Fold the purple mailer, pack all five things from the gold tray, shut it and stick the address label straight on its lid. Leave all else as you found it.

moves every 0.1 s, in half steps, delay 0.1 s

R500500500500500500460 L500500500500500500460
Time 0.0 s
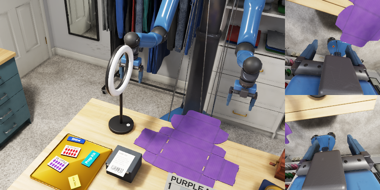C538 R494709558500600500406500533094e533675624 L626709508500600500406500534094e646674582

R531508492492502497460 L501506508494500500460
R578520482480504495460 L506518523486502499460
R606524478475506492500 L510526533482502499500
R614520476477506488500 L509524537480502499500
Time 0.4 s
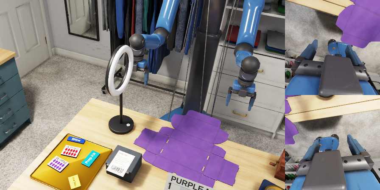C538 R508713554503599488407507535080e540679630 L627713512500600492406503535084e648679590

R616514477483504487460 L511520539486502499466
R616510477491502487460 L513518539496502500500
R614512476497502486460 L511518539
R612512478501500484463 L511518541504502498500
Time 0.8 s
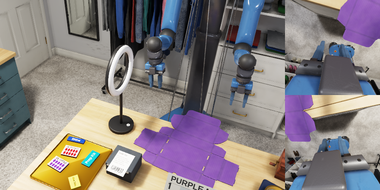C538 R531715550511597480409518536030e547682634 L629716519500599485407506536050e650683599

R614510482501500484500 L513516545504502496500
R615506485501500484500 L515510547507502492500
R615506489501498484500 L514506551507504488500
R615508491497498484500 L514504549507504486500
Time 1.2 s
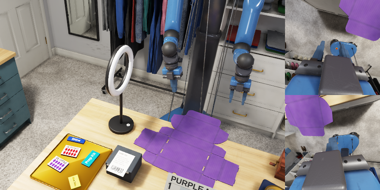C538 R560718546523595482411529537000e554683633 L632719531506599490408509538050e652686609

R585508494497500488500 L511504535507502490500
R534504497498500494500
hold
R498500498
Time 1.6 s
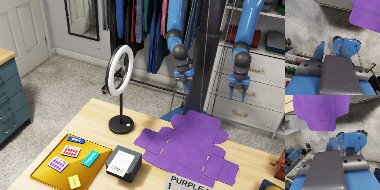C538 R571719545528594480413534536000e557683634 L634720535510599492409512539050e653687612

hold
B501500500
B504502499
B508503498
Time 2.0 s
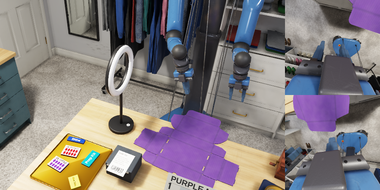C538 R571719545529594480413534536000e557683634 L634720535510599492409512539050e653687611

B513505498
B517506498
B521507496
L500502498 B524508495
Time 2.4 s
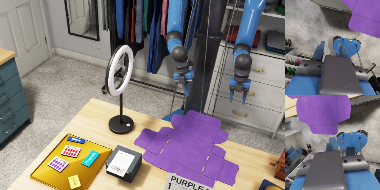C538 R570719539529594480413534537000e557683629 L633720528510599492409512540050e653687605

B527510495
B529511495
B531511495
B533512494
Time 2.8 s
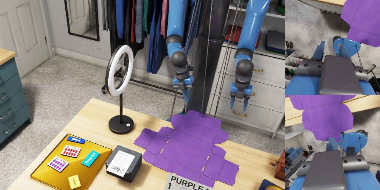C538 R567719524528594479414534538000e556683614 L630720513510599492410512542050e651687589

B535513494
B536513494
B536513494
B536513493
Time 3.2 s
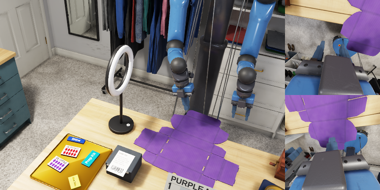C538 R565719508528594479415534540000e555683598 L627720496509599492411512543050e650687571

B536513493
B535512494
B533511494
B531511494
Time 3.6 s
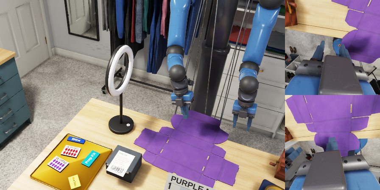C538 R562719494527594479416534541000e554683586 L624720481509599492411512545050e648687558

B528510495
B525509496
B522508496
B519507497
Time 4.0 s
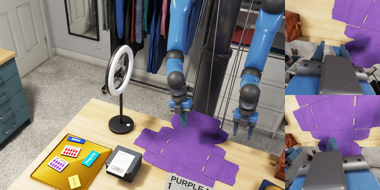C538 R559719481527594478416534543000e552683571 L621720467509599492412512546050e646687541

B516506497
B512504498
B507503499
R500498504
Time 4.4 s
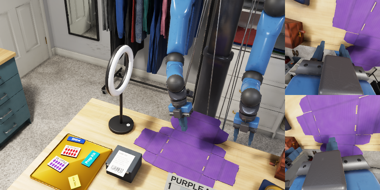C538 R558719475527594478417534543000e551683566 L620720461509599492412512547050e645687535

hold
hold
hold
hold
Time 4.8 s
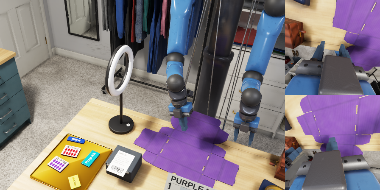C538 R558719476527594478417534543000e551683566 L620720461509599492412512547050e645687535

hold
hold
hold
hold
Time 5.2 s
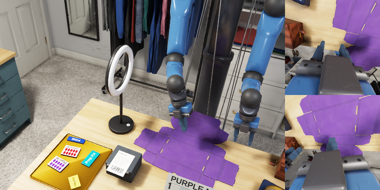C538 R558719476527594478417534543000e551683566 L620720461509599492412512547050e645687535

R500532502 L500532504
R500566502 L500566506502500498500
R500580502 L502582506504500498500
R500576500 L502578506
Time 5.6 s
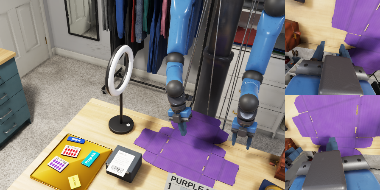C538 R558728476527594478417534543000e552684567 L620730462510599493413512547050e646687537

R500546500498502500500 L500548504502498500500
L500514502
hold
R500500502
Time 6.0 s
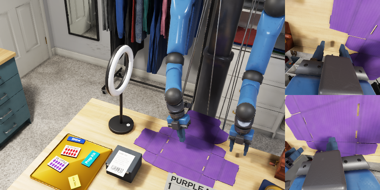C538 R558736476527594477417535544000e552684569 L620738462510599494412512546050e647688538

hold
R500500500
R498518498 L496516498500502500500
R492552495 L488546493
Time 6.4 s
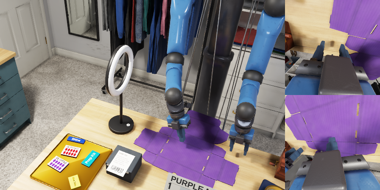C538 R558738476527594477417535544000e552684569 L620740462510599494412512547050e647688538

R490566495 L484552495
R494552498 L488532499
R498530498 L494512502
R498526502 L494506504
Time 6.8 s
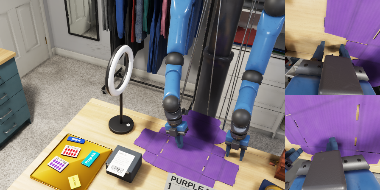C538 R557747475528593477417535543000e551683567 L618747462510599494413512547050e646687537

L488506505
L477504506
L477504506
L482504505
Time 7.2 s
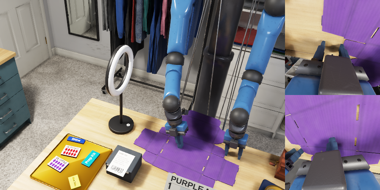C538 R557747475527593477417535543000e551683567 L616747463511599494413512547047e646687537

L482494505
L482476505
L480460504504502506500
L475458506507502513500
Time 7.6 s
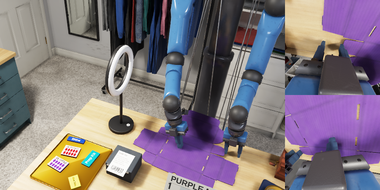C538 R556747475527593477417535543000e551683567 L615742464510599494413512547047e645687538

L467466510511500517500
L457474517512500521500
L448486522509500517500
L444502526502500504500
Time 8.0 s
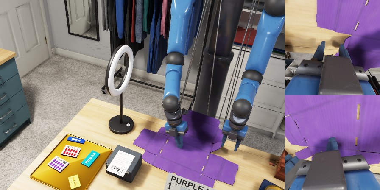C538 R556747475527593476417535543000e551683567 L608734468498600500412498548050e645687537

L442514528496500494500
L446512524495500488500
L452518520493500485500
L461526515493500487500
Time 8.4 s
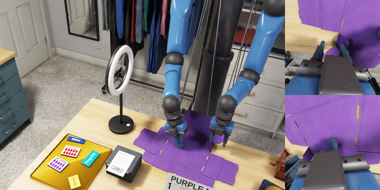C538 R556747475528593476417536543000e551683567 L597737474505600497412506547050e642687538

L471534508497500492500
L480542502498500496500
L488534501
L494518500
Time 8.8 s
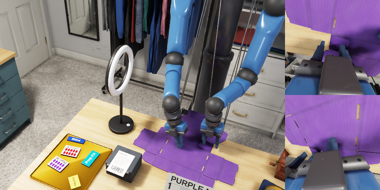C538 R556747475528593476417535543000e551683567 L592744476511599493413512547049e639687538

L500494496504500504500
L505466492505500508500
L505446492507500511500
L500442496509500513500
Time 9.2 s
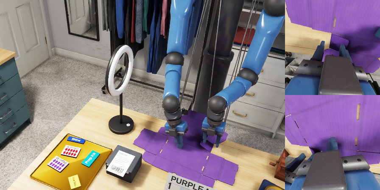C538 R556747475528593477417535543000e551683567 L592738476505600497412506547050e641687538

L502470496507500513480
L507514490
L509532491
L503520492
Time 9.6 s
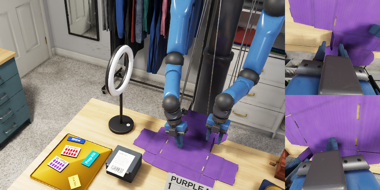C538 R556747475528593476417535543000e551683567 L594737475499600500412500547030e642687538

hold
hold
hold
hold
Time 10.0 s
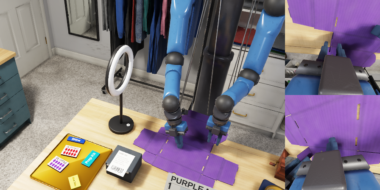C538 R556747475528593476417535543000e551683567 L594737475499600500412500547030e642687538

hold
hold
hold
L497504492
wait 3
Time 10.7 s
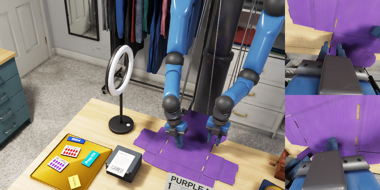C538 R556747475528593476417535543000e551683567 L594738475499600500412500547030e642687538

L498528494502498500486
R500524502 L496550494502498500470
R500514502 L496536494500498500500
R500500500 L498512496
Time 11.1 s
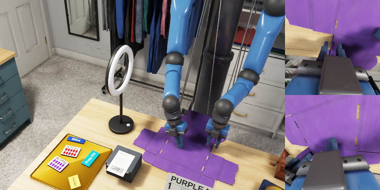C538 R556747475528593477417535543000e551684567 L593744474499600500411499546024e642687537

R500474500502500502500
R500454506 L498500498500502500500
R489458533502498504500 L501500492500510500500
R477476562506496506500 L501502482500518500500
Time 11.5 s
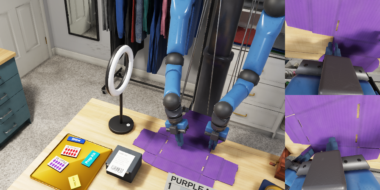C538 R556741475527594478417534544000e551684568 L593744473500600500411500546007e642687537

R472486574508496507500 L500500470500530500500
R471486572508496507500 L499500460500542500500
R471486572508496507500 L492500449500552500500
R473486572508494507500 L484500445500558500500
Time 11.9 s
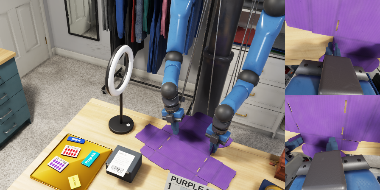C538 R550736492522596483414527543000e552688582 L593744466499600501428499569007e638685530

R472486574508494507500 L478500450500558500500
R472486576508496507500 L473500456498558500500
R470486578508496507500 L469500462498560500500
R470486578507494509500 L466500465498560500500
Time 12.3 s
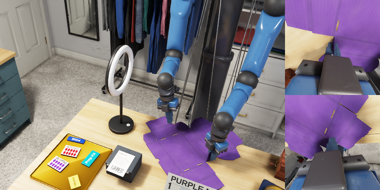C538 R544733509518598488411521541000e554689593 L588744455500600501466499594007e631680520

R470486576507494509500 L464500469500560500500
R473488570508496507500 L462500471500560500500
R483494543 L462500477500560500500
L461500485500560502500
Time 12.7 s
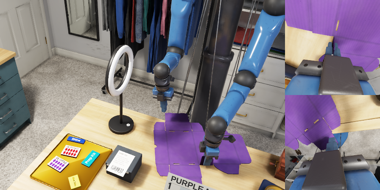C538 R538730523513599493409515538000e556689601 L581744449501600501506499600007e626675513

L460502493498558502500
L460502499498558502500
R500500500 L459502507500560500500
L457500515500560500500
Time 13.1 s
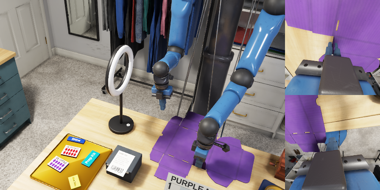C538 R537730525513599494409514538000e557689602 L572744447500600500550500587007e620670509

L454500521500560500500
L452500522500560500500
L452500524500558500500
L452500526500558500500
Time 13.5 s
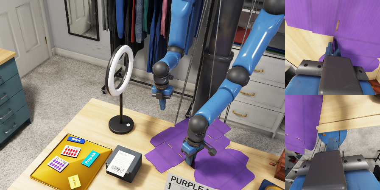C538 R537730525513599494409514538000e557689602 L561744452501600500587499550007e612666509

L454500531500560500500
L453500537500560502500
L449500540500560502500
L447500544500558500500
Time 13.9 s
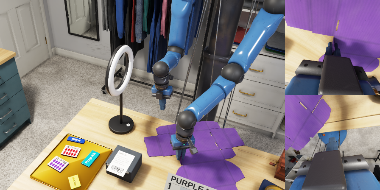C538 R537730525513599494409514538000e557689602 L550744459501600500600499506007e606663511

L449500544500552500500
L451500542500544500500
L463500533500534500500
L476500520502524500500
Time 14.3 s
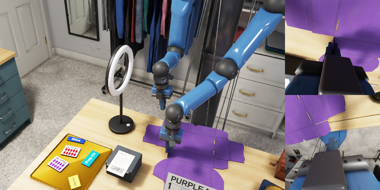C538 R537730525513599494409514538000e557689602 L539744468501600500595499468007e599659514

L489500509502512502500
L498500504500502502521
L500500500500500500500
L500500500
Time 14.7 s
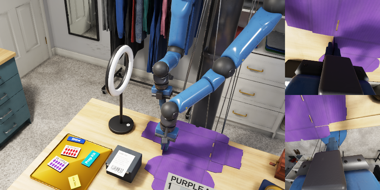C538 R537730525513599494409514538000e557689602 L537744470501600500592499461007e598658514

hold
hold
hold
hold
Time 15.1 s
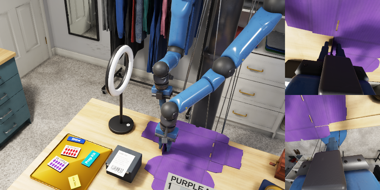C538 R537730525513599494409514538000e557689602 L537745470501600500592499460028e598658514

hold
L500492500
L498454500
L496414500500498500472
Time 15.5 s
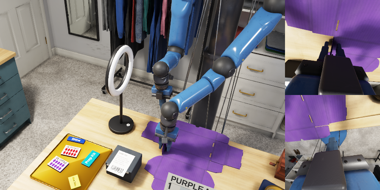C538 R537730525513599494409514538000e557689602 L537743470501600500592499460028e599660515

L504420500500478502500
L516450501502446506500
L526476500503424508500
L532492498503412510500
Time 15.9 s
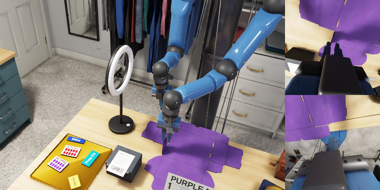C538 R537730525513599494409514538000e557689602 L538729470498600500598502479009e604665517

L534500499505406510500
L532502502509406511500
L532502502511408511500
L532502502511408511500
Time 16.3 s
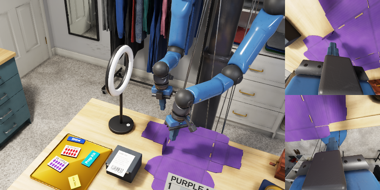C538 R537730525513599494409514538000e557689602 L545728470489599500583510555000e615674521

L534502499513406511500
L536504499517408511500
L538508499519408511500
R502500500 L536510499519408511500
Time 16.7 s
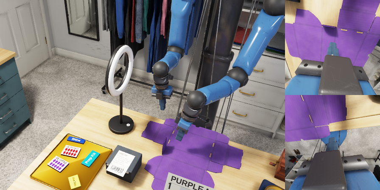C538 R537730525513599494409514538000e557689602 L553728470480598500526505596000e624680525

R530514504493500508500 L536512501521410512500
R571530509485502517500 L536516503525410512500
R595536513480502521500 L540518501525410512500
R599532511478502522500 L544520499527412512500
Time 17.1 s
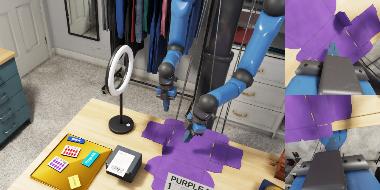C538 R544734525507599489408510538000e558688609 L560731470472596500466490594000e631683529

R596530509478502520500 L546520499529414512500
R592530505479500518500 L544520497529418510500
R570522503483500515500 L532516496523440508500
R532510502 L514508497512472503500
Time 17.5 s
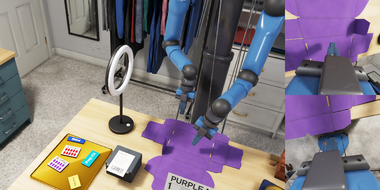C538 R568741527488595472408500538000e547686619 L571736470463593499416467544000e640686535

R508502501
hold
hold
hold
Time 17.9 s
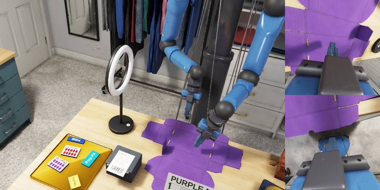C538 R570742527487594470408500539000e547686619 L572737469463593499414466537000e640686535

hold
L502498502
L502496504
L502498504
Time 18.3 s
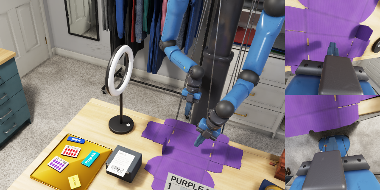C538 R570742527487595470408500539000e547686619 L572736470463593499414466537000e641686535

hold
hold
hold
R489544485475502512500 L496532496
R482580471452500520500 L494564494500498502500
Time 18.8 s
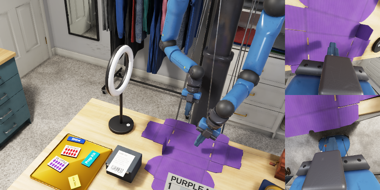C538 R569743527486593467408500539000e545686620 L572737470463593499414466537000e640686535

R486564473463498515500 L494562498
R490530477481498507500 L496542500
R492506479 L500524500
R491494481498500500500
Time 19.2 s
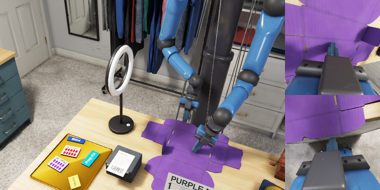C538 R566754521477582447408499538000e544685620 L571746469462592499414465537000e640686534

R493478483
R493464485 L500522502
R491456481
R492454475
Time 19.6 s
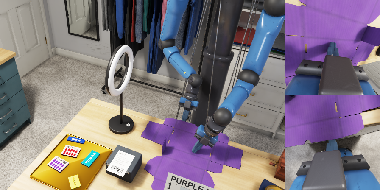C538 R565750519477582447408500539000e545685621 L571747469461592499414464537000e640686534

R490456467504500498500
R489464463513500493500
R487472463533500486500
R487476465552500478500
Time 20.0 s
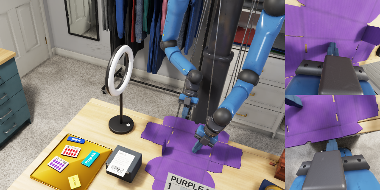C538 R563741515479585451408500539000e548687618 L571746469461592498414465537000e640686534

R487480463558500474500
R487484463556500476500
R487488463544498481500
R485494465529500488500
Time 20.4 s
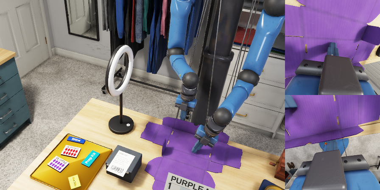C538 R560737507497600493408500539000e556688588 L571746469461592498414464537000e640686534

R484504467514500495500
R486512467506500498500
R488518467
R490524471
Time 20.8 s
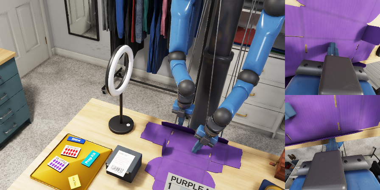C538 R558737502501600503408500538000e556687579 L571746469461592498414464537000e640686534

R492528477
R493528481
R495526484498500500500
R497518488
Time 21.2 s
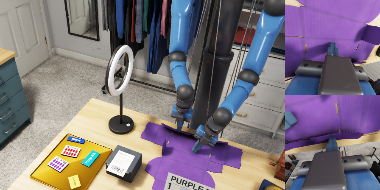C538 R557741499501600503408500539000e555686575 L571746469461592497414465537000e640686534

R500486500496500502500
R503452512494500502500
R509432519494500502500
R505436516 L504518504
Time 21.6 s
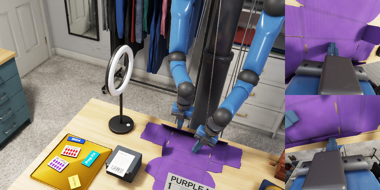C538 R557734500500600500408500539000e556687580 L571746469461592498414464537000e640686534

R474458472 L504500504
R442482421502500500535 L503482508
R431498401 L509482519
R433506401 L514496529
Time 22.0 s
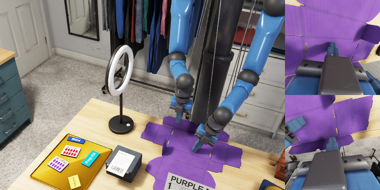C538 R550726491500600500408500539000e553683566 L572744470462592499414465537000e641687537

R437512401 L512522523
R445514410 L505536508
R466510445 L502526502
R488506479
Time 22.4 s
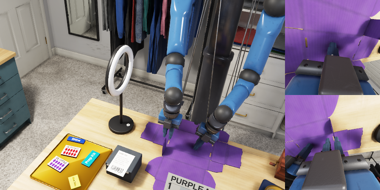C538 R538728472500600500408500539023e549676551 L573746473461592498414465537000e643687539

hold
hold
hold
hold
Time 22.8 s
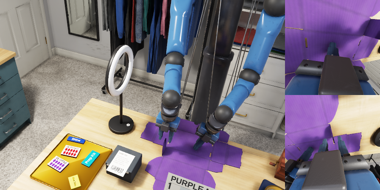C538 R536729470500600500408500539035e548674549 L573747473461592499414464537000e643687538

hold
hold
R498504494
hold
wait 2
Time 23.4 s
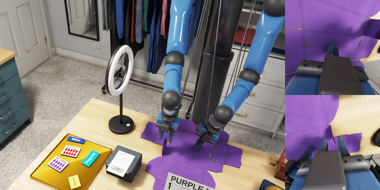C538 R536729470500600499408500539035e548674549 L573747473461592499414464537000e643687538

R528498530496498500465 L502500502
R557494562494496502500 L502482498
R568490577492496503500 L495480484498496498500
R566486579492498503500 L490492471498494500500
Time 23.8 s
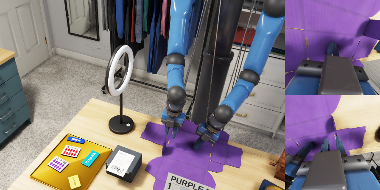C538 R546728480498600495407500536011e553682562 L573744472463593498413465535000e642687538

R562490579492498503500 L494518479500496500500
R558496579492496503500 L499536492
R548504586490498503500 L498526498
R537512591490500503500 L500522498
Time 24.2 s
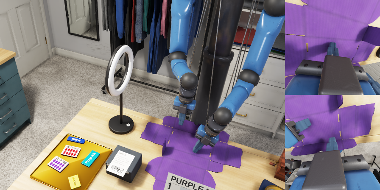C538 R558726496496599488406500535000e556686577 L572747469462592498413465534000e640686535

R533516591490500503500
R530518580490500503500
R517542543
R502562500
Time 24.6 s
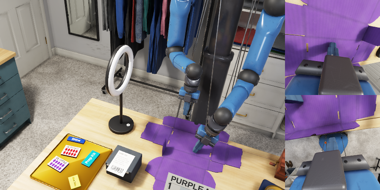C538 R565732516493598480406500535000e554689604 L572747469462592498413465534000e640686535

R488542467504500498500
R482510450510500497500
R482496450519500493500
R483496455525500490500
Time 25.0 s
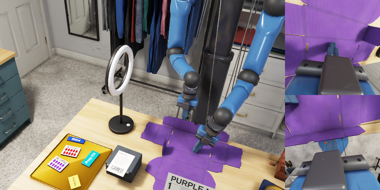C538 R563737509494599485406500535000e555689598 L572747469462592498413465534000e640686535

R485502457527500490500
R485508457523500492500
R485516461512500495500
R487522465
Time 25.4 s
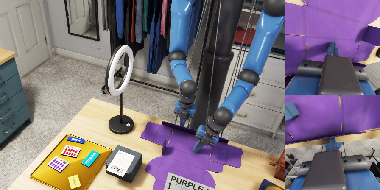C538 R560737501501600503406500535000e556687580 L572747469462592498413465534000e640686535

R488528469
R490532473
R492536477
R494540479
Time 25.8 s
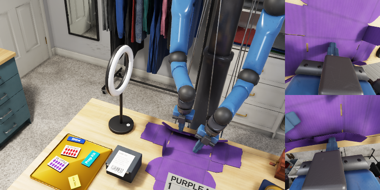C538 R558741497502600503406500535000e556685573 L572746469462592496413465534000e640686535

R494538479 L498522500502500498500
R493536481
hold
R495526486
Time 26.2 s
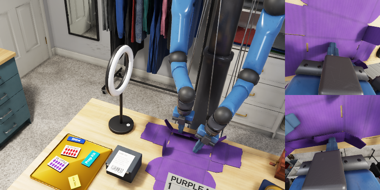C538 R558742496501600503406500535000e556685572 L572746469462592496413465534000e640686535

R500484498496500502500
R505436512492500501500
R508422523
R505434516 L500518500
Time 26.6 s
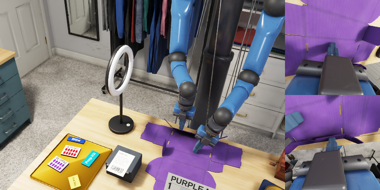C538 R559732498501600499406501535000e556687577 L572747469462592498413465534000e640686535

R470460476 L500498500
R433482429502500500535 L502480504
R421498402 L505480516
R428508396 L510496531
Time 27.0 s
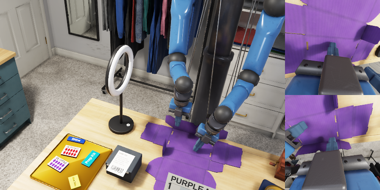C538 R548727486501600500406501535000e553683564 L573744471463593497412466534000e642687537

R435514399 L508522527
R445512408498500502500 L505536512
R466508443 L502528504
R488504479
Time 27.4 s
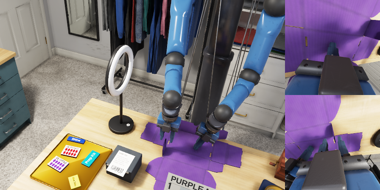C538 R536729468500600500406500535035e548672546 L574746474462592496413465534000e643687539

hold
hold
R498546494500498500481
R499582490500496500500
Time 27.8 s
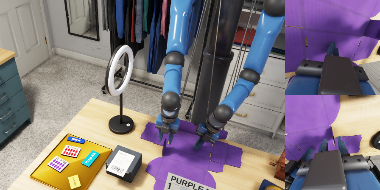C538 R536733467500600500406500535035e548672546 L574746474462592497413465534000e643687539

R499560492
hold
hold
R500502500500500500484
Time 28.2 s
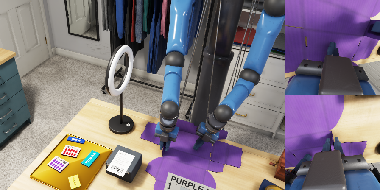C538 R536740466500600500406500534016e547671544 L574746474462592497413465534000e643687539

hold
hold
hold
R500502500498500500500
R503496510490500503500
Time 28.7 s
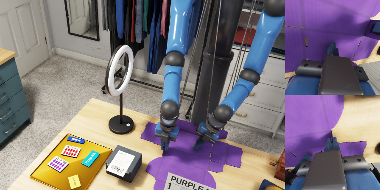C538 R536740466500600500406500534006e547671545 L574746474462592497413465534000e643687539

R508488523479500506500
R513488535477500508500
R515492539477498508500
R515500539477498508500
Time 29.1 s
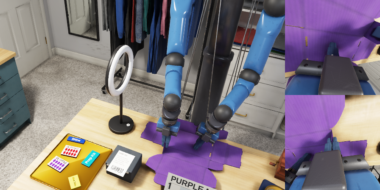C538 R537738471494598482406500535007e551682563 L573747474462592498413465534000e643687539

R517508537479498508500
R517520537481496509500
R515530535481496509500
R516540533479496508500
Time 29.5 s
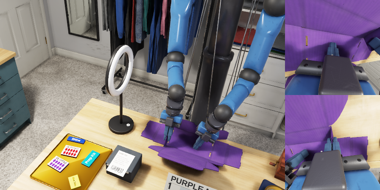C538 R539737478487593466407500536007e554686577 L573747474462592498413465534000e643687539

R512548527479496508500
R507546515483496509500
R500542500488498505500
R497536492496498502500
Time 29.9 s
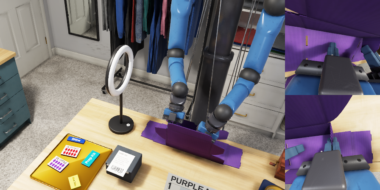C538 R543741484481583447406500534007e555689594 L574746474461592496413465534000e643687539

R495532490
hold
hold
R495530492498502500500
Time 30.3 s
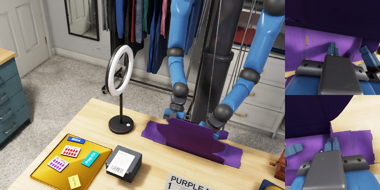C538 R543741485480581445406499534006e555689595 L574746474461592496413465534000e643687539

R496530496490504503500
R496530496488506503500
R496526496490506503500
R496522494494502502500
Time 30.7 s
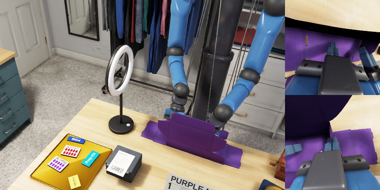C538 R543743486475575439407500537006e555689601 L574746474461592497413465534000e643687539

R497520492500500500500
hold
hold
R497520490 L530492498506502504500
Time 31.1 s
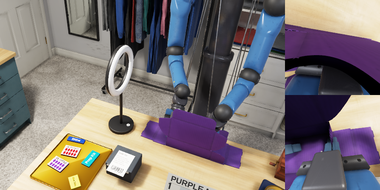C538 R543743486474573436407500538006e555689602 L573746474461592497413465534000e643687539

R497522492 L560468499511506511500
L580468482513508517500
L593482467517506519500
L596494455518504521500
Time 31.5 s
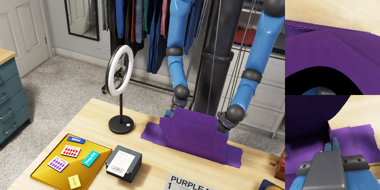C538 R543744485475573437407500537006e555689601 L587741472453588506418454534000e648688541

L588500444518504521500
L575500429518506521500
L556500418519508519500
L522500415513506515500
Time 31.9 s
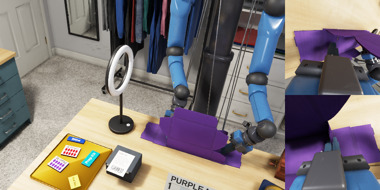C538 R543744485475573437407500537006e555689601 L605741459439577520429436529000e650684522

L490502421509504511500
L462504451506502506500
L443504486502500506500
L457504517499496508500
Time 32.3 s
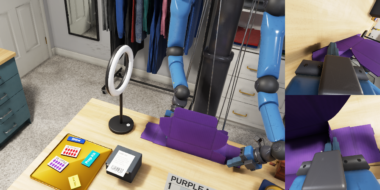C538 R543744485475573437407500538006e555689601 L601741446433570527436428527000e648675506

L483502535497492508500
L500502550489484511500
L503500562481476513500
L489498571475472508500
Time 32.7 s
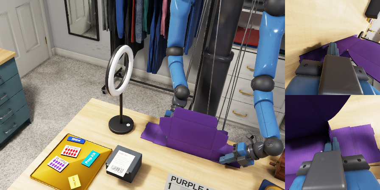C538 R543744485475573437407500537006e555689601 L598741454426566516439425526000e650685526

L465498568472470500500
L450500548471476488500
L444500528472484476500
L439502507476492470500
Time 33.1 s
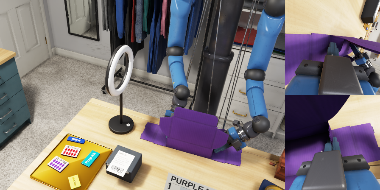C538 R543745485475573437407500538006e555689601 L592740466427568490432432528000e652689548

L442504494482498469500
L455502487488500475500
L469502486493500485500
L483502489496500494500
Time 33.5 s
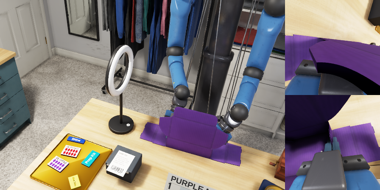C538 R543745485474573437407500538006e555689601 L580741466446581477418454534000e651689548

L492498493
L515478517503502490500
L541450545508508475500
L566440559513510467500
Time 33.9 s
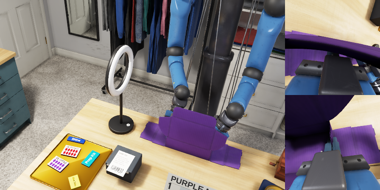C538 R543745485474573437407500538006e555689601 L581737468451585478415460535000e651689550

L582442562517508465500
L593462569517508467500
L598486578514506471500
L581508590509504485500
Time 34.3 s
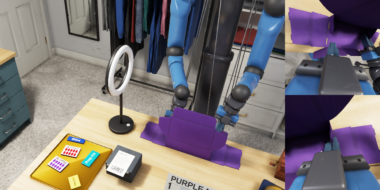C538 R543745485474573437407500538006e555689601 L600726483472595489410478537000e656689558

L555524598504502498500
L531552571500500504500
L514582525
L510570473504500500500
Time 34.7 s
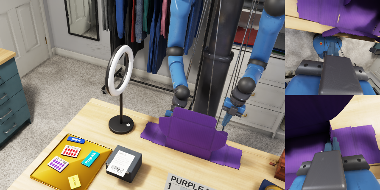C538 R543745485474573437407500538006e555689601 L610732499474596491410479538000e664686572

L509532429508502497500
L498510414510502495500
L480504424510502495500
L454504444511502493500
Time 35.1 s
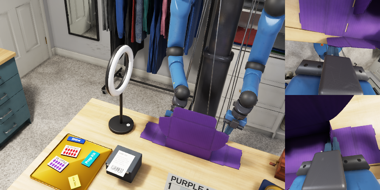C538 R543745485474573437407500538006e555689601 L611742485476597497410478537000e655689558

L432504465509502489500
L429502485509502487500
L438502503509502487500
L448500522507502486500
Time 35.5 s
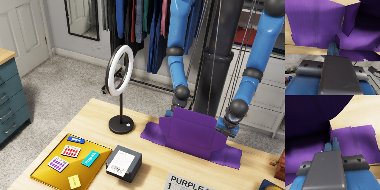C538 R543745485474573437407500538006e555689601 L598743479485599505409484537000e647688543

L457500539505502488500
L471500540505500492500
L484500531502500498500
L493502517
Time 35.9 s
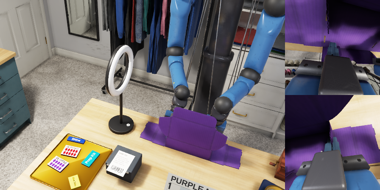C538 R543745485474573437407500538006e555689601 L589743487492599509408490538000e645688543

L497502508
L502476494498500500500
L505438480492500499500
L511424489486498499500
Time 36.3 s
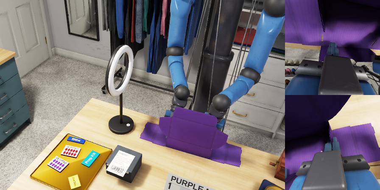C538 R543745485474573437407500538006e555689601 L589738487492599507408490538000e645688544

L519434513480498499500
L533462545480500497500
L543490571484500497500
L539522567488500497500
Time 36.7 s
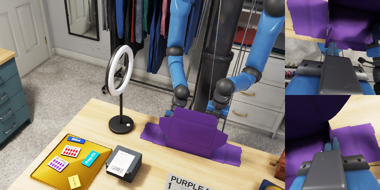C538 R543745485475573437407500538006e555689601 L594727491493600494408496538000e651689550

L527550542492500499500
L504552496496500500500
L482536452
L478518450
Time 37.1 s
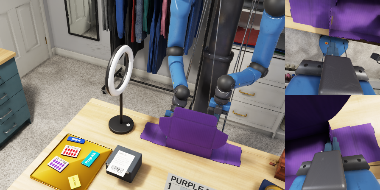C538 R543745485474573437407500538006e555689601 L599735498494599487408500538000e658689558

L490506475500500500540
L529500490500500500540
L573496489500500500540
L589496469502500498540
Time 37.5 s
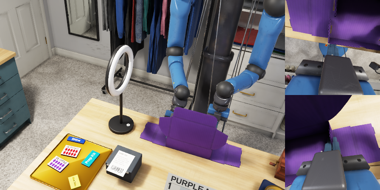C538 R543745485474573437407500538006e555689601 L599737493494599487408499538000e657689557

L577496442506500496540
L568498421508500495540
L569500413508500495529
L569500413509500493500
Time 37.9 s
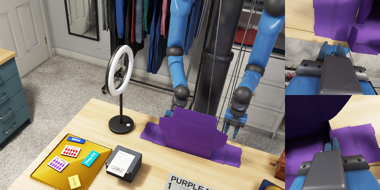C538 R543745485474573437407500538006e555689601 L617736482496600491408499538039e655689557

L568500417507500492500
L565502415505498492500
L563506412505498492500
L543504437505500492500
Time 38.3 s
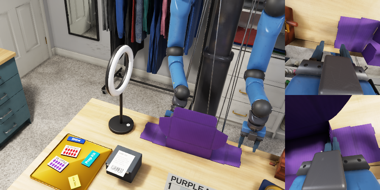C538 R543745485474573437407500538006e555689601 L634736461500600497407501538054e650688538

L518500473
hold
hold
L498500498
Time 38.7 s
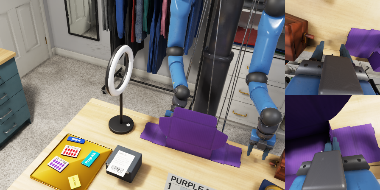C538 R543745485474573437407500538006e555689601 L638737456503600499407503538054e650687534

hold
L498502496
L496502494
hold
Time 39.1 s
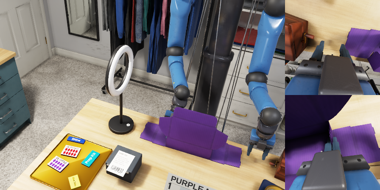C538 R543745485474573437407500538006e555689601 L638737455503600499408503538054e650687534

hold
hold
R498508502499500490500 L496520506500496500500
R498506502495500482500 L493540512500494500500
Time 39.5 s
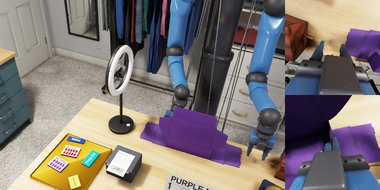C538 R543745485476574436407503538006e555689601 L637739455503600499407503537054e650687534

R498506502497500486500 L491544511500496500500
L489540507500498502500
L481528509502498504500
L473508508503500510500
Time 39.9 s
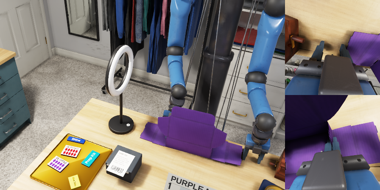C538 R542745485480573435408509538006e555689602 L634747458502600500406502534054e650687536

L475482508508500525500
L475458508513500541500
R504508500502500502500 L463442513515500547500
R504512498504500506500 L446434520514500549500
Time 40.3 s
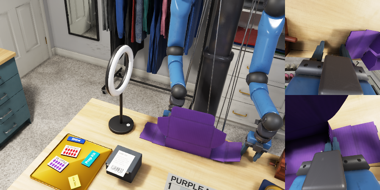C538 R542745485478574436408506538006e555689602 L629739460476597507409475534053e651687535

R504514500505498508500 L430436529512498549500
R502516500505498508500 L417444534511496547500
R502518500 L411466537510496549500
L409486535510496549500
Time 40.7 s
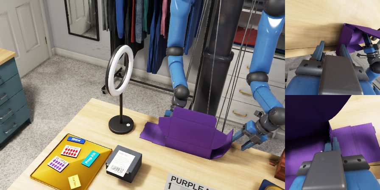C538 R542745485474573437408500538006e555689601 L612728467443581514424442529054e652688538

L415504534511496543500
L411520537509496535505
L413534534505498518500
L434532523498498502500
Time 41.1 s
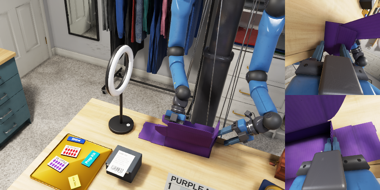C538 R543745485472573437408499539007e555689601 L596730474424563517441423523054e652688543

L457530507480488476497
L475526490461478457490
L482522477449476452500
L486526469441476453484
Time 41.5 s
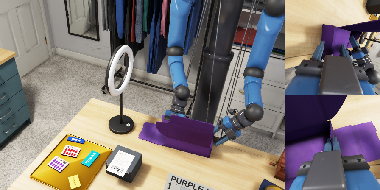C538 R542745485473573437408500539007e555689600 L589734474442581490421447530045e653689553

L493530463439480457500
R502516500 L497528462439484461493
R504512500 L499520462440490465500
R504508498504498498517 L499518466446494470488
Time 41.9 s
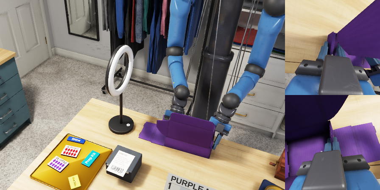C538 R542745486474573437408500538006e555689601 L588739467470580448407488535030e657689558

R502502498 L502512476467498483500
R502498498 L505514488488500495490
R502496498 L505514490496498498490
L505516492500496496490
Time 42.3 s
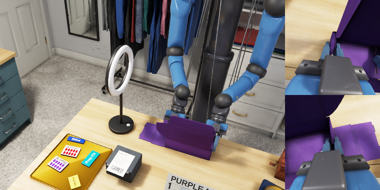C538 R543744486474574438407500538024e555689601 L588740464474572436407498536020e659689558

L504522494500498496500
L504530494
L504540494
L504546496502498496493
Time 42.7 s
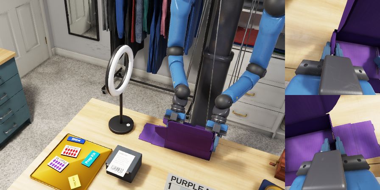C538 R543744486475574438407500538023e555689601 L588741464474572435407498536018e658689558

L504542496
L506546496
L504546496503498492500
L504546496
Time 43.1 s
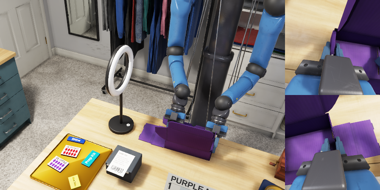C538 R543744486475574438407500538024e555689601 L588742464474572435407498535019e658689558

hold
hold
hold
hold
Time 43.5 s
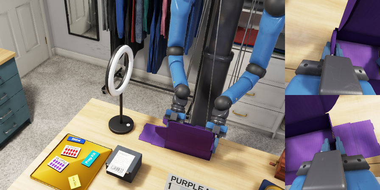C538 R543744486475574438407500538024e555689601 L589742464475573436406498535017e658689558

hold
hold
hold
hold
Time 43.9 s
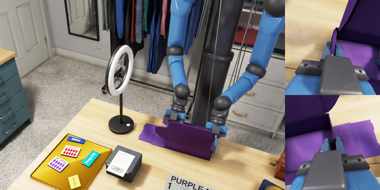C538 R543744486475574438407500538024e555689601 L589743464476573436406499534017e657689557

hold
R495504492
hold
hold
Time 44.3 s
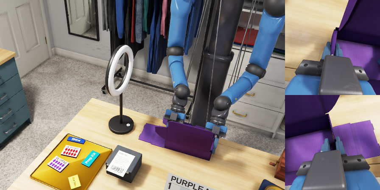C538 R543744486475574438407500538024e555689600 L589743464477574437406499534016e657689557

hold
hold
hold
hold
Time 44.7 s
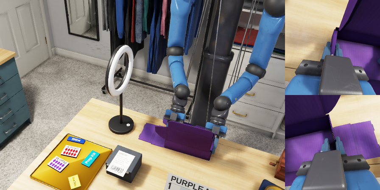C538 R543744486475574438407500538024e555689600 L589743464477574437406500534016e657689557

hold
hold
hold
hold
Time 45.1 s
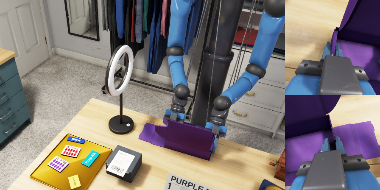C538 R543744486475574438407500538024e555689600 L589743464477574437406500534016e657689557

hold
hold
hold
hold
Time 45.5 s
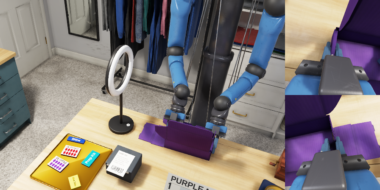C538 R543744486475574438407500538024e555689600 L589743464477574437406500534015e657689557

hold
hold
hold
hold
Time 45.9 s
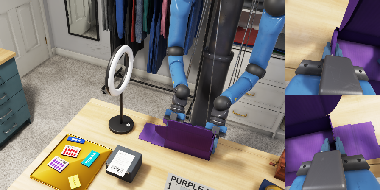C538 R543744486475574438407500538024e555689600 L589743464477574437406500534015e657689557

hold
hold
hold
L499510492
L499488490496500502515
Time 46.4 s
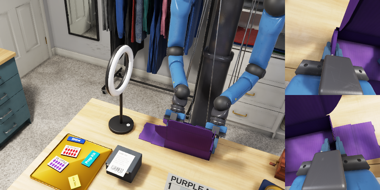C538 R543744486475574438407500538024e555689601 L589743464477575438406500534015e657689557

R498504496500500500500 L497484490494502502505
L498490496
R500502504
hold
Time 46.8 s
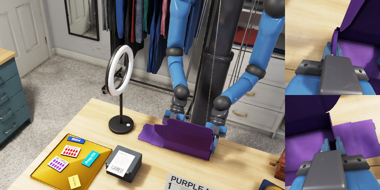C538 R542744485475574438407500538023e555689601 L588741463476574437406500535021e657689557

hold
L500500498500500500500
hold
L500500498500500500490
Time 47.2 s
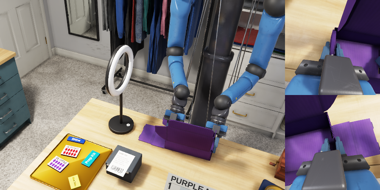C538 R542744485475574438407500538023e555689601 L588741463476573436406500535021e658689557

L500500500500500500490
L500500500498500500490
hold
L500502502500500500491
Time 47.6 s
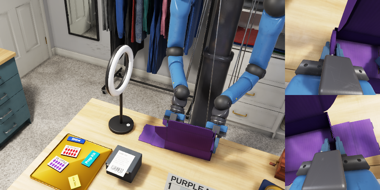C538 R542744485475574438407500538024e555689601 L588741463476573436406500535014e658689557

L500502500500500500493
L500500500500500500493
L500498500500500500494
R500500500
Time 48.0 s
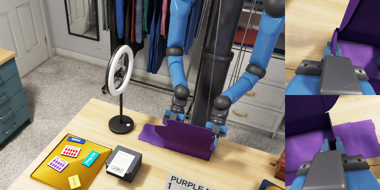C538 R542744485475574438407500538024e555689601 L588741463476573436406500535013e658689557

hold
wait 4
L500500502
L502498504
hold
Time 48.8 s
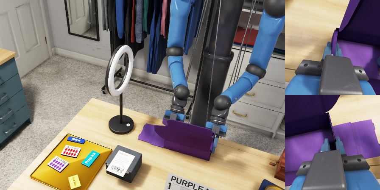C538 R542744485475574438407500538024e555689601 L589741463477573436406501535013e658689558

hold
hold
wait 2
L500506502
L502514502502500502506
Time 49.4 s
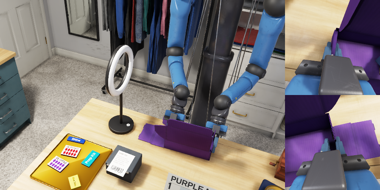C538 R542744485475574438407500538023e555689601 L589741463476573436406500535013e658689558

L502520502
L502526502
L502530502
L504536504498500500500
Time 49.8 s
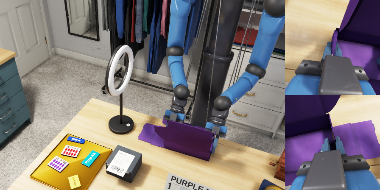C538 R542744485475574438407500538024e555689601 L588742463476574437406499535014e657689557

hold
hold
L504532502
hold
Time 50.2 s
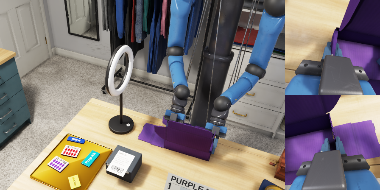C538 R543744485475574438407500538024e555689600 L588743463476574437406499535014e657689557

hold
hold
hold
hold
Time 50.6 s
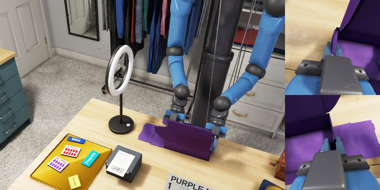C538 R543744485475574438407500538024e555689601 L588743463476574437406499535013e657689557

hold
hold
hold
hold
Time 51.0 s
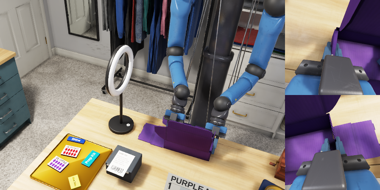C538 R543744485475574438407500538024e555689601 L588743463476574437406499535013e657689557

hold
hold
hold
hold
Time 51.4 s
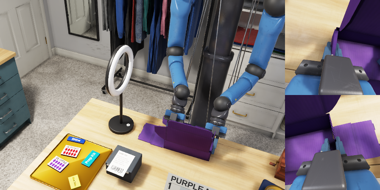C538 R543744485475574438407500538024e555689601 L588743463476574437406499535013e657689557

L504536502
L504540502
L504540500
L504540500496500500490
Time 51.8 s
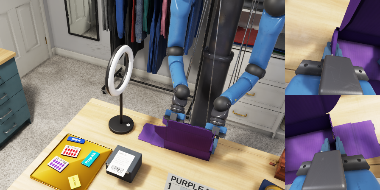C538 R543744486475574438407500538024e555689601 L588743463476574437406499535014e657689556

hold
hold
hold
L504538500496500502514
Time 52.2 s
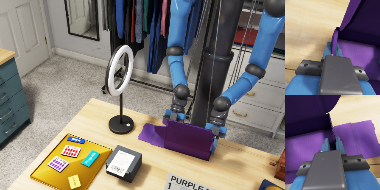C538 R543744486475574438407500538024e555689601 L588744463477575438406500535013e656689556

hold
hold
hold
L504538500
L504536498492500501486
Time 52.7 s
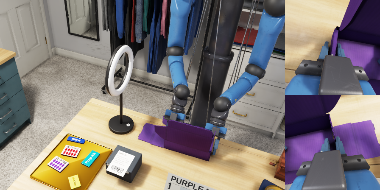C538 R543744485475574438407500538024e555689601 L588744464476576439407499535027e656689556

hold
hold
hold
hold
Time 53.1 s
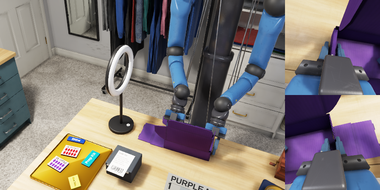C538 R543744486475574438407500538024e555689601 L588744464475576440407498536016e656689556

R509464519 L504522496490496501493
R513428539504500498500 L500510496490496501500
R501430534519498487500 L498508494
R488450523536492477476 L498508494490496503500
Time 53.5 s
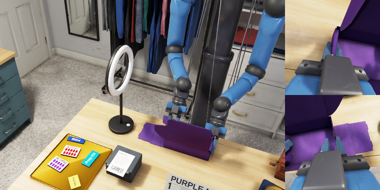C538 R544734491476576440407500538023e555689606 L588744464476576440407499536014e656689556

R482468529544490469500 L498510494490496503495
R483482545549490464500
R491496571545490463500
R501506594536492469500
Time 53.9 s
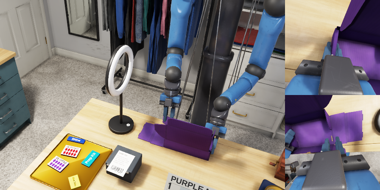C538 R541727500500594467406512533014e555689597 L588744464476576439407499535014e657689556

R521520596518496479500
R536538583501500490500
R523566544
R498580502502500498500
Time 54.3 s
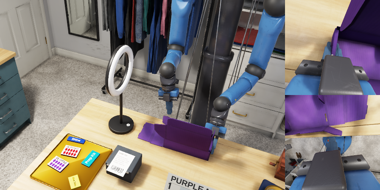C538 R546736520513596476407520532000e558688610 L588744464476575438407499536014e657689556

R465556465504500496500
R442520444506498496500
R449504432510498497500
R471502428514498497500
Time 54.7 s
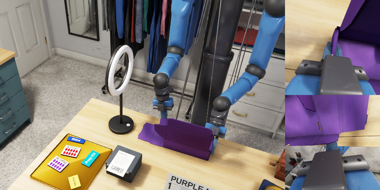C538 R538743511515597480408521532000e556689601 L588744464477576439406499535014e656689556

R503502428514498499500
R531502430514498503500
R544502447516498505500
R547502467516498505500
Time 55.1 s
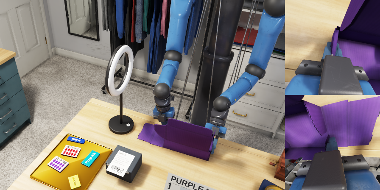C538 R541743496515598491407517532000e551687581 L588744464477575439406500535014e656689556

R553502488514498505500
R556500502512498503500
R543500511
R525500512
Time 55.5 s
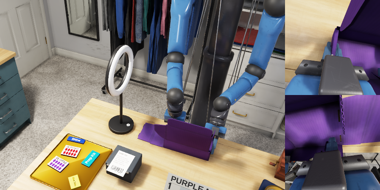C538 R553743495512599501406511533000e553686574 L588744464477575439406500535014e656689556

R512500507500500500500
R500496500
R487476487
R476452474500500502500 L500510496
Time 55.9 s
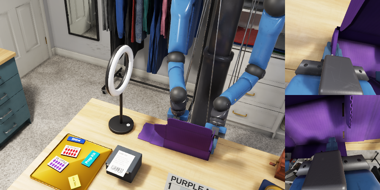C538 R554741495511599501406510533000e554686574 L588744464476575439406500535014e656689556

R468434478497500508500 L500506496
R461428489495502512540 L504502494
R447456506497504512540 L525500490
R434492519501504510540 L547502484494500502500
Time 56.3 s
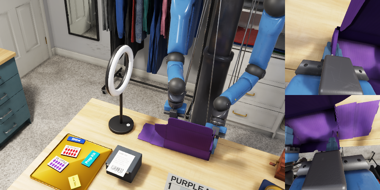C538 R547728493505600498406506533000e553685571 L589743463477574437406499534014e657689557

R430514523504502506540 L559504482496504500500
R430520521504502506540 L564506481
R432524519502502506526 L564506479498502500500
R435530517502502506500 L560506480498502500500
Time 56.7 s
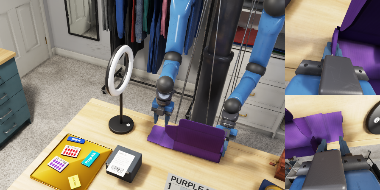C538 R529732498500600500406500535054e549686574 L602743459475574437407499536013e659688562

R433534513 L539512489
R439532509502500504500 L516518497
R464520505
R490506501
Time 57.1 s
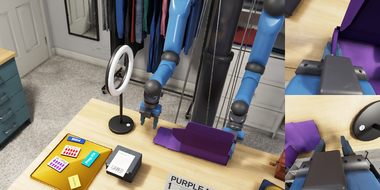C538 R517738500498600501407497536054e547685574 L606743457476575438407499536013e659688563

hold
hold
hold
L506516502
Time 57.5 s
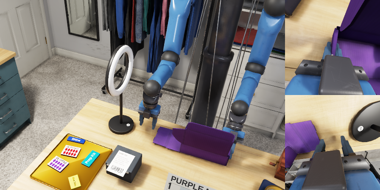C538 R517738501497600501407497536054e547685574 L607743457476575438406499535013e659688563

R504498500
R506496500
R506498500
hold
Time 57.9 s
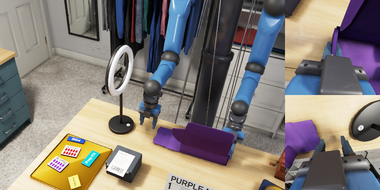C538 R517738501497600501407497536054e547686575 L607743457476575438407499535013e659688563

hold
R500502496 L506514502494502504500
R495518486500498500500 L504510502497502512500
R490534475500496500500 L500508502501500518500
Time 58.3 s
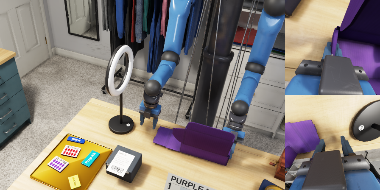C538 R517739500497600501406497535054e547685574 L607743457473574438407496536013e659688563

R495540482 L500508502501498514500
R507538492
R519524493498500498500
R525506490497500492500
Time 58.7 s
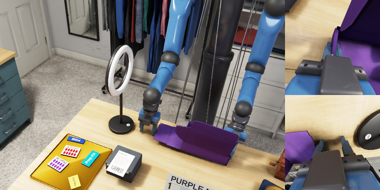C538 R519747497498600501406498534053e546685572 L607743457470574440407490535013e659688564

R525482490490500475500
R529460488485500459500 L498508504496500502500
R541442483481500454500 L498512504496500498500
R554432478477500454500 L498514504494502494500
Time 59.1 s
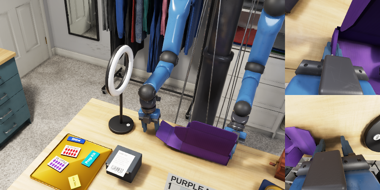C538 R525739494523597491409525533053e544685572 L607743457472574439406493534014e658688563

R570434475477502456500 L498516504493502491500
R582442474477504458500 L498516504493500491500
R590464475477504456500 L500516504492500495500
R590488475477504456500
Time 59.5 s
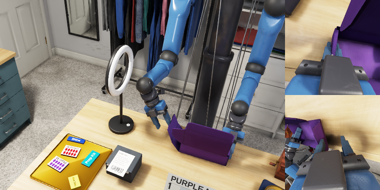C538 R542727489552581474423558527053e545686576 L606743457476575438407499536013e659688562

R586504474481506460500 L502516502
R580516476486504469505
R564522479491502483500
R548526482496502500500
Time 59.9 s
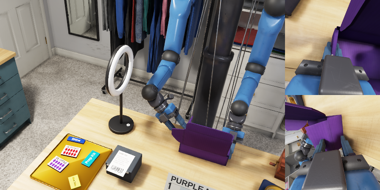C538 R559730484567564464439576522053e548687579 L606743457476575438407499536013e659688562

R529526482498510528500
R514526479498520556491
R500524476493524570500
R490522473486524573477
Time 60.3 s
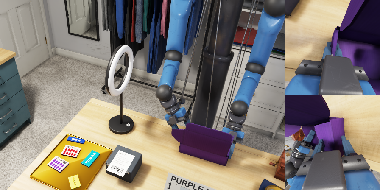C538 R563735480537581455420552529054e553688584 L606743457476575438407500536013e658688562

R482522471480520573500
R482522469477514568490
R480520468477508562500 L498510504
R482516469478504554487 L498504504494502504514
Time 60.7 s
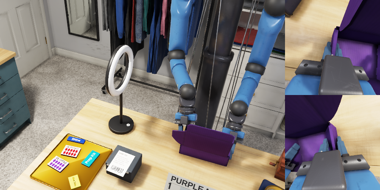C538 R559739474489580441406511533031e557688588 L607744456477575438406500534014e658688562

R485512483485502533500 L500492504494502504510
R490510495495502512490 L498482506
R490512499500502504490 L496482506
R490514499502504502490
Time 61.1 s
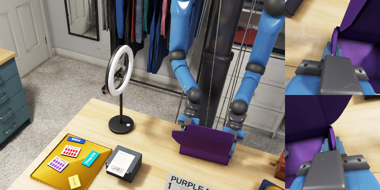C538 R558739472478573435406501533021e557689588 L607742457478575437406500533018e659688562

R492518499502504504490 L500498502
R492528501
R494536502
R494546502
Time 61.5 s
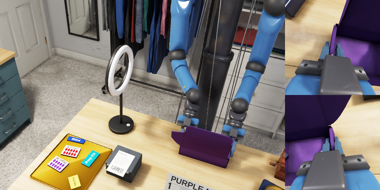C538 R557740472478571434406502533017e557688588 L607741458476573436406500535024e659688564

R494552504
R494552504
R494546502
R494544500
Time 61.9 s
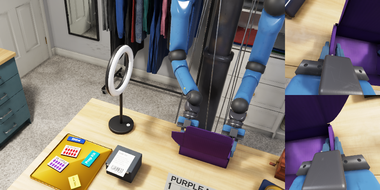C538 R557742472477572435406501534016e557688587 L607741458475573436406500535024e659688564

R494544500
R494542500504500502514
hold
hold
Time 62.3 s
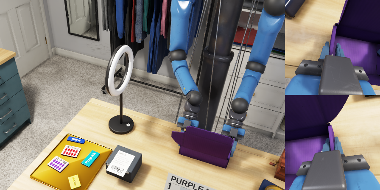C538 R557743472477573435406501534016e557688587 L607741458475573436406500535024e659688564

hold
R492536497498502502491
R492534497496502504500
hold
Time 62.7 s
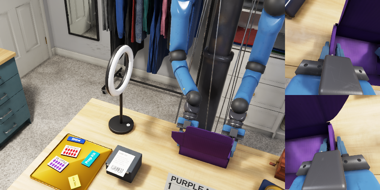C538 R558744472479575437406501533030e557688586 L607741458475573436406500535024e660688564

hold
hold
hold
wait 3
L497506492
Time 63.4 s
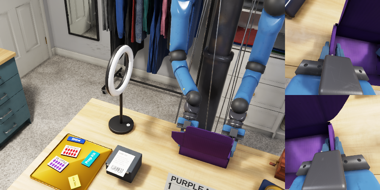C538 R558744472479575438406501533019e557688586 L607741458475573436406500535024e660688564

L497506488
hold
hold
L498506494
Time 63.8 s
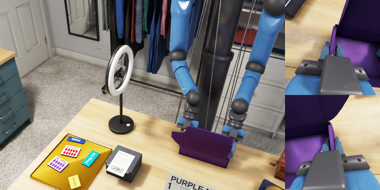C538 R558744472479575438406501533019e557688586 L606741457475573436406500535024e659688563

hold
R490530495
R488518493
R487504491494504506481
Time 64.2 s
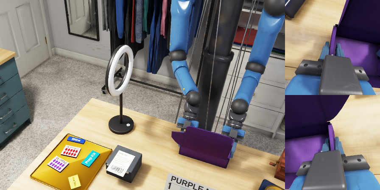C538 R558744472479576438406501533019e557688586 L606741457475573436406500535024e659688563

R489502489
hold
hold
hold
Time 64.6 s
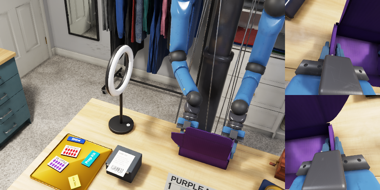C538 R557743471477574437406501535016e557688586 L606741456476573436406499535024e659688563

L500500500
R494512504
R494520504
R494530502498498504504
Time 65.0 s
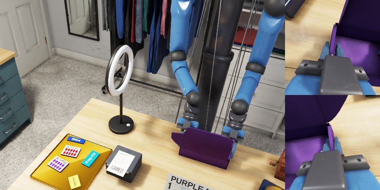C538 R557743471477574437406501535014e557688586 L606741456475573436406499535024e659688563

R494538502
R494544504
R492548503
R492548503
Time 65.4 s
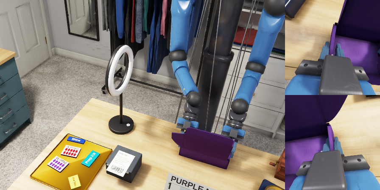C538 R557743471478574436406501534014e558688585 L607741457475573436406500535024e659688563

R492548503
hold
hold
R492546501498500504515
R492546501498500504504
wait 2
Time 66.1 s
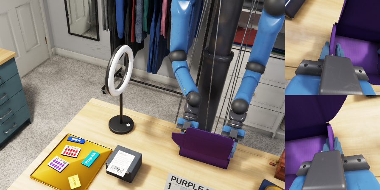C538 R557743471478574437406501534015e558688585 L607741457475573436406500535024e659688563

hold
hold
hold
hold
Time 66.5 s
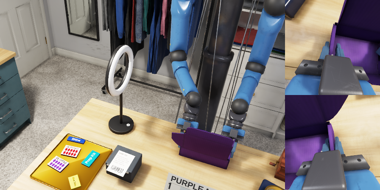C538 R558744471480576438405501532018e558688584 L607741457475573436406500535024e659688563

hold
hold
R488510501491504507503
R486484499
R489478491487504507500
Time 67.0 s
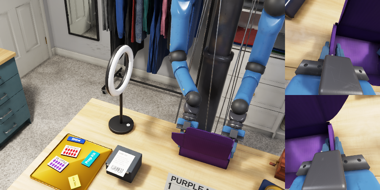C538 R557743471479576439405500533018e557688585 L607741457475573436406499535024e659688563

R495484486
R498494494494500504500
hold
hold
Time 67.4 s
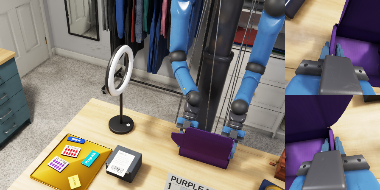C538 R556741469476572435406499534021e557688585 L606741456476573436406500535024e659688563

R500502500498500500479
hold
hold
hold
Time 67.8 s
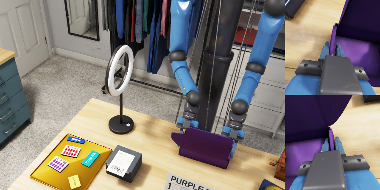C538 R556741469476572434406500534021e557688586 L606741456476573436406499535024e659688563

hold
hold
R500500500
hold
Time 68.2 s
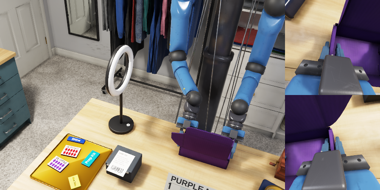C538 R556741469476572434406500534015e557688586 L606741456476573436406500535024e659688563

hold
hold
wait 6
R498500502
hold
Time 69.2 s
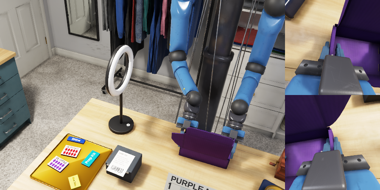C538 R556741469476572434406500534013e557688586 L606741456476573436406499535024e659688563

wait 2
R500508502
R500516502500500500506
R500526502
R500534504
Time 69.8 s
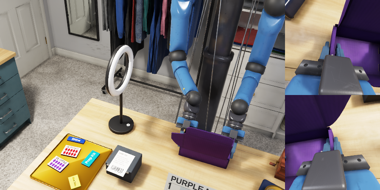C538 R556741469476572434406500534013e557688585 L606741457475573436406500535024e659688563

R500538504
R498538506
R498542506
R498544506
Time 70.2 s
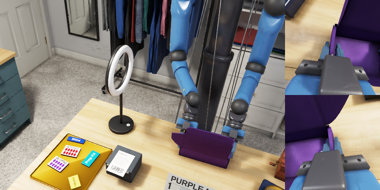C538 R556743469477572435406500533014e557688585 L606741457475573436406500535024e659688563

R496544506
hold
hold
hold
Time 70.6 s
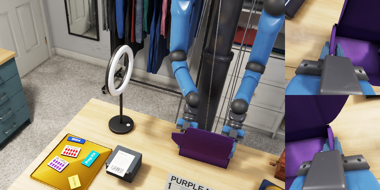C538 R556743469477574436406500533014e558688584 L606741457475573436406500535024e659688563

hold
R496518506494500504490 L498508494500500500476
R498498506 L498514494
R496494502
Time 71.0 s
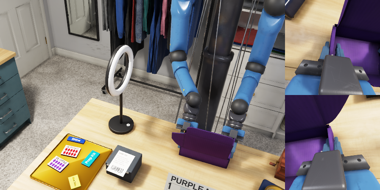C538 R556743470478574437406500533014e557688586 L606742456476573436406500535024e659689563

R498490504 L498500504
R492472527 L494476526
R486454555 L486454553
R478456579500504498500 L476456574500504500500
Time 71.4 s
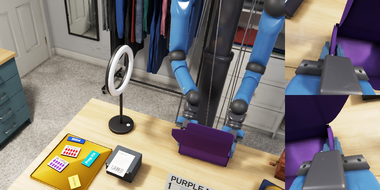C538 R555739474476572434406499533013e556689594 L605739460476573436406499535024e662688567

R475468596500508500500 L471470586500508500500
R472478602500510500500 L469482588500508500500
R472484600500510500500 L465486586500510500500
R473486598500508500500 L468488584502510500500
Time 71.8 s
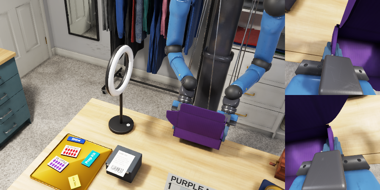C538 R549732496473572436408499538013e553687615 L599733479473573437408500539013e673685571

R473486592500508500500 L470488578502510500500
R484490557 L482492549
hold
R498500500
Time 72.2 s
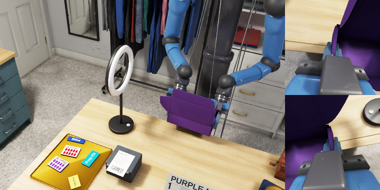C538 R545730511470572437410500543013e551684627 L594730492470573438410500544013e680684569

hold
hold
B500499501
B498497503
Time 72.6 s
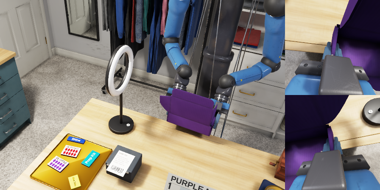C538 R545730511470572438410499543013e551684627 L594730491469573439410499544013e680684569

B497495504
B496493506
B495491508
B494490510
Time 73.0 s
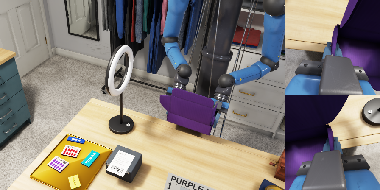C538 R544730512471572437409499541013e549684629 L594730494470573438409499542013e678684573

B493488512
B492486514
B491484515
B490482517
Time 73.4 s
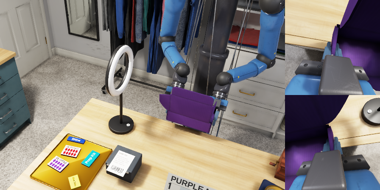C538 R544730515473572436408499538013e545684631 L594730498472573437408499539013e676684579

B489480519
B488478520
B487476522
B486475524
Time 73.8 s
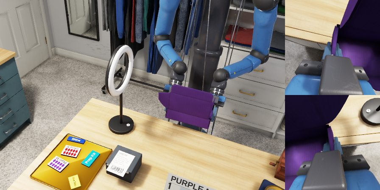C538 R542730520477572435405499532013e534684636 L593730506477573436406499533013e669684594

B486473525
B485472526
B484470528
B483468530
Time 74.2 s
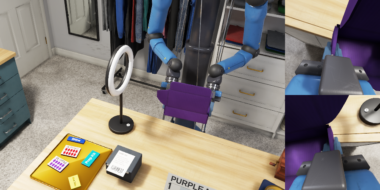C538 R540730525483572433403499524013e522684640 L592730515482573434403499526013e660684610

B482467531
L500500502 B481466532
B480464533
B480463534
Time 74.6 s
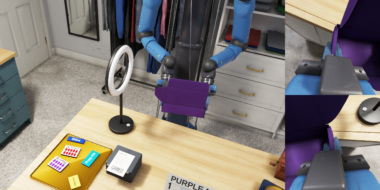C538 R536730532489572432401499515013e507684645 L589730527488573433401499516013e647684629

B480462535
B479461537
B479460538
B478459538
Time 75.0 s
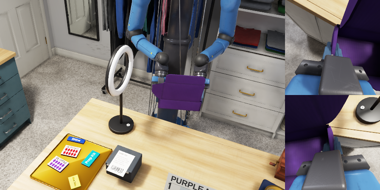C538 R532730539497572431400499504013e490684648 L585730540496573432400499505013e631684648

B478457539
B477457541
B477456541
B476456541
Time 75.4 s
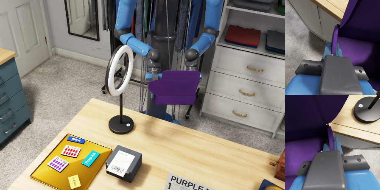C538 R526730546506572431400499491013e470684649 L578730554504573432400499493013e610684666

B476455542
B476454543
B476454543
B476454543
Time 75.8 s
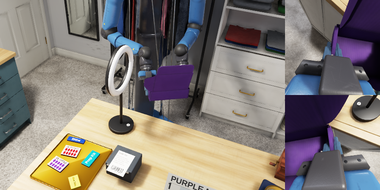C538 R518730553515572432402499478013e450684648 L569730567513573433402499480013e586684683

B476454543
B476453543
B475453543
B475453543
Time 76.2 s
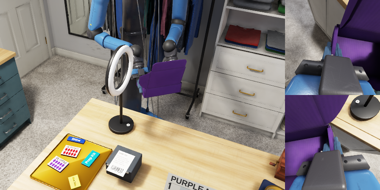C538 R510730558523572435406499465013e429684644 L558730580522573435406499467013e560684697

B476454543
B476454544
B476454543
B476454542
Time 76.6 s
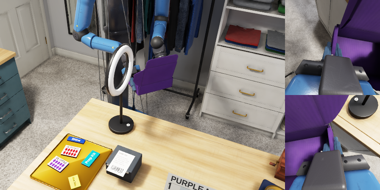C538 R501730563532572439412499453013e409684637 L546730591531573439411499454013e532684707

B476454542
B476455542
B476456541
B477457541
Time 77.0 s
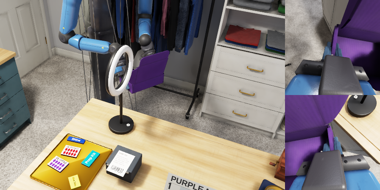C538 R491730566540572443419499442013e391684628 L532730600538573443418499443013e503684713

B478457540
B478458539
B478459538
B479460537
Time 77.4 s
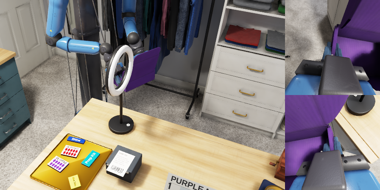C538 R483730568546572448425499433013e379684619 L520730606544573448424499435013e483684715

B479461536
B479462536
B480464534
B482465533
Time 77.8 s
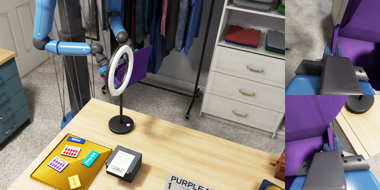C538 R474730569551572454433499425013e365684608 L507730610550573453432499426013e457684715

B482466532
B482467530
B483469529
B484471528
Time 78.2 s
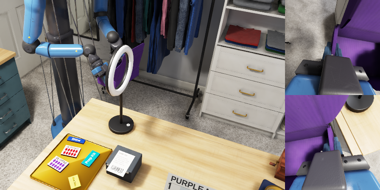C538 R466730569556572459442499419013e352684595 L494730614555573459441499419013e431684712

B485473526
L502502502 B486474524
B487475523
B487477522
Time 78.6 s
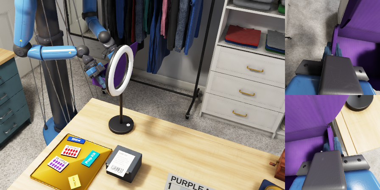C538 R460730568559572464449499414013e345684585 L484730615558573463447499415013e414684708

B488479520
B489481518
B490483516
B491484515
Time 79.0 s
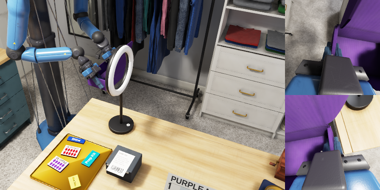C538 R455730567561572468454499411013e339684578 L477730616560573467453499412013e402684704

B493486513
B494488511
B494490509
B495492508
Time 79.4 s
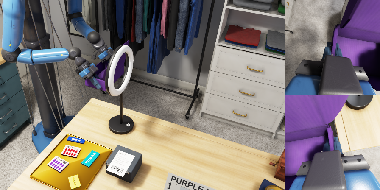C538 R453730566562572470457499410013e337684573 L472730616561573469456499410013e394684702

B497494506
B498496504
hold
B499498501
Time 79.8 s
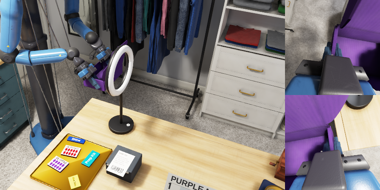C538 R451730566563572471459499409013e336684571 L470730616562573470457499409013e391684701

B499493501
B498485501
B498478501
B497471502
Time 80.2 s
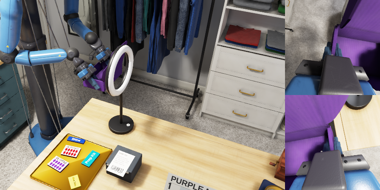C538 R450730564563572471459499409013e333684566 L468731613561573470458499409013e388684696

B496465503
B495460503
B495456504
R500498500 B495452504
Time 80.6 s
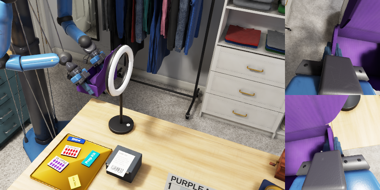C538 R442730549563572472460499408013e325684551 L460730599562573471458499409013e379684681

B494450504
B494449504
B495450505
B495451505
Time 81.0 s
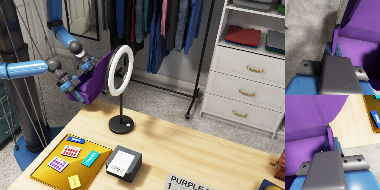C538 R433730533563572472461499408013e317684535 L450730583562573472460499409013e370684666

B494453504
B495456503
R500498502500500498500 B496461503
B496467503
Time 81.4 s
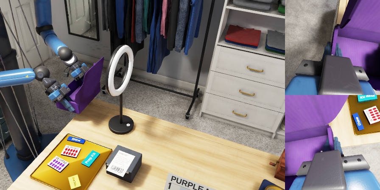C538 R424730516564572473462499407013e308684517 L440730566563573473461499408013e359684648

B497473502
B498480502
B498487501
hold
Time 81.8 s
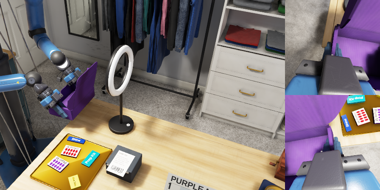C538 R418730504564572474463500407013e302684504 L434730555563573473461500408013e352684636

hold
hold
hold
hold
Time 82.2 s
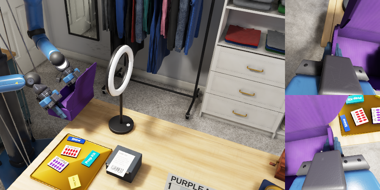C538 R418730505564572474463499407013e302684504 L434730555563573473461499408013e352684636

hold
hold
hold
hold
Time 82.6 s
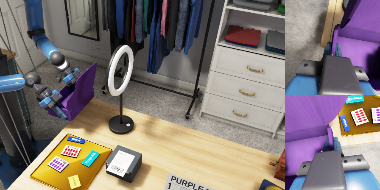C538 R417730504564572474463499407013e302684504 L434730554563573473461499408013e352684636

R541512489502502504500 L541512487502502504500
R580526474503504508500 L582522470503506508500
R599528465 L601524463
R595528465502504502500 L595526465502502502500
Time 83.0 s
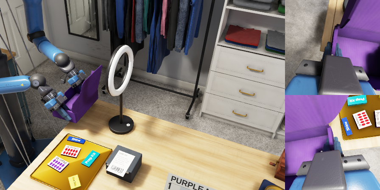C538 R428733501561575474462499408013e316688509 L445734551560575473460499408013e357687623

R566536475500504500500 L564536475
R531542488 L527542488500502500500
R506534498 L504534498
R498520500498502498515 L494520502500502500515
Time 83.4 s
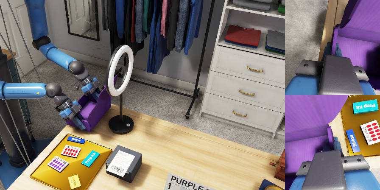C538 R441742496561575474461500408013e326689510 L458742546559576473460499408013e364689615

R498510500 L494510502500502500500
R500506498 L496508500
hold
hold
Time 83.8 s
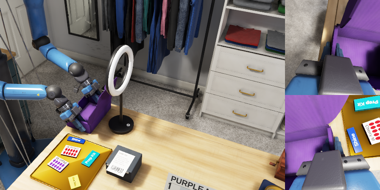C538 R440743497561575474461500408024e326689510 L457743547559576473460500409026e364689615

hold
R498498500 L496496500
R477462508 L479456508
R457422515500500500540 L462410519500500500517
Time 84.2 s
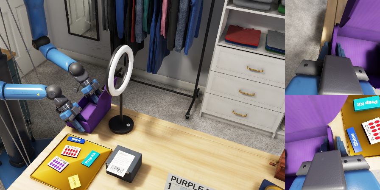C538 R439740497561575473461499408028e323689510 L456740547559576473459499409028e362689617

R451408508502500504540 L464396531500500506500
R460418493503498512540 L483406543501500516500
R477460454506494531540 L517426561503502536500
R492502415512488549534 L548444576504502552500
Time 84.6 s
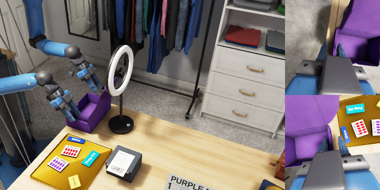C538 R430724497556580476462498408045e318688509 L451721555551582474459496409039e358688620

R500518398518486557500 L566454583506502559500
R498518396518484559500 L564458581506504557500
R494512397520482558500 L538470553503502534500
R491504405520484554500 L510486521501500512500
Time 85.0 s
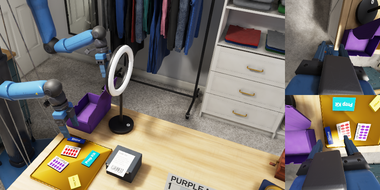C538 R430728475520598491474497403072e340688507 L464712572515596475461483409045e381688607

R488496441514492533500
R490494479
R494498498
hold
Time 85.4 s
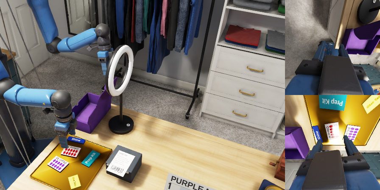C538 R428728464500600500480500402072e357684497 L463711573513596476462482409045e386687606

hold
hold
R502500500 L498500500
R502500500 L494496500
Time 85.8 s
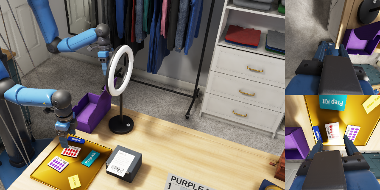C538 R429728464500600500480500402072e357684498 L464711574512596476462482409045e386687606

hold
hold
hold
hold
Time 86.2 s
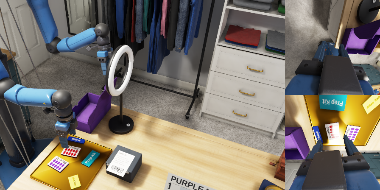C538 R429728464500600500480500402072e357684497 L463711574513596476462482409045e385687606

R502532500
R502562498 L500500500
R502572498500502500500
R502568500500504500500
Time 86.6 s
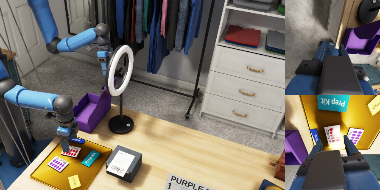C538 R430739464500600500479500402072e357684498 L463711574512596476462482409045e385687606

R500548502
R500524500498500500476
R500510500
hold
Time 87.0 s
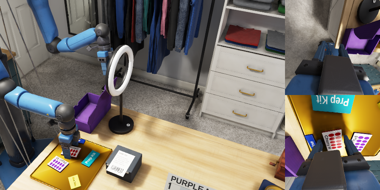C538 R430746464499600500478499402072e357684498 L463711574512596476462482409045e385687606

hold
hold
hold
R500492500
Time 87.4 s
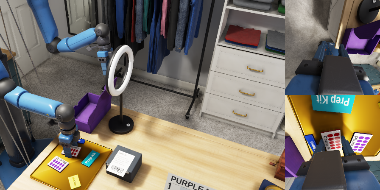C538 R430747464500600499478499402055e357684498 L463711574512596476462482409045e385687606

R502450502500500500491
R502414502
R500436502
hold
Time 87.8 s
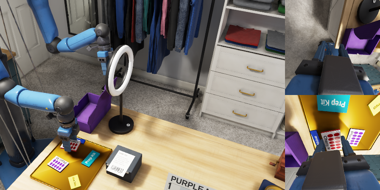C538 R430734465500600499478499402054e357684498 L463711574512596476462482409045e385687606

R500498500
hold
hold
hold
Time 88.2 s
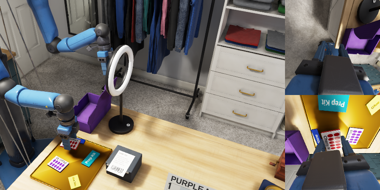C538 R430734465500600499478499402054e358684498 L463711574512596476462482409045e385687606

R496498500
R496496500
hold
hold
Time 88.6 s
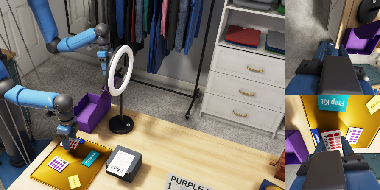C538 R429734464500600499478499402054e357684498 L463711574512596476462482409045e385687606

hold
R502474526
R506450557502502500500
R506454587498502498500
R506468609496504494500
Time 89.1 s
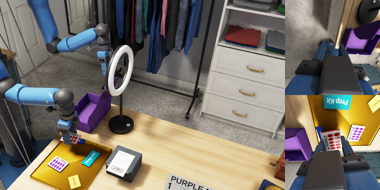C538 R430727472500600499477499403054e356685501 L463711573512596476462482409045e385687606

R507478623497506492500
R510482629497508490500
R514490629499510492500
R518498628502510496500
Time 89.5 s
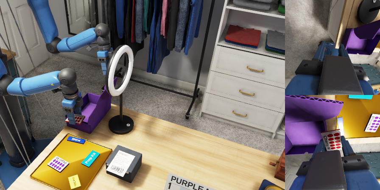C538 R432722500507600495472497404054e352686509 L463711574512596476462482409045e385687606

R524504628504510498500
R527512626504510498500
R528536604502506498500
R530564576502504498500
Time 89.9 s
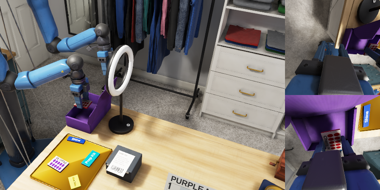C538 R437723524508600496466499406054e356685514 L463711574512596476462482409045e385687606

R525586544
R513592517
R506568502
R502538498502500498515
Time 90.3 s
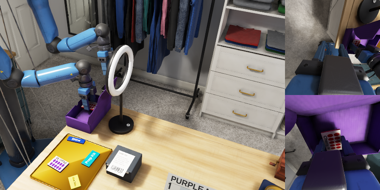C538 R442740535508600496464499407054e360684518 L463711574512596476462482409045e385687606

R500514500
R498504500500500500500
hold
R500490500
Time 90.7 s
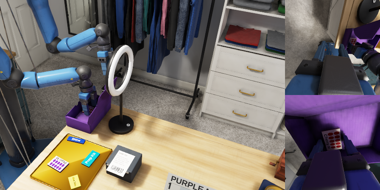C538 R442745535508600497464500407069e359684517 L463711574512596476462482409045e385687606

R496446498
R491402491500500500509
R482402469500502500500
R472428440
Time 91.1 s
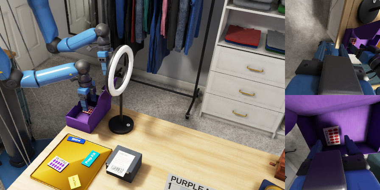C538 R441734534509600497464500407078e359684517 L463711574512596476462482409045e385687606

R467462409502504502500
R466490387504506502500
R467504377502506502500
R469508377502504502500
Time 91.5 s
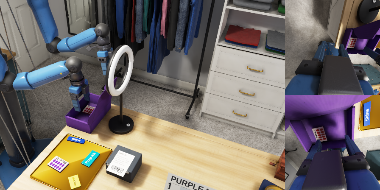C538 R434724513508600499461502408078e351687510 L463711574512596475462482409045e385687606

R469508377502504504500
R467510377500506506500
R469514375500506506500
R473518376500506506500
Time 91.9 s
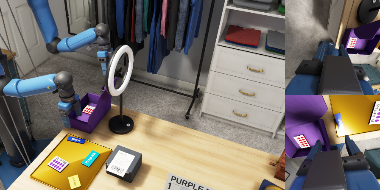C538 R427726486505600500457503410078e349687504 L463711574512596475462482409045e385687606

R475520374500508506500
R475522374498508506500
R471522375498510504500
R469520383498510504500
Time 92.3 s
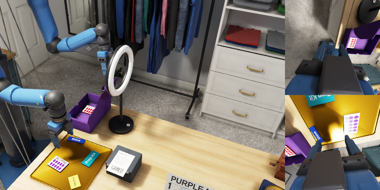C538 R422731458501600500452501412078e353685496 L463711574512596476462482409045e385687606

R479512428498506502500
R494504475
hold
hold
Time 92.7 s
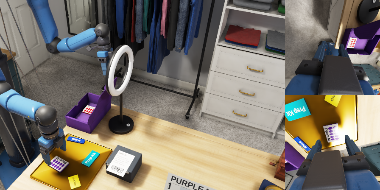C538 R418733445501600500449500414078e354684493 L463711573512596476462482409045e385687606

hold
hold
R502544500500498500500
R504582500
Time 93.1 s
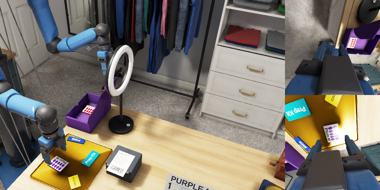C538 R418734446501600499449500414078e354684493 L463711574512596476462482409045e385687606

R504566500500498502500
R504530500500498500470
R502510500
hold
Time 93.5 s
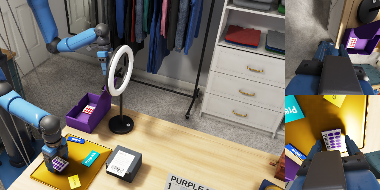C538 R419746446500600500450500413078e354684493 L463711574512596476462482409045e385687606

hold
hold
hold
R500492500
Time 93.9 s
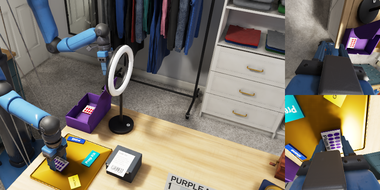C538 R419746446500600500450500413055e354684493 L463711574512596476462482409045e385687606

R500452500500500500491
R500418500
R498440500
R498478500
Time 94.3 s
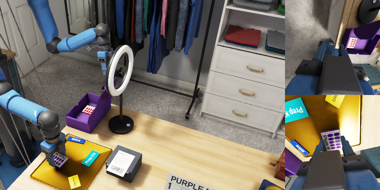C538 R419735446501600499450500413054e354684493 L463711574512596476462482409045e385687606

hold
hold
hold
hold
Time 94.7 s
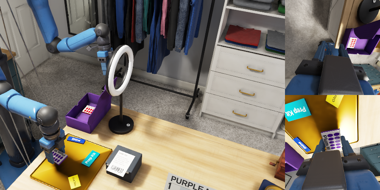C538 R419734446500600500450500413054e354684492 L463711574512596476462482409045e385687606

hold
R504470524500498498500
R512446553502494496500
R521456590502492498500
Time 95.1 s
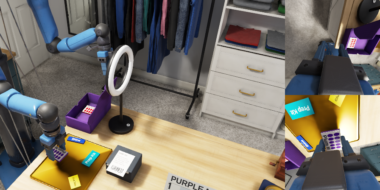C538 R420730449502600500451501413054e354684493 L463711573512596476462482409045e385687606

R531478619502492498500
R538486629500492498500
R540488631500494500500
R539490625500494502500
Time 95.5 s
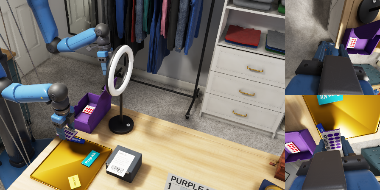C538 R428724478502600500457501410054e353686502 L463711574512596476462482409045e385687606

R537492623500494502500
R533496625502494502500
R531506623502492502500
R531534599502492502500
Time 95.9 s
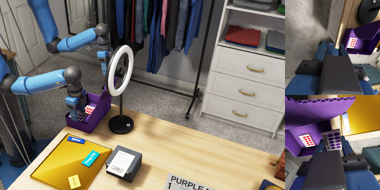C538 R435723502501600499461500408054e357685507 L463711574512596476462482409045e385687606

R529566568
R517592535
R507598513
R500572502
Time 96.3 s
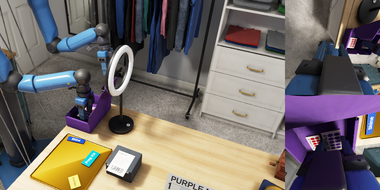C538 R440742515500600500463500407054e360684511 L463711574512596476462482409045e385687606

R498536500500500498515
R498514500
hold
hold
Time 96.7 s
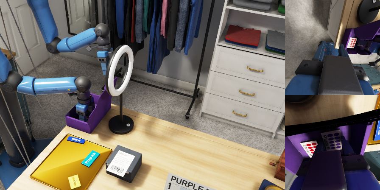C538 R439747515500600500463500407056e360684511 L463711574513596476462482409045e385687606

hold
hold
R500490500
R500444498
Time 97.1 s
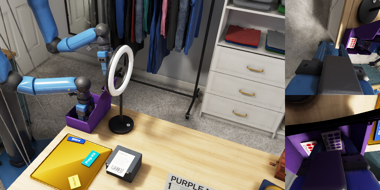C538 R440746515500600500463500407069e360684511 L463711574512596476462482409045e385687606

R496396496
R489382489
R482394479500496500495
R479434454500474494500
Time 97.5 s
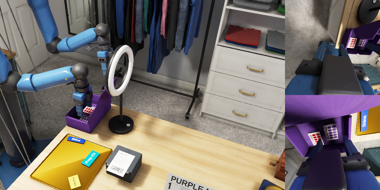C538 R438725513501600500464500407069e360684511 L463711574512596476462482409045e385687606

R479476428503452486500
R481504408501440482505
R486514399499438484500
R496516391497438492500
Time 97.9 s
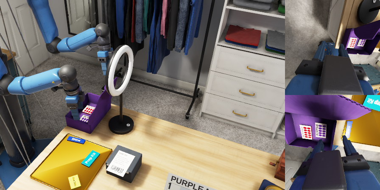C538 R434721494512599505506504400064e352686506 L463711574512596476462482409045e385687606

R509516386494438500500
R528510392491438507500
R546504401489438515500
R555502414489436513500
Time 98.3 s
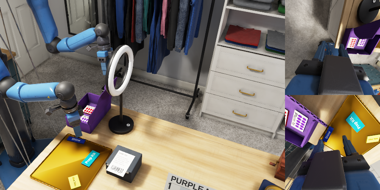C538 R439724470505600504551501414064e364682497 L463711574513596476462482409045e385687606

R558500426491434509500
R557500434494434504500
R552500444494440500500
R531498466496464500500
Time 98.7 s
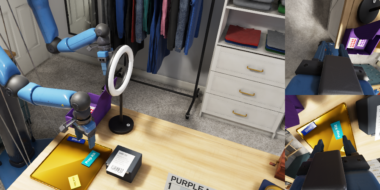C538 R450724456500600502583501444064e376674490 L463711574512596476462482409045e385687606

R511498491498488500500
hold
hold
hold
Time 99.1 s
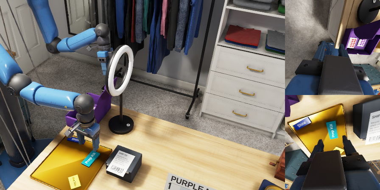C538 R453724454500600500588500453064e380671487 L463711574512596476462482409045e385687606

hold
R500538502
R500578502
R500592504
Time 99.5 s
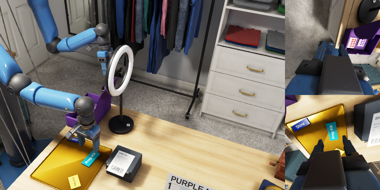C538 R453733454500600500588500453064e380671487 L463711574512596476462482409045e385687606

R500584504
R500558502
R500530502500500500470
R500510502
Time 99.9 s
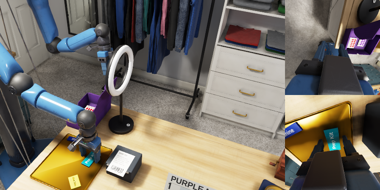C538 R453746455499600500588501453064e382669487 L463711574512596476462482409045e385687606

hold
hold
hold
hold
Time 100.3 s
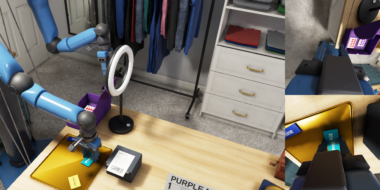C538 R453746455500600500588501453041e382669487 L463711574512596476462482409045e385687606

R500492500
R500454500
R498420502500500500490
R498440504
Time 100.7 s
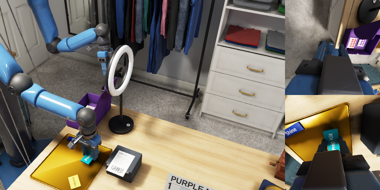C538 R453740455500600500588500453041e381670487 L463711574512596476462482409045e385687606

R498478502
R500498500500500500500
hold
hold
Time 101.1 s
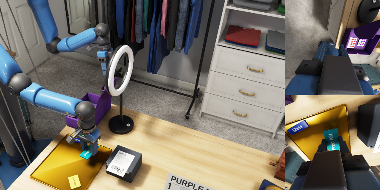C538 R453735455500600500588500453041e380671488 L463711574512596476462482409045e385687606

hold
hold
R488452505498504500500
R473412514494512498500
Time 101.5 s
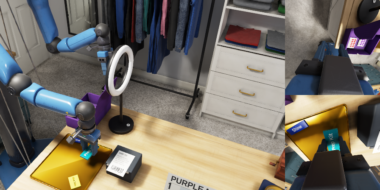C538 R452731455500600500588500452041e379672488 L463711574512596476462482409045e385687606

R448420530490524493500
R424448544487536491500
R421466564483548489500
R426478581479556488500
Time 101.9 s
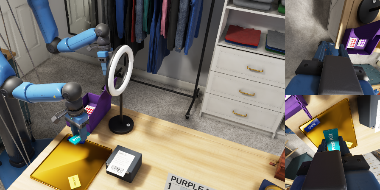C538 R440718463506599491575490435041e367680495 L463711574512596476462482409045e385687606

R439492596481560487500
R456504607485562485500
R475510616489562483500
R493512622495562482500
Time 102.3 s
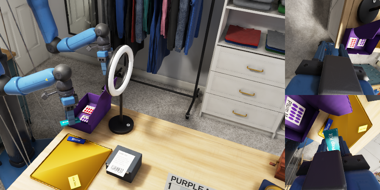C538 R428717488509596472532471410041e348687509 L463711574512596476462482409045e385687606

R511514625505560480500
R527518626516556479500
R543516628526552480500
R553514626534550480500
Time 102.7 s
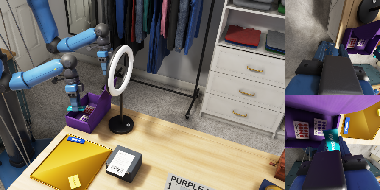C538 R432720512511596475492476403041e349687513 L463711574512596476462482409045e385687606

R552526606533540484500
R546548578527528490500
R535572547519514493500
R520592524508504497500
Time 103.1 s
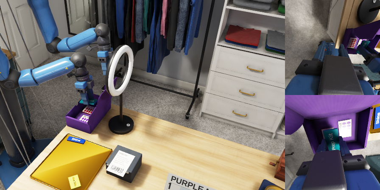C538 R443731533516599493464499407041e357685517 L463711574512596476462482409045e385687606

R507576509
R502542504500500498515
R498518502500500498514
hold
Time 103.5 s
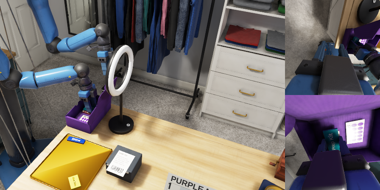C538 R444742534516598493464500407041e357685517 L463711574512596476462482409045e385687606

hold
hold
hold
R502498500
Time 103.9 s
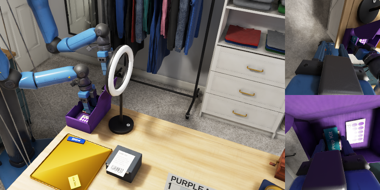C538 R444743534517598493464500407055e357685517 L463711574512596476462482409045e385687606

R496462498
R488410493500500500507
R483408465500502502500
R477438430500506502500
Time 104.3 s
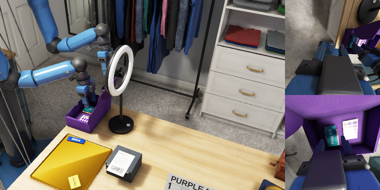C538 R442728531517598493464500407055e356685516 L463711574512596476462482409045e385687606

R475472400502510500500
R477496382502510500500
R479506374502512502500
R482506372502516502500
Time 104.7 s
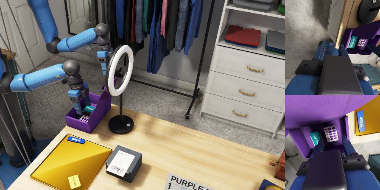C538 R437725506516599494457502410062e350687510 L463711574512596476462482409045e385687606

R482510372504520502500
R484514372506524502500
R489514373508528505500
R496514371508530507500
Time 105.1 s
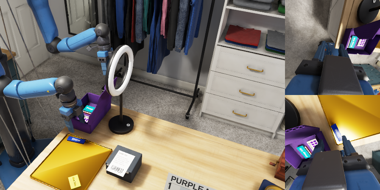C538 R434728478513599497441505419062e352686503 L463711574513596475462482409045e385687606

R502516370508534507500
R506516370506536506500
R512514371503536508500
R516510373503536510500
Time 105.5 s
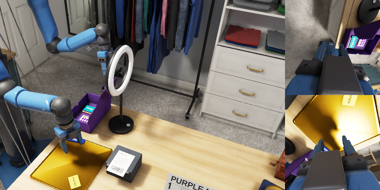C538 R435732450507600500422505437062e363681491 L463711574513596476462482409045e385687606

R521506379501534508500
R524506388499530508500
R523504407500524506500
R512500451498512504500
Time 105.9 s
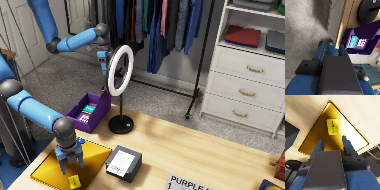C538 R440734426501600501410501456062e376668474 L463711574513596476462482409045e385687606

hold
hold
hold
hold
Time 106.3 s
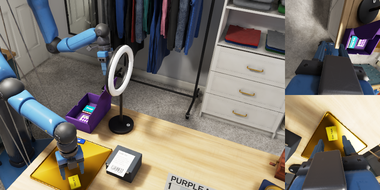C538 R440733424500600500409500458062e377667473 L463711574512596476462482409045e385687606

R502540494500502500500
R503578492500504500500
R500564496
R502532498500502498470
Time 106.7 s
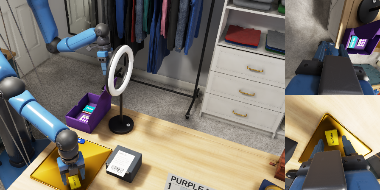C538 R440745423499600500409499459062e380663471 L463711573512596476462482409045e385687606

R500512500
hold
hold
hold
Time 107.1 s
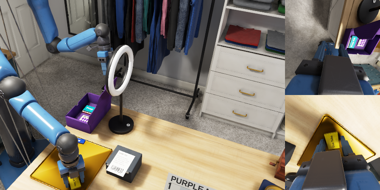C538 R440746423500600500409500460040e380663470 L463711574513596476462482409045e385687606

hold
R500492500
R500454498
R500420500500500500490
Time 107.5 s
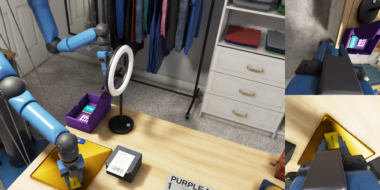C538 R440744423500600500409500460039e380663471 L463711574512596476462482409045e385687606

R498440502
R498478502
hold
hold
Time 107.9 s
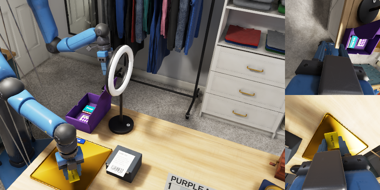C538 R440734423500600500409500460039e378666472 L463711574513596476462482409045e385687606

hold
hold
hold
hold
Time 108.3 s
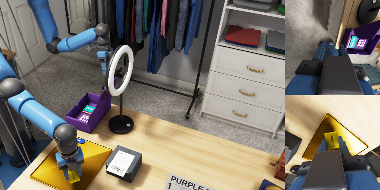C538 R440734423500600500409500460039e378666472 L463711573512596476462482409045e385687606

hold
R496470522500494500500
R492444550502486498500
R488454583502476496500
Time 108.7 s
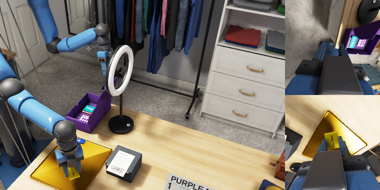C538 R440728428501600500411501455039e375670476 L463711573512596476462482409045e385687606

R484474611502470496500
R481484621502466498500
R481486623502464498500
R485490621500462498500
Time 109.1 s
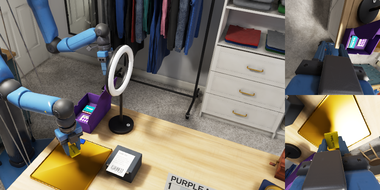C538 R436723453504600501425504434039e365680491 L463711574512596476462482409045e385687606

R489494620498462500500
R493496620498462502500
R499496622498464504500
R503498621498470504500
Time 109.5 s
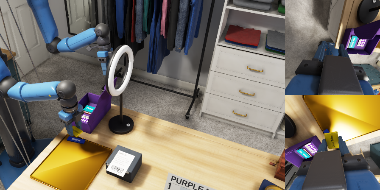C538 R434722476503600500443502418039e360684499 L463711574512596476462482409045e385687606

R505502617498474504500
R505508619500478504500
R507516617502482502500
R513538593504488500500
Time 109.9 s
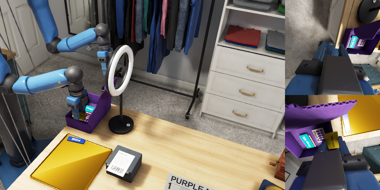C538 R435724502500600499459499409039e358685507 L463711574512596476462482409045e385687606

R519560564502492500500
R518578533502496500500
R511584511
R504562502
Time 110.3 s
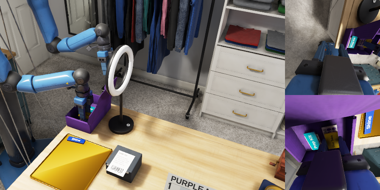C538 R439740514499600500464500407039e359684511 L463711574512596476462482409045e385687606

R500532502500500498515
R500512502500500498514
R498502502500500500500
hold
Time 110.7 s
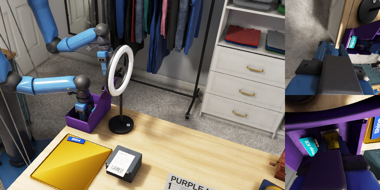C538 R439744514500600500464500407046e359684511 L463711574513596476462482409045e385687606

hold
hold
R500492498
R498448498
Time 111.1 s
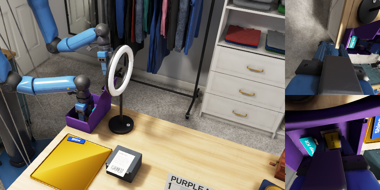C538 R439744514500600500464500407053e359684511 L463711574512596476462482409045e385687606

R493406491500500500493
R484410469500498496500
R478436442501494492500
R478470416501492488500
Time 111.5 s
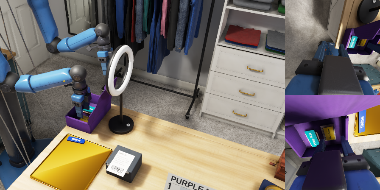C538 R436726508504600501466502406046e356685509 L463711574512596475462482409045e385687606

R482498396501490484500
R484510387501488480500
R486510393501488480500
R491506435499492488500
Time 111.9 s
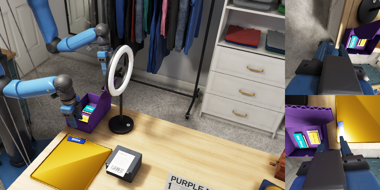C538 R433727487516599503474507404046e349687506 L463711573512596476462482409045e385687606

R498502480
hold
hold
hold
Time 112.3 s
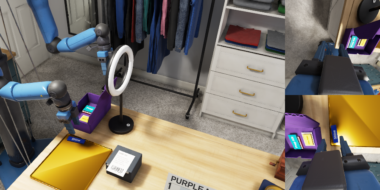C538 R432727482519598503476507403046e347687504 L463711574512596476462482409045e385687606

hold
R498532498
R500564498
R498574500
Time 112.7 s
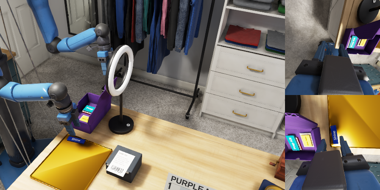C538 R432734482519598503476507403046e346688505 L463711574512596476462482409045e385687606

R498568500500500500500
R498548500
R500524498500500500470
R500510498
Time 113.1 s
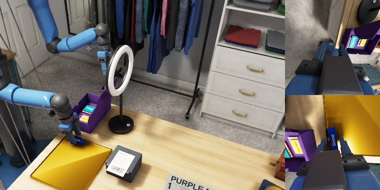C538 R432745481518598503476508403046e345688505 L463711574512596476462482409045e385687606

hold
hold
hold
hold
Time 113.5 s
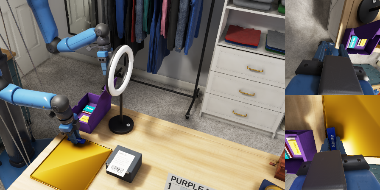C538 R432746481518598503476508403024e345688505 L463711574512596476462482409045e385687606

R500492500
R500450500
R500414500
R498436500500500500490
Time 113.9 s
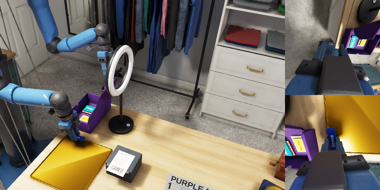C538 R432736481519598503476507403023e346688505 L463711574512596476462482409045e385687606

R498476502
hold
hold
hold
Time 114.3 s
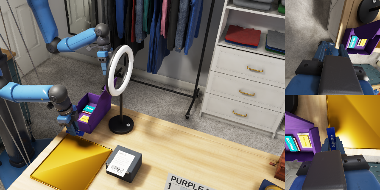C538 R432733481518598503476507403023e346687505 L463711574512596476462482409045e385687606

hold
R493466516502504498500
R487436535504506496500
R497444564502506496500
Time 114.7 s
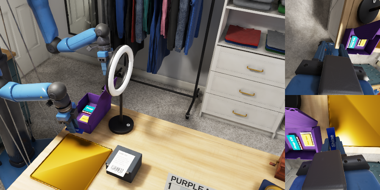C538 R431728484520598504474509404023e345688505 L463711573512596476462482409045e385687606

R511466589500508498500
R522488602500510500500
R529508600500512504500
R528540582500510504500
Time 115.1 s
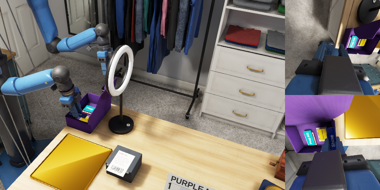C538 R435722506520598501466508406023e347688509 L463711574513596476462482409045e385687606

R524566560500506502500
R516576533
R509574515
R504552504
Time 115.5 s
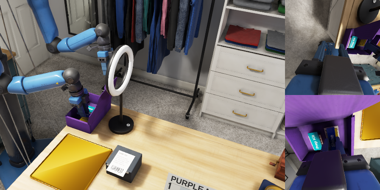C538 R439738515519598501464507407023e348687511 L463711574512596476462482409045e385687606

R500528500500500498515
R498512498500500500514
hold
hold
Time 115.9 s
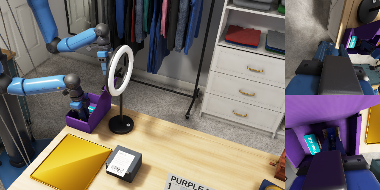C538 R439742515519598501464508407030e348687511 L463711574512596476462482409045e385687606

hold
hold
R500490500
R494448498
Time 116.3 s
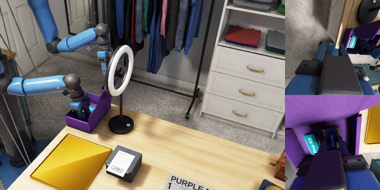C538 R439741515519598501464508407037e348687511 L463711574512596476462482409045e385687606

R491406491500498498508
R488402475498484496500
R489414457496470496500
R496428446497456492500
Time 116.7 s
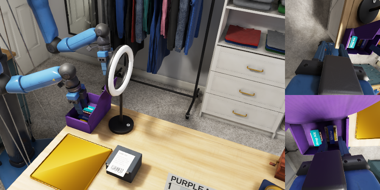C538 R437721509522598502475507403045e348687510 L463711574512596475462482409045e385687606

R504440440495446488500
R508450440495442488500
R508454442497442488500
R514458445497442486500
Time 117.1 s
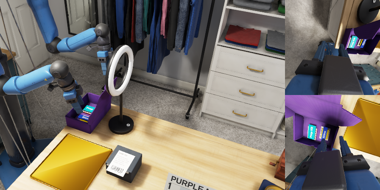C538 R438709497529595511518505402045e350687506 L463711574512596476462482409045e385687606

R518464447497442486500 L500492496500500498500
R524472454497442488500 L508450475501502486500
R527476460497442488500 L514410449504504474500
R531480464495442488500 L510416427506504474500
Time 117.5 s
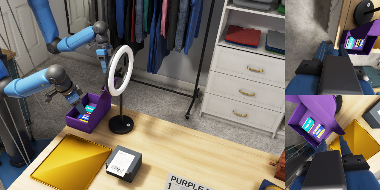C538 R443702486531592523560500420045e358684499 L465700568522595477459487410045e388687604

R534484470493442489500 L505446410507504483500
R542486477490442493500 L500484394510504495500
R543488485490446495500 L496512389514504505500
R529492494494466498500 L497514430510504505500
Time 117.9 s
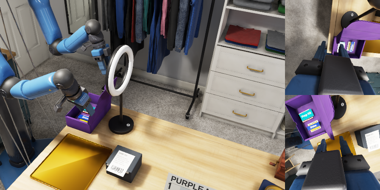C538 R452699481525592530588491453045e370678493 L465695546527595484456497410045e395684593

L498504476
hold
L496498506
hold
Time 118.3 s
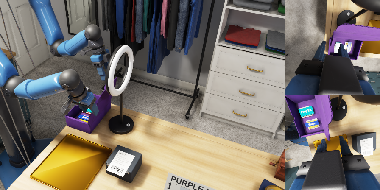C538 R453699481523592530590491457045e372677492 L465696543526595485455498411045e395683591

hold
hold
L500500500
L498500500
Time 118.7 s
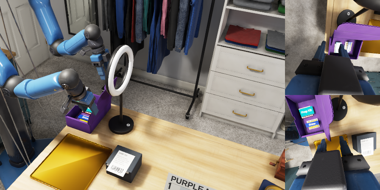C538 R453699481524592530590491457045e372677492 L465696543526595485455498411045e395683591

hold
hold
hold
R497526514503496510487 L508528499507500513487
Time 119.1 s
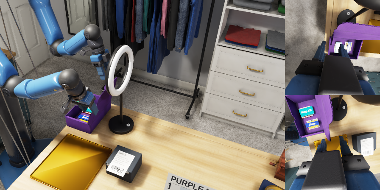C538 R453699481524592530590491457045e372677492 L464696543526595485455498411045e395683591

R494554528504492522477 L518558495514500525477
R494564530504492528500 L516570495514500525500
R492560525502494526460 L506566498510500521460
R493536516501496514472 L498540502505500512460
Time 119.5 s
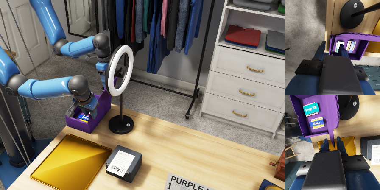C538 R452712487505594533592509462014e375675494 L467710542509599494455499411033e401680588

R493512508500498506500 L496510502502500502467
hold
hold
L504498498
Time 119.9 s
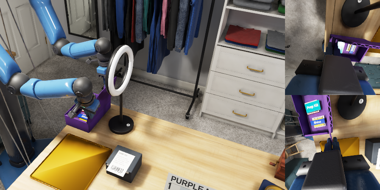C538 R450712488501594534592512463007e377674493 L466711542508600495455499411007e400681588

R502512500 L506500498500500502500
hold
L502498500
hold
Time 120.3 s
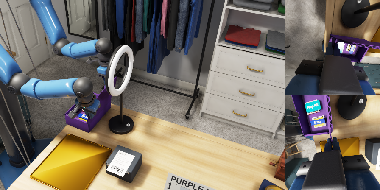C538 R451712488501594534592513463007e377674493 L467711542507600495455499411007e401680588

hold
hold
hold
hold
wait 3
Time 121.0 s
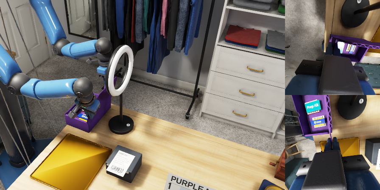C538 R451712488501594535592513463007e377674493 L466711542508600495455499411007e401680588

hold
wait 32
R500512502496506498500
R492510505494536506500 L500500500500496500500
R483508511491568511500 L496500502500494500500
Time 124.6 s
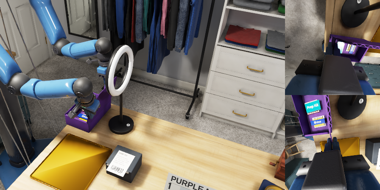C538 R451712488501594534592513462007e377675493 L466711542508600495455499411007e401680588

R477506518489582511500 L492500503500492498500
R474508522485586509500 L488502505498492494500
R474512528484590495500 L482504505495492486500
R474516532481592481500 L477506506490494475500
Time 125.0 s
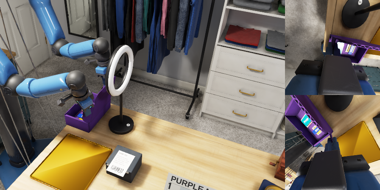C538 R446710491512597520548512413004e364682501 L464711543513599494460500408007e395683591

R471524536482590469500 L473510508486494467500
R469530538485588461500 L471514510483494463500
R471534534491582457500 L473516510481494460500
R476536528497574456500 L475516508481494460500
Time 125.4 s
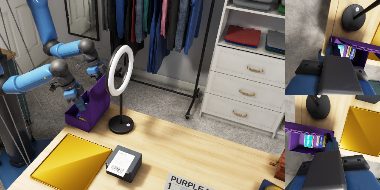C538 R439712499543590490483497402002e337689510 L458714545540590485466499406007e376689605

R478542520496554452500 L475520510479496456500
R477548512486526447500 L475528512476498448500
R473552506480506448500 L475532512476500446500
R478546500481500462500 L479526508481504454500
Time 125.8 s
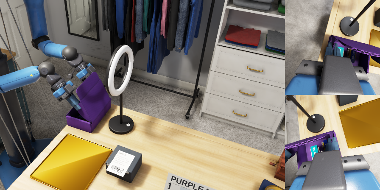C538 R435716503567567468454504411002e318688508 L453718547567570475468497405007e361688620

R484538497484500475500 L483522507485504465500
R488534497486502477500 L490522505488502469500
R488532497486502477515 L492522505488502471500
R490526497489502487500 L492516503492504479500
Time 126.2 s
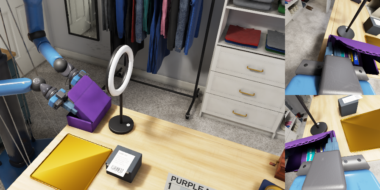C538 R431723505584539463458505409002e307686503 L450723548584541466464496407007e354685632

R494514496496504500500
L496502500
hold
R469488510
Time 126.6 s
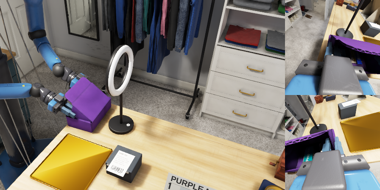C538 R430726504586532461458504409017e307686502 L449725549587532463462496407007e353685633

R428474521
R424476498503496508500
R443484460507490519500
R458490441508488523507
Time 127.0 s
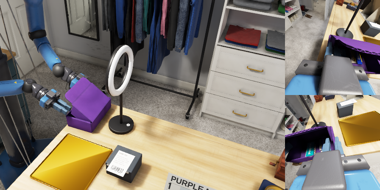C538 R419722506586535462459503409017e298682495 L449725549587533463462496407007e353685633

R480490452508488521500
R504490470507488519500
R518492477506486521500
R522492478508486521500
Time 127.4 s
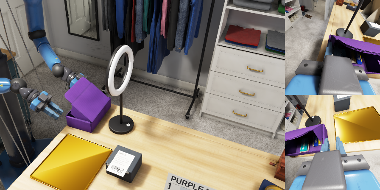C538 R414720495581553474467503406024e289679511 L448725549587533463462496407007e353685633

R530490478510484521500
R557488482516474529500
R583484486519464538538
R593482495523458540500
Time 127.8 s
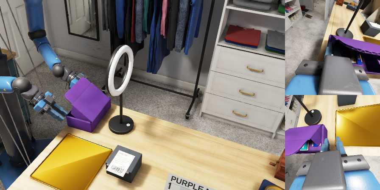C538 R424717490571570492482508402024e312687516 L448725549587532463463496407007e353685633

R590484503527456538500
R582494532530458534500
R573508570528462528500
R565516593528464524500
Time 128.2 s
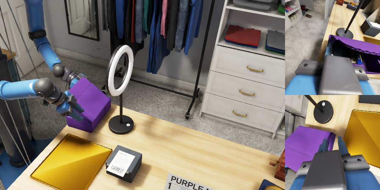C538 R444716494547583528510527404050e347687504 L449725549587533463463496407007e353685633

R563518599531464520500
R561520597531466518500
R557524591531468514500
R537538571521480510500
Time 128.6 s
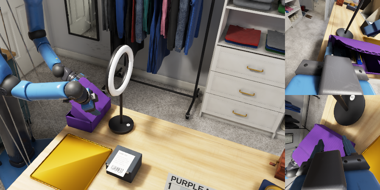C538 R456719513526580553526547416062e364682501 L449725549587532463463496407007e353685633

R511550545 L500500500500500500515
R494540524500500500500 L498498500498500498510
L498496502498500498500
hold
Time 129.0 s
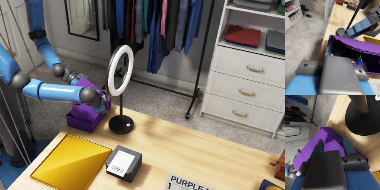C538 R461727524517576563532556424062e372678502 L449725549587533463463496407007e354685633

L498498502
L465488515
L423470534502500502529
L407456537507502513500
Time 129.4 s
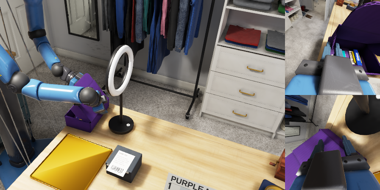C538 R461728524517576563532556423062e372679502 L443723551587533464463496407017e353682642

L412448525512502523500
L433442487516502527500
L456436445516504527500
L470430418514504527500
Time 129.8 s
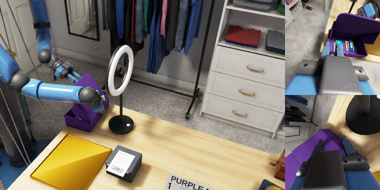C538 R460727524517576562532556423062e372679502 L427713554581547466462498408029e358679651

L477430410514504525500
L483450437511504517500
L492480475
L498496498500500502500
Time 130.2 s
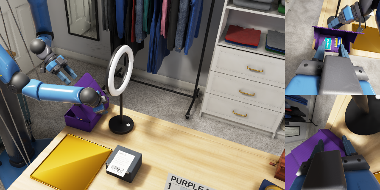C538 R461728524517576563532556423062e372679502 L422699537570564469459501409046e365687630

L500498504
L500498502
hold
R502502498
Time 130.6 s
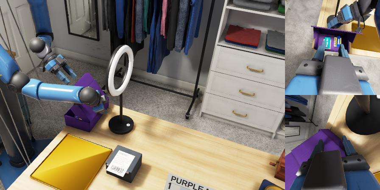C538 R460728524517576563532556423062e372679502 L421699538570564469459500409046e365687630

L500498494
hold
hold
L500500502
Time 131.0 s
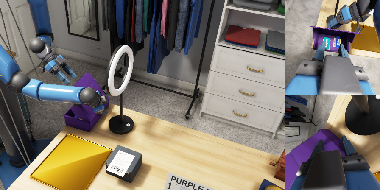C538 R461728524517576563532556423062e372679502 L422699537570564469459500409046e365687630

hold
L494520502502498504500
L480572504507494517500
L471614508512494529500
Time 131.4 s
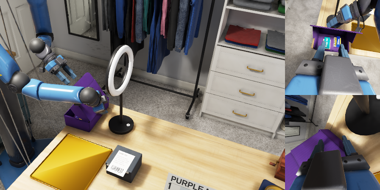C538 R461728524517576563532556423062e372679502 L420703538568567470460500408046e366687630

R500500500 L475626508514494533500
L488624505513494535500
L500618500513498535500
L515596493512500531500
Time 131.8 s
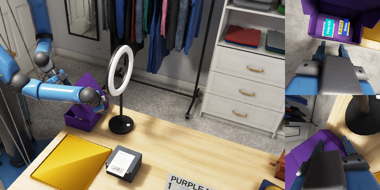C538 R461728524517576563532556423062e372679502 L417731539550584481465500406046e365688625

L529556488
L535522487
L531506486
L525500490500500500500
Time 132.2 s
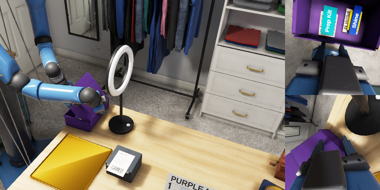C538 R461728524518576563532556423062e372678502 L423742537541590484465500406046e366689618

L515498493
L502484500498500496500
L486450505497500490500
L475422508493502483500
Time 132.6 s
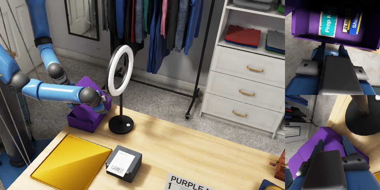C538 R461728524518576563531556423062e372679502 L424739536543589484465500406045e366689619

L475408510490502475500
L483400509488500467500
L492398505488498467500
L500396500488500469500
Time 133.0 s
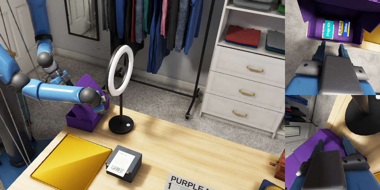C538 R461728524518576563532556423062e372679502 L420722537557580478464500407046e365688626

L515398493490500473500
L521414492494500479500
L512454495
hold
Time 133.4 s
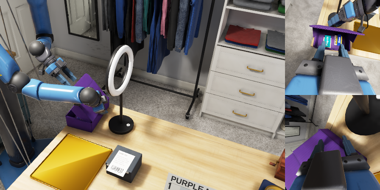C538 R461728524517576563532556423062e372679502 L422700536571565473464500407046e366688626

hold
hold
hold
hold
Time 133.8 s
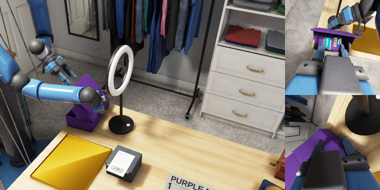C538 R461728524517576563532556423062e372679502 L422699537571565473464500407046e366688626

L498500502
hold
hold
L517466493502494506500
L535434485503492514500
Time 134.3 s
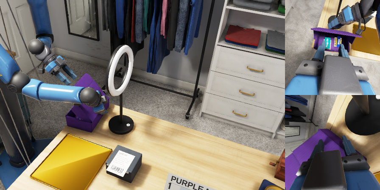C538 R461728524517576563532556423062e372679502 L423699537571565474465501406046e367688623

L552438478507494519500
L562462477508498521500
L558504478507500519500
L543540485503500512500
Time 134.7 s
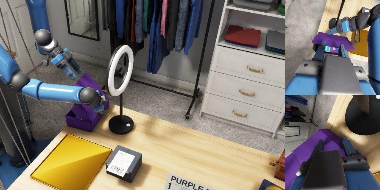C538 R461728524517576563532556423062e372679502 L435688532562576479468500405046e372689604

L500552502500500498500
R498498502500500500523 L459552515495500486500
R498496502 L440556522492500479500
R498494502 L444556520492500477500
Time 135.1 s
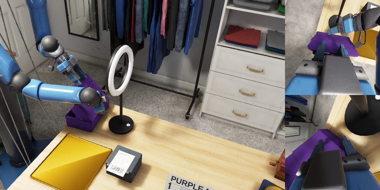C538 R461728524517576563531556423062e372679502 L434698532563575479468500405046e369689610

R496492506500494498500 L467536512495500486500
R491490513500488498500
R488492521500486498500 L502502498500500500500
R486496525498484498500 L502500498
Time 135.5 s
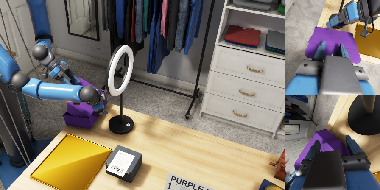C538 R459726526515576564537555425085e372679503 L427706535571567476468500405046e366688623

R489500517498488498500 L502488498498500496500
R491502507 L502474500498500494500
L492462503498500496500
L479462506
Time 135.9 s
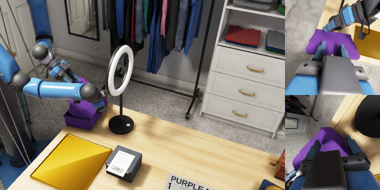C538 R457726529511576564542554427085e372679504 L427702535573564476469500405046e366688623

L471486510
L469510512
R500500500 L479514508
hold
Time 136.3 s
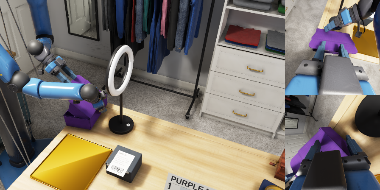C538 R457726529511576564542555428085e371679504 L422700536573564476469500405046e367688625

R500500500
hold
hold
hold
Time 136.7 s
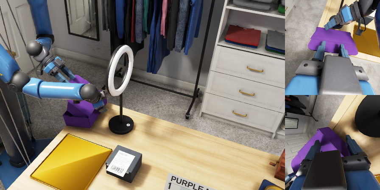C538 R457726529511576564542555428085e372679504 L421700537573564476469500405046e367688626

hold
R498498502
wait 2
R500500500
hold
R502502500500500500485
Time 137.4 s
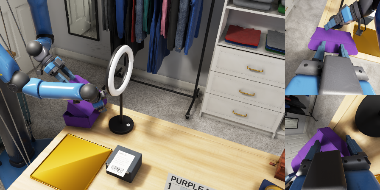C538 R457726529511576564542555428085e371679504 L421700537573564476469500405046e367688626

R504506502
R506508502502500502471
R506508502
R504508504500498502500
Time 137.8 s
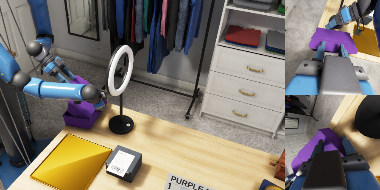C538 R458728530510576565542556428057e373678504 L421700537573564476469500405046e367688626

R500506504
R498504502500500502500
hold
hold
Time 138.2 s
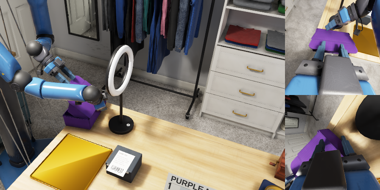C538 R458729530509576565541556428056e374678504 L421700537573564476469500405046e367688626

hold
R490482501500498498506
R480466502 L500496500502500502500
R480470500498498498500 L500482500505494510500
R484482501 L496472498506490521500
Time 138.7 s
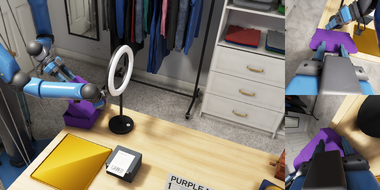C538 R456724531509576564542556428063e370680504 L421700537572566477469500405046e367688623

R492492501500498500500 L480492500508492529500
R498498500 L464524503510496533500
L470566502508500529500
L484600497506500521500
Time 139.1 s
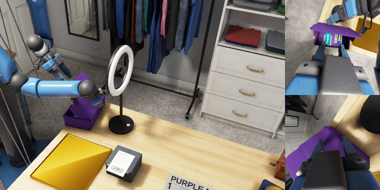C538 R454723531509576564543555429063e370680504 L417699537559579484474500404046e368689616

L490616495505500518500
L492622495505500516500
L494624496503500514500
L498616498501500510500
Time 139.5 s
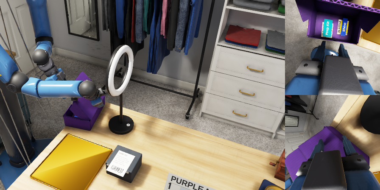C538 R454723531509576564543555429062e370680504 L414728536546588488474501403046e367689619

R502500498 L508578499
R504500494500502500500 L518538495500502502500
R513500487500506500500 L525514492498506500500
R519500481500510500500 L529504494498510500500
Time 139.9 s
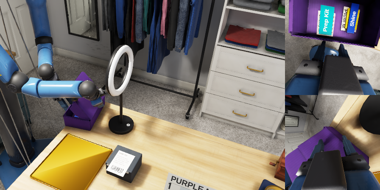C538 R455723530509576564542555428062e371679504 L416742535542590488473500404045e367689618

R519500483500510500500 L529502494500510500500
R515500487500508500500 L525500494500510500500
R509500491500506500500 L516500495
L510500497500504498500
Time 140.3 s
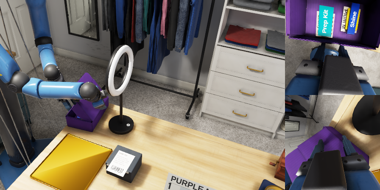C538 R459723526514576564537555426062e372679503 L422743534541590485466500406045e367689616

R500500500
hold
hold
hold
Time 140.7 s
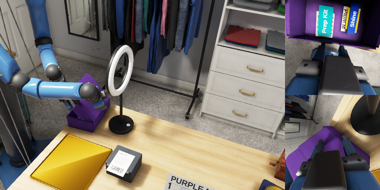C538 R459723526514576563537555425062e372679503 L423743534542590485465500406046e367689616

R504506498500498498500
R508510497498494496500
R506514496498494496500
R500518498498494496500
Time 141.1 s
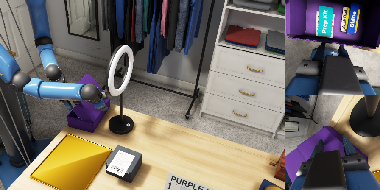C538 R461724525514576564540554426063e374678502 L423743534542590485465500406045e367689616

R496518500
R494516504 L498494502
R494510504 L485464507496496496500
L475430512495492488500
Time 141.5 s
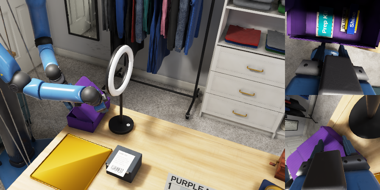C538 R460728525514576564542554427062e373678502 L421740534543589484467499406045e366689618

L479410516494494477500
L487400515490498469500
L493396510489500465500
R500500500 L502396504490500467500
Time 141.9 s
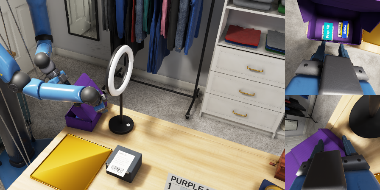C538 R460728526514576563542554427062e373678502 L418718537561577479469499405046e366688626

L516398499492500471500
L524408496494500475500
L518444497497498486500
L506480498
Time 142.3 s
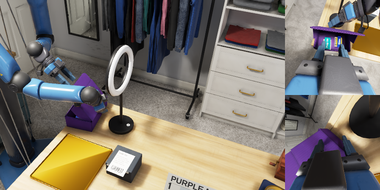C538 R460728526514576564542554427063e373678502 L421700537573565476469500405046e367688625

hold
L500500500
R498498498500500500497 L502498500500500500514
R493496491510502507500 L507488492502500506500
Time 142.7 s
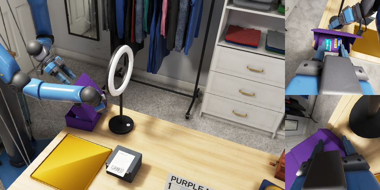C538 R460728525514576564542554427062e373678502 L422699537573564477469500405046e367688625

R485494485519504513507 L513480487503498514500
R485496489521504514500 L515476483505496516500
R488498495519502513500 L515476483505494516500
R494500498511502509500 L517476485505494516500
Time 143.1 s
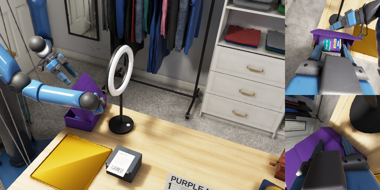C538 R457727524509568572535566433059e374677500 L424695534567572480471500404060e368689617

L517478487505496514500
L511486493
hold
hold
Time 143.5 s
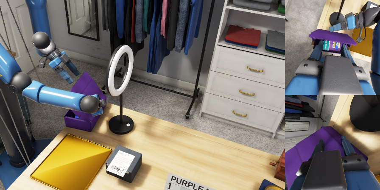C538 R457727523508566575532569435059e375677499 L427692531561577483473500404060e371689605

hold
hold
L518494495503498516500
L535490491508498529500
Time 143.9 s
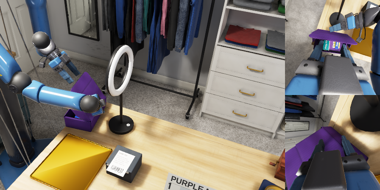C538 R457727523508566575532569435059e375677499 L427692532560578484473500404060e371689606

L529496492508500527500
L512504495505500518500
L498510502
L485514507500500502500
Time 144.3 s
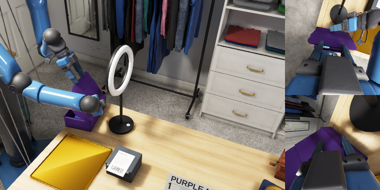C538 R457727523508566575532569435059e375677499 L433691530545588488474500403060e377687595

L477520508500500502500
L477524508
R502500500 L477530506498500496500
L478534504497500490500
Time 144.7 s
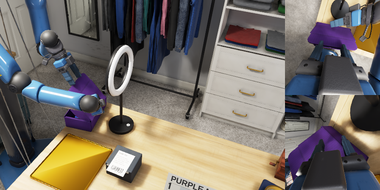C538 R456727523508566574533569435059e375677499 L428695532545588488474499403059e375688598

L478542504495502482500
L477550506494502475500
L483562507494500473500
L492566505494500475500
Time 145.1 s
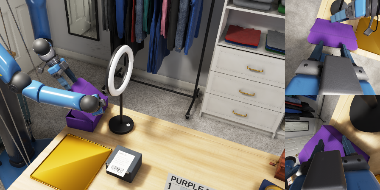C538 R457727523509567574533568435062e375676499 L422704533557580484474500403059e369689610

L502546502495500484500
L508520499
hold
hold
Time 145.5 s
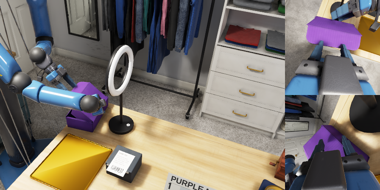C538 R457727523509566574533568435060e375677499 L421712533564575482474499404059e368689619

hold
hold
hold
hold
R494500504496494496500 L512528497500500496500
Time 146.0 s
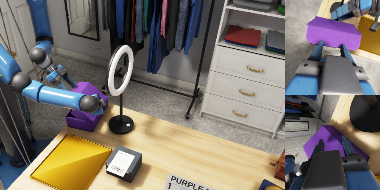C538 R457727523509566574533568435060e375677499 L421712533564574482474499404059e368689619

R490502505491490491500 L523552494499500492500
R490504505489488489500 L522552496
R492508505491490491500 L516542497500500502500
R494512504492492493500 L510536497505500516500
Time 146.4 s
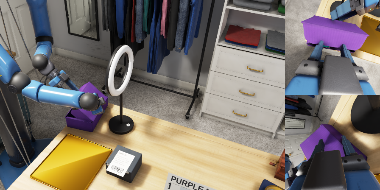C538 R456727524509571570543561433060e373678500 L424721532566572481474500404060e367688620

R494516502496494496500 L504534496508500527500
R496520502 L500528498508500531500
R496522500 L496524500508500531500
R496522500 L496520500510498531500
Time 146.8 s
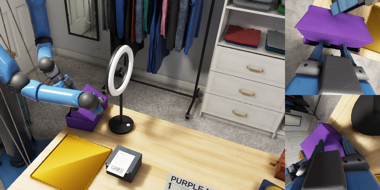C538 R456730524510572569547558433060e373678501 L424728532551585485474499404059e368689614

R496522500 L494518500508498529500
R496518500 L494508500504500520500
R496518502 L494498500503500512500
R496516502 L490488501503500510500
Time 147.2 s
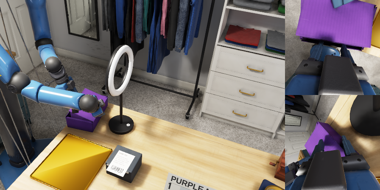C538 R456732524509571569547558434060e373678500 L423731532535593490474499403060e369689610

L484478505503500508500
L486460505501500508500
R496512502 L494448504501500510500
R496512502496500500500 L522462500503500510500
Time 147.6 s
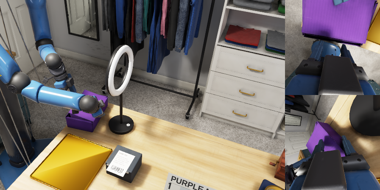C538 R455733524509571569547559434061e373678500 L420724533528596491474499403060e371689607

L550486496505500512500
L565500495505500514500
L562502497503500512500
L538502499502500506500
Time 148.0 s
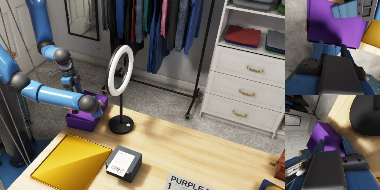C538 R455733524509572569547558433061e373678500 L430721533519598494474499403060e378688598

L514500501
L502498500500500500500
hold
L500504500
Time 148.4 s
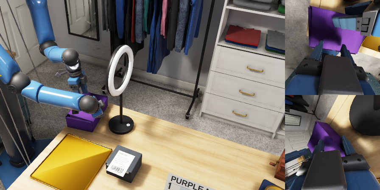C538 R455733524509572569547558433060e373678500 L433721533517598495474499403060e379687597

L504532500
L506558498
L504554500
R498502500 L502536500
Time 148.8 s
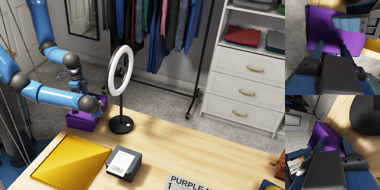C538 R455733524509572569547558433060e373678501 L434728532517598495474499403060e378688598

R501480490 L500520500
R502458478 L500514502500498500467
R499438464 L504476506
R495432456496502498466 L505436514500500500500
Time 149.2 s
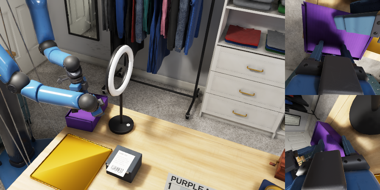C538 R455729522510573568547557433060e372678500 L434730532517598495474499403059e378688598

R504452444480514474500 L514416521492500495500
R513476433462528449500 L522426532488498493500
R518482423452532438500 L529426542487498491500
R521480409447532438500 L536416549485498489500
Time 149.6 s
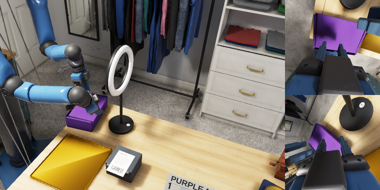C538 R457719509531578555548537420040e362683500 L438715537519598490475495403033e379688599

R522480399442532444500 L540410551483498489500
R518482397442528449500 L540412551481500487500
R516486397439522455500 L533430541483500489500
R514486399437520461500 L514464521492498493500
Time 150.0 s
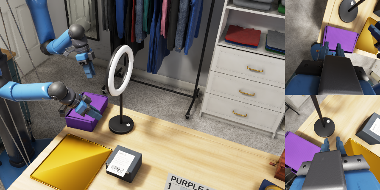C538 R460715488571570511532482407026e344688506 L446696548528593477474484405026e379688602

R509486402434516467500
R505490402434512473500
R505494400434508477500 L500500500500500500500
R507496402433506481500
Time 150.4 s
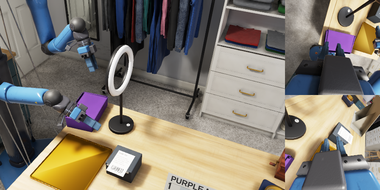C538 R463712464586542471510430429026e337689507 L448691551531591474475481405026e380688603

R507500410433502485500
R506504418439500489500
R504504424444500492500
R503502438454496495500
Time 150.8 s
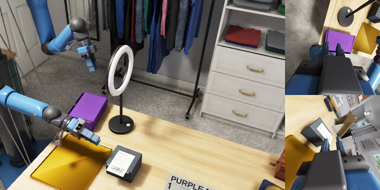C538 R465712445588515456501405469026e343688504 L448691551531591474475481405026e380688603

R502504450464494499500
R501504456470494500500
R503504462474496500500
R502502478484498501500
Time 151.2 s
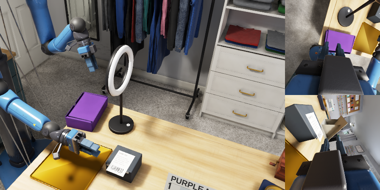C538 R466713434590502457500400496026e349686498 L448691551531591474475481405026e380688603

L500500500
hold
hold
R500500500 L500502500
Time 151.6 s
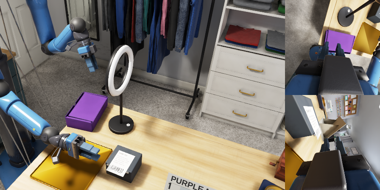C538 R466713432591500458500400501026e349686498 L448692551531591474475481405026e380688603

R500510500e500512500 L500512500e500512500
R500528498e500530500 L500528500e500530500
R500542500e500540500 L500542500e500540500
R500546500e502540498 L500544500e498542502
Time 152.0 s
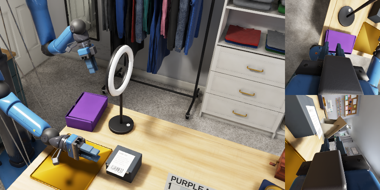C538 R466716432591500458500400501026e349689498 L448695551531591474475481405026e380691603

R500542500e502540500 L500540500e500540500
R500528500e498538502 L500530500e504536496
R500512500
hold
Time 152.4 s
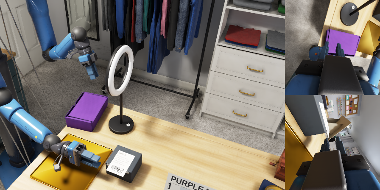C538 R466725432591500458500400501026e349699498 L448704551531591474475481405026e380701603

L498500500
hold
hold
R519514491
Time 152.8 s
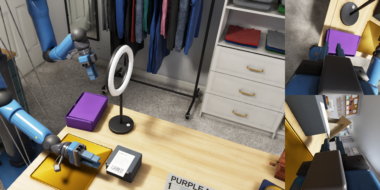C538 R466725432591500458500400501026e349698498 L448704551531591474475481405026e380700603

R540526481
R544520479500498500500
R537508483
R535502483
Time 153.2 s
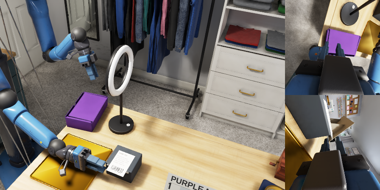C538 R473729428591500459500400501026e360694491 L448704551531591474475481405026e380700603

R533498484500500500474
R519498491
R506500498
hold
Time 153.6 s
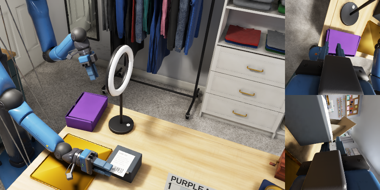C538 R479729426591500459500400501016e366691487 L448704551531591474475481405026e380700603

hold
hold
R498498500496500502500
R498478500475500512500
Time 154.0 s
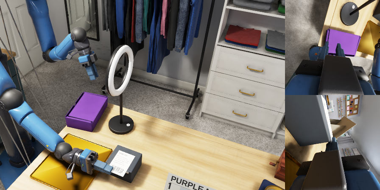C538 R479729426591499459500400501000e366691487 L448704551531591474475481405026e380700603

R498452502456500521500
R503436510454500521500
R508434521467500516500
R507444517492500503500
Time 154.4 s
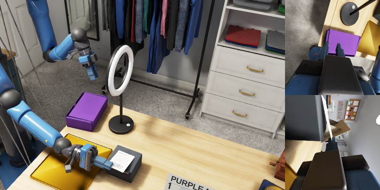C538 R480718427591500459513405529000e361694492 L448704551531591474475481405026e380700603

R502458506515500491500
R500466504525500488500
R500472502523500490500
R500484500513500493500
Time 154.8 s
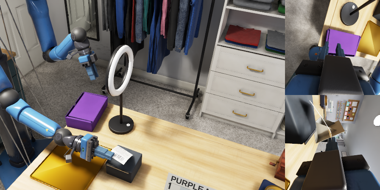C538 R480710429591500458509402520000e359695493 L448704551531591474475481405026e380700603

hold
hold
R486490547497478492500 L485504481500502502500
R475484592493456483500 L471510462500502504500
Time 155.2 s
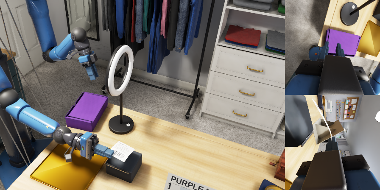C538 R480708430592498461505402517000e357696494 L448704550531591474475481405026e379700603

R466484610493448481500 L463512457500502504500
R464482612493446483500 L463512457500502506500
R465490616495444488500 L465512457500502506500
R465496616496442494500 L467512457500502506500
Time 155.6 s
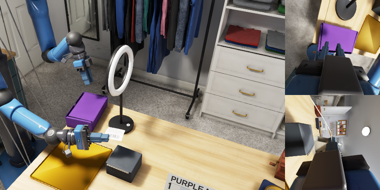C538 R473705454599486499486403520000e348699498 L440707541527593473474480405026e379700601

R463502616496438498500 L467512457500502506500
R461508615498436502500 L469508460502502506500
R459512615498432506500 L480504474
R457516615499430510500 L493502491500502502500
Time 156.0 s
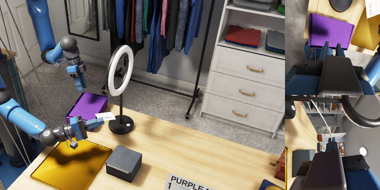C538 R466705477592485537479403514000e347699499 L433709532523594474473480406026e379700598

R455520617499426516500 L500500500
R453524615500422520500
R451530613502418528500
R454528603502420532500
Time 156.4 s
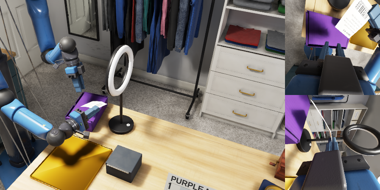C538 R455711505554495584487401503000e358696494 L433709531522594474473480406026e379700598

R469514562500448520500
hold
R496500502498496502500
R498498500
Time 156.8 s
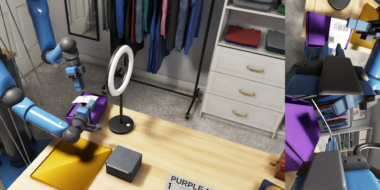C538 R450714516526500596499400500000e365693493 L433709531522594474473480406026e379700598

hold
hold
hold
L502500500
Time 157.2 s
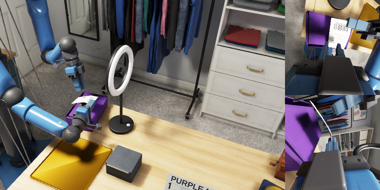C538 R449714516526500597500400501000e365693493 L433709531522594474473480406026e379700598

R502500502 L502500500
hold
hold
hold
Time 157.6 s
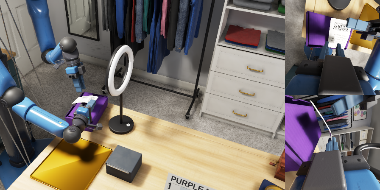C538 R450714516526500597500400501000e365693493 L433709531522594474473480406026e379700598

R496524498
R492548495 L500506496502500500500
R492556495 L496534476518500501500
R494552496500500500500 L493566455532500502500
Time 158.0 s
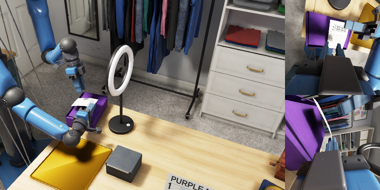C538 R448722516526500597500400500000e367691492 L433713529522595479473485405026e380699595

R496532496 L497584462530500502500
L500584480518500501500
L498564494
R500498504500500500516 L498540502
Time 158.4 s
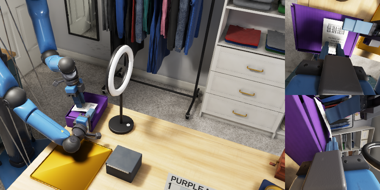C538 R448726515526500597499400500000e369690490 L433729523520598494473500404026e381698591

R500498504 L498518504500500502500
L498520504
hold
hold
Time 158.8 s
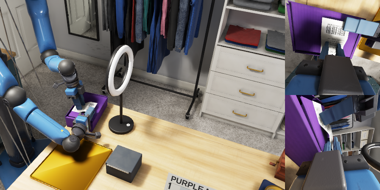C538 R448726515526500597499400500014e369690490 L432730523521598494473499404026e381698591

hold
R502504498
R496504480
R489502459
R486502443 L500520506
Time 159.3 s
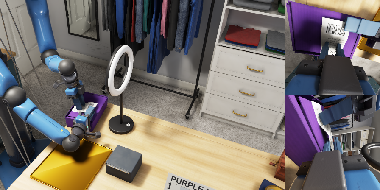C538 R447725514526500597499400500014e369690490 L432730523521598493473499404026e381698591

R485494435500500500540 L502516504
R478462424500500500540 L516502501
R474424420500500500540 L532488498
R464406441500502500540 L538488497
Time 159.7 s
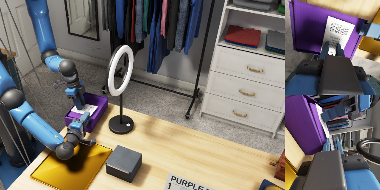C538 R442720498526500596500400500016e366690484 L434730523519598494473500404026e383698589

R457400465500504500540 L533496494
R465430485500504500533 L520512498
R484472497 L506522500
L500518500
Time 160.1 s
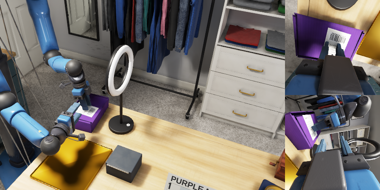C538 R435703491529501596500400502056e358694486 L441730522520598494473499404026e385697587

L500516500
L514502497
L531486490
L541484489
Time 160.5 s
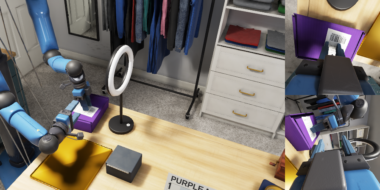C538 R435703491529501596500400501060e358694486 L442730522520598494473500404026e386696587

L535494491
R498498502 L518512495
L506524498
L500520500
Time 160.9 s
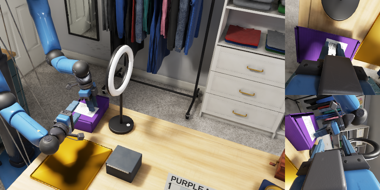C538 R436703491529501596500400501060e358694486 L449729519519598494473500404026e390695583

L498510502500500500534
L496484504500500500500
L493448508
L482428521492498493500
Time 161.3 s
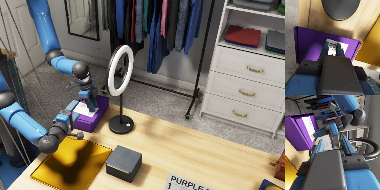C538 R436703491529501596500400501060e358694486 L448728520520598494473500404026e390695583

L467434538485498487500
L456442549481498485500
L452444551481498485500
L452446551481498485500
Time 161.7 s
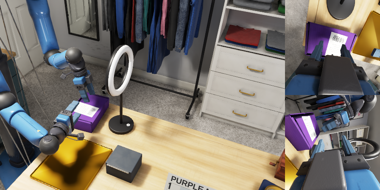C538 R435703491529500596500400501060e358694486 L441713528529594483474491404060e381699594

L456448549481498485500
L472466532487498489500
L489488511
hold
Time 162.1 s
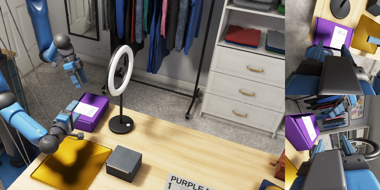C538 R435703491529501596500400501060e358694486 L434704536538589473474482405060e374701603

L500500500
hold
hold
hold
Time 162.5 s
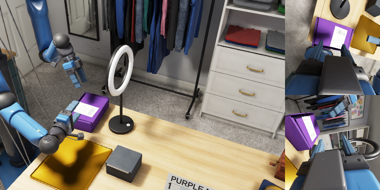C538 R436703491529501596500400501060e358694486 L434704536538588473474483405060e374701604

R498498500 L498500500
L498500500
hold
hold
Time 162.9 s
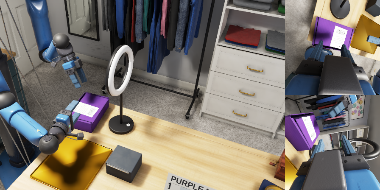C538 R435703491529501596500400501060e358694486 L433704537538588473474483405060e374701604

hold
hold
hold
hold
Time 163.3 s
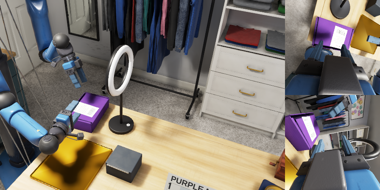C538 R435703491529501596500400501060e358694486 L433704537538588473474483405060e374701604

hold
hold
hold
hold
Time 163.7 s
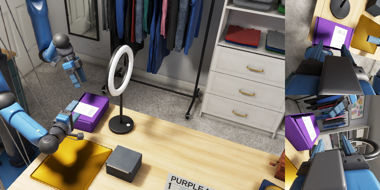C538 R435703491529501596500400501060e358694486 L433704537538588473474482405060e374701604

done
